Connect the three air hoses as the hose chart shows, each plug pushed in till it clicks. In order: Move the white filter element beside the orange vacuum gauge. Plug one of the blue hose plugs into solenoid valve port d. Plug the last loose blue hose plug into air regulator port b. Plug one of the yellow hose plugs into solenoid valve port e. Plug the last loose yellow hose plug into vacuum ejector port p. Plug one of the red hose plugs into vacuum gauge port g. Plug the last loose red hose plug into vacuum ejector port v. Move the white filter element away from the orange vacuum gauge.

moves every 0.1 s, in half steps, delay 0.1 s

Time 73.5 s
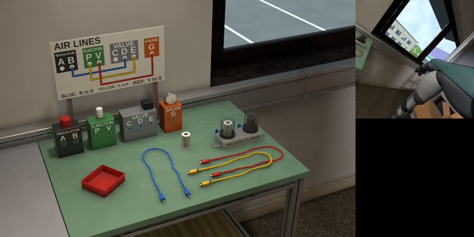C529 R660690539504588547517453587096t515488623i521606624m504606625e666594551

hold
B500500503
B499500511
B498500523
B497500535
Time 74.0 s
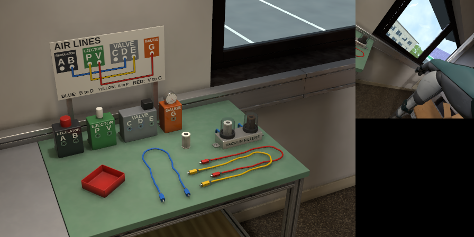C529 R658690539503588547516453587096t515488623i521606624m504606625e665594551

B496500546
B496500555
B495500563
R497500499 B494500570
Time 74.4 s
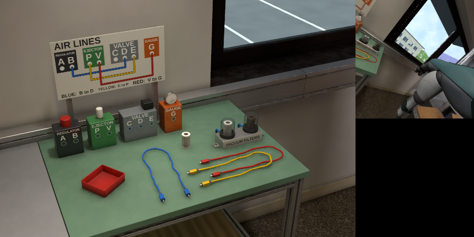C529 R647690537497588547503453588096t515488623i521606624m504606625e654594550

B494500576
B494500579
R500500500500500500500 B493499581
B493499581
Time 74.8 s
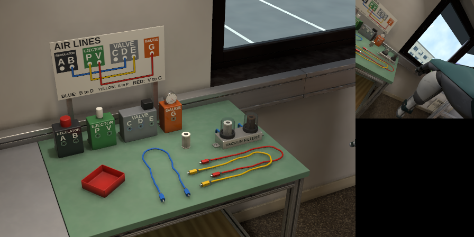C529 R630690530486588545483453587096t515488623i521606624m504606625e634594544

B494499579
B494499575
B494500570
B495500564
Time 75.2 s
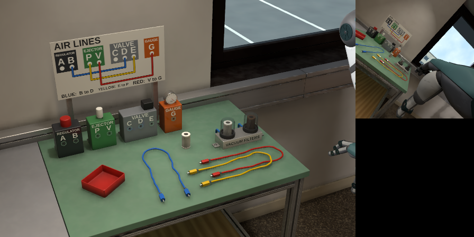C529 R616690519477588541464453581096t515488623i521606624m504606625e615594534

B496500556
B496500546
B497500536
R501500502 B498500524
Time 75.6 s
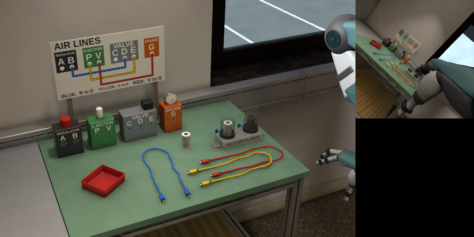C529 R607690510471588536452453574096t515488623i521606624m504606625e604594524

B499500512
B503500502
R501500502500500500500 B511500495
R498500501 B523500489
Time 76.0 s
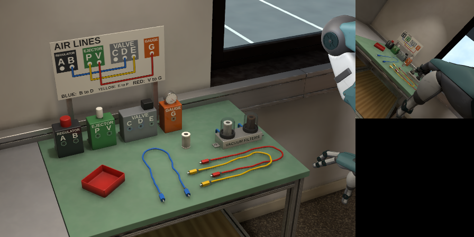C529 R605690508469588536450453573096t515488623i521606624m504606625e601594521

B534499483
B545499478
B553499476
B560498474
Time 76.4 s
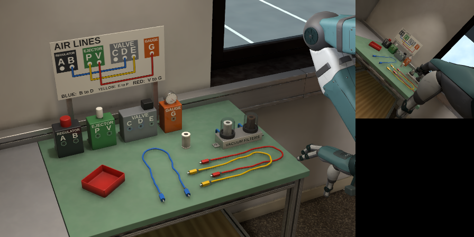C529 R594690517471588537454453575096t515488623i521606624m504606625e592594528

B565498470
B568498470
R501500502 B569498470
R501500502 B567498469
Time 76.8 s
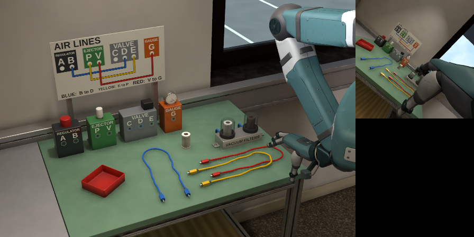C529 R574690534475588540460453579096t515488623i521606624m504606625e574594545

B564498471
B558498474
B551499478
B543499482
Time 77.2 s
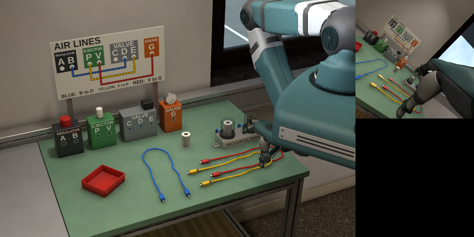C529 R558690551479588541467454582096t515488623i521606624m504606625e558594563

B533499486
B521499490
hold
hold
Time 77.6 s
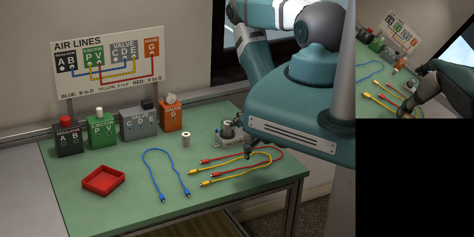C529 R550691560480588542470454583096t515488623i521606624m504606625e550594573

hold
hold
hold
hold
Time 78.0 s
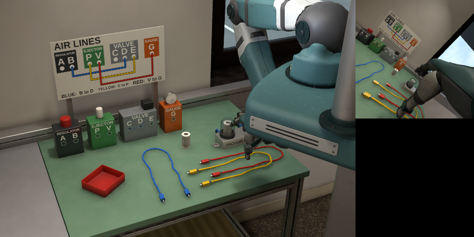C529 R551690559480588542470453583096t515488623i521606624m504606625e549594573

hold
B500500500
Ri499500500m500495500
Ri497500500m500471496
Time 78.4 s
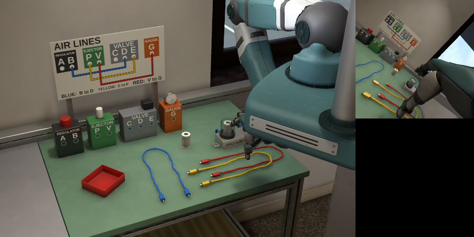C529 R551690559480588542470453583096t515488623i521606624m504606625e550594573

Ri495500500m501446477
Ri495500500m502447460
Rm502467455
hold
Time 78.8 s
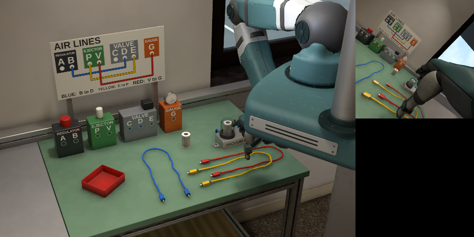C529 R551690559480588542470453583074t515488623i516605624m505549596e550594573

hold
Rm500500496
Rm500500498
hold
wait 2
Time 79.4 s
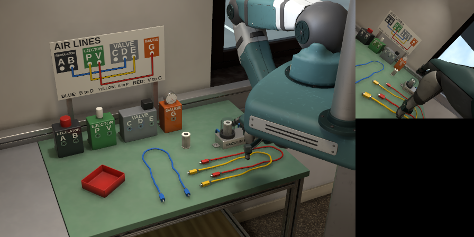C529 R551690560480588542470453583072t515488623i515605624m506544574e550594573

R487514527496498498500t500501500i500496501
R472530556490498495500t500505502i500491502
R460534578487496494500t500504501
R453532587486496493500t500507502
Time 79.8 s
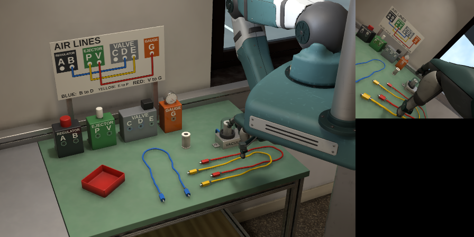C529 R547695567481591538468458585066t515490624i515599625m506544574e549590573

R451522591485496491500t500516503i500487502m500500498
R451510593483496492500t500511500i500492498m500500501
R449496594483496492500t500508497i500491492m500500501
R447484596485496491500t500503494i500494487m500500501
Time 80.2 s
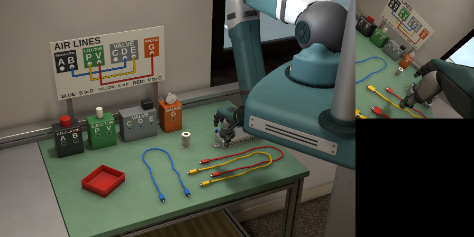C529 R537699586486595528464469588046t515504626i515587626m506544574e547576573

R446472594485496491500t500505490i500498492
R446462589485496491500t501510484i500497492
R449452583485496491500t500506490i500496492
R451442576485496491500t500505492
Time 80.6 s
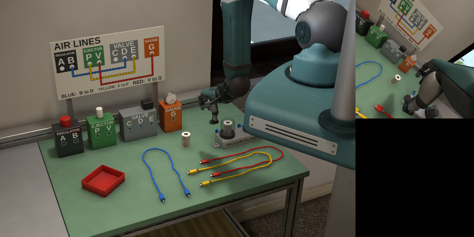C529 R525693605491598517460481589035t517513613i516582613m506544574e546560570

R453432571485496491500t499504499i500496499m500500499
R456426564486496493500t500507498i501494500m500500497
R461424551487498494500t500500498i500500499m499500500
R469428541488498493500m500500501
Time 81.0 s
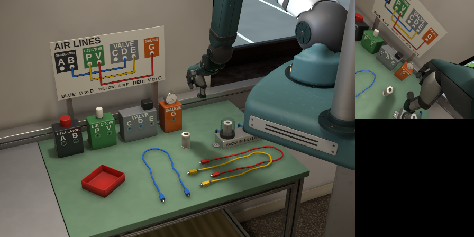C529 R516679619497600506456493590026t516518609i516575609m506544573e547547566

R479442530492498495500t500497499
R486460519495498496500
R492478510
hold
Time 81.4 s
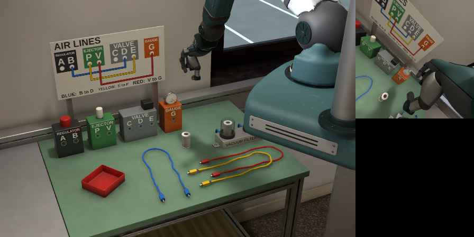C529 R512668625500600500455500589030t516516607i516578607m506544574e548539562

hold
hold
R500504500
R500510500e500510500
R500520500e500520500
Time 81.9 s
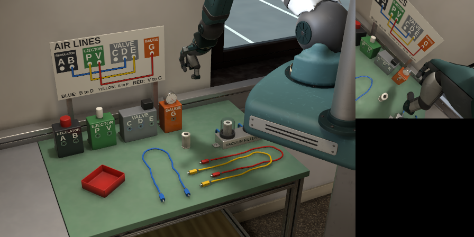C529 R512668625500600500455500589030t516516607i516578607m506544574e548539562

R500530500e500532500
R500540500e500540500
R500550500e498548501
R500554500e498552504
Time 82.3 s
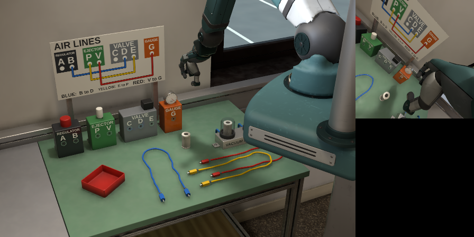C529 R512675625500600500455500589030t516516607i516578607m506544574e548545562

R500550500e499548503
R500544500e500544500
R500540500e502542499
R500544500e500544500
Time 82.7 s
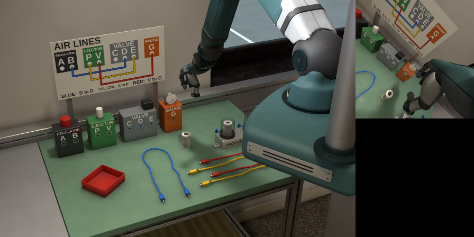C529 R512686625500600500455500589030t516516607i516578607m506544574e547555562

R500544500e500544500
R500544500e500544500
R500544500e500544500
R499540498e500542500
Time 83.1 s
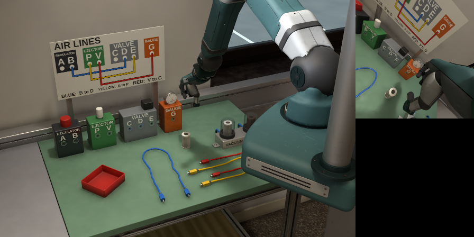C529 R512695625500600500455500589030t516516607i516578607m506544574e547565562

R500540500e500540500
R500540500e500540500
R500540500e500540500
R500540500e500540500
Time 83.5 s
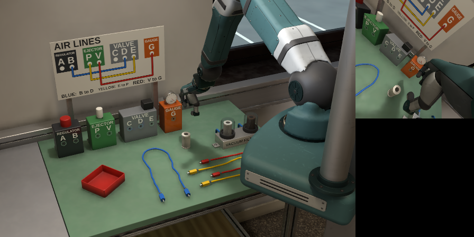C529 R512704625500600500455500589030t516516607i516578607m506544574e547573562

R500538500e500540500
R500540500e500540500
R500538500e500538500
R500538500e500538500
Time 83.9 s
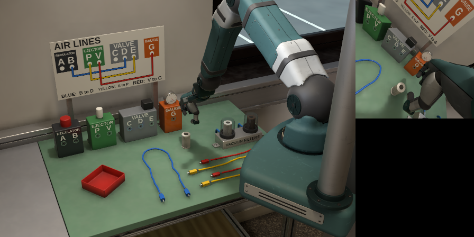C529 R512712625500600500455500589030t516516607i516578607m506544574e547582562

R500538500e502538499
R502534499e502536496
R500524500e504526495
R500512500e501516497
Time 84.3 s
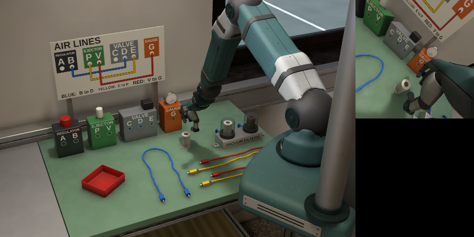C529 R512720625500600500455500589030t516516607i516578607m506544574e548590562

hold
hold
R497524499
R493544500
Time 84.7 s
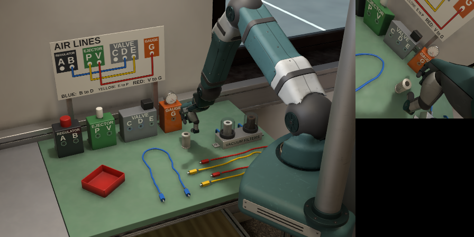C529 R512721625500600501455499589030t516516607i516578607m506544574e548592561

R493552500
R496544500500500500500
R500534500
R500526500
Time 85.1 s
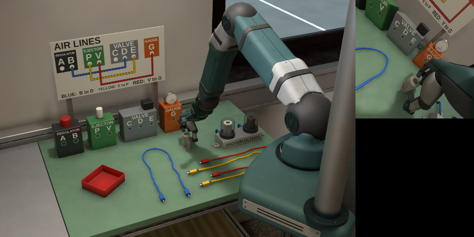C529 R511731625500600500455500589030t516516607i516578607m506544574e546599565

R500516500
hold
Rt501505499i501494500
Rt501512499i501488500
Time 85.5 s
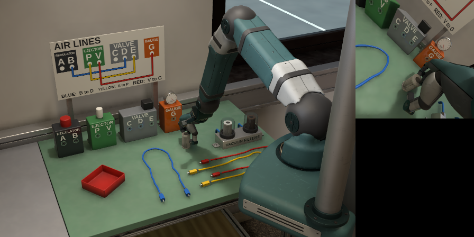C529 R511733625500600501455499589030t516516607i516578607m506543573e545602566

Ri501488500
Rt501510500i500502500
R499504498
Rt500496500i501496499
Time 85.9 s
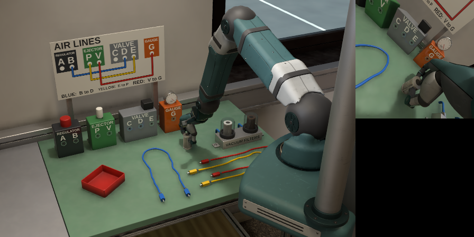C529 R511733625500600501455499589015t517527607i517571608m506544573e545602566

Rt499498498i502488497m500500497
Rt499501498i502485496
Rt500505498m500500497
Rt501509497i501490497m500500497
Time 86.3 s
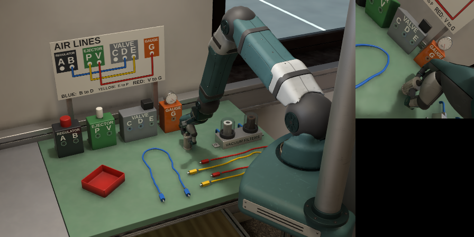C529 R511733625500600500455500589016t517524606i518565607m506544571e545602566

Rt501510497m500500497
Rm500500497
R500500500i502489496m500500497
R500484500
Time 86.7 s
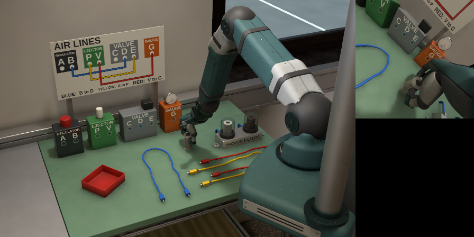C529 R511733625500600500455500589015t517525607i517566608m506544567e545602566

R500470500m500500497
R500474500
R500490500
Rm500501498
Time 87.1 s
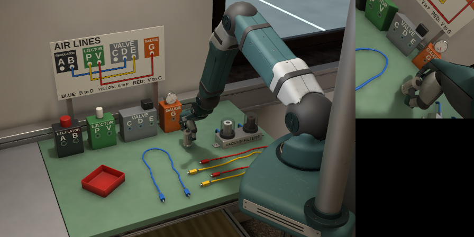C529 R511729625500600500455500589015t517525607i518566608m506544564e546599564

hold
hold
R498466501
R499434506
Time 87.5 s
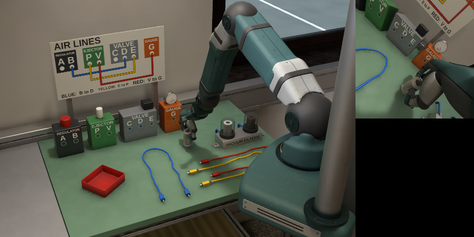C529 R511728625500600500455500589015t517525607i518566608m506545562e546598564

R505418526499502498500
R513422554499506498500
R518450584500510500500
R523480602500512500500
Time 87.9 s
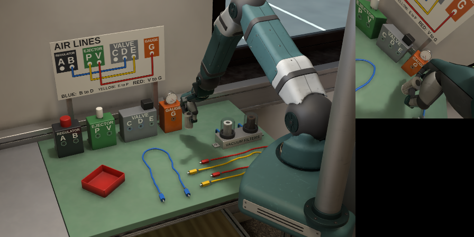C529 R512712633500600500457500590015t517525607i518566608m506545562e550589561

R527498609500512500500
R527506606500512500500
R524530586500508500500
R518558562502506499500
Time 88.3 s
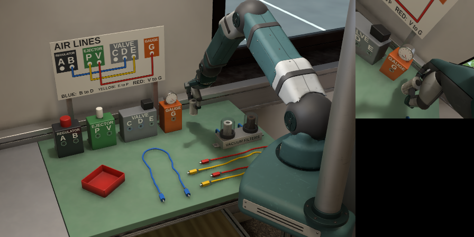C529 R517712655500600499465501594015t517525607i518566608m506545562e553598567

R510576534
R503578512
R503566501
R502550499
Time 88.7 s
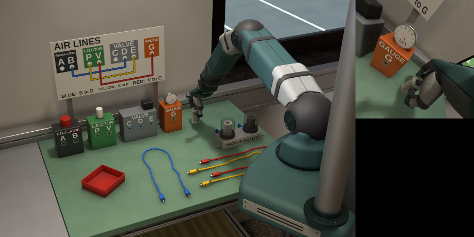C529 R519727661500600499467501594015t517525607i518566608m506545562e554614573

R502534499
R501522497
R499510498
hold
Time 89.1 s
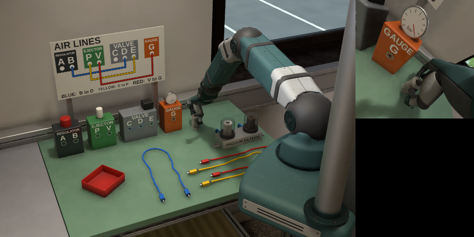C529 R519733661500600500467500594015t517525607i518566608m506545562e553620574

hold
Rt500504498i501494498
Rt500500501i500499500
Rt500498500i500502500
R502506499t499495500i499504500
Rt499490501i499512500m500499503
Rt498489501i498512499m500497505
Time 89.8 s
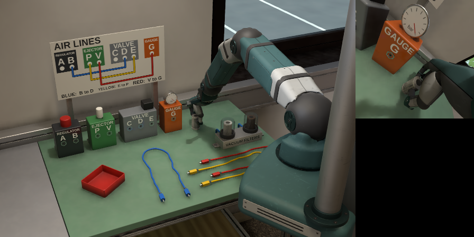C529 R519734661500600500467500594020t517522607i517569608m506545562e553620575

Rt499495500i499508499m500500507
Rm500500507
R500490496i500499500m500502512
R502464492i500499500
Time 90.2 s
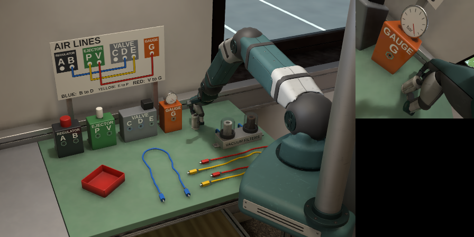C529 R519733661500600500467500594031t516515607i516579607m507543569e553620575

R505446482m499501507
R513450468m500500499
R513468468
R508488483m500499497
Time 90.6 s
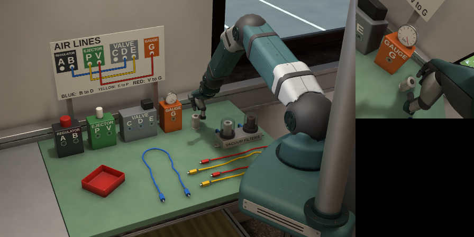C529 R521724656500600500467500594031t516515607i516578607m506544576e554610572

hold
hold
hold
R493478474503492498500
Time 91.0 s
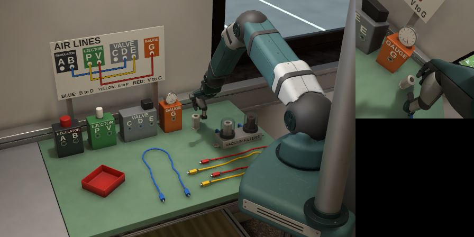C529 R522723655500600500467500594031t516515607i516578607m506543574e554607571

R483458444506484494500i500499500
R476458418506478491500
R471476400508472490500
R469492392508470490500
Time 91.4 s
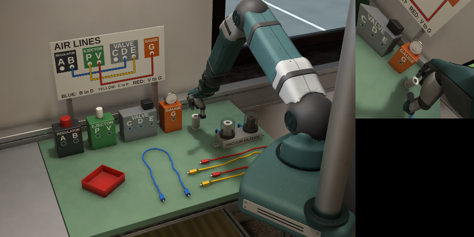C529 R518716642504600505455498589030t516515607i516578607m506543574e553597567

R467498388508470490500
R467500388508468490500t500501499
R467502388508468490500
R467502386508468490500
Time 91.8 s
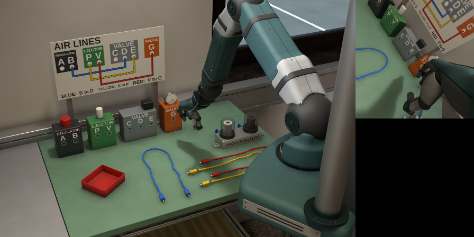C529 R512715620510599514436496577030t516516607i516577607m506543574e548587558

R467502386508466490500t500501500
R467500386509466492500
R468502387509464492500
R468502387510464494500
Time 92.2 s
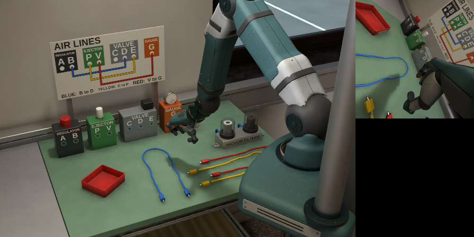C529 R506715597511597523419496558028t516517607i516577607m506543574e542581550

R469502392510464494500i500499500
R468500395510464494500
R469502396510462494500
R471502400511464495500
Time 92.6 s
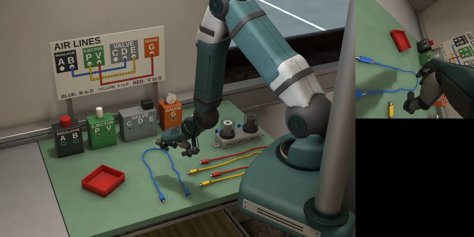C529 R500715575509594534406496534028t516517607i516577607m506543574e535579542

R472506404510464496500
R472520408511464495500
R475538416511464495500
R482556431512470497500
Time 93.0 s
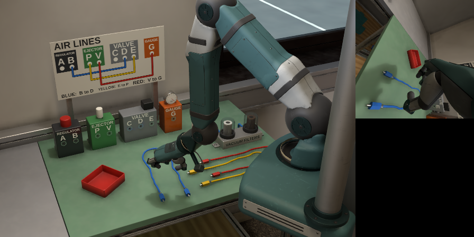C529 R494718556502590543400498508028t516517607i516577607m506543574e527580533

R487564449511476498500
R493554467506482498500
R494536480504490500500
R498518489
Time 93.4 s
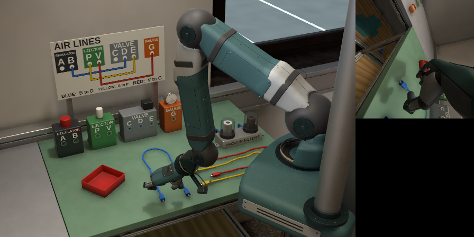C529 R492730547496587549400500492028t516517607i516577607m506543574e516593531

R498506494500498500500
hold
hold
hold
R494516513500502500500t500502500i500499500
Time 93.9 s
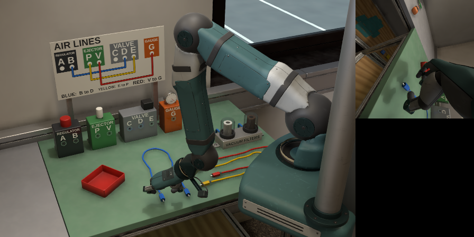C529 R492731546495587550400500490028t516517607i516577607m506543574e514596531

R487534525500504500500t501506499i501495499m500500498
R485542529500504500500i501495500m500501500
R489540524500504500500t501504500i501495501
R495534515i500496501m500500501
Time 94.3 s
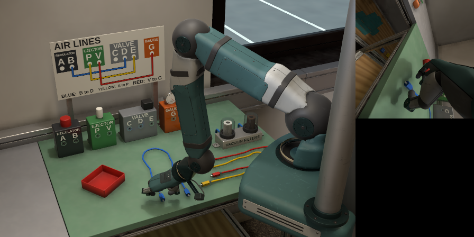C529 R490737550497587550400500492022t516521606i517573607m506543573e512601534

R498524508500502500500
R499512503t500501500
Rt500500499i500498500
R500506500500500500500t501504499i501495499m500500497
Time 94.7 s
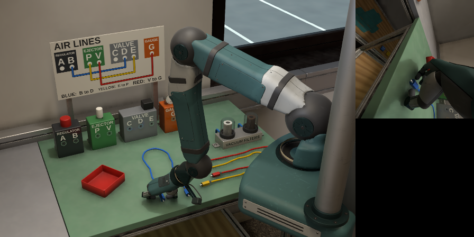C529 R489741552497587550400500494018t517523606i517569607m506544574e511606536

Rt501507498i502492498
R504504500i501493498m500500497
Ri500497499m500500497
Rt500501500i499501501m500500497
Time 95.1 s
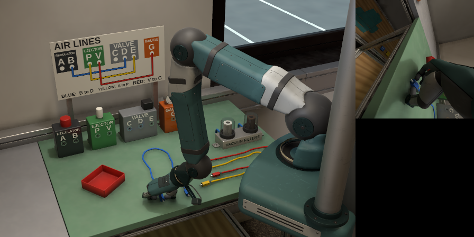C529 R489742552497587550400500494009t517529605i518563605m506544571e511606536

R500502500t500499501i499503502m500500497
Rt500498501i499504502m500500497
Rt500498501
R499500503m501500500
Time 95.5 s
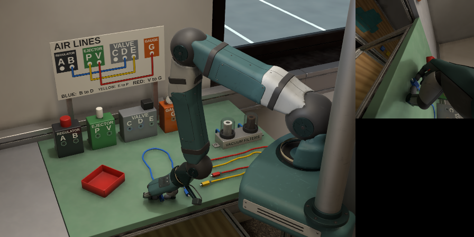C529 R489742552497587550400500494009t517529605i518563605m506544568e511606536

R500500504t501503502i500498503m500500507
hold
Ri500497502
Rt500503500i500496501
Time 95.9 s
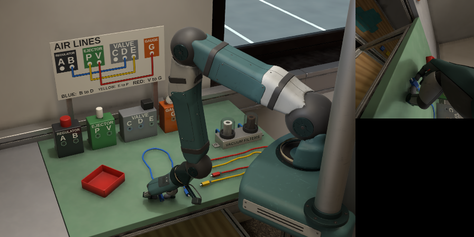C529 R489741553497587550400500494007t517531606i518563607m506543572e511606536

Rt500503500i500495501m500500501
Rt501500500i500500501
R501504502497502499500t501504497i501495497m500500499
R497504502490508499500t502511494i502490494m500500497
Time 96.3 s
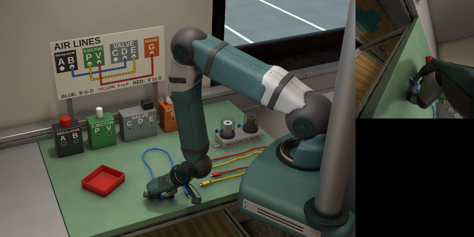C529 R488741553497587550400500494005t517532607i518561608m506543574e511606536

R492504503481516500500t502515492i503485492
R488502503477522501500m500500497
R485502502475526502500t501515493i503485492m500500497
R483504504473528503500m500500497
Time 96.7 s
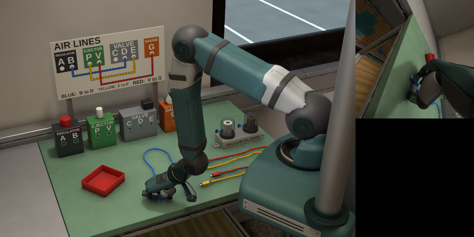C529 R487742553501592540400499505002t519534605i519559607m506543571e512604536

R484504505473530503500m500500497
R483504506476530503500m500500497
R484504508477530505500
R482504509478530507500t501514494m500500497
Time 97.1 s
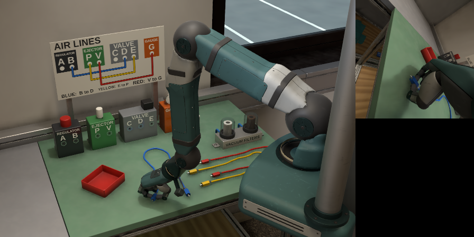C529 R484742553505598522403499525001t518535605i519559607m506543567e513602536

R485504510479530508500
R485504510479532508500
R485504510479532508500m500501498
R483504511480532510500
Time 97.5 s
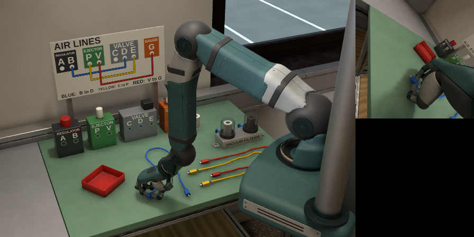C529 R480742554502600506411499546001t518535604i519559607m506543564e514602537

R484504512483532514500
R486506511483532514500
R487506513483532514500
R485506514484530515500
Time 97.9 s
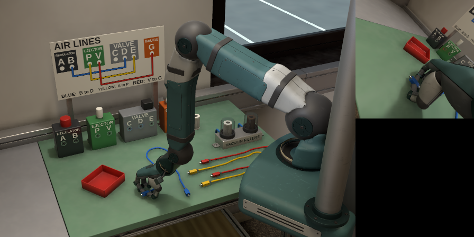C529 R477742555493599493424499565002t518535605i519559607m506544563e514603538

R487506513485530517500
R488506515484530520500
R490508514484530520500
R490506514485530521500
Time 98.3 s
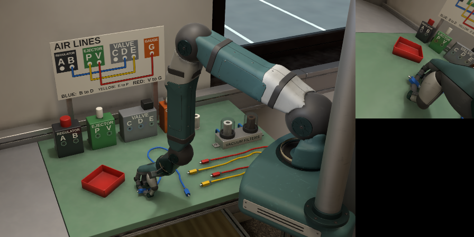C529 R474742558478596485440499580002t518535605i519559607m506544563e514605540

R490506514486528523500
R493504514487528525500t501514494i503486492m500501500
R494504513487526525500
R495504515488526526500
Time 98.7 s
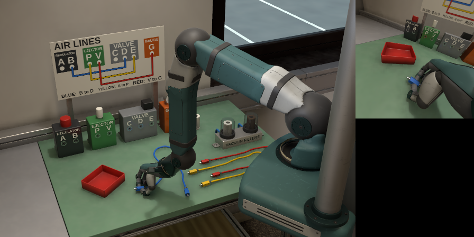C529 R472742561460590482458499591000t518536605i519557606m506545563e514609542

R495506515489524528500
R497506514491522530500
R498506511492522531500
R498508511493520533500
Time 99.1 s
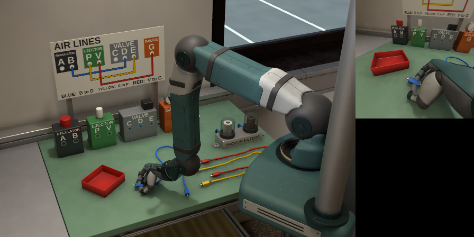C529 R470742564440579484474500597002t518535606i519557607m506545563e513615544

R496506509493516530500
R498498508493510514500
R498490508490504495500t502518490
R498476508488500481500
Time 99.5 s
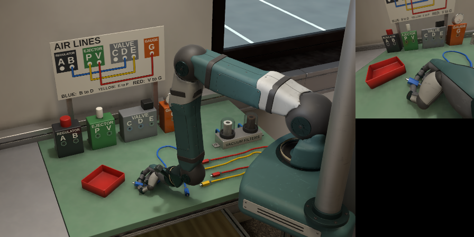C529 R469741566426566488485501599003t518534606i519557607m506545563e513621545

R501462509490498478500t502514493i502488494
R503460512495498484500t502511495i502491496m500500499
R502466515498502494500t502513494i502489495
R500478512t502512494i502490495
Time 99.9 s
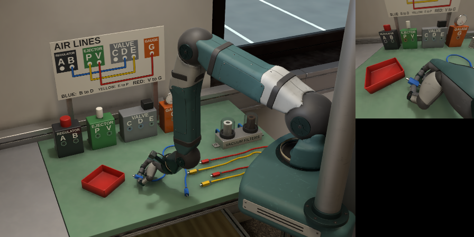C529 R470735568435574483486510599003t517534606i518558607m506545563e516608544

Rt501509496i501493496
hold
Rm500500501
hold
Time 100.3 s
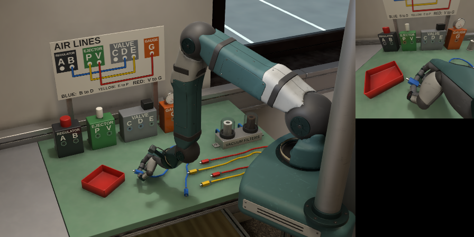C529 R470733569435574484487510599003t517534607i518558608m506545562e517605544

hold
R499478510488508500500
R500458519479518501500
R501448528475524502500i502491496
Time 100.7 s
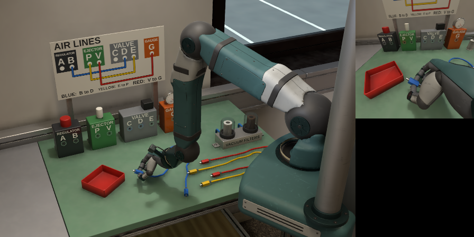C529 R469731570434573483489513599003t517534607i518558608m506545563e518604544

R502452532472528501500i502492496
R501458539472530501500
R501466542474530500500i501492496
R502474548477530501500
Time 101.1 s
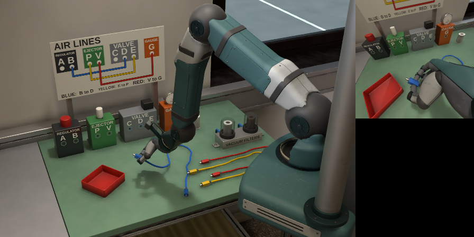C529 R469721576430569483508531595003t517534606i519558608m506545563e524593543

R505480552477530501500
R504488554477532501500
R504492559477532501500
R504496562478532500500
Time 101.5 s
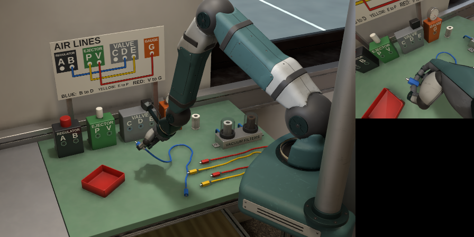C529 R470717587426565487527548584003t517534606i519558608m506545563e528589544

R505498563478532500500t502510495i501490495
R505502563478532500500t503512495i502489494
R505504563478532500500t502510496i501490495
R502510563480534499500t502512495i502489494
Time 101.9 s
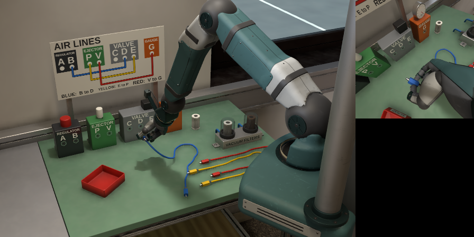C529 R470716599423564495545560566003t517534606i518558608m506545563e530591548

R500516559480534499500t502513493i502487492
R500526555480534499500t502515492i503486492
R498534553480534499500t503517491i503485491
R496542553482534497500t503517491i503484490
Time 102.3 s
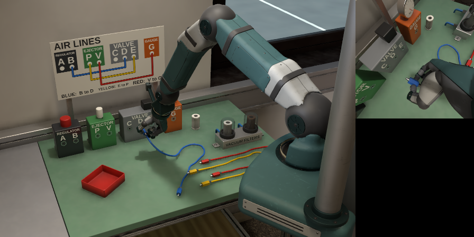C529 R470720612423564504559568543003t517534606i519558607m506545563e530598553

R494544554483532499500
R489536550487524499500
R486526545493514500500
R486518537497506499500
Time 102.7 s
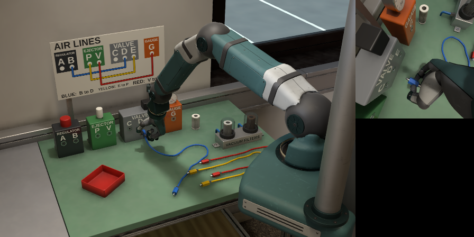C529 R468728623426566512567571521002t517534606i518558607m506545563e528612558

R489512531500502500500
R495506518t502513493i502488493
Rt502509496i502491496m500500499
Rt502508497i502493496
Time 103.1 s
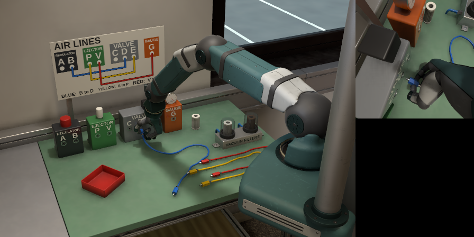C529 R466731630427567514568571518002t517534606i518558607m506545563e528621560

hold
Ri501492496
hold
hold
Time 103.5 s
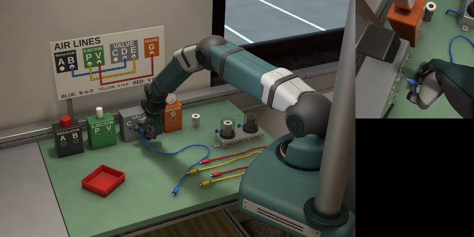C529 R466731630427567514568571518003t517533607i520558607m506545562e528621560

hold
hold
R497496507
R494494513500502500500
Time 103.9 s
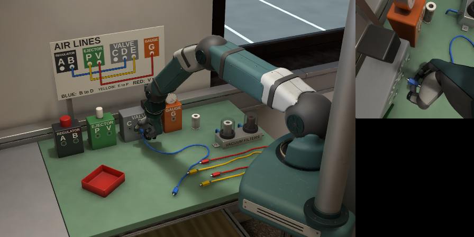C529 R466731630427567514568571518003t517533607i519558608m506545562e528621560

R494496513
R495498510
R496498509
R495498510t502509496i501491495m500500501
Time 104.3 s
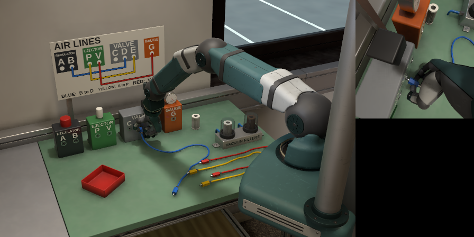C529 R465730632427567514568571517003t517533607i519558608m506545562e528623561

R495498510t503511495i502490494
Rt503513494i502488493
Rt504514493i503487492
Rt504516492i503486492
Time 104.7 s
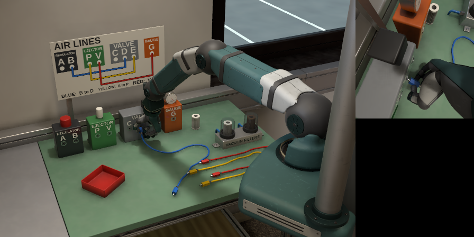C529 R464731632427567514568571517003t516534606i518558607m506545563e528624561

Rt505517491i504484490
hold
hold
R496496509
R493496512
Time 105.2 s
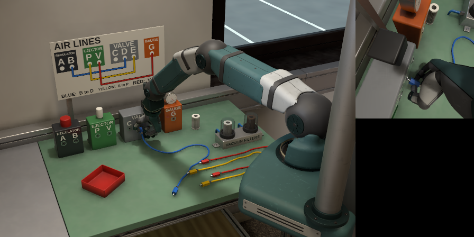C529 R464731632427567514568571517002t516535606i518558607m506545563e528624561

R493496514
R493494514
hold
Rt505516491i503484491
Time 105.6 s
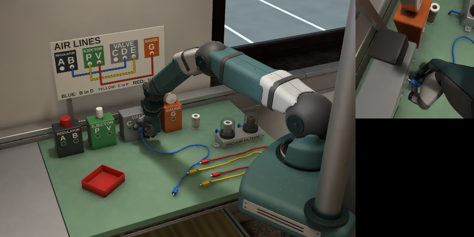C529 R464731633427567514568571517002t515535606i518558607m506545563e528625561

hold
hold
hold
hold
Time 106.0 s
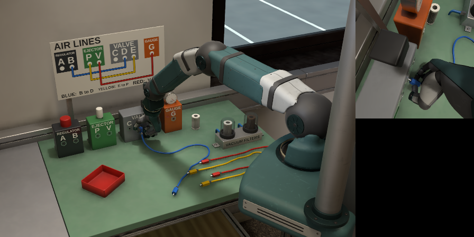C529 R464731634427567515568571517001t515536605i519558607m506545563e528625561

hold
hold
R497494499
R498494494t505514494
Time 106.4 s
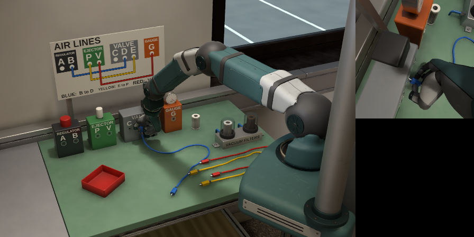C529 R464731634427567515568571517000t515537604i519559608m506545563e528625561

R497498492
R493502493500498500500
hold
hold
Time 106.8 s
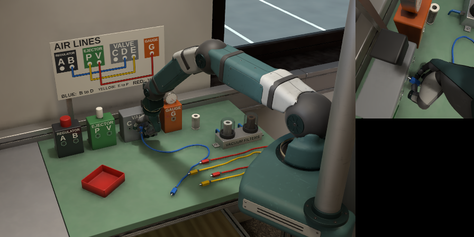C529 R464731632427566514568571517001t517537604i519559608m506545563e528624561

Ri501490494
Rt501508497i501493496
hold
R500500500t501509496i501492495
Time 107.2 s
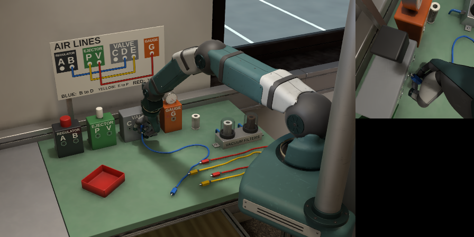C529 R463731632427566514568571518000t518541604i520552606m506546562e527624561

Ri502491495
hold
R500500500t502510495
R500500500500498500500i502490494
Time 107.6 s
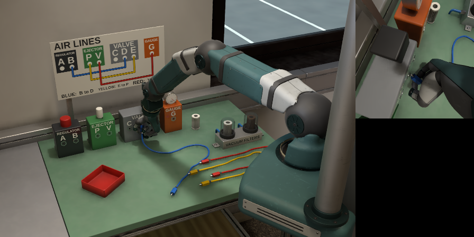C529 R463731632427566514568571518000t518541605i519551607m506546562e527624561

R503502493504488500500
R507506488512476500500
R509506485514470500500t502511494
R510506482516468499500t502513493i502489492
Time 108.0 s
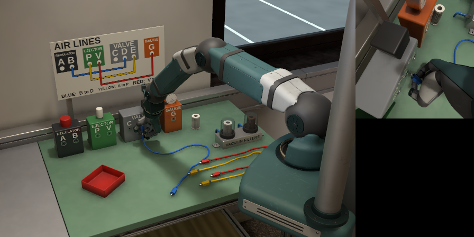C529 R464732630426566509565570529000t518541605i520551607m506546562e528622561

R507506481517466496500t502514492i503487491
R507508481517466496500t502515490i503486489
R505506482517468496500
R506506480518468495500t502514492i503487491
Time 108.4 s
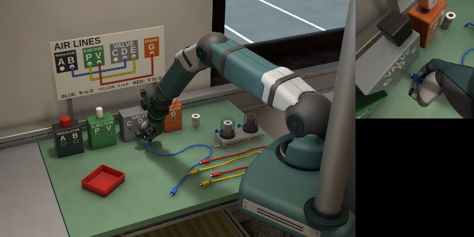C529 R465733626426567499557563553000t517542605i519551607m506546562e528618560

R506506480518468495500t502513493i503488492
R504506481518468495500t502511494i502490493
R501504480520468494500
R500504478520468494500i502489493
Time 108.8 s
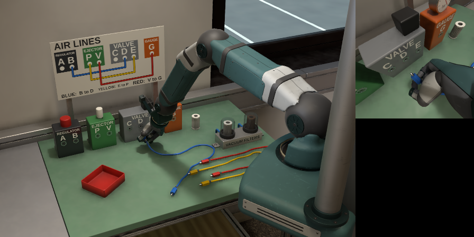C529 R467734622430571491544553573000t517542606i519551608m506545562e528616560

R503504479520468494500
R503506479519468493500
R500506478519470493500
R500504478522470493500i502489492
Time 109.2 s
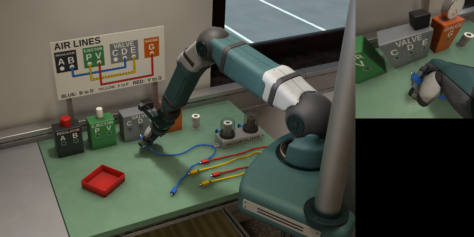C529 R468736617436576486527539588000t518542606i520551608m506545562e528614559

R500504478522470493500
R501504480521470492500
R500504478521470492500
R502504477522470490500
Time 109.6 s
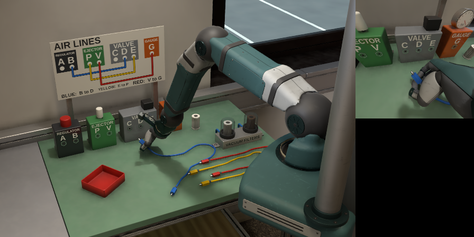C529 R468737613444582485508524597000t517542606i519551608m506545562e527613558

R502504477522472490500
R500506478522472490500
R500510478521474492500
R499514479519478493500
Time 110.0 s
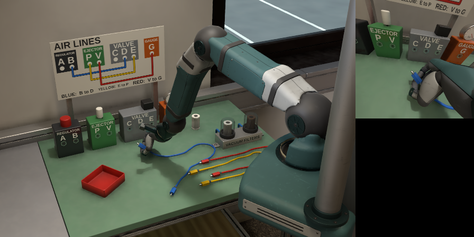C529 R469738609453588488488508599000t517542606i519551608m506545562e527613557

R500518486512486497500
R500520493506492498500i502489493
R499514498t501504498i501496496m500500502
R499506498t500493499i499509499m500498507
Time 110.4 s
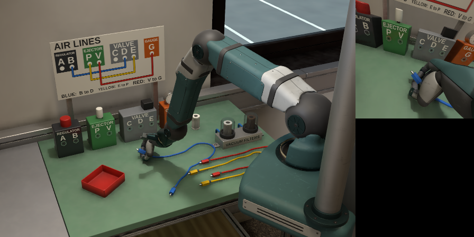C529 R469742607457590491479500598000t518542606i519551608m506545562e525615557

R499500498500500500500t499484500i498515500m500497509
Rt499483502i498518500m500499510
Ri498514499m500500508
Rt500494501i499507500
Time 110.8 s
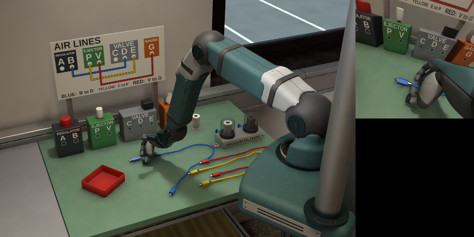C529 R469742606457590491479500598013t517527606i517567608m506543572e525616557

Rt500496500i500502500
Ri500499500
hold
Ri500499500
Rt500501500i500499500
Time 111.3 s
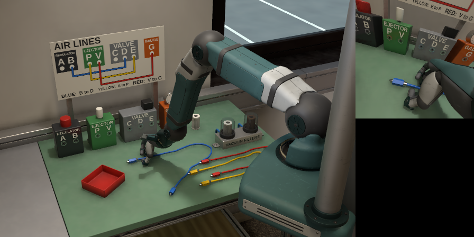C529 R469742606457590491479500598019t517523606i517571608m506543575e525616557

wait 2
R486490490500496500500
R472482478501492497500
R465486475501490497500t500502499i501497499m500500499
R469498477501492497500t500504499i501495499m500500497
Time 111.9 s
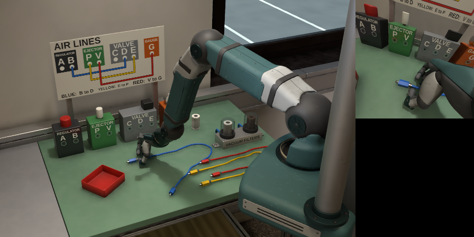C529 R466740603459590489476500597018t517524606i517570608m506543575e524614555

R479510485500494500500t500501500i500499500m500500499
R488516493t500504499i500497499m500500499
R496512498t500499501i500502501m500500502
R499506498i500501501
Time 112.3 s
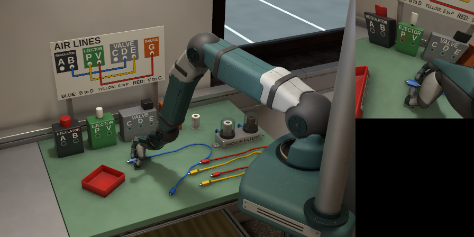C529 R462742601459591488472500596013t517527606i517567607m506543573e522616554

hold
hold
hold
Rt500502499i500498499
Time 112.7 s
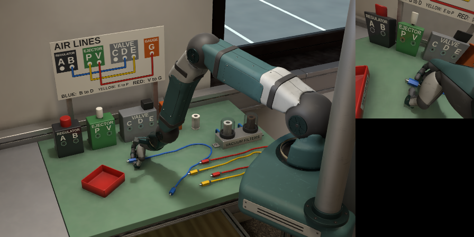C529 R462742601459591488472500596015t517526606i517568608m507543574e522616554

R497500499t501506498i501493497m500500499
Rt501512496i502488495m500500497
Rt502516494i503485493
Rt501514495i502488495m500500497
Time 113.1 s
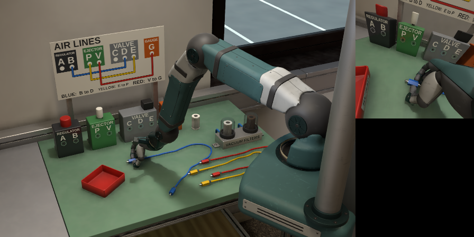C529 R461742601459591488472500596004t518533604i519560605m507543572e521616554

Rt500509497i501493498m500500497
Rt499504498i500496499m500500497
Rt500502499i501497499m500500497
Rm500500497
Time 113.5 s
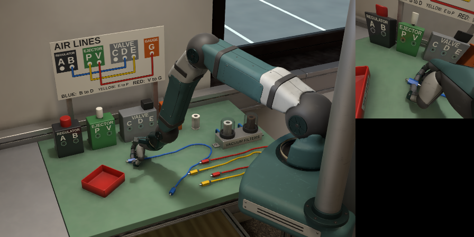C529 R461742601459590488472500596002t518534605i518560606m507543568e521616554

R501498502t500505498i501493498m500500497
R504482502t500506498m500500497
R506466506m500501498
R511462510500502500500i501493497m500501498
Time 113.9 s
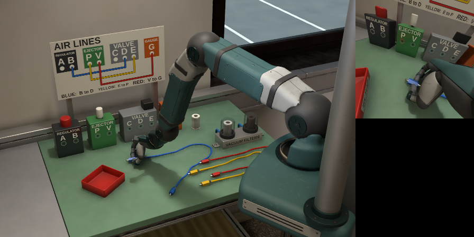C529 R462740601459591488472500596002t518534605i518560607m507543564e522615553

R512470511t500507497
R507486507500502500500m500501499
hold
R501500502
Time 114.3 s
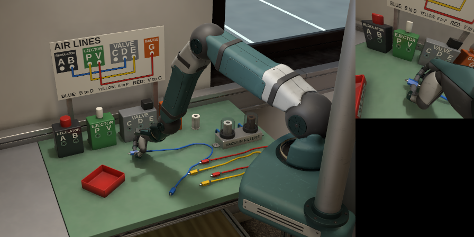C529 R464735603459591489474500597003t518534606i518560607m507545563e524610553

hold
hold
hold
R502494503492510503500
R505490508484518505500
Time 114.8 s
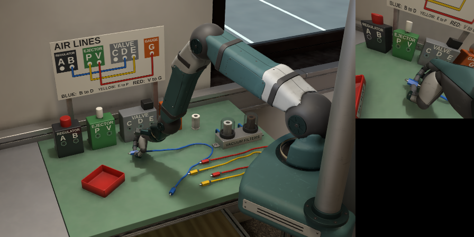C529 R464735603459590489474500597003t518534606i518560607m507545563e524610554

R508486512479524508500
R507486515479528508500
R507486515477528508500
R509486513478528507500
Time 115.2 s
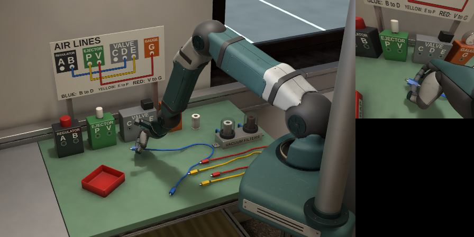C529 R465732605451586484492514599003t518534606i518560607m507545563e525608554

R509486513478530507500
R510488515479530508500
R510490515481530507500
R509492513480530506500
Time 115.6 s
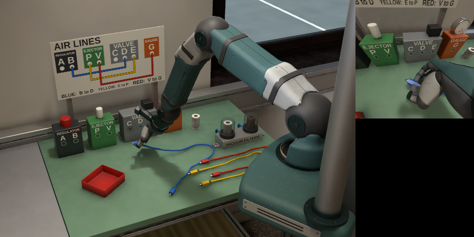C529 R466729608442580482512529595003t518534606i518560607m507545563e527605555

R507492515480530506500
R508492516480530506500
R508494516480532506500
R508496516482532505500
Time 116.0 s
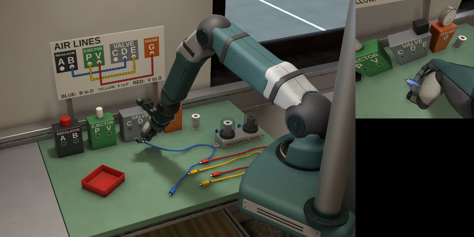C529 R467727611435574485530544585003t518534606i518560607m507545563e528605555

R506496517483532506500
R506498517482532505500
R507498519482532505500
R507498519483532504500
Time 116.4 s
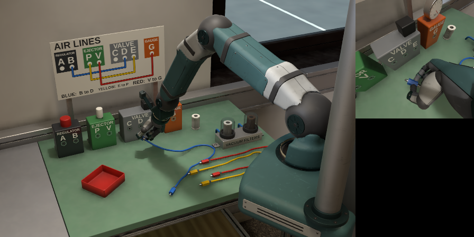C529 R468726615429570491546556569003t518534606i518560607m507545563e529605556

R506500517483532504500
R506500517483532504500
R506500520485534502500
R504500521485534502500
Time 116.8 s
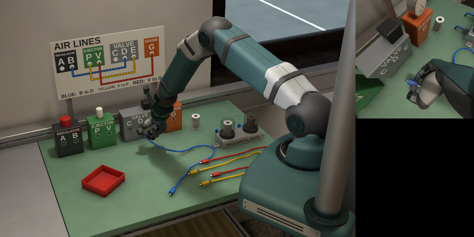C529 R469726619426567500559565549003t518534606i518560607m507545563e529606557

R503502524485534502500
R501504528487532501500t501506498i502492496
R496506531488526500500
R491510534491520501500
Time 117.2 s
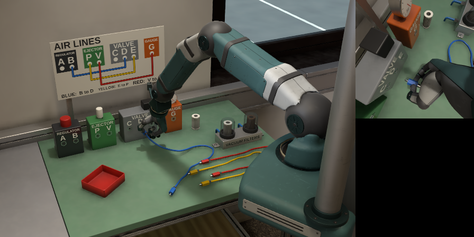C529 R469727625426566510566570526003t518534606i519559607m507545563e529610559

R490510533496512500500
R490508525t501508497
R494504513t500507497
hold
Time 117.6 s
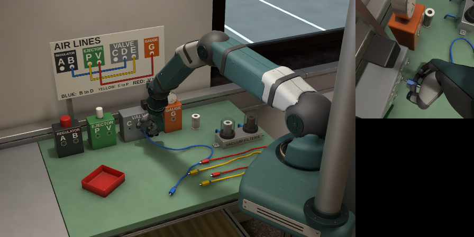C529 R467728631427567514568571519003t518534606i519559607m507545563e529617561

hold
hold
hold
R499498506
R499496510500502500500
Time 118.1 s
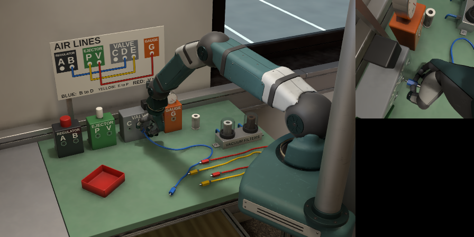C529 R467729631427566514568571520003t518534606i519559607m507545563e529618561

R499498510
R498500508
R497498507
R497498507
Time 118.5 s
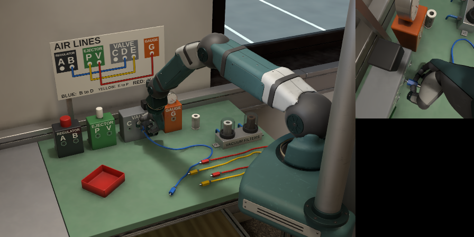C529 R467728633427567514568571519003t517534606i519559607m507545563e529620561

Rt502508497i501491495
R498500504t502510496i501490494
Rt503512495i502488493
Rt503514494i502487492
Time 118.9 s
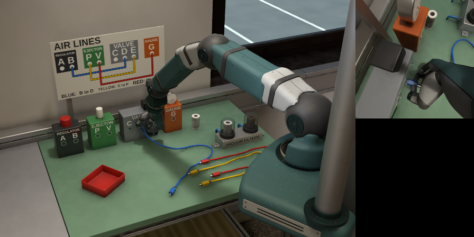C529 R467728633427566514568571519003t517534606i519559607m507545563e529620561

Rt503515492i502485490
Rt503516492
hold
hold
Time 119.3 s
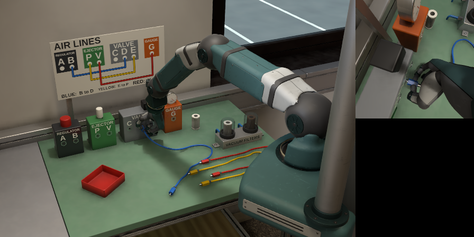C529 R467728633427567514568571519003t517534606i521559607m507545563e529620561

R499498506505500504500
R498498508509498506500
R496496512513498509500
R495496515514498510500
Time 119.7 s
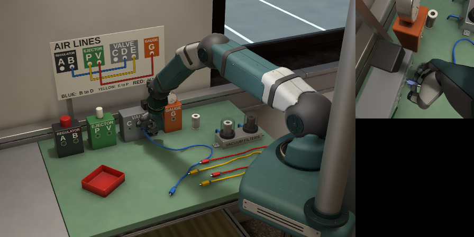C529 R467728634425565516566572521003t517534606i521560607m507545563e529619561

R494496516512498507500
R494496516508498505500
R494494516t506515492i501484489
R492494517
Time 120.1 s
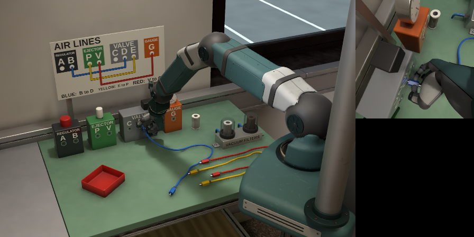C529 R467728635422560519563573527002t514535606i521560607m507545563e530619561

R490496518
hold
hold
R495498510t507515492i503485490
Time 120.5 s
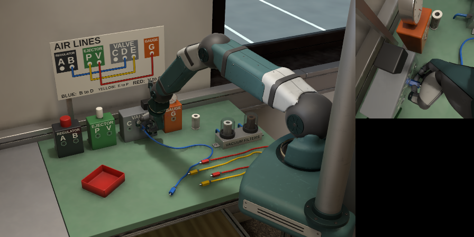C529 R466728636422559519563573528002t515535606i519559607m507545563e530620562

hold
R495498508
R498498504
R500498500
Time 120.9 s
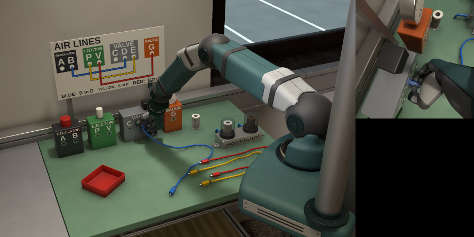C529 R466728636422559519563573528003t516534606i518559607m507545563e530620562

R502498496
R503498493
hold
hold
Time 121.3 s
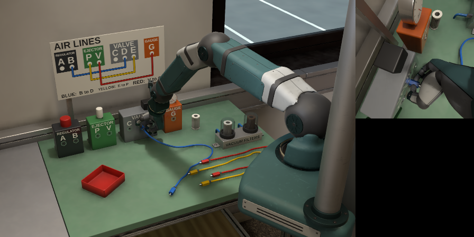C529 R466728636422559520562573528003t518534606i518559607m507545563e530619561

hold
hold
hold
R503500498t502508497i502492496
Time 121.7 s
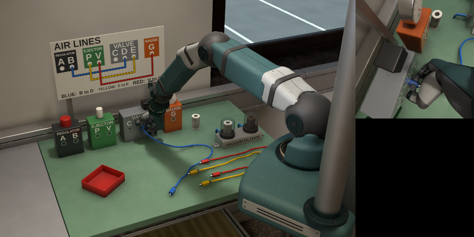C529 R466728636422559519562573528003t519534606i518559607m507545563e530618561

Rt499500500i500499500
Rt500498500i500502500
Rt500495501i499504499
Rt500494500i499507499m500499503
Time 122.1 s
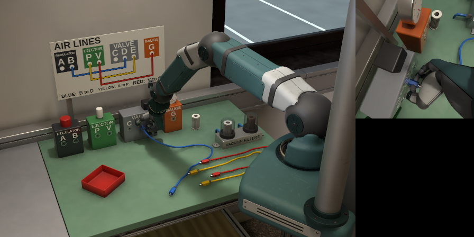C529 R466728635422559519562573528005t518533607i518560608m507545563e530618561

Rt499493501i499507500m500499507
Rt499497500m500498507
Ri500502501m500499507
R508496497i500500501m500500505
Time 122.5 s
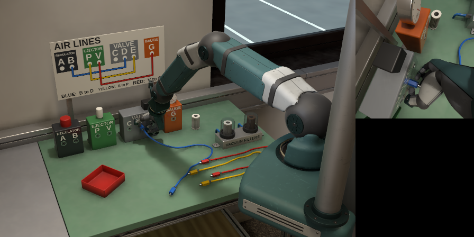C529 R466728635422559519562573528015t518526607i517567607m507544569e530618561

R519486493500502500500
R528474484t499497499i499502500
R528460477m500500501
R525456472t499495500i499505500
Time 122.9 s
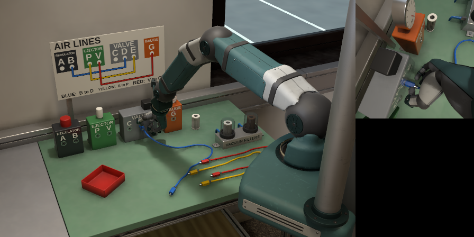C529 R470725634422559520562573527015t518526607i517568608m507543573e531613561

R518460472
R511468476t500496500i500504500
R505478482
R502488489
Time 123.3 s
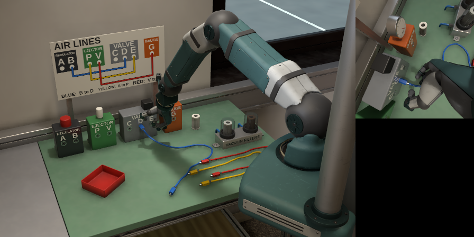C529 R474717628422559520562573527022t517521606i517573608m507543574e533602558

hold
hold
R500500500
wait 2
B503500500
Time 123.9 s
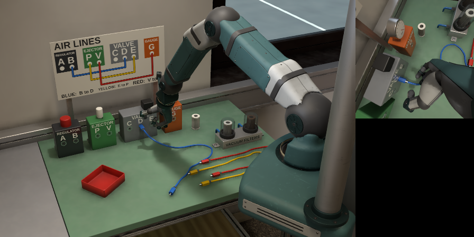C529 R474715627422559520562573527024t517519606i517574608m507543574e534600557

B511500500
B517500500
B515500500
hold
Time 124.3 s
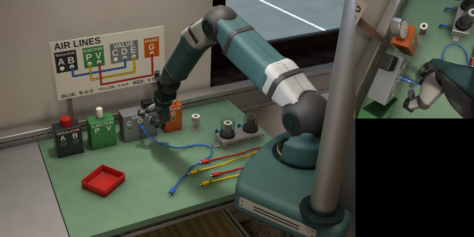C529 R471715629422559520562573527024t517519606i517574608m507543574e530600559

hold
hold
hold
hold
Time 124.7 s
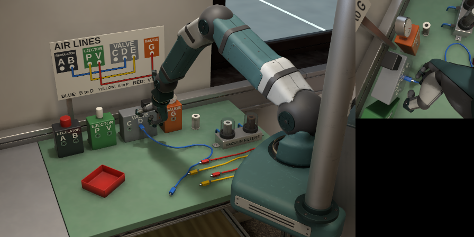C529 R470715630422559520562573527024t517519606i517574608m507543574e529600560

hold
hold
R505500492503492498500
R508500483507484496500
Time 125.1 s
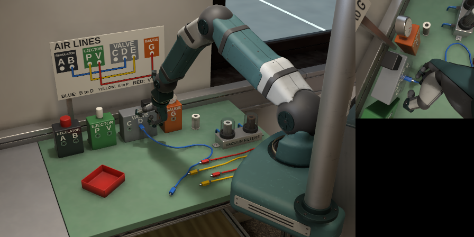C529 R470715630422559520562573527024t517519606i517574608m507543574e529600560

R513498473507476493500
R517498463511470491500
R516500459512466490500
R516498459512464490500
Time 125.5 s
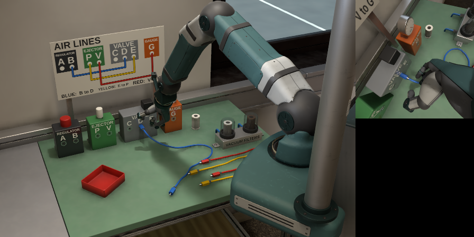C529 R472715624422562511560568541024t517519606i517574608m507543574e530596559

R516498459514464489500
R516498459514464489500i499501500
R516500459512466490500
R515498457512466490500
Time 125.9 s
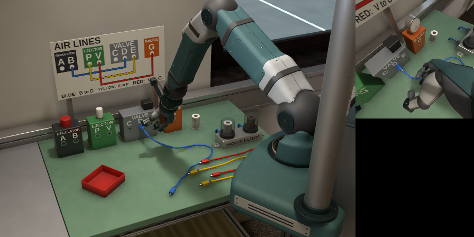C529 R476715615427568498552558563024t517519606i517574608m507543574e531591557

R515498457514466489500
R514498458514466489500t499499501
R514500458513466487500
R514498458513466487500t499499500
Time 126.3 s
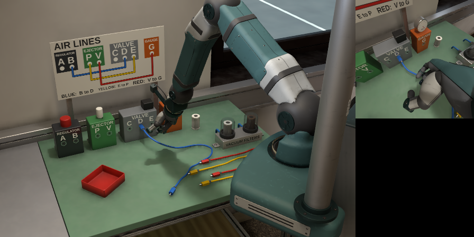C529 R480715606434574487538547579025t517519606i516575608m507543574e532587554

R514498458514466489500
R514498458514466489500
R514498458514466489500
R514498458514466489500i500501500
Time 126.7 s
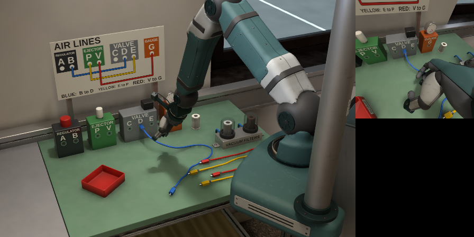C529 R484715597445581480520536591026t516519606i516575608m507543574e533583552

R514500458514466489500
R512500459514466489500
R512500459514466489500
R512500459514466489500t500499500
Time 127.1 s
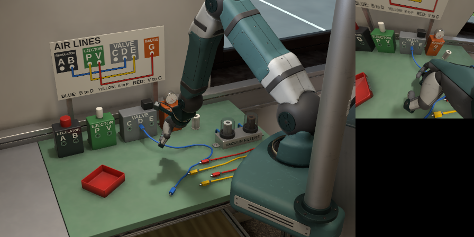C529 R487715588458588477499525597026t516519606i516576608m507543574e533581549

R514500458514466489500
R514498458514466489500
R514498458514466489500
R512498459514466489500
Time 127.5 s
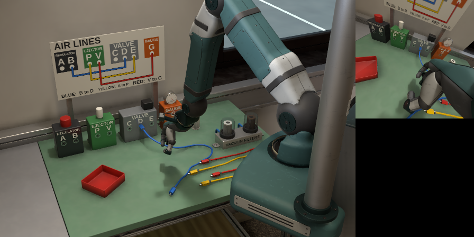C529 R491715580472593478476515596027t516518606i516576608m507543574e533578546

R512500459514466489500
R510502460515466490500
R510506460515466490500
R510510463514468489500
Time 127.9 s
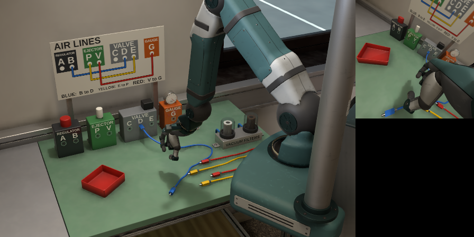C529 R494715572485597484454508589027t516518606i516576608m507543574e532576543

R509514466514468489500
R508518469517466489500
R508522471517466489500
R507526474517468489500
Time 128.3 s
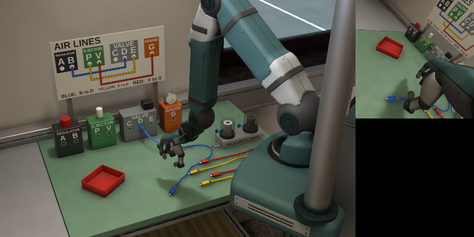C529 R497718565496600493434503575027t516518606i516576608m507543574e529578542

R505528478517468489500
R505532478517468489500
R504534481518470491500
R504534483516472492500
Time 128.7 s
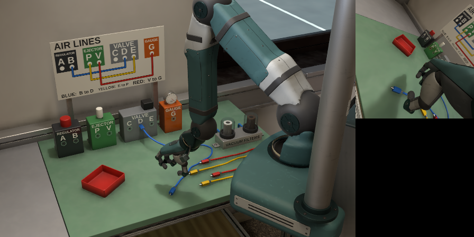C529 R499724561504600505418500558027t516518606i516576608m507543574e524583543

R501526487512480492500
R501516490507486496500
R501508494
hold
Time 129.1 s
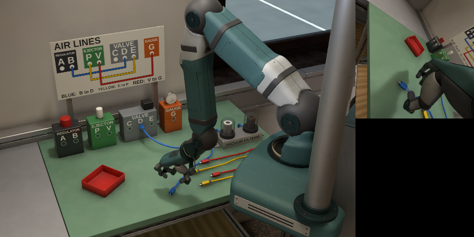C529 R499730559507599515410500544027t516518606i516576608m507543574e520589544

R500500500500500500500
hold
hold
R498518504t500501500i500498499
R495538508t501505499i501494498m500500498
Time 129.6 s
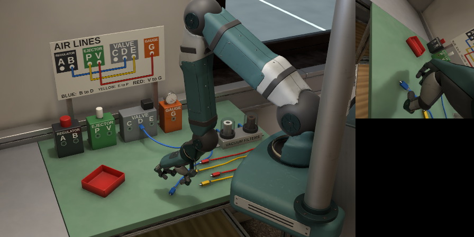C529 R500730558508598516410500543027t516518606i516576608m507543574e520589544

R495546508t501505500i501495500m500500501
R499542506500502500500i501496501
R501534502i500497501
R501524502t500501500
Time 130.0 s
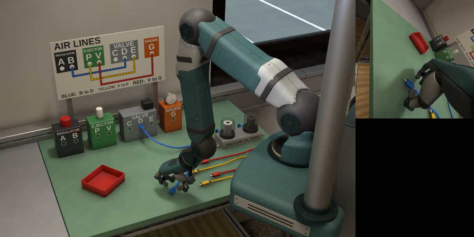C529 R499738560508598516410500544020t517522606i517571607m507543574e516598547

R500512500t500502500
R500504500i500497499m500500499
Rt500505499i501494498m500500497
Rt500501500i500499500m500500499
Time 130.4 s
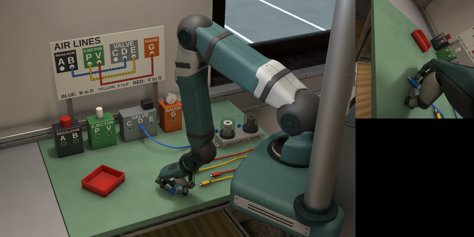C529 R499742560508598516410500544016t517524606i517568607m507543575e515601548

Ri499502501m500500501
Ri499504501
hold
hold
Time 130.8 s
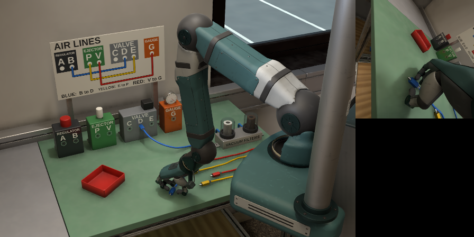C529 R499742560508598516410500544015t517525606i517568607m507543574e515601548

Rt500502500i500499500
R498500501t501503499i501497499m500500499
Rt501504500i501496500m499500500
Rt501504500i501496500
Ri500496501
Ri500496500
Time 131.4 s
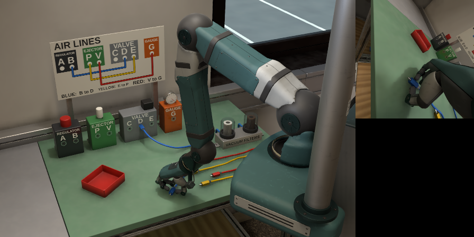C529 R499742560508598516410500544010t518529606i518565607m506543574e515601548

Rt500502500i500495500
Rt500502500i501495500
Rt499498500i500495500
Rt500501499i500498499
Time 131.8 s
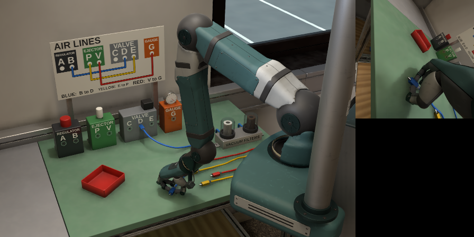C529 R499742560508598516410500544005t518532606i518561608m506543574e515601548

Rt501508496i501493495m501500498
Rt502515493i503488492m501500497
Rt502516492i503487492m500500497
R500498500498502501500t501516493i502485492m500500497
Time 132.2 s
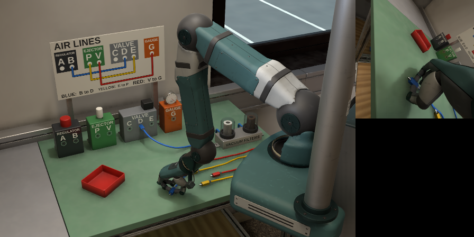C529 R499742560508598516410500544003t518533605i519559607m506543573e515601548

R495500503493510504500m500500497
R490500506488520508500t502515493i503484491m500500497
R487500509483526511500m500500497
R486500511483530511500
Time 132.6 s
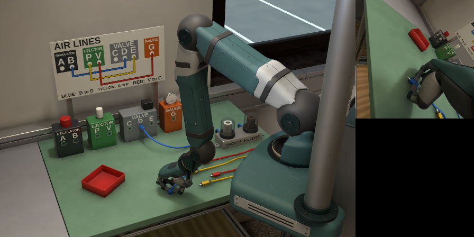C529 R498742560506599511414500550001t518535605i519559608m506543569e516601548

R487500513483530514500i503484490m500500497
R487500513484530515500
R487502513484530515500m500500497
R488502515484530515500
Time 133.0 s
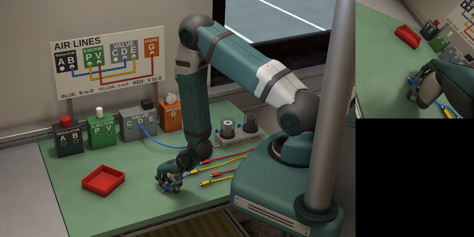C529 R494742562497600498427499568001t518534606i519559608m506543566e516601549

R491502515486530516500
R493502514487530518500m500501499
R493502514489530519500
R491504515490530521500
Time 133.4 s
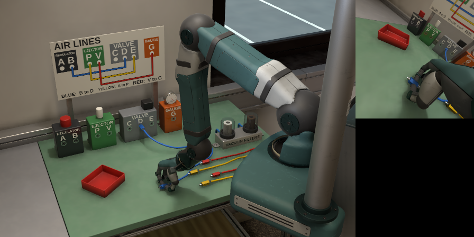C529 R492742565484598489444500583001t518534605i519558608m506543564e517602551

R491504515488530522500
R494504516489528524500
R495504515491528523500
R495504515492526524500
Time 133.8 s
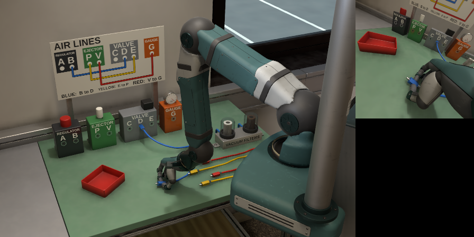C529 R489741568466593487463500593002t519534605i519558608m506544563e517606553

R497504514493526526500
R499504513494524528500
R499506513495524529500
R499506513496522531500
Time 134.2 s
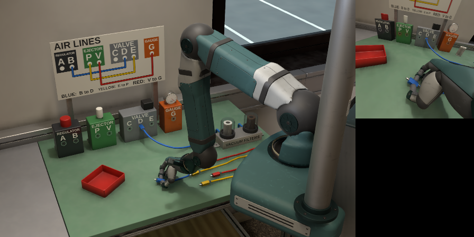C529 R488741571448585490481500598002t519534606i519558608m506544563e517611555

R498506511497522533500
R499504510497520533500
R498502508497516528500
R497496507495512518500
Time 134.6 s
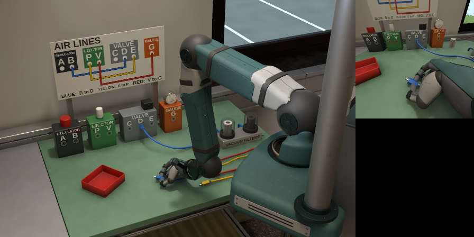C529 R487741574429570498497500600002t519534606i519558608m506544563e517619557

R498488504490504499500
R498478501487496480500
R494458502489494479500
R488442503494494487500
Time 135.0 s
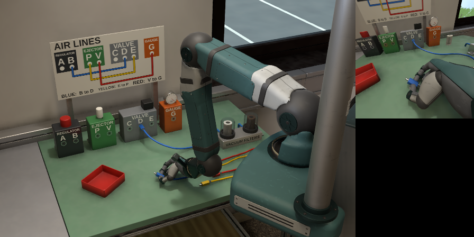C529 R487739575429570496501507600002t519534606i519558608m506544563e518615557

R486446504498496494500
R488462503
R491480501
hold
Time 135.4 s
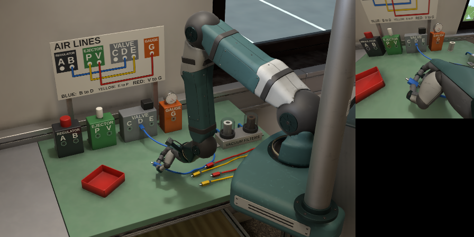C529 R485728576433574492498509600002t519534606i519558608m506544563e520601553

R499498498500500500500
hold
R500500500
hold
R498496501498502501500
R489474505490508504500
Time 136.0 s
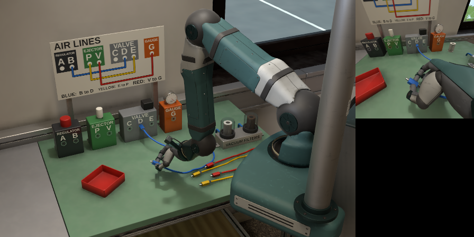C529 R484728576433574492498510600002t519534606i519558608m506544563e520600553

R475452509481514507500
R464440511476518511500
R456444514473520513500
R446452516473522513500
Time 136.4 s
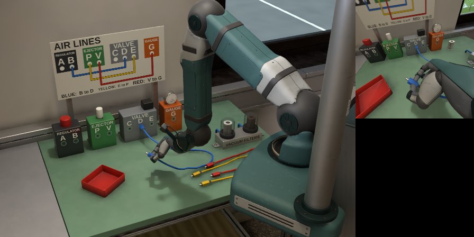C529 R479719577429569489506521598002t519534606i519558608m506544563e523591549

R437464517473522513500
R429476519471522511500
R420488520471522511500
R415494523473522510500
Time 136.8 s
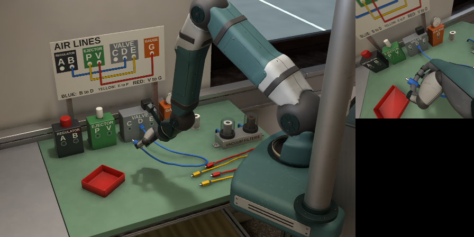C529 R466711581421560488518542589002t519534606i519558608m506544563e523585544

R414498524472522508500
R412500523472524508500
R414500522474524507500
R414500522474524507500
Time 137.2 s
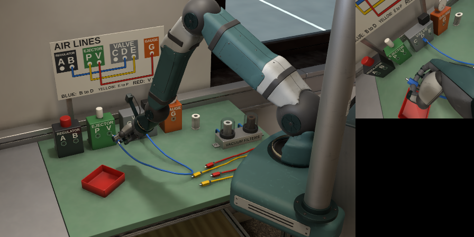C529 R447710585415552491529560575002t519534606i519558608m506544563e518590542

R414502522474526507500
R419512521474528505500
R427522523474528505500
R437538524477528505500
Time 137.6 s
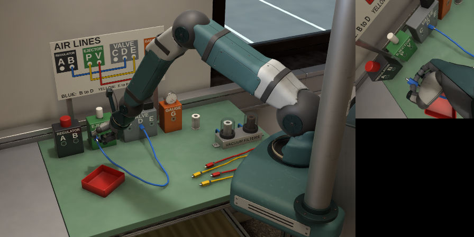C529 R429711590412547498538574555002t519534606i519558608m506544563e512598541

R444548524479528504500
R451556527479528504500
R455556529481528503500
R466544532488520503500
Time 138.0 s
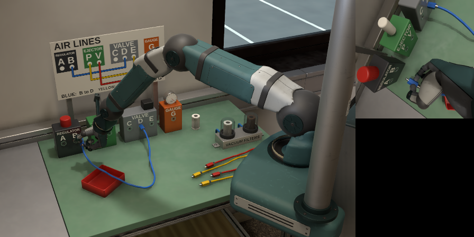C529 R416720596411545509545583533002t519534606i519558608m506544563e506616543

R475530535494512502500
R484516534498506501500
R488510526
R495504515501502502500
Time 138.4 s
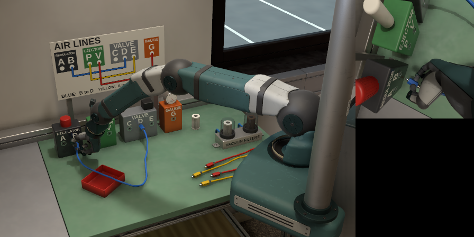C529 R410728603412545516548585523002t519534606i519558608m506544563e505632544

R499502506
hold
hold
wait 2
R500500507
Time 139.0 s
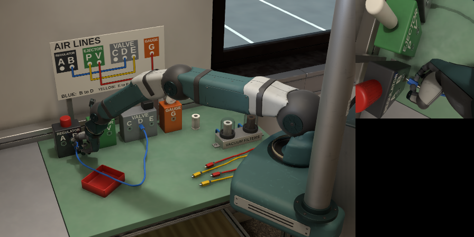C529 R410728604412545517547585523002t519534606i519558608m506544563e505635545

R498502511
R498502511
R498502508500502500500
R498500508
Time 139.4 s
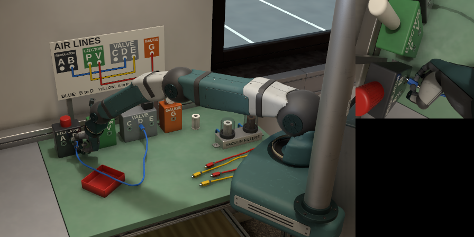C529 R409729606412545517548585523002t519534606i519558608m506544563e505638545

R497500507
hold
R498498504
hold
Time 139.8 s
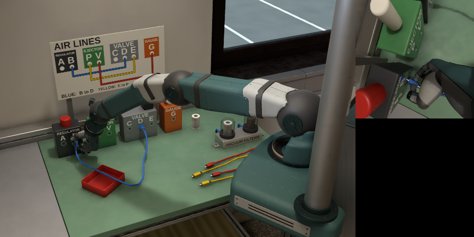C529 R409729607412545517548585523002t518534606i519558608m506544563e506640545

hold
hold
R500496504499502503500
R503492505500504504500
R504492507500506504500
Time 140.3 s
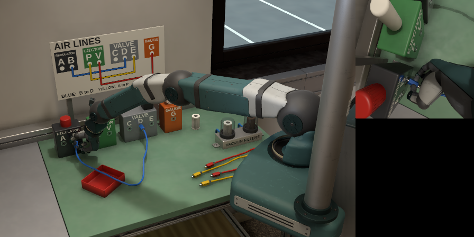C529 R409729607412544518547585522002t517534606i519558608m506544563e506639545

R504492507500506504500
R504490507500504504500
R503490508502504506500
R504490510502504506500t504514492i503484488m500501499
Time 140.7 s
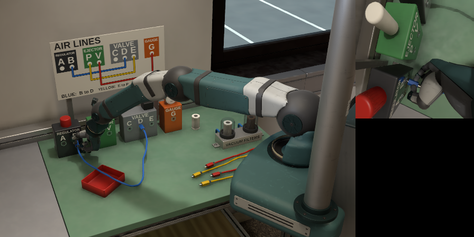C529 R410728608412542521546587521002t517534606i519559608m506544563e506636546

R504488510500504504500
hold
hold
R500494504501500502500
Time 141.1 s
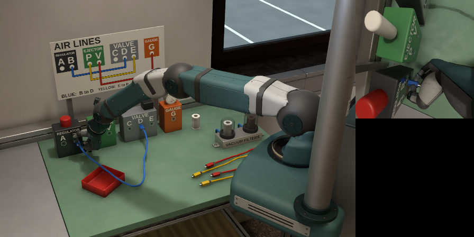C529 R410727608411540523544588519003t518534606i518559608m506545562e506635546

hold
hold
R497496507
R494496509
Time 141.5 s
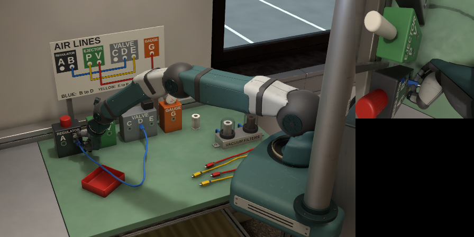C529 R410727608411539523544588520003t518534606i518559608m506545562e506634546

R493496512
R491496513
R493494514
R493494514
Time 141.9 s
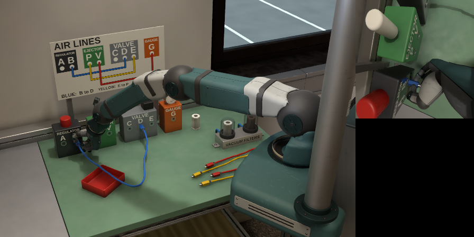C529 R410727609411539523544588520003t518534606i518559608m506545562e506637546

R493494514
R494496513501502502500
R494494513
R493492514t502515492i503484491
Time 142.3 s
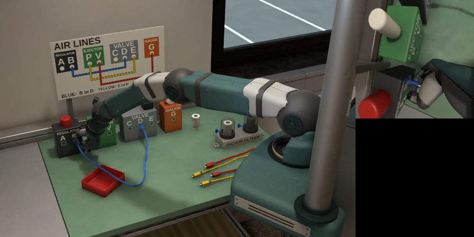C529 R409727610411539523544588520003t517534606i518559607m506545562e506639546

R493494514
R494494513
hold
hold
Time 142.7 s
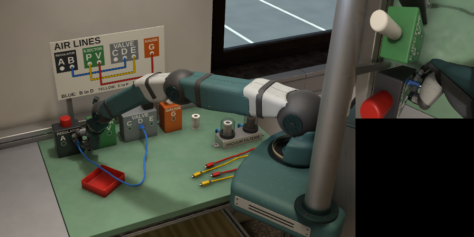C529 R409727611411539524544588519003t515535605i519560608m506545562e506639546

R497496507
R501496502
R502496499
R503496498500498500500
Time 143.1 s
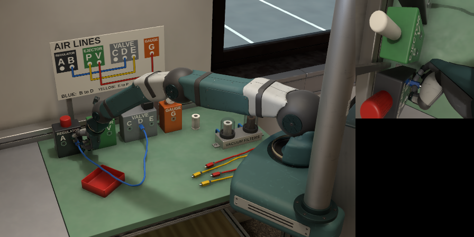C529 R409727611411539524544588519003t515535605i519559609m506545562e506638546

R503496498
hold
hold
R501496497
hold
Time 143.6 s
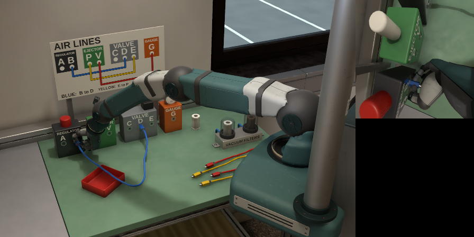C529 R409727610411539524544588519003t515534606i520559609m506545562e506637546

hold
Rt502511495i501487492
Rt501504498i500495497
R502496499t500499500i501501500
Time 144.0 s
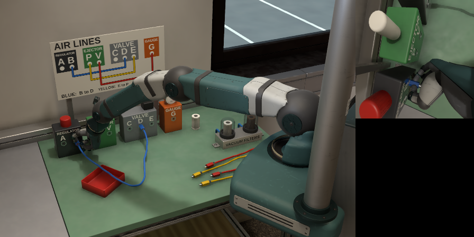C529 R409727610411539524544588519003t516534606i518559609m506545562e506637546

Rt500496500i501503500
R503498501t500494501i501505500
Rt500491501i499508498m500499505
Rt501495500i498507498m500498507
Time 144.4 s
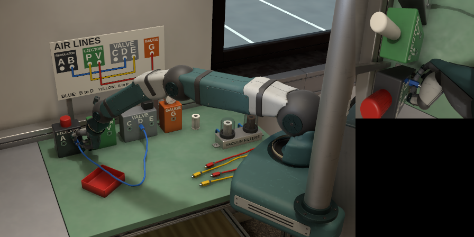C529 R410726610411539523543588520010t516530606i519564609m506545562e506636546

Rt501498500i498503499m500498508
R502500499m500500507
R513494494500500500500
R526486488t500497500i499502500m500501503
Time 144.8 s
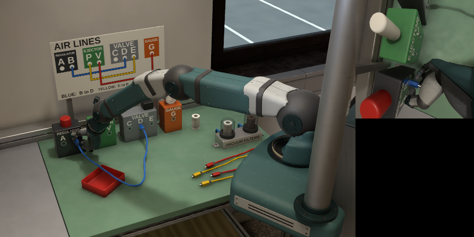C529 R410727610411539523544588520015t517526606i517568608m506543572e506636546

R533472481m500500502
R532464472t499495500i499505500
R524460470500498500500t500496500
R516464473t500496500i500504500
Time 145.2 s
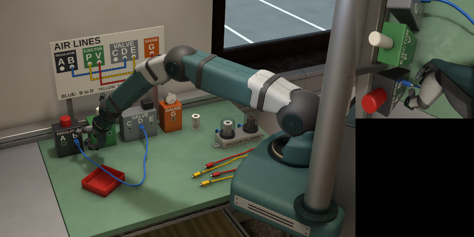C529 R416721605411539524543588520020t516522606i517572608m506544574e507622546

R509472480499498498500i500502500
R503482486
R500492493
hold
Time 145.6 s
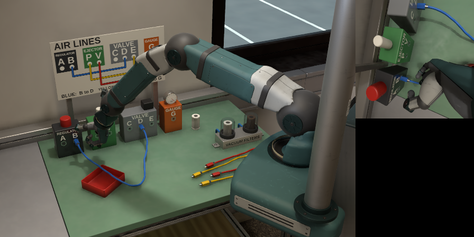C529 R418715601411539522543588520025t517519606i517575608m506544574e508613544

hold
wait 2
R517500496505494497500
R535500492510486496500
R555500486515478493500
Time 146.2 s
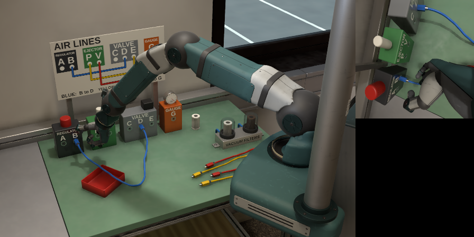C529 R420716601411540520544587523025t517519606i517575608m506544574e508612544

R569500482519474488500
R575502480520470487500
R575502480520470487500
R575502480520470487500
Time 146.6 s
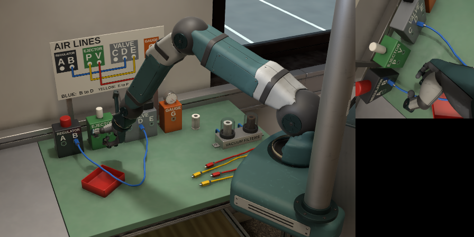C529 R435716596411545508544579543025t517519606i517575608m506544574e512602545

R576502482520472487500
R577502479520472487500
R577502479521470484500
R575502480521470484500
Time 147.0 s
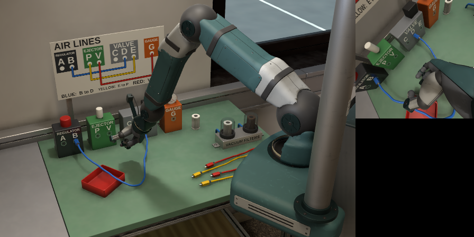C529 R451717592415553497539567563025t517519606i517575608m506544574e517595546

R574502479519472485500t500499500i500501500
R576502478519472485500
R576502478520472483500
R577502479520472483500
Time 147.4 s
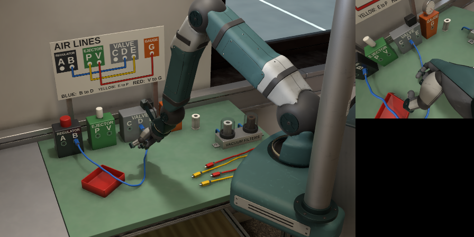C529 R468717587423563489531552580026t517519606i517575608m506544574e523589547

R577502479520472483500
R579502478520472483500
R579502475520474483500
R579502475519474481500
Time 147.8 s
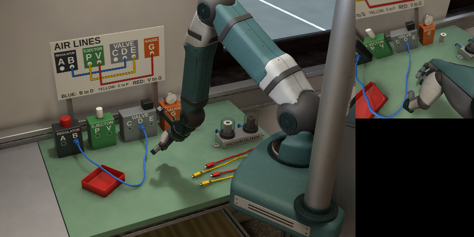C529 R485718582435574485519536592026t517518606i517575608m506544574e528585549

R578504476519474481500t499499500
R578504476520474480500
R579502475519474478500i500501500
R581502474519474478500
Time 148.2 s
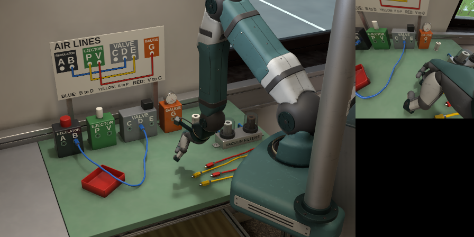C529 R502719577449585485505520598027t516518606i517575608m506544574e533583551

R579504475518476476500
R575512476517476478500
R569520477517476478500
R558534479517474478500
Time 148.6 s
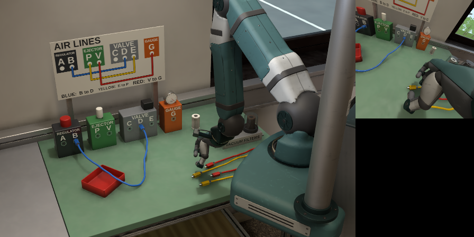C529 R519721572467594489489507599027t516518606i516576608m506544574e539582555

R547542484515474479500
R534540490511480484500
R522532493509486487500
R511518495505492492500
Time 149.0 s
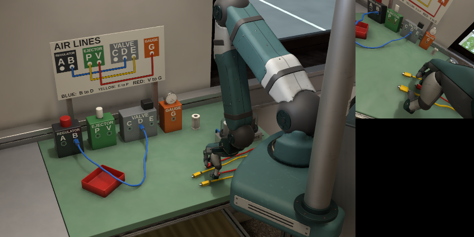C529 R528729569481598494473501596027t516518606i516576608m506544574e539591562

hold
hold
R501500502
hold
R500500500
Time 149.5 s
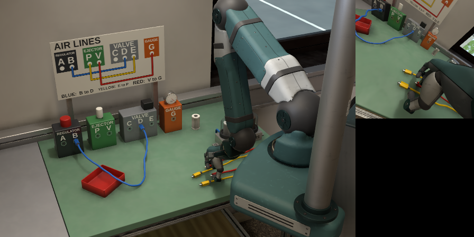C529 R529730568483599495471500596027t516518606i516576608m506544574e539594564

hold
hold
R492518503500498500500t500501500i500498500
R485536502500496500500t501506499i501494498m500500498
R483542504500496500500t501505500i500495500m499500500
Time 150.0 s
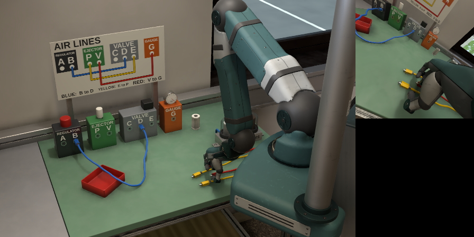C529 R528733569484599495470500595026t516518606i517575608m506544574e538595564

R488538503i500495500m500500501
R493532500500498500500i500497501m500500501
R497524499t500501500
R499512498t500501500
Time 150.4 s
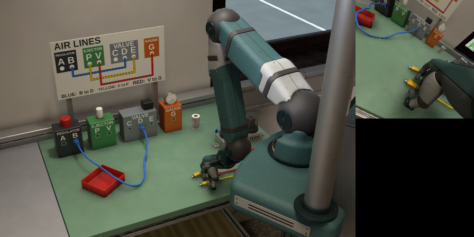C529 R526741569484599494468500595019t517523606i517569608m506543574e535604566

Rt500501499i500497499m500500499
Rt500504499i501494498m500500497
Rt500501500i500499500m501500500
Ri500502501m500500501
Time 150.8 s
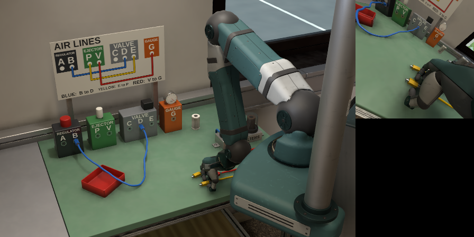C529 R526742569484598494468500595014t517525606i518565607m506544573e534605567

Rt500500501
hold
hold
R498502501t500501499i500498499
R498504501t501505498i501495498m500500498
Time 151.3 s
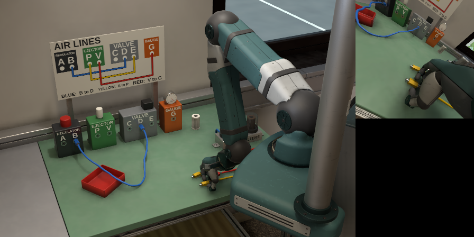C529 R526741569484598494468500595015t517526607i517568608m506543574e534605567

R498504501t501505500i500495500m500500501
Ri500496501m500500501
Ri500496501m500500501
Rt500501500i500495500
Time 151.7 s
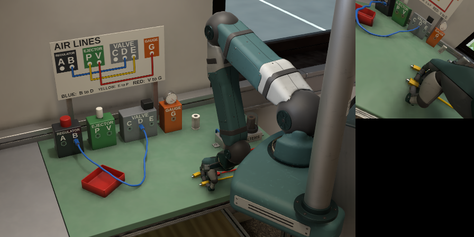C529 R526742569484598494468500595008t518530606i518563608m506543574e534606567

Rt500502500i501495500
Rt500503500i501495500
Rt500502499i500497499
Rt501508496i501492495m500500497
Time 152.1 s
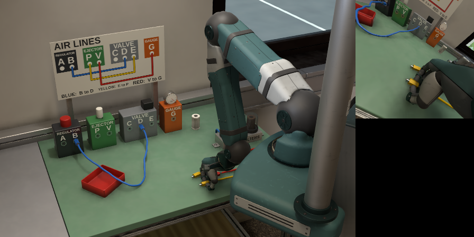C529 R526742569484598494468500595004t517532607i518559609m506543574e534606567

Rt502514492i503487491
Rt502515492i503486491m500500497
Rt502516492i502484491m500500497
Rm500500497
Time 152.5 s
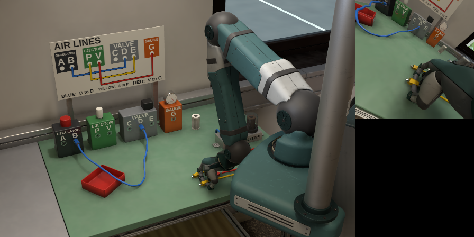C529 R526742569484598494468500595002t517534605i522558607m506543571e534606567

Rm500500497
R500496500m500500497
R498478504
R494458509m500500497
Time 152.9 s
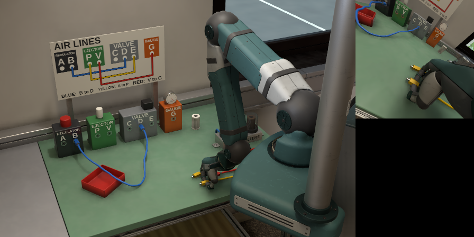C529 R526741569484598494468500595002t518534605i519558608m506544567e534606567

R491454513
R493462512m500500497
R495478508
hold
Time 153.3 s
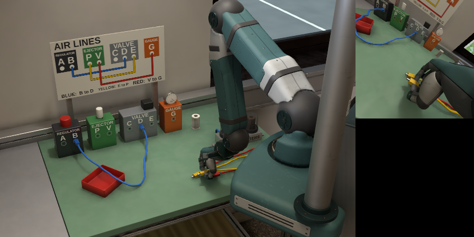C529 R524733572484598494468500595002t518534605i519558608m506544564e536596563

Rm500501499
hold
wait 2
R494478506494510506500
R490458514488522510500
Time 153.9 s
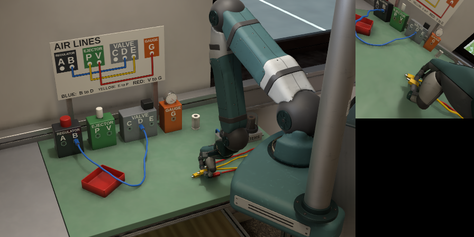C529 R524732572483598494469500595002t518534605i519558608m506544563e537595563

R487448520485528514500
R486448523484530515500
R481454529484532515500
R477460534483532514500
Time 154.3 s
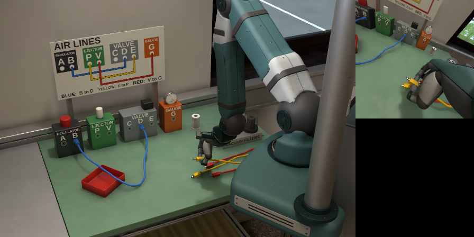C529 R521722576471595488488509599002t518534605i519558608m506544563e541583557

R474470538483532514500
R470476543483532514500
R466486548484532515500
R464492551485532514500
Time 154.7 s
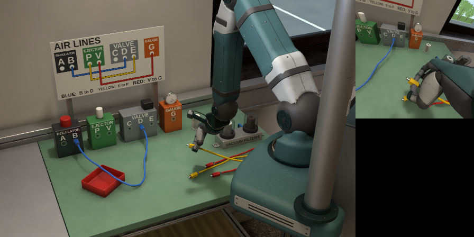C529 R514715584458589484510522597002t518534605i519558608m506544563e544577552

R462498553484532512500
R459500555484532512500
R460500556484532512500
R458500557484532512500
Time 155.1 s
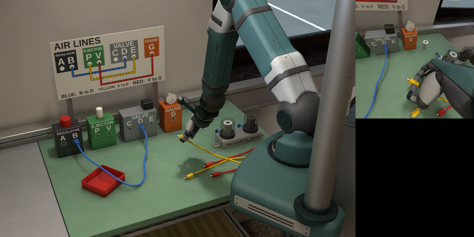C529 R505715595445582486529535589002t518534605i519558608m506544563e542578553

R457502556484534512500
R457502556484534512500
R457502556486534511500
R459502555486534511500
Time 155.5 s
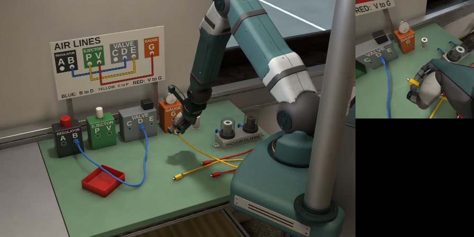C529 R495715607435576491545548575002t518534605i519558608m506544563e540583556

R461510554485534510500
R464518551485534510500
R467528549487534509500
R470536545487534509500
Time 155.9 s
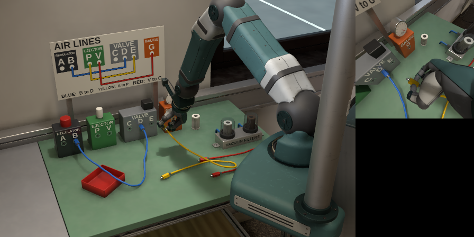C529 R487718619429570500558559556002t518534605i519558608m506544563e536590559

R470542545487534509500
R470544545488534508500
R474538545492524505500
R479528542498514504500
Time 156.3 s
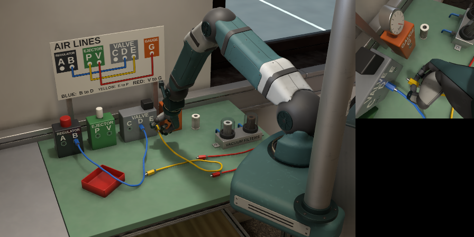C529 R480726628426566511565567535002t518534605i519558608m506544563e532602564

R487518535499506503500
R491512527
R495506515
R499500506
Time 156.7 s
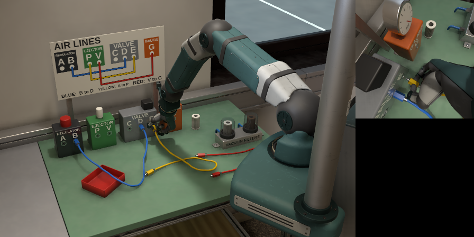C529 R477730635426566513566568531002t518534605i519558608m506544563e531611566

Rt502514493i503484489m500501500
R500498500500502500500
hold
R500500500500500500500
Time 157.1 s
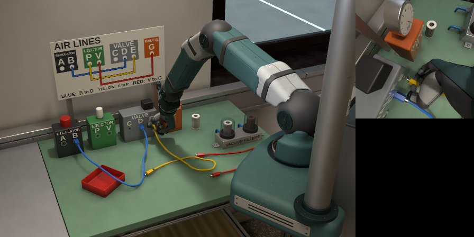C529 R477730636426565514566569531003t518534606i519558607m506545563e531612567

hold
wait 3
R499502506
R496502509
R496502509
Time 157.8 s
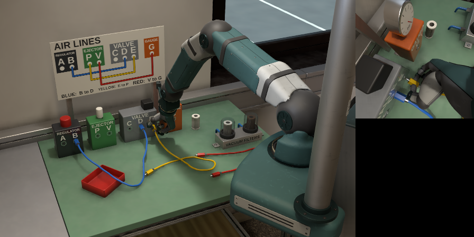C529 R477730636426565513566568531003t518534606i520558607m506545563e530612567

R497500507
R497500507
R497500507
hold
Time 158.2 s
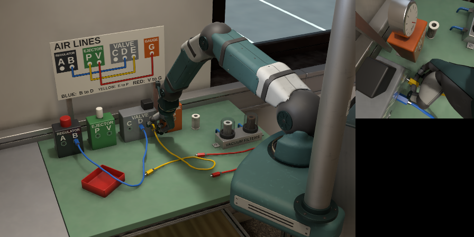C529 R476730637426566513566568531003t518534606i520558607m506545563e530614567

hold
hold
hold
hold
R499494503501502502500
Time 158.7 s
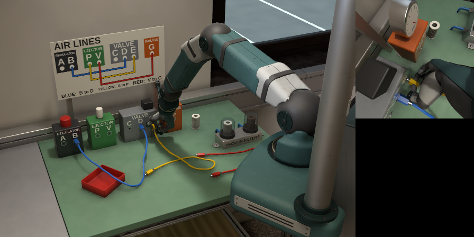C529 R476731638426566514566568531003t517534606i520558607m506545563e530614567

R500490504502504503500
R500490504503504505500t504514493
R499490506502504503500
R499488506502504503500
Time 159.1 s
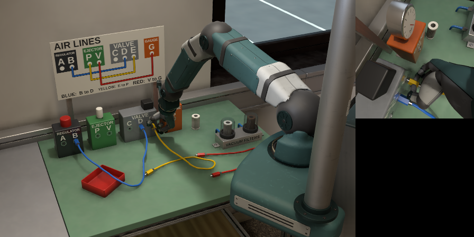C529 R476730638425564516565569530003t518534606i519558607m506545563e531613567

R499488506502504503500
R500488507505502504500
R500488507504502502500
R500488507
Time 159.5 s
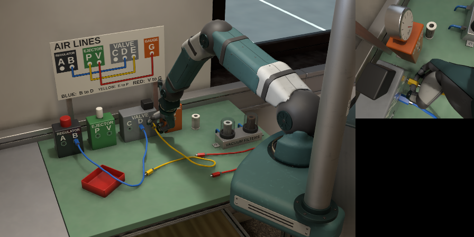C529 R476729638424562519565570530003t519534606i519558607m506545563e531612567

R497490507501502502500
hold
hold
hold
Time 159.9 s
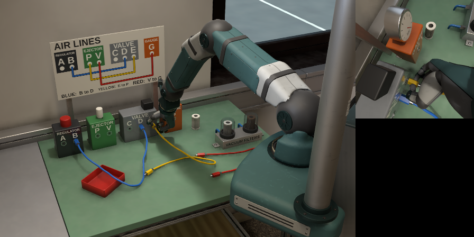C529 R476728638424562519565570529003t520534606i519558607m506545563e531612567

hold
R498492508
R496494512
R495494515
R494494516
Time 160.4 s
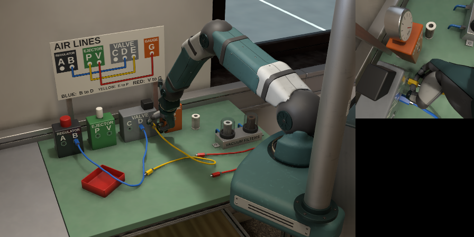C529 R476728638424562519565570529003t519534606i519558607m506545563e531612567

R491492515
R492492517
R496494517
R495492515
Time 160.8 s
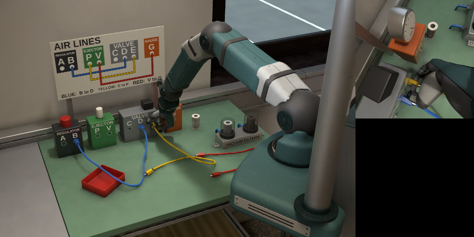C529 R476729640424562519565571529003t519534606i519558607m506545563e531613567

R493492514
R493492514
R494492516t501515492i502484491
hold
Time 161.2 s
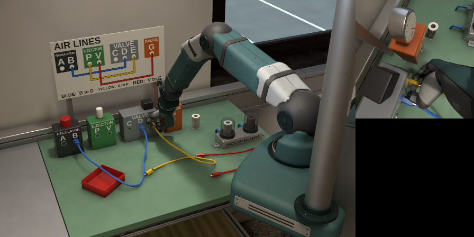C529 R476728640424562519565570529003t518534606i519558607m506545563e531614567

R494492513
R495492508
R498492501
R499494498
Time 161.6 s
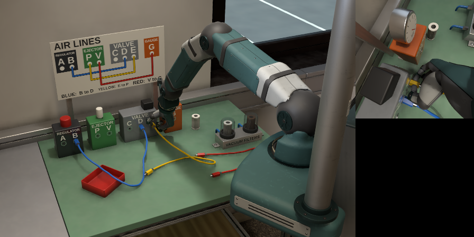C529 R476728640424562520565570529003t516534605i520559608m506545563e531613567

R501494497
hold
hold
Rt503515492i502483489
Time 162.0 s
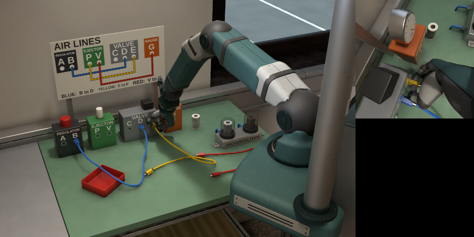C529 R476728640424562520565571529003t517535606i520559609m506545563e531612567

hold
hold
R502496499
hold
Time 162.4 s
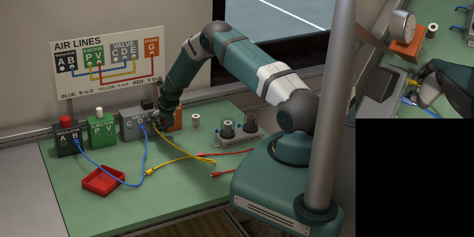C529 R476728640424562520565571529002t517535606i518559608m506545563e531612567

hold
Rt501508496i502491495
Rt499500500i500499500
Rt500498501i500502500
Rt500495501i499503500
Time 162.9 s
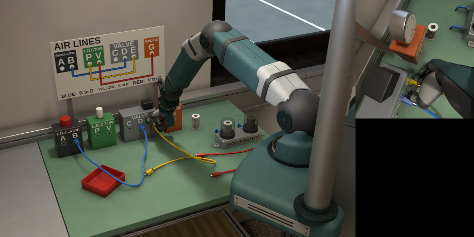C529 R476728640424562520565571529003t517534606i518560609m506545563e531612567

Rt500494498i499507498m500499503
Rt500493501i499507498m500499506
Rt500496500
Ri500501500m500500506
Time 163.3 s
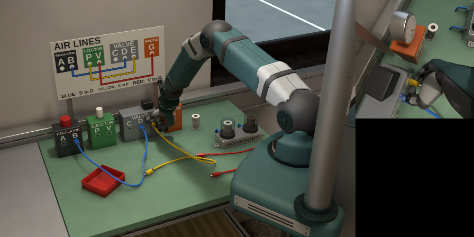C529 R476727640424562520564571529012t517528606i517567608m506544565e531612567

R508496497m500500505
R519488493500502500500m500499505
R528474484t500497500i500502500
R529462474
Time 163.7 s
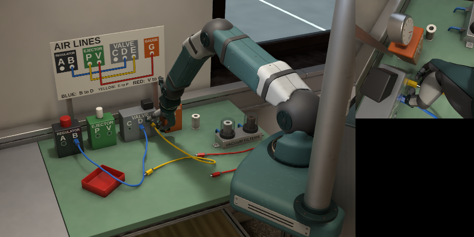C529 R478726639424562520565570529015t517526606i517568608m506544572e532610567

R524458470t499495500i499505500
R518460472t499496500
R511468476t499496500i499504500
R506478484
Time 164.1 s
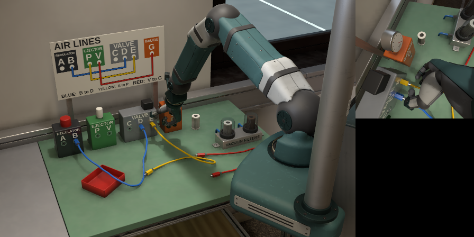C529 R483718634424561521565570529021t517522606i517572608m506543574e535599564

R502488489
R500494496
hold
R500500500
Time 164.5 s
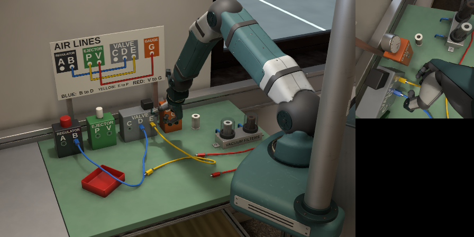C529 R484715631424562521565570529024t516520606i516575608m506543574e535595562

hold
hold
R501500490503490498500
R500500478508480495500t500499500
R499498469510472494500
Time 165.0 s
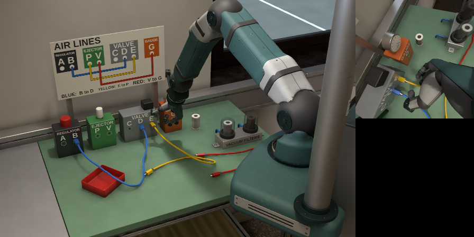C529 R484715630424562518564569533024t516520606i516575608m506543574e535595562

R499498465511466491500
R498498463512464490500
R497500462512464490500
R495498463512464490500
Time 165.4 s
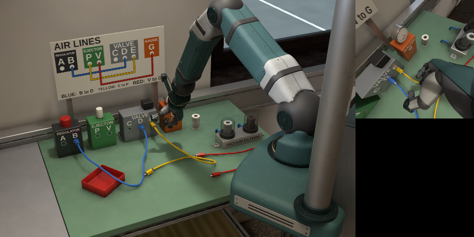C529 R484715622425566505558561554025t516519607i516575608m506543574e535592560

R494498461512464490500
R496498460513466491500
R496498460515466490500t500499500i500501500
R496498460514464489500
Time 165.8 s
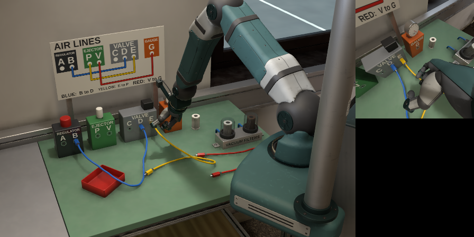C529 R483715614431572494546551573025t516519607i516575608m506543574e535589557

R494500461514464489500
R494500461514466489500
R494498461514466489500
R495498463514466489500
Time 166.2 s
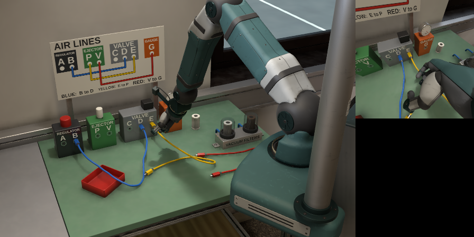C529 R483715605440578484529539587026t517518607i516576608m506543574e534586555

R495500463515466490500
R493504464515466490500
R493506464514466489500
R494508468514466489500
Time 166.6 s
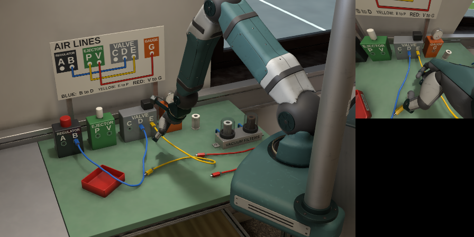C529 R483716598451585480508528596026t517518607i516576608m506543574e532584552

R494512468517466489500
R495516470517466489500
R494518473517468489500
R495522474517468489500
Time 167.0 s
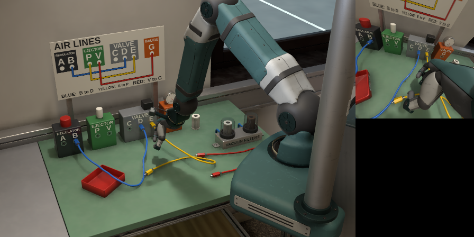C529 R482718591464591480486516598026t517518607i516576608m506543574e530585551

R495526477517468489500
R496530479516468488500
R495532482519468488500
R495532482517470489500
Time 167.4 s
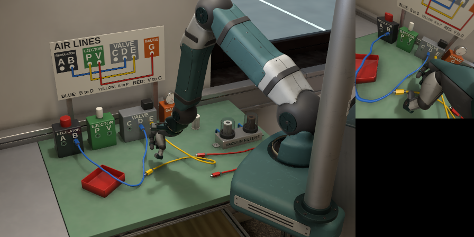C529 R482724587476596484464507593026t517518607i516576608m506543574e527588551

R495528484515472490500
R498522489512480492500
R498514494507488496500
R500508496503494498500
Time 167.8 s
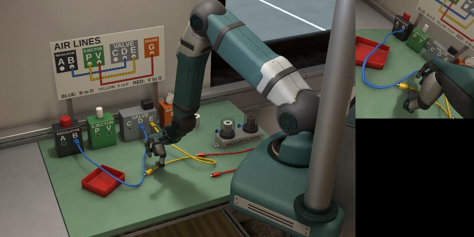C529 R482730585485598490448500585026t517518607i516576608m506543574e524593551

hold
hold
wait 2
R499522513500502500500t500505500i500495500
R497544521
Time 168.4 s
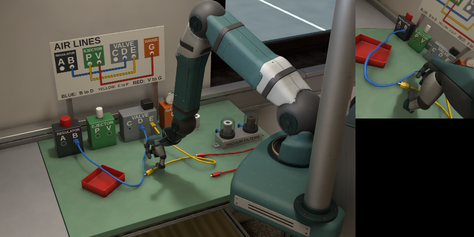C529 R482731584485599491447500585026t517518607i516576608m506543574e523594551

R495552515i501495500
R492544503i500497500
R490528488500498500500i500498500
R486512483500496500500t500498500
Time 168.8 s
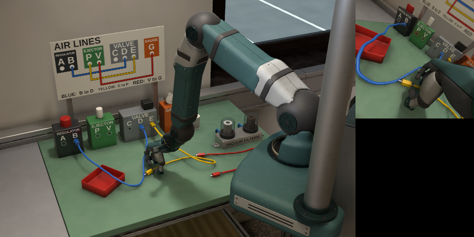C529 R480740587485598491447500585019t517523607i517570608m506543574e521603555

R490504488t500500499i501496499
R496502493500498500500t500502500i500500499
R499500498t500502499i500498499
Rt501502500i500502500
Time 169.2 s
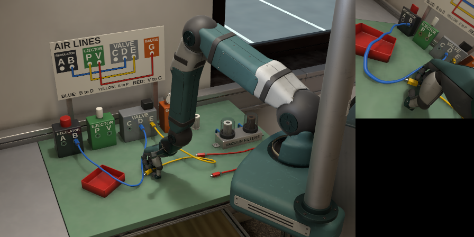C529 R478742584486598490445500584017t517523606i517567607m506543574e519604554

hold
hold
hold
hold
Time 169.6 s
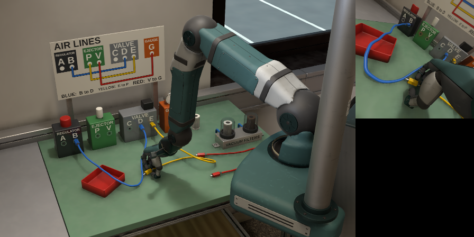C529 R478742584486598490445500584016t517525606i517569607m506543574e519604554

R498500501t500501500i500499500
R495502503t500505499i500495499m500500498
Rt500502500i500498500m500501500
Rt500507498i501494498m500500498
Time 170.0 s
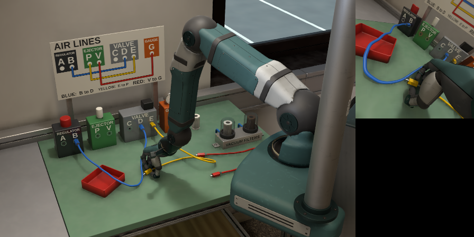C529 R478742585486598490445500584012t517527606i517567607m506543573e519605554

Rt500499500i500499500m500500501
Rt500504499i501495499m500500499
Rt500501502i500497502m500500502
Rt500502501
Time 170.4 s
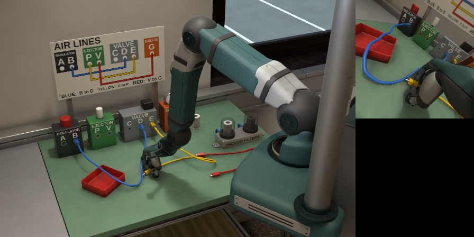C529 R478742585486598490445500584008t517530605i518563606m506543573e519605554

Rt500502501i500497501
Rt500503500i500495500
Rt500501500i500499500
Rt501506497i501493497m500500498
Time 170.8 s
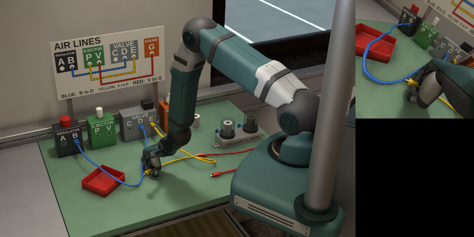C529 R478742585486598490445500584004t517532607i518560608m506543574e519605554

Rt502513493i503487492m500500497
Rt502517491i503483490m500500497
Rm500500497
Rm500500497
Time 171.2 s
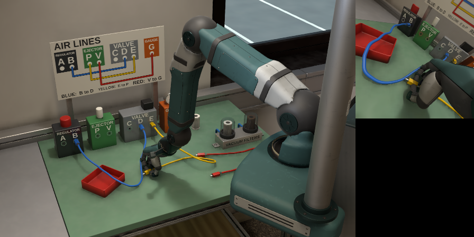C529 R478742585486598490445500584002t518534606i520558607m506543571e519605554

Rm500500497
Rt502516491m500500497
Rm500500497
R505494504
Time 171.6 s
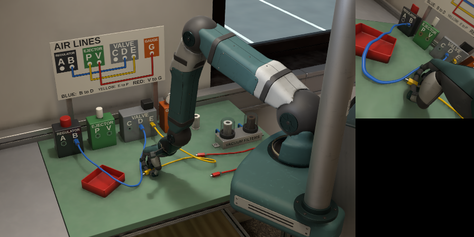C529 R478742585486598490445500584002t518534606i521559608m506543568e519605554

R510482512500504500500t501517490i501484490m500500497
R512466516
R508452509
R503450501t502516491m500501498
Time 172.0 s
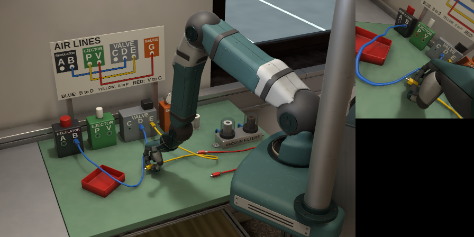C529 R480737587485598491447500585001t518535606i518559608m506543564e521601554

R500458500500500500500
R500474500
R500488500
hold
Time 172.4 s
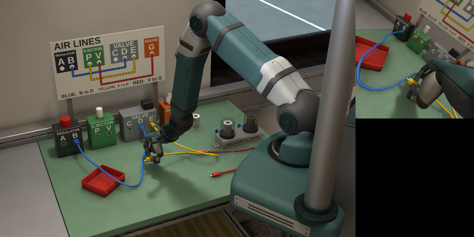C529 R480729587485598491447500585002t518535606i518559608m506544563e523594552

hold
hold
R495486503493510504500
R490472506487522509500
R487464509481528512500
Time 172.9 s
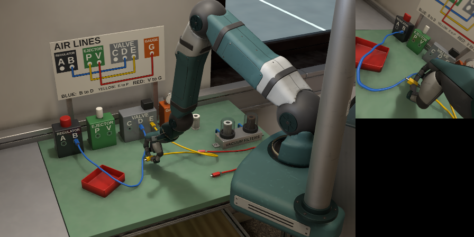C529 R479728587484598489449501586002t518535606i518559608m506544563e524593551

R484466508479530511500
R482468509479530511500
R480470510480530510500
R479474511480532510500
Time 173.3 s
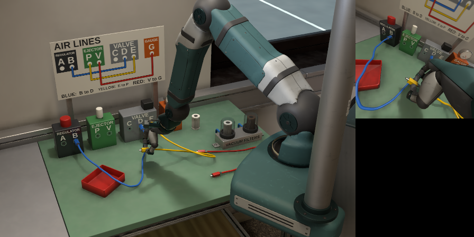C529 R475721588473594480468510594002t518535606i518559608m506544563e526588549

R476476511480532510500
R473480513481532512500
R471482511480532510500
R469486511480532510500
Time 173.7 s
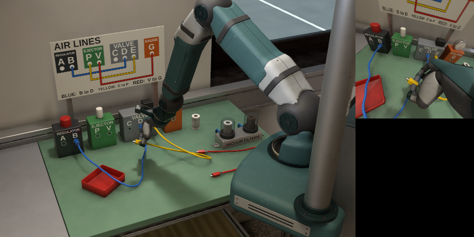C529 R470716590460588475489523597002t518535606i518559608m506544563e526586548

R465490513480532510500
R464494514480532510500
R461496513482532509500
R461498513482532509500
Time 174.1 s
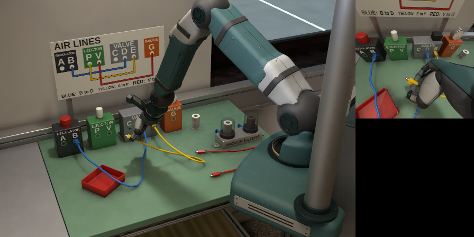C529 R462713593447581473509537593002t518535606i518559608m506544563e524587547

R458500513482532509500
R456500514481532507500
R458502515481532507500
R461504513483534506500
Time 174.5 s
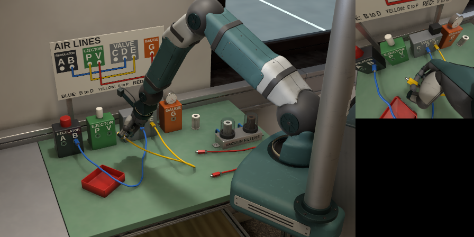C529 R453713596436573476527550582002t518535606i518559608m506544563e521591547

R463508512483534506500
R464512514483534506500
R466518514483534506500
R468522513484534505500
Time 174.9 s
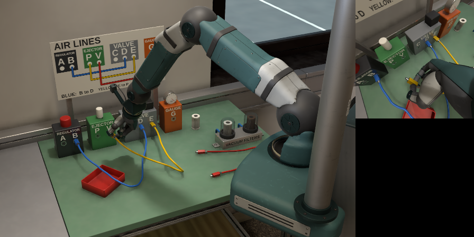C529 R444714599428567484543562566002t518535606i518559608m506544563e517597548

R471526514484534505500
R473530513484536505500
R474532514484536505500
R475534516486534504500
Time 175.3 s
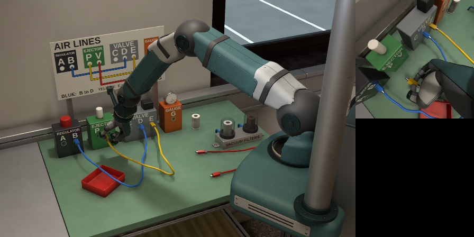C529 R437720602423563495555571545002t518535606i518559608m506544563e513606549

R474534522486534504500
R473530529490528504500
R474526533494520502500
R482518531
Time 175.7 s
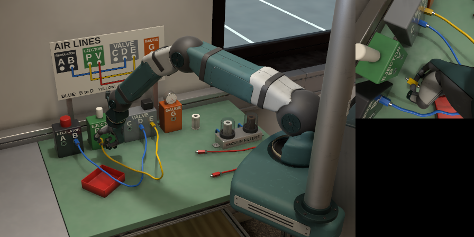C529 R431727607421561508561576524002t518535606i518559608m506544563e510619550

R488512526500504500500
R494504516501502502500
hold
hold
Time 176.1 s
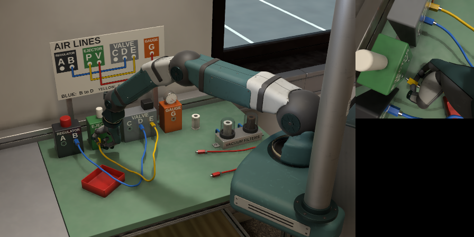C529 R428730612421561510562576520002t518535606i518559608m506544563e510628551

hold
hold
hold
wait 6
R499498506
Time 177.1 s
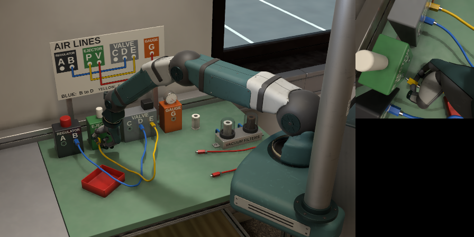C529 R428729612421561511561576520002t518535606i518559608m506544563e510628551

R499496510
R498496511500502500500
R498498508
R498500508
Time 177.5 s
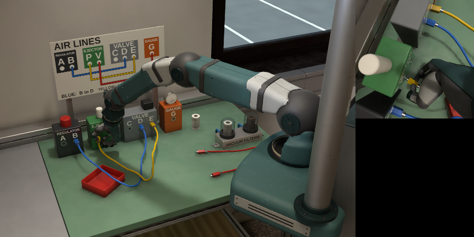C529 R428729614421561511562576520002t518535606i518559608m506544563e510629552

R498500508
hold
hold
hold
hold
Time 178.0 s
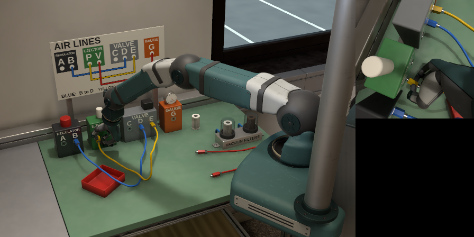C529 R428729615421561511562576520002t518535606i518559608m506544563e510631552

hold
R500498504502500503500
R502496506504500507500
R503494505504502507500
R503492505504502507500
R504492507506500506500
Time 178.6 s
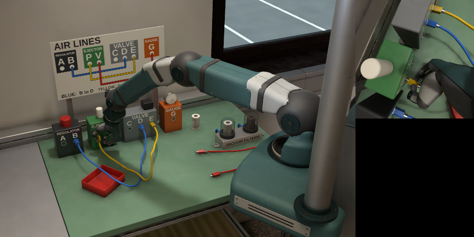C529 R428728615420558513559578521002t517535606i518559608m506544563e511628552

R503492508506500506500
R503492508506500506500
R503492508504500507500
hold
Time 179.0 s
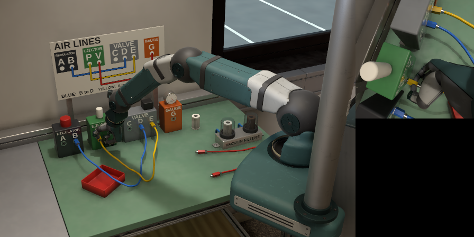C529 R429728616417554515556579524002t517535606i518559608m506544563e511625552

hold
R499494506501500502500
hold
hold
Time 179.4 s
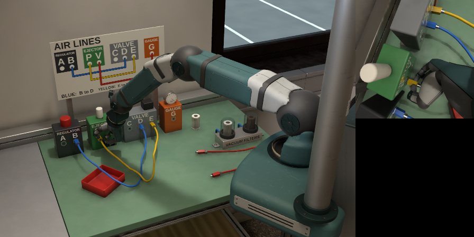C529 R429728616417553516555579525002t517535606i518559608m506544563e511625552

R500492507
R498490508
R495488510
R494488513
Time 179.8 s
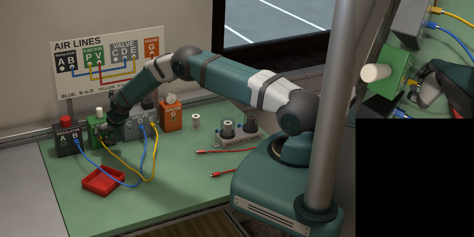C529 R429727616417553516555579525002t517535606i518559608m506544563e511625552

R494488516501502502500
R494490516
R492492517
R491492515
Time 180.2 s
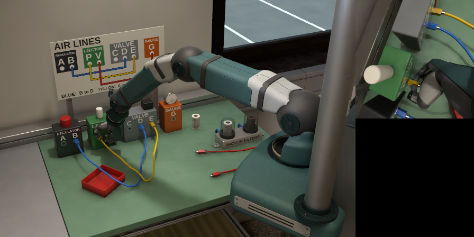C529 R429727617417553516556580524002t516535606i518560608m506544563e511625553

R491492515
R492494517
hold
R491494513
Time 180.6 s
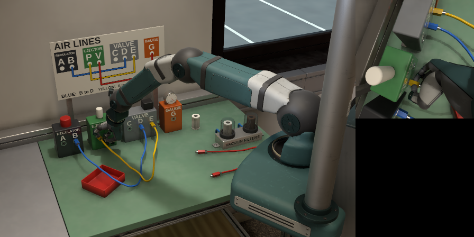C529 R429727618417553517556580524002t515535605i518560608m506544563e511626553

R491494513
hold
R494494509
R497494502
R499494498
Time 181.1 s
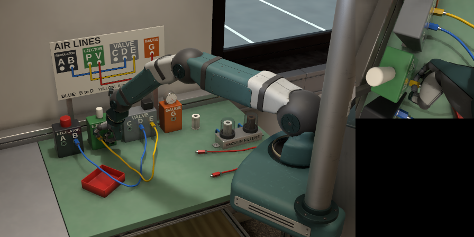C529 R429727618417553517555580524002t515535605i518560609m506544563e511627553

R501494497
R501494497
hold
hold
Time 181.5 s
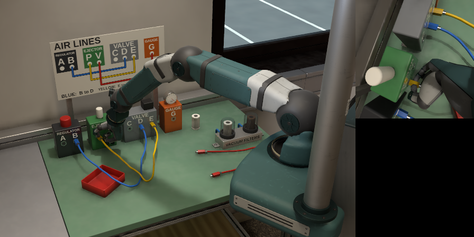C529 R429727618417552517555580525002t516535606i518560609m506544563e511625553

hold
hold
R496496505
R493496507
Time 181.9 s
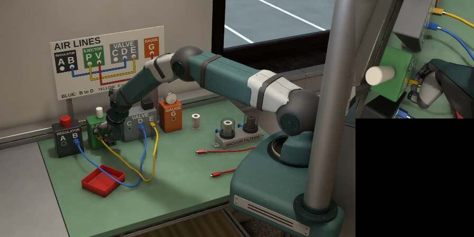C529 R429727618416552517555580525002t517535606i518560609m506544563e511625553

R490496511
R487498513
R487496513
R489492512
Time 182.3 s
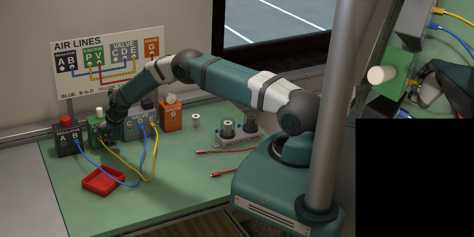C529 R428727618417553517555580524002t516535605i518560609m506544563e511627553

R490494511
R490496514
R491494515
R491492515
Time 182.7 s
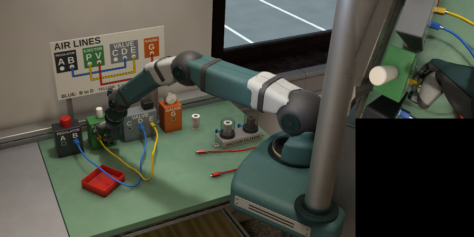C529 R427727619417553517555580524002t516536605i518560608m506544563e511629553

hold
R491494515
hold
hold
R495492508
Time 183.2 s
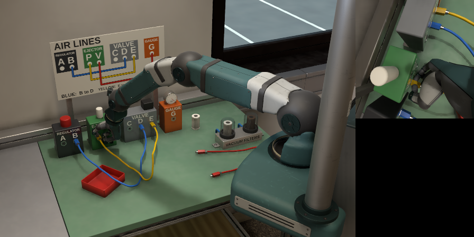C529 R427727619417553517555580524002t515536605i518561608m506544563e511629553

R498492501
R499492498
R502492496
R501492497
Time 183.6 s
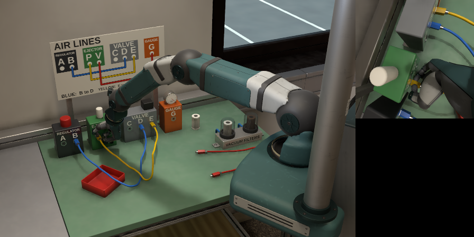C529 R427727619417553517555580524002t515536605i518560609m506544563e511627553

hold
hold
R499494498500498500500
hold
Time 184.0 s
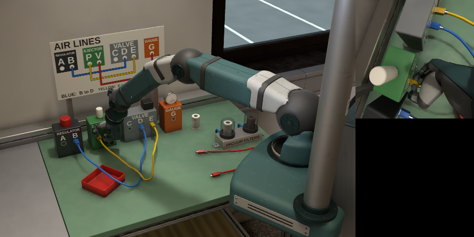C529 R427727619417552517555580524002t516536606i518561609m506544563e511627553

hold
Rt501511494i503485492
Rt500504498i501494498
R503494501t500499500i500501500
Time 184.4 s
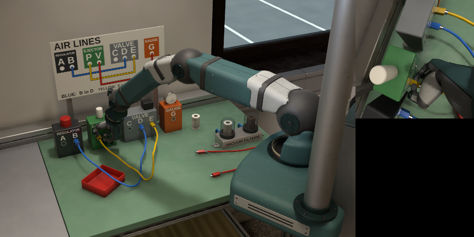C529 R427727619417553516555580525001t517536606i518561609m506544563e511627553

Rt500496501i500503500
R500498500t500494501i500504499
Rt500491502i500505498m500499505
Ri499504497m500498507
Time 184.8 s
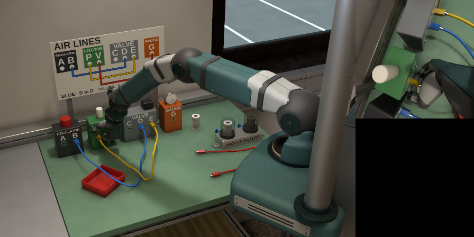C529 R427726618416552516555580525007t517533606i517566610m506544563e511626553

Rm500499509
R504500500500500500500t500498499i500500499m500500506
R516494495i500498501m500501504
R527484490t500497499i500501500m500501502
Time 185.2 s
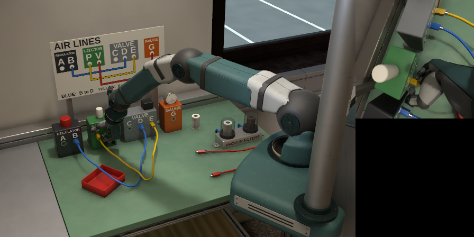C529 R427726618416552516555580525014t517527607i517570607m506543572e511626553

R532470480t500497500i500501500m500500502
R530460473t500494500i500505500
R524458470
R516464473t499496500i499504500
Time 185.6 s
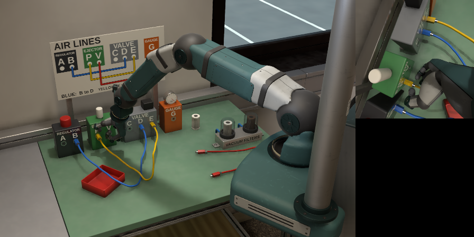C529 R433720615416552517555580525018t517523606i517571607m506543574e513614552

R509474480
R504484488499498498500
R501492494
hold
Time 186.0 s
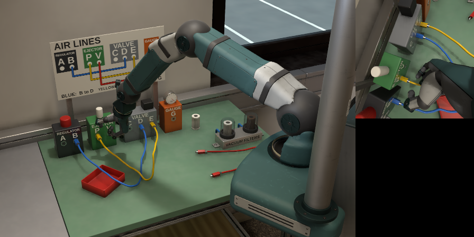C529 R436715610416552516555580525024t516520606i516574607m506543574e514606550

hold
hold
hold
R523500502506492498500
R547500503511484495500
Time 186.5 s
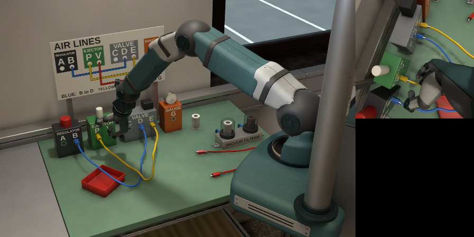C529 R436714610416553515555579526024t516520606i516574607m506543574e514606549

R570498505515476493500
R583498507518472491500t500499500
R590498507521470489500
R591498506520470487500
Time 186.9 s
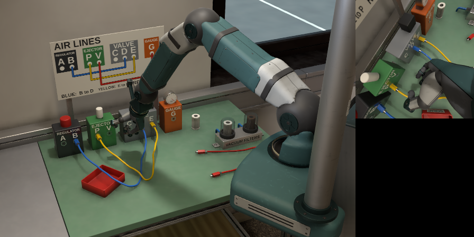C529 R451714611418556507553572545025t516519606i516574607m506543574e520599551

R591500506522470486500
R593500507521470484500i500501500
R593500507521472484500
R594500506521472484500
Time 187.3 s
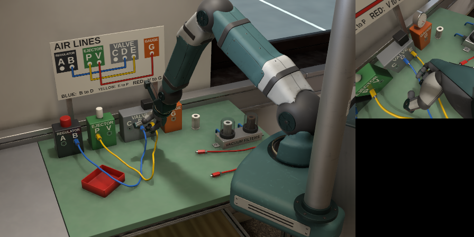C529 R471714612423564499547558567025t516519606i516575607m506543574e528592554

R593500505521472482500
R591498506520472480500t500499500
R591498506520474480500
R593498505520474480500
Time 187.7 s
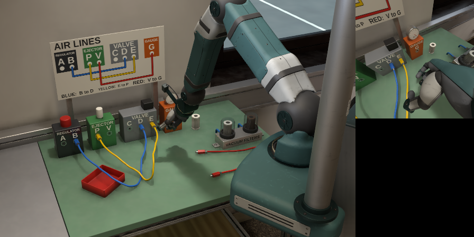C529 R491714612433574495538540583026t516518606i516575607m506543574e537587557

R592498503519474478500
R590498504518476476500i500501500
R586506504518476476500
R579516504518474476500
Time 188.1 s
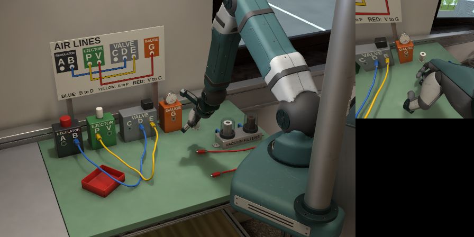C529 R510715613447585495527522594026t516518606i516576607m506543574e546583559

R566530503517474475500
R554542503515474476500
R543554504514474477500
R531556504513476480500
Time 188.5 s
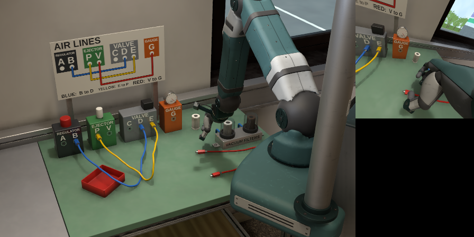C529 R524722614464593498511507599027t516518606i516576607m506543574e551586564

R520546501509482485500
R513530501507488488500
R507514500504494495500
R503504501502498499500
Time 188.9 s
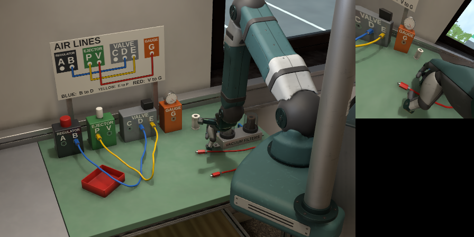C529 R528731614474597500499500600027t516518606i516576607m506543574e551594569

hold
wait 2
R490518504500498500500t500501500i500498500
R483534506500496500500t500506499i500494499m500500498
R480542506t501505500i501495500m500501500
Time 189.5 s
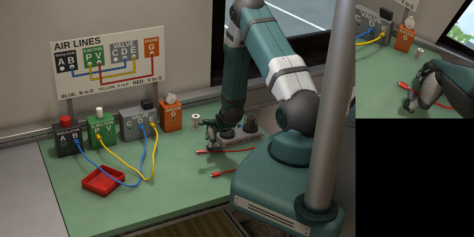C529 R528732614474597500498500600026t516518606i516576607m506543574e551596570

R485538502500498500500i501495500
R491530501500498500500i500497501m500500501
R496522500
R498512501t500502500
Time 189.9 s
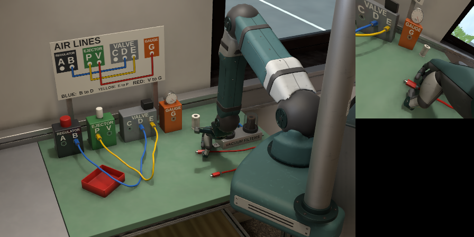C529 R524740615474597499496500600019t517523606i517570607m506544574e548603573

Rt500501499i501497499m500500499
Rt500504499i501494498m500500497
Rt499500500i500498500m499500500
Rt500500501i499502501m500500501
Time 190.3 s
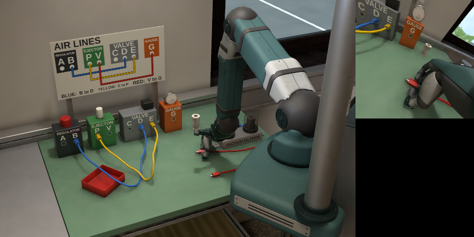C529 R524741615474597499496500600015t517525606i518566607m506544573e548605573

hold
Ri500502500
hold
Rt500502500i500499500
R500502500t500503499i500497499m500500499
R499504498t500505500i500495500m499500500
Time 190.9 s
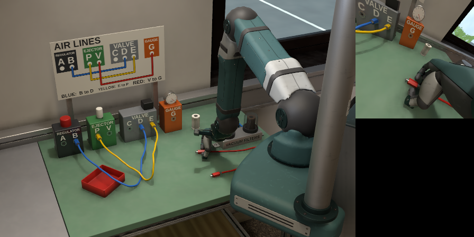C529 R524741615474597499496500600016t517525607i517568608m506544574e548605573

R499504498i501495500
Ri500496500m500500501
Rt501502500i501495500
Rt500502500i500495500
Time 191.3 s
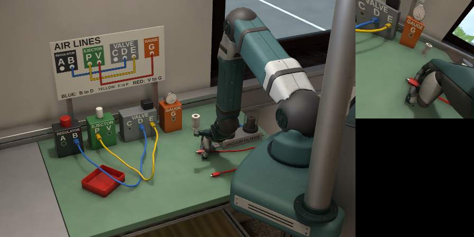C529 R524742615474597499496500600008t517530607i518563608m506543574e548605573

Rt500503499i500495500
Rt500502500i499500500
Rt501505497i501495497m500500499
Rt501511494i502489493m500500497
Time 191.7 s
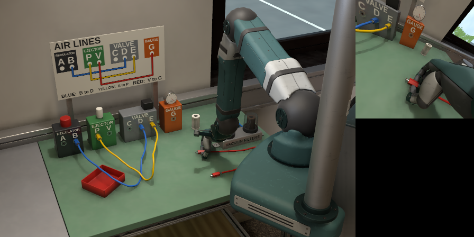C529 R524742615474597499496500600005t517532607i518560608m506543574e548605573

Rt502515491i504484490
Ri503486492m500500497
Rt502515493i503485492m500500497
Rm500500497
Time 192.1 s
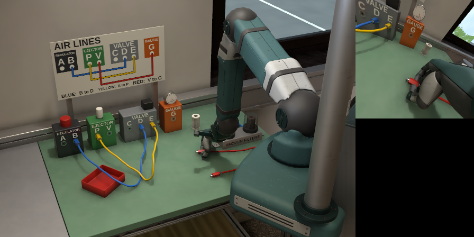C529 R524742615474597499496500600002t518534605i518558607m506543571e548605573

Rm500500497
R500496500m500500497
R498476504
R493458507t502515492i503484491m500500497
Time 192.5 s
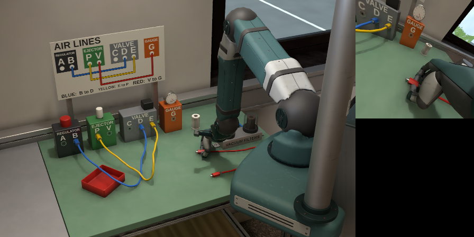C529 R524742615474597499496500600002t518534606i519558607m506544568e548605573

R489454509500498500500
R489464509
R493480507m500501498
hold
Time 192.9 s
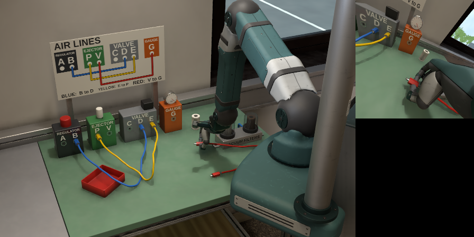C529 R522734617474597499495500600002t518534606i518558608m506544565e548598570

hold
hold
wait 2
R498488504494510506500
R494478509489520512500
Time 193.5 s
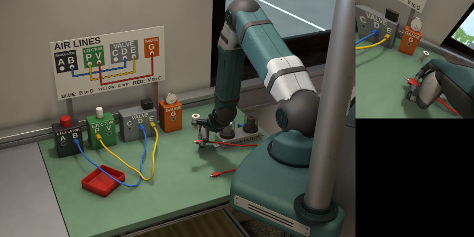C529 R522733617474597499495500600002t518534606i518558608m506545563e548597570

R493472512486526516500
R493470512485528517500
R493468512485530517500
R492468510485530517500
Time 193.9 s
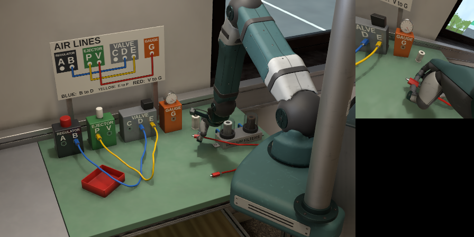C529 R520727619463593495512510599002t518534606i518558608m506545563e549593568

R490470511484530515500
R488476515484530515500
R483480518484530515500
R480486520484530515500
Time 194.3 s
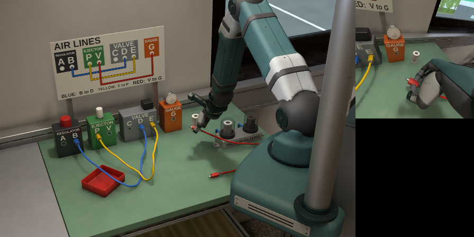C529 R518721622451587494531524592002t518534606i518558608m506545563e550589565

R476494522484532515500
R475500523484532515500
R475504523485532514500
R477508524484532512500
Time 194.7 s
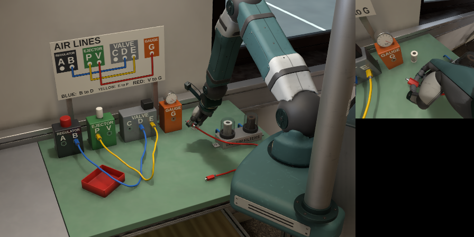C529 R512719626440580497547539579002t518534606i518558608m506545563e548589565

R479514523484532512500
R479516523486532511500
R479520523486532511500
R480522525486534511500
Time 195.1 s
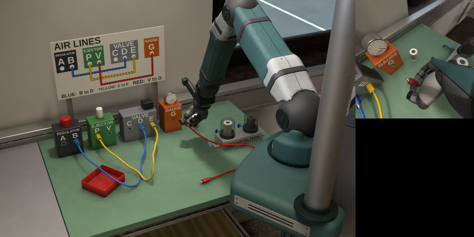C529 R507721631433574503560552561002t518534606i518558608m506545563e545594567

R481524526485534510500
R481524529487532509500
R479522535490526506500
R479518537493518504500
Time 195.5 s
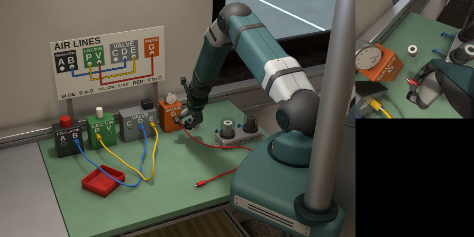C529 R502726637429570512568562540002t518534606i518558608m506545563e543601570

R483514532
R488510526
R495504515
R499500506
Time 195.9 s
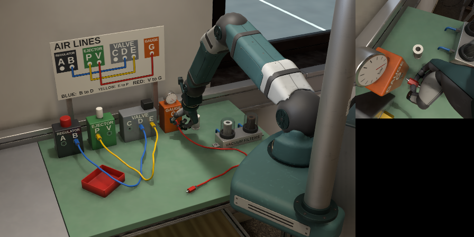C529 R498730644429569515569565532002t518534606i518558608m506545563e541609572

hold
hold
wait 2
R499498506
R496498509
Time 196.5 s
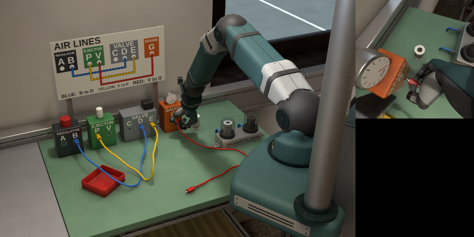C529 R498730645429569515569565532002t518534606i518558608m506545563e541609572

R496498509
R496500509
R495500508
R497500507
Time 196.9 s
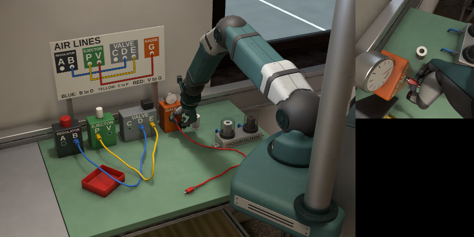C529 R498729647429569515569564532002t518534606i518558608m506545563e541611572

hold
R498496504
hold
R498498504
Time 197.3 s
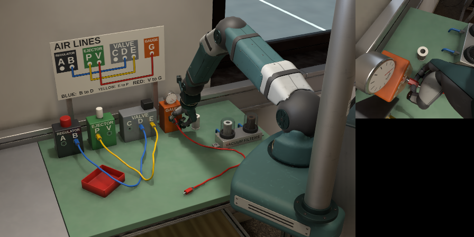C529 R497730647429569515569565532002t518534606i518558608m506545563e541611572

hold
hold
R498494504501502502500
R499492506502504503500
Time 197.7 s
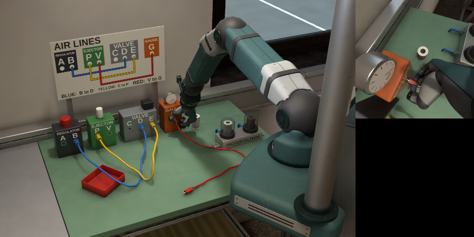C529 R497730647429569515569565532002t518534606i518558608m506545563e541612572

R499490506505504504500
R499490506505504504500
R499490506t502514492i504484489
R497490507504502502500
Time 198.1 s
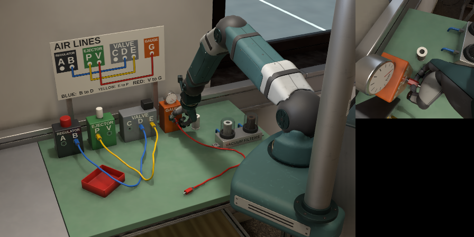C529 R497729648428567519569565531002t518534606i518558608m506545563e541610572

R497490507504502502500
R497490507504502502500
R498490508
hold
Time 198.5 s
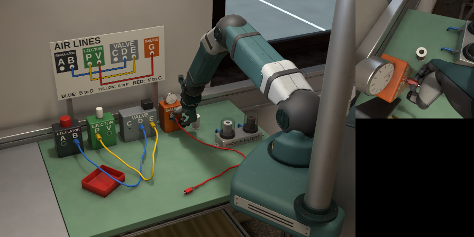C529 R497728648427566521568566531002t518534606i518558608m506545563e541610572

hold
hold
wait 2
R495494508
R495494510
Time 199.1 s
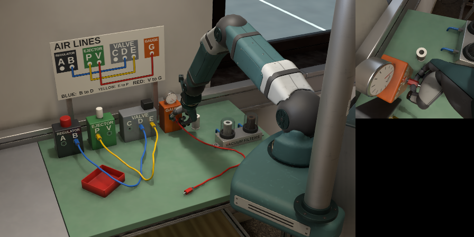C529 R497728648427566521568566531002t518534606i518558608m506545563e541610572

R494494513
R493494514
R491494515
R491492515
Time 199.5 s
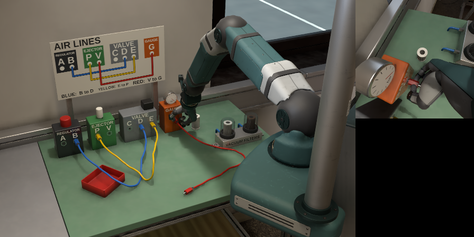C529 R497728649427566521569566531002t517534606i518558607m506545563e541611572

R492494517503500501500
R493492514
R493490514
hold
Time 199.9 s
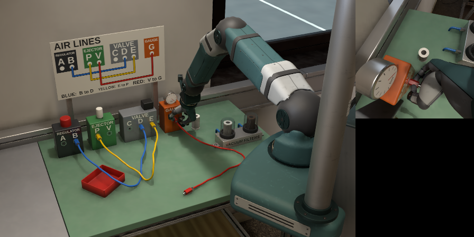C529 R497728649427565521568566531002t517534606i518558607m506545563e541612573

R494492516
hold
R493490514t503515492i503484491
R495490510
R496492505
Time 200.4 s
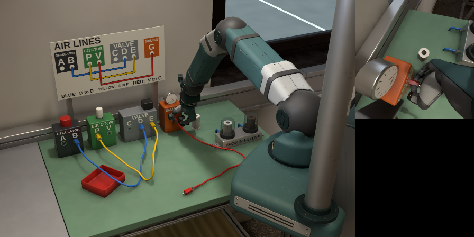C529 R497728650427565521568566531002t516534605i518558607m506545563e541612573

R498492501
R500492500
hold
R498492501
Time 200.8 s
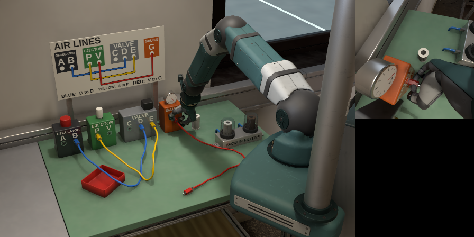C529 R497728649427565521568566531002t517534606i519559608m506545563e541611572

hold
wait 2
Rt501508496i501491495
Rt499500500i500499500
Rt500498501i500502500
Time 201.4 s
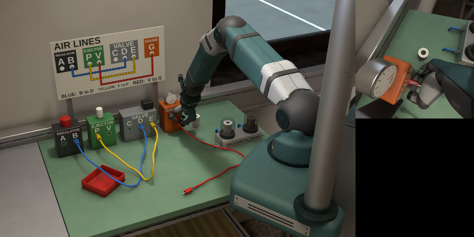C529 R497728649427565521568566531003t517534606i519559608m506545563e541611572

Rt500495501i500503500
R500498500500500500500t500494499i500507499m500499503
R500500500t500494499i499507498m500500506
Rt500496500i498506499m500499507
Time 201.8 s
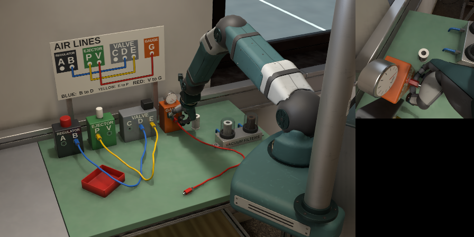C529 R497727649427565522568566531011t517529606i519565608m506544565e541610572

Ri499501499m500500506
R508494497i499499500m500500505
R519484493500502500500
R527472483t500497500i500502500m500500502
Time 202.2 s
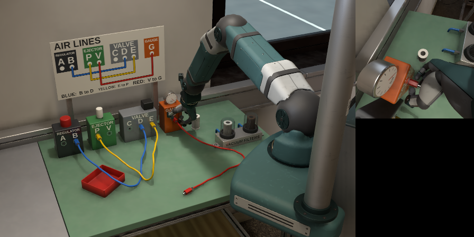C529 R498727649427565522568566531015t517526607i517568607m506544572e541610572

R529462474500502500500i500502500m500500501
R525456472500502500500t499495500i499505500
R518458472
R509466477t499496500i499504500
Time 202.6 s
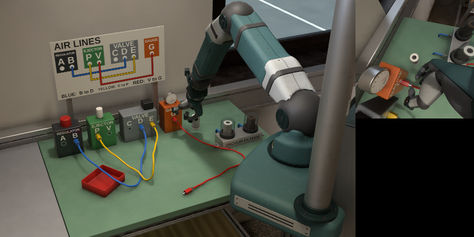C529 R503719644427565523569566530020t517522607i517571608m506544574e544600570

R506478484
R504488491
hold
hold
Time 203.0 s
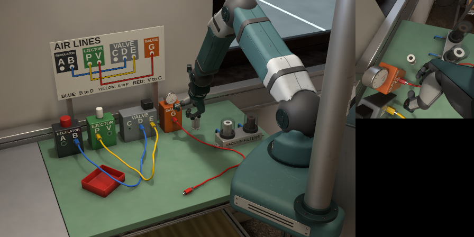C529 R505714641428565523569566530025t516519607i516574608m506544574e545594567

hold
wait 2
R503498482503492498500
R505498463506482494500
R507498448509474492500
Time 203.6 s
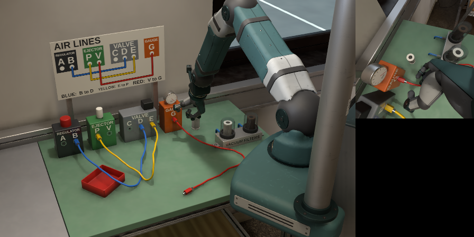C529 R505714639427565521568565534025t516519607i516574608m506544574e546593566

R509498440510468489500
R508500435510466489500
R507500436511466488500i500501500
R506500435511466488500
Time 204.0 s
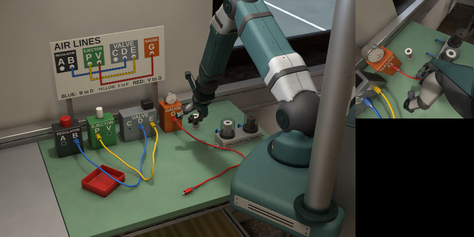C529 R507714625429570509563557553025t516519607i516574608m506544574e546587563

R506500435511466488500
R506498435511466488500
R506498435511466488500t500499500
R504498436512466490500
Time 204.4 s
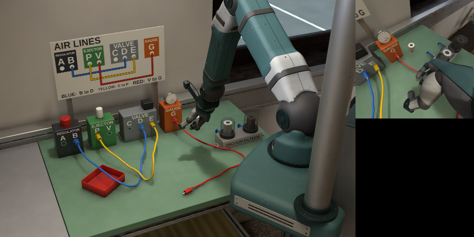C529 R509714612434576498551546572025t516519607i516575608m506544574e546582559

R503500434511468488500
R503500434511468488500
R504500436511466488500
R504500436511466488500
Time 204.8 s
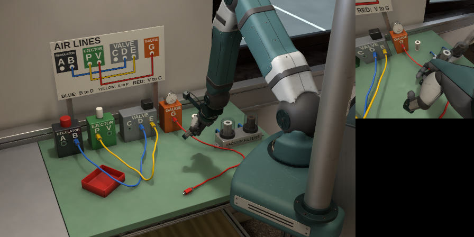C529 R511714598443581490535535587026t516518607i516575608m506544574e545579555

R503498438512466490500
R503498438512466490500
R503500438511466488500i500501500
R502500440512468490500
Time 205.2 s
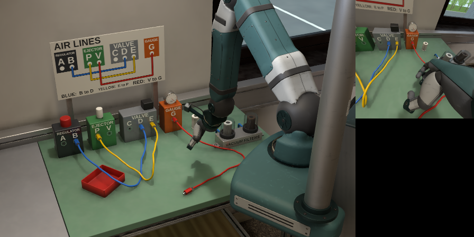C529 R512714585453587485515524596026t516518607i516575608m506544574e544576552

R503500441512468490500
R503504441512466490500
R502510444512466490500
R501518450512466490500
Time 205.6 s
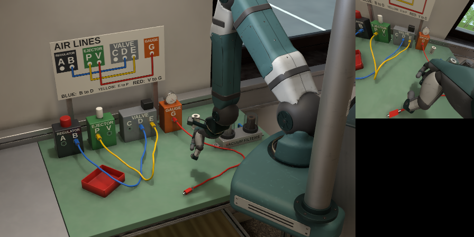C529 R514715572464592484493515599027t516518607i516576608m506544574e541575549

R501524454514468489500t500499500
R500532460514468489500
R501540464514468489500
R499546469515470490500
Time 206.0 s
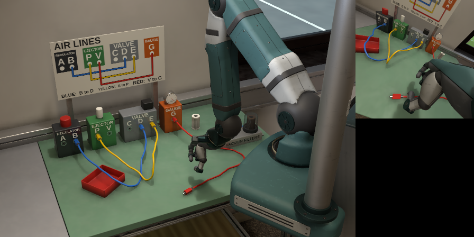C529 R515721564476596486470506595028t516517607i516576608m506544574e535580551

R498546475513472491500
R498536482510480494500
R499524487507486496500
R500512493
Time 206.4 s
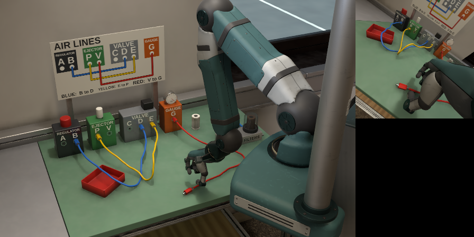C529 R515729559484598491454500589028t516517607i516576608m506544574e528591554

hold
R500500500500500500500
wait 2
R491518501500498500500t500502500i500498500
R482536502500496500500t500506499i501494498m500500498
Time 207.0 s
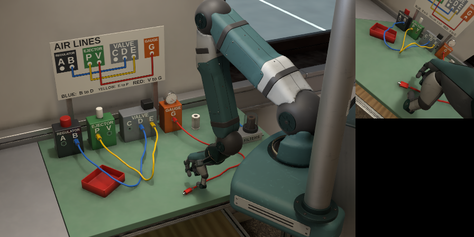C529 R515730559485598492452500588028t516517607i516576608m506544574e527593555

R482544502500496500500t500505500i500495500m500500501
R488540500t501504500i501495500m500500501
R494532499500498500500i500497501
R499522498
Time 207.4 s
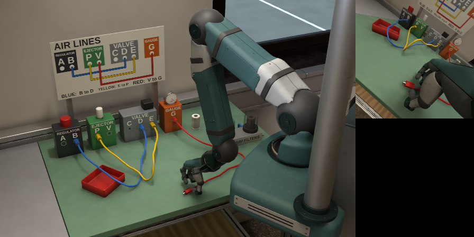C529 R512739559485598492450500587020t516522606i517571607m506544574e523602556

R499512498t500502500
Rt500501499i501497499m500500499
R500500500t500504498i501494498m500500497
Rt500500499i500499500m499500500
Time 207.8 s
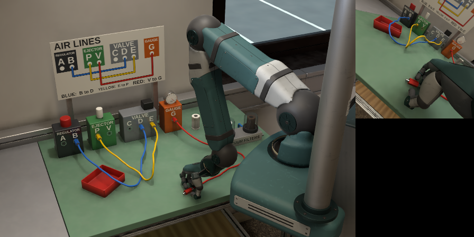C529 R512742559485599491450500586017t517524606i517568607m506544574e522605557

Rt500500501i499502501m500500501
hold
hold
Rt500501500i500499500
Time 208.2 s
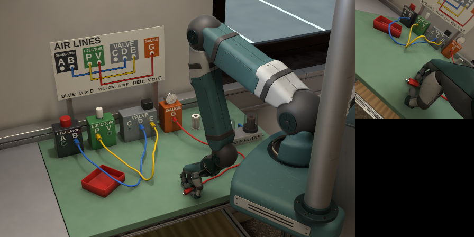C529 R512742559485599491450500586016t517525606i517568608m506544574e522605557

R498500501t500504498i501495498m500500498
Rt501505500i501495500m499500500
Ri501496500
Ri500496501m500500501
Rt500502500i500496500
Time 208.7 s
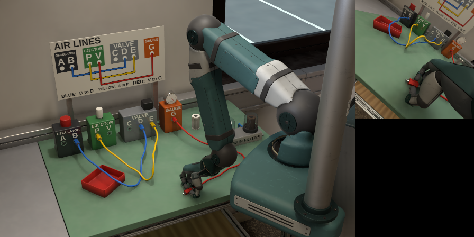C529 R512742559485598491450500586009t518529606i518564607m506544574e522605557

Rt500502500i500495500
Rt500503500i501495500
Rt500500499i500499499
Rt500506496i501494496m500500498
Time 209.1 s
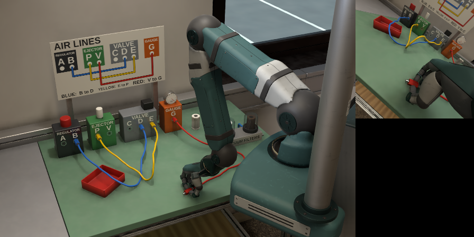C529 R512742559485598491450500586005t518531607i518560608m506544574e522605557

Rt501513493i502489493m500500497
Rt502516492i503486492m500500497
Rt502514493m500500497
Rt501515493i503484492m500500497
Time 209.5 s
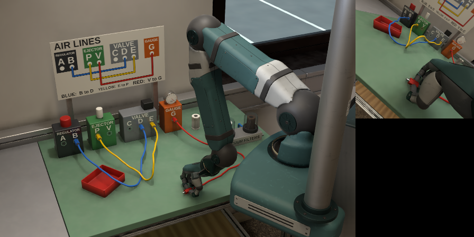C529 R512742559485598491450500586003t518534605i518559607m506544571e522605557

Ri503484491m500500497
R500496500m500500497
R498480501m500500497
R497464502
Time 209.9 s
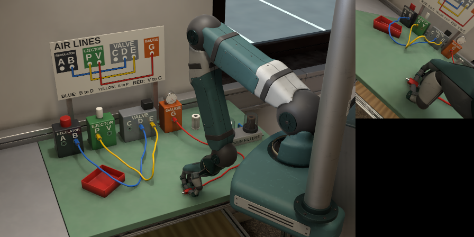C529 R512741559485598491450500586002t519534606i519558608m506544568e522605557

R493454504m500500497
R490452506500498500500
R490462506
R492472505m500501498
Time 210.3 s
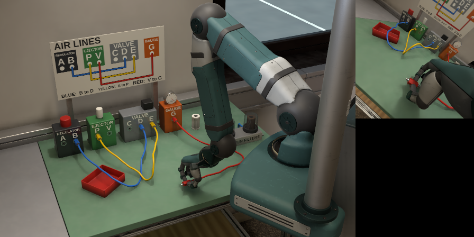C529 R510733560485599491449500586002t519534606i520558608m506544564e524595553

R495486503
hold
R500500500
hold
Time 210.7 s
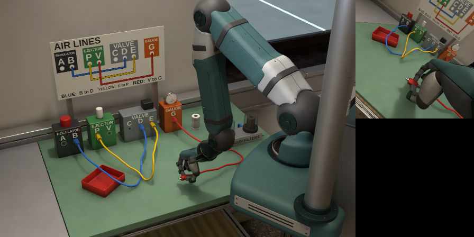C529 R509729561485599491449500586002t518534606i520558608m506545562e526591552

hold
R494480506493510504500
R487460513487522509500
R480450517483528511500
R475450521481528512500
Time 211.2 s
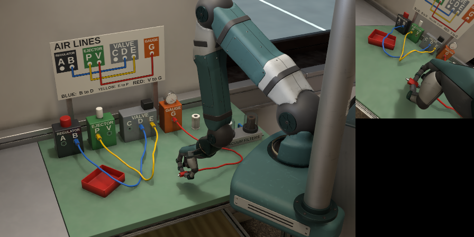C529 R508725562481597488455502589002t518534606i520558608m506545562e528586550

R471454526481530512500
R468460528481530512500
R464470530481530512500
R459476533481530512500
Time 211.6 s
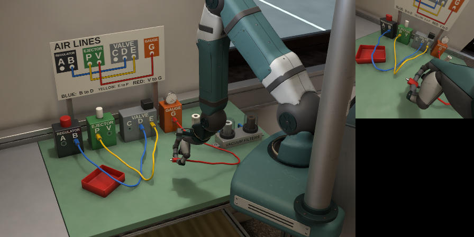C529 R501715566469593480475512596002t518534606i520558608m506545562e533576544

R456484535481530512500
R453490537481530512500
R449496540481530512500
R448500541481530512500
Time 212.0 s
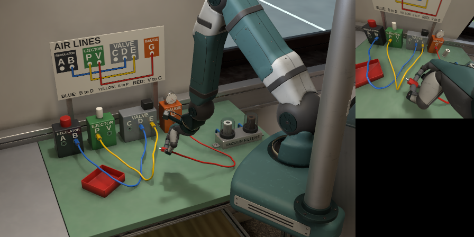C529 R491712573456587476495524597002t518534606i520558608m506545562e534575543

R446502542483530511500
R447500543483532511500
R446502542482532509500
R446502542482532509500
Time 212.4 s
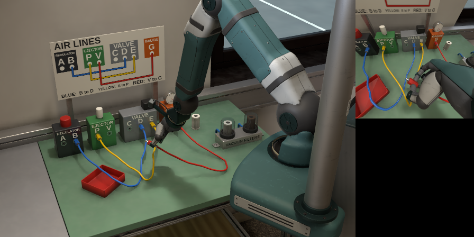C529 R479712582444579476514537592002t518534606i520558608m506545562e530579544

R446502542482532509500
R446500542485532510500
R445502540485532510500
R445502540484532508500
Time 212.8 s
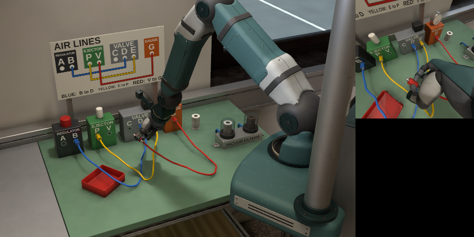C529 R467712591434572480531550581003t518534606i520558608m506545562e527584546

R447504539484532508500
R451510538484532508500
R454520536484534508500
R458528534484534508500
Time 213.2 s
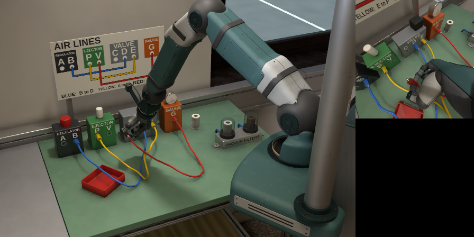C529 R455713599426566488545562565003t518534606i520558608m506545562e522591548

R461538532485534507500
R466544532485534507500
R468548532487532506500
R469548534487530506500t502515492i502484489
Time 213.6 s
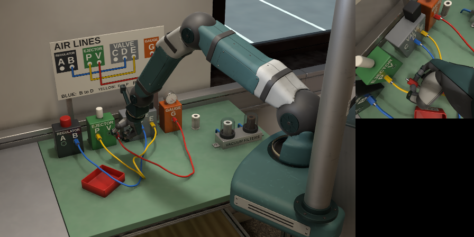C529 R447720606421561500555571544003t518534606i520558608m506545562e517603551

R473540536490524504500
R479526537495514503500
R484516534499506503500
R488510526501504502500
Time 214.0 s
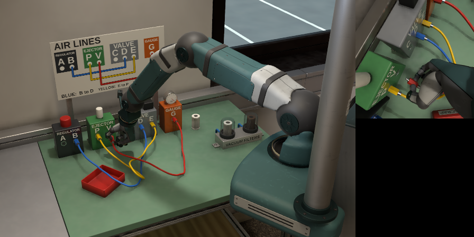C529 R440728614420560509559575529002t519534606i519558608m506545562e514617554

R495504515500502500500
hold
hold
hold
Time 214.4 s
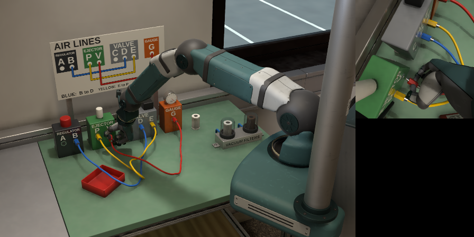C529 R439730618420559510560575528002t519534606i519558608m506545562e514621555

hold
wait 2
R499498506
R498496511
R496498512
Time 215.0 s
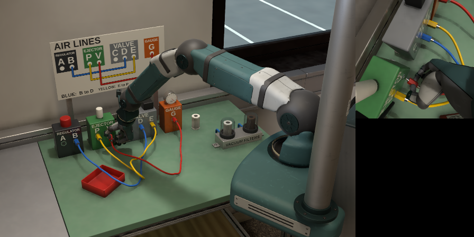C529 R439729618420560510560575528002t519534606i519558608m506545562e514621555

R496498509
R497500507500502500500
R497500507
hold
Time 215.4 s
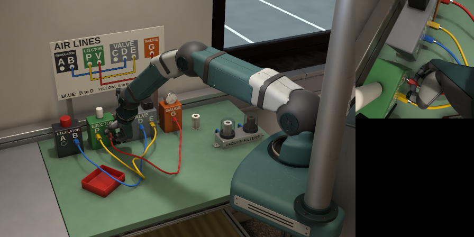C529 R438729620420560511560575528003t519534606i519558608m506545562e514623556

R498498504
R498498504
hold
hold
R499496506502502503500
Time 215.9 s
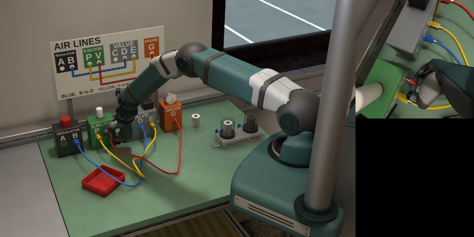C529 R438729620420560511560575528003t518534606i519558608m506545562e514623556

R502492506503504505500
R502490506503506505500
R502490506
R500490507502504503500
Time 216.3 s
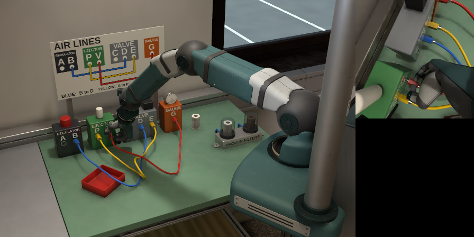C529 R438729621419557514559576527003t518534606i519558608m506545562e515622556

R501490509502504503500
R501488509503504505500
R501488509503504505500
hold
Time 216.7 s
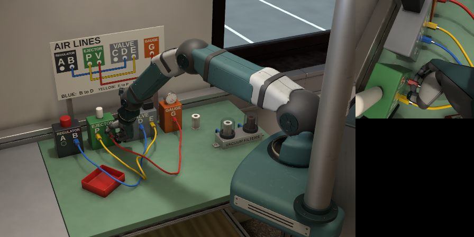C529 R439728621418555516558577526003t518534606i519559608m506545562e515621556

hold
hold
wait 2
R497492507
R494492509
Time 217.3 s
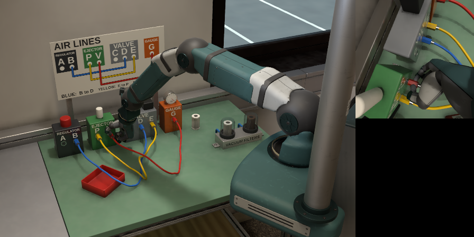C529 R439728621418555517557578526003t518534606i519559608m506545562e515620556

R493494512
R493494514
R491492515t504515493
R489490516
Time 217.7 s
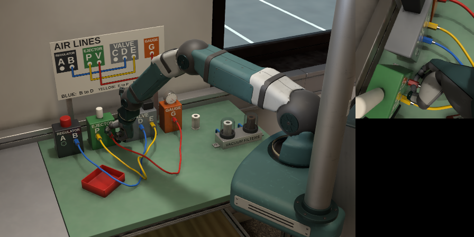C529 R438728622418555517557578526003t517534606i519559608m506545562e515622556

R492492517
R494494516
R493494514501502502500
R493492514
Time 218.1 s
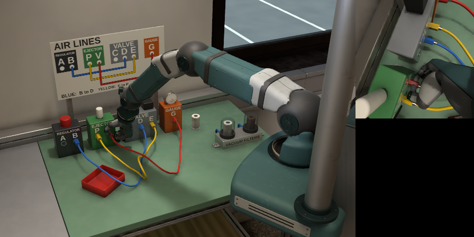C529 R438728623418555517558578526003t517534606i519559608m506545562e515623556

R494492516t502515491i503484490
R494494516
hold
hold
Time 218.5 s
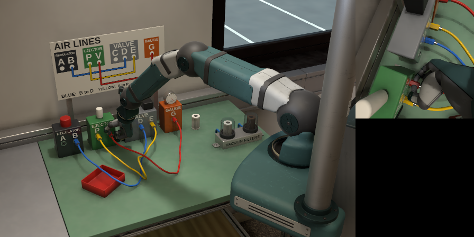C529 R438728623418555517558578525003t515534606i518559608m506545562e515623556

R495494508
R498494504
R500494500
R501492497
hold
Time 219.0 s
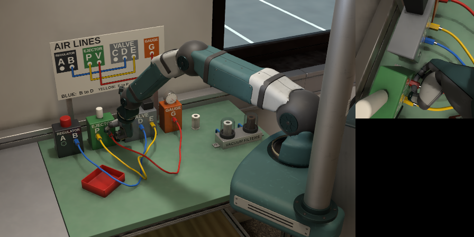C529 R438728623418555518557578525003t516534606i518559608m506545562e515622556

hold
hold
hold
R500494500502498499500
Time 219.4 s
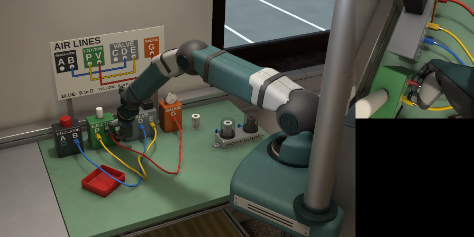C529 R438727623418554518557578525003t516534606i518559609m506545562e515622556

hold
hold
Rt502511494i503487492
Rt501504498i501495498
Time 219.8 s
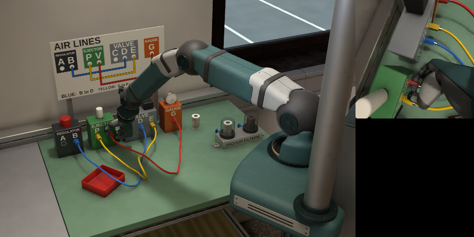C529 R438727623418555517557578526002t517534606i518559609m506545562e515622556

Rt500499500i500501500
R501496502t499496501i498502500
R501498502500500500500t499494501i499504499
Rt500492501i499507498m500499505
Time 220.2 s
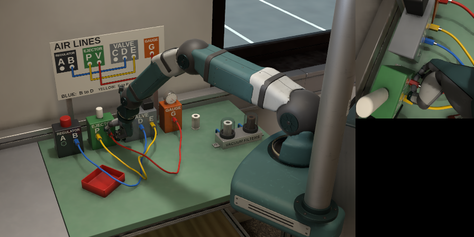C529 R438727623418554517557578526006t517533606i518563610m506545562e515621556

R502502499i499507498m500499506
Rt501497500i499504499m500501507
R503500498i500500499m500500506
R514492496i500498500m500500505
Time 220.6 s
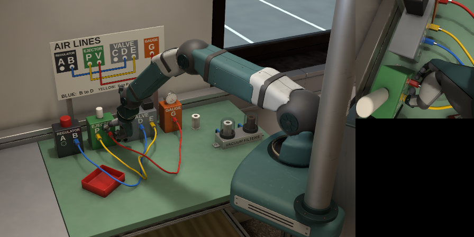C529 R438727623418554517557578526016t517526607i517570608m506544569e515621556

R527484490500502500500t500497500i500501500m500499504
R532470480
R530460473t499495500i499505500
R520458473
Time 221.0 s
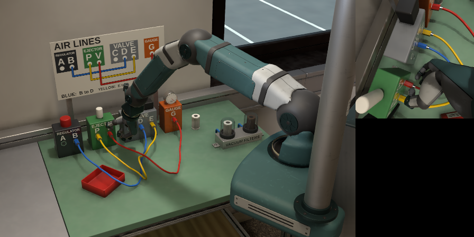C529 R443722620418554518557578526018t517524606i517570608m506544574e516614555

R514464474500498500500t499496500i499504500
R509474480i500502500
R506482487
hold
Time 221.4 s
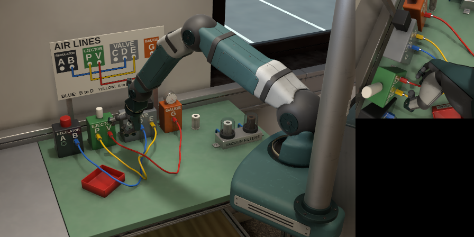C529 R446715615418554517557578526024t516520606i516574608m506544574e518603553

hold
hold
R499500498
hold
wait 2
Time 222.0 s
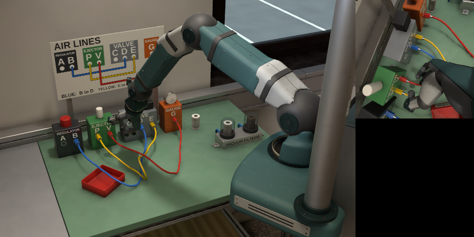C529 R446715615418554517557578526024t516520606i517574608m506544574e519602552

R518488495505488497500
R538476490512476492500t500499500i500501500
R550470492515470490500
R551474498516468488500
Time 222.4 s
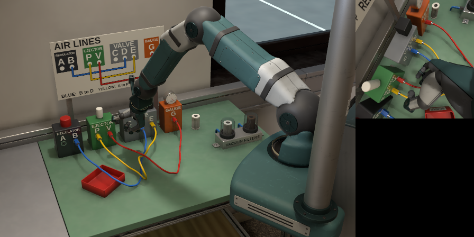C529 R451712613418556511556574537025t516519606i517575608m506544574e521598552

R551480510516470488500
R556486521517470486500t500499500
R560492531517470486500
R563496538519472485500t500499500i500501500
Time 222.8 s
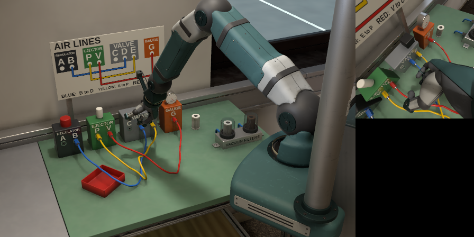C529 R463708615422563500552563558026t516518607i517575608m506544574e527591553

R563498543518472484500
R563498543518472484500t500499500
R563496543518472484500
R564496540517472482500i500501500
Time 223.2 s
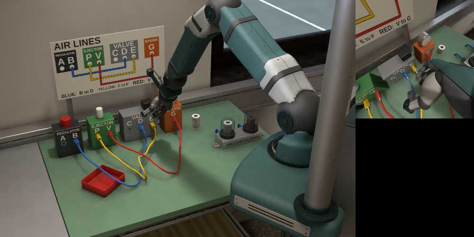C529 R476708623431572494544549575027t516518607i516576608m506544574e533589557

R562496541517472482500
R563498543517474482500
R561498544516474480500
R561500539516472480500t500499500
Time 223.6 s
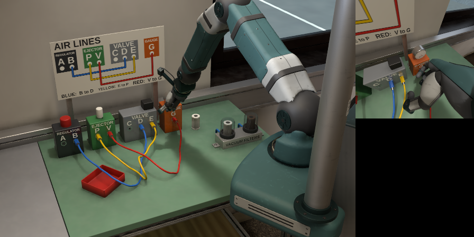C529 R490708632443581490533534588028t516517607i516577608m506544574e540589561

R560498538515472479500
R560496538515474479500i499501500
R561496539515474479500
R558500539515474479500
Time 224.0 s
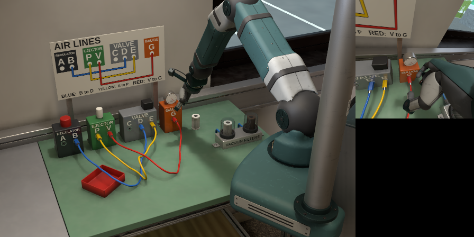C529 R503707640458590490518520596029t516517607i516577608m506544574e546589564

R554502539512474478500
R546506539512472478500
R538514537512472478500
R531522537513472480500t499499500
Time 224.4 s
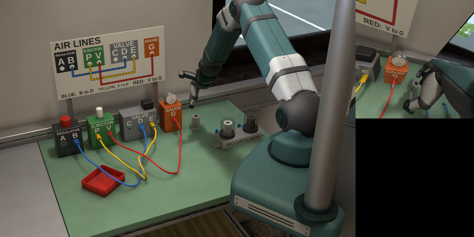C529 R514709648475596492501509600029t516517607i516578608m506544574e551591567

R522528538513472480500
R515534538510472479500
R508536535510472482500
R503536531510476482500
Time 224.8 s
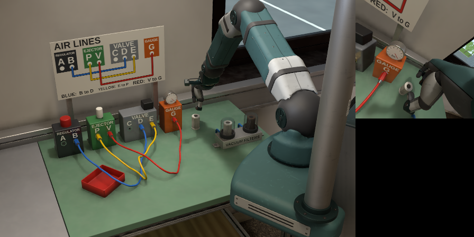C529 R519715656491600496481503598030t516516607i516578608m506544574e552598572

R502528522509482487500
R502518515505488492500
R503508508502494496500
R501502502502498499500
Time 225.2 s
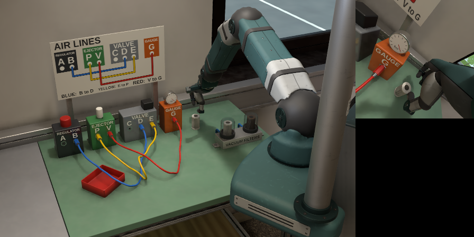C529 R519720661500600500469500595030t516516607i516578608m506544574e551605575

R500500500
hold
hold
R498520501
R498542501
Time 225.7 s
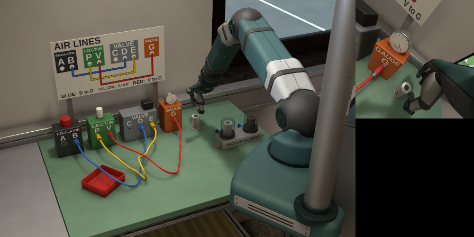C529 R519720661500600500469500595030t516516607i516578608m506544574e551606575

R498550501
R500542500
R501532497
R502524499
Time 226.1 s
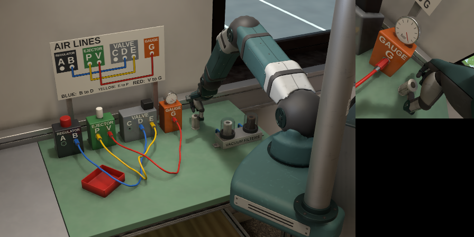C529 R519729661500600500469500595030t516516607i516578608m506544574e551613577

R500514500
hold
Rm500500501
Rt502512499i502488500
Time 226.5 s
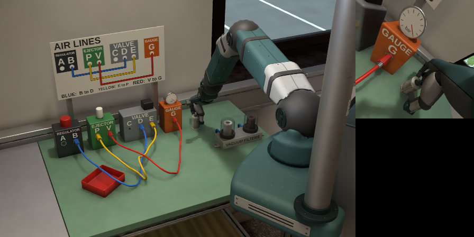C529 R519732661500600500469500595030t516516607i516578608m506543574e551615577

hold
Ri502488500
Rt501504500i501493500
Rt499497499i500498498m500500499
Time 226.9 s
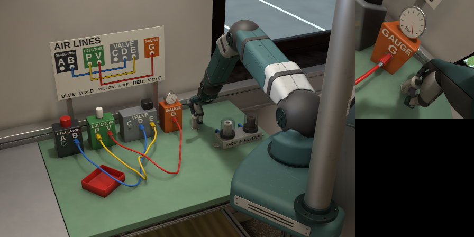C529 R519732661500600500469500595015t517525607i518567608m506543574e551615577

Rt499501498i500495496m500500497
Rt500505497i501492495
Ri501494497m500500497
Rt501509497i502490497m500500497
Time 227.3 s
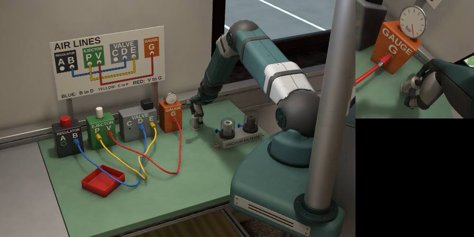C529 R519733661500600500469500595015t517524606i518566607m506543571e551615577

Rm500500497
Rt500508497m500500497
Rm500500497
R500492500
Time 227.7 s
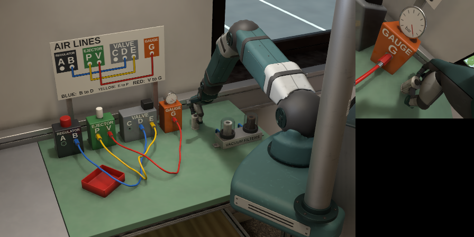C529 R519732661500600500469500595015t517525606i518566608m507544568e551615577

R500474500m500500497
R501470502
R500480500
R500496500m500501498
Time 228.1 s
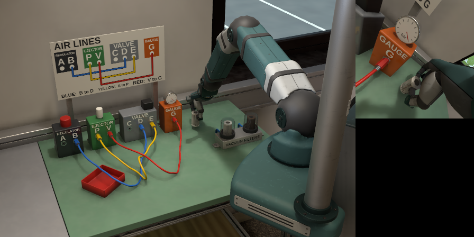C529 R519728661500600500469500595014t517526607i518566608m507544564e551612577

hold
hold
hold
R500468500
R499436498
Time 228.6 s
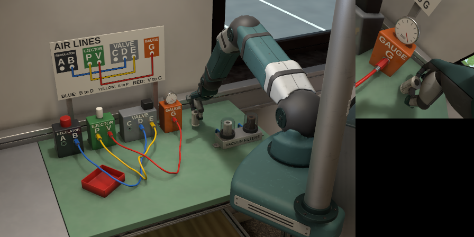C529 R519728661500600500469500595015t517526607i518566608m507545563e551612577

R496414479500498500500
R492418450500496500500
R486444423500494500500
R482476402499492498500
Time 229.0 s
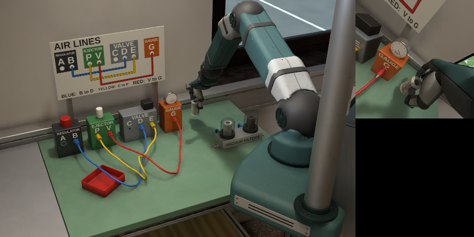C529 R519713656500600501467499595015t517526607i518566608m507545563e552598571

R480498394497490499500
R479508397497488499500
R483534418
R487560446500494500500
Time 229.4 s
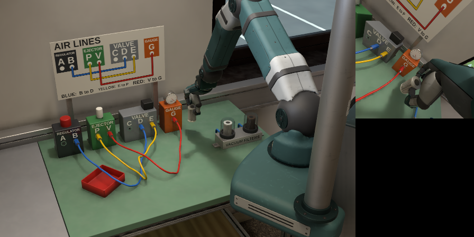C529 R515710636500600501461499592015t517526607i518566608m507545563e549586563

R493578474
R496576490
R498562497497500499500
R497544499
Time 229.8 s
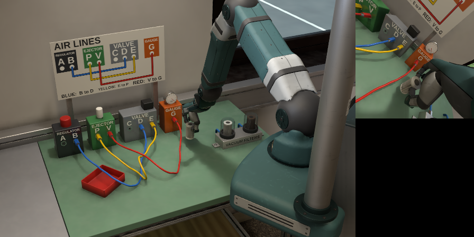C529 R513725628500600500458500591015t517526607i518566608m507545563e545594567

R499532498500500500500
R500522500
R500510500
hold
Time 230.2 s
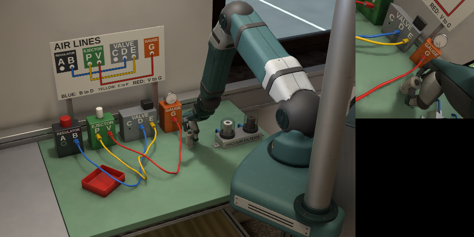C529 R513732628500600500458500591015t517526607i518566608m507545563e544600569

hold
hold
Rt500504498i500494498
Rt500500501i500499500
Rt500498500i500502500
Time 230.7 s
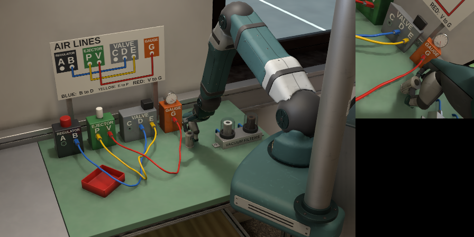C529 R513732628500600500458500591015t517526607i518566608m507545563e544600569

Rt499495501i500504500
Rt499490501i499511499m500499503
Rt498490501i498512499m500499506
Rt499494499i499508499m500500507
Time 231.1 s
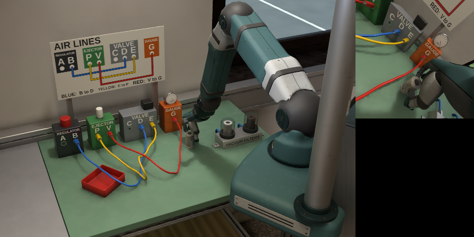C529 R513732628500600500458500591022t517521608i517571608m507544563e544600570

Rt499499499i499502500m500500506
Rt500501499m500500506
hold
R501486497
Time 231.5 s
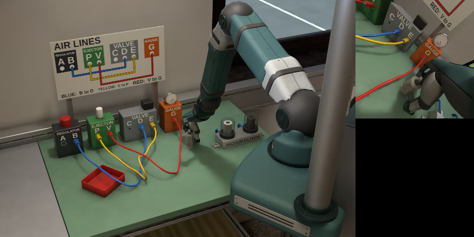C529 R513732628500600500458500591031t516515607i516579607m507544571e544600570

R503458493
R508444483
R514452470
R514472470
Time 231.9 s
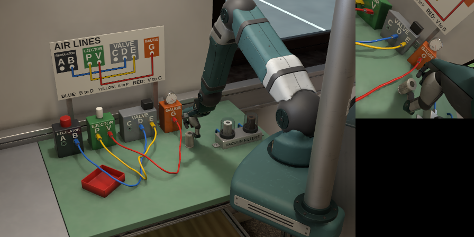C529 R514725626500600500458500591030t516516607i516578608m507544574e545594567

R508488483
hold
hold
R506478487t500498502i500501502
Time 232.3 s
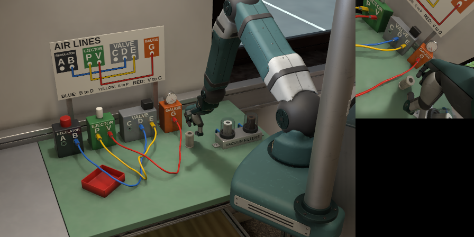C529 R516722622500600500458500591030t516516607i516578608m507544574e546589564

R513454473t499497504i499503505
R519434459
R522426457t500497505i500503505
R524424459
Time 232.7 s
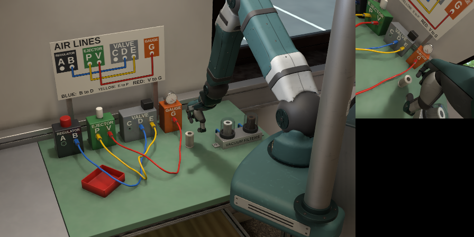C529 R518713617500600500458500591034t515513610i515581612m507544574e549581559

R522428464500502500500t500498503i500502503
R518440469t500498502
R514454477t500498502
R509468485
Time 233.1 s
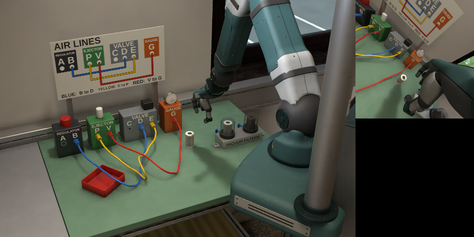C529 R523699610500600501459499591038t515510614i515584616m507544574e554568548

R506480491
R502492496
hold
hold
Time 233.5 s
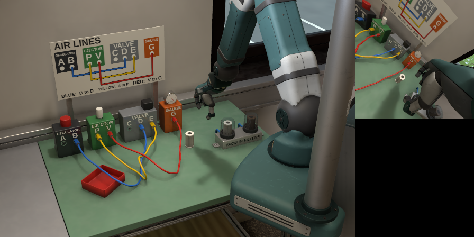C529 R524694607500600501459499591040t516509616i515584616m507544574e557564543

hold
hold
hold
hold
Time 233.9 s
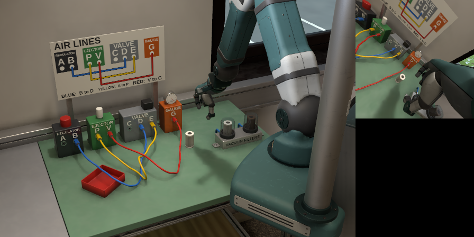C529 R524694607500600500459500591040t516509616i515584616m507544574e557564543

hold
hold
hold
hold
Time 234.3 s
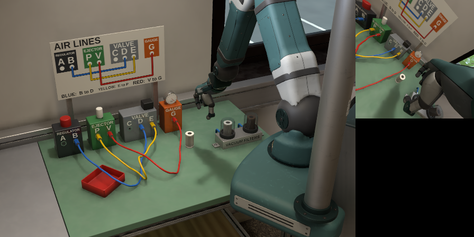C529 R524694607500600500459500591040t516509616i515584616m507544574e557564543

done
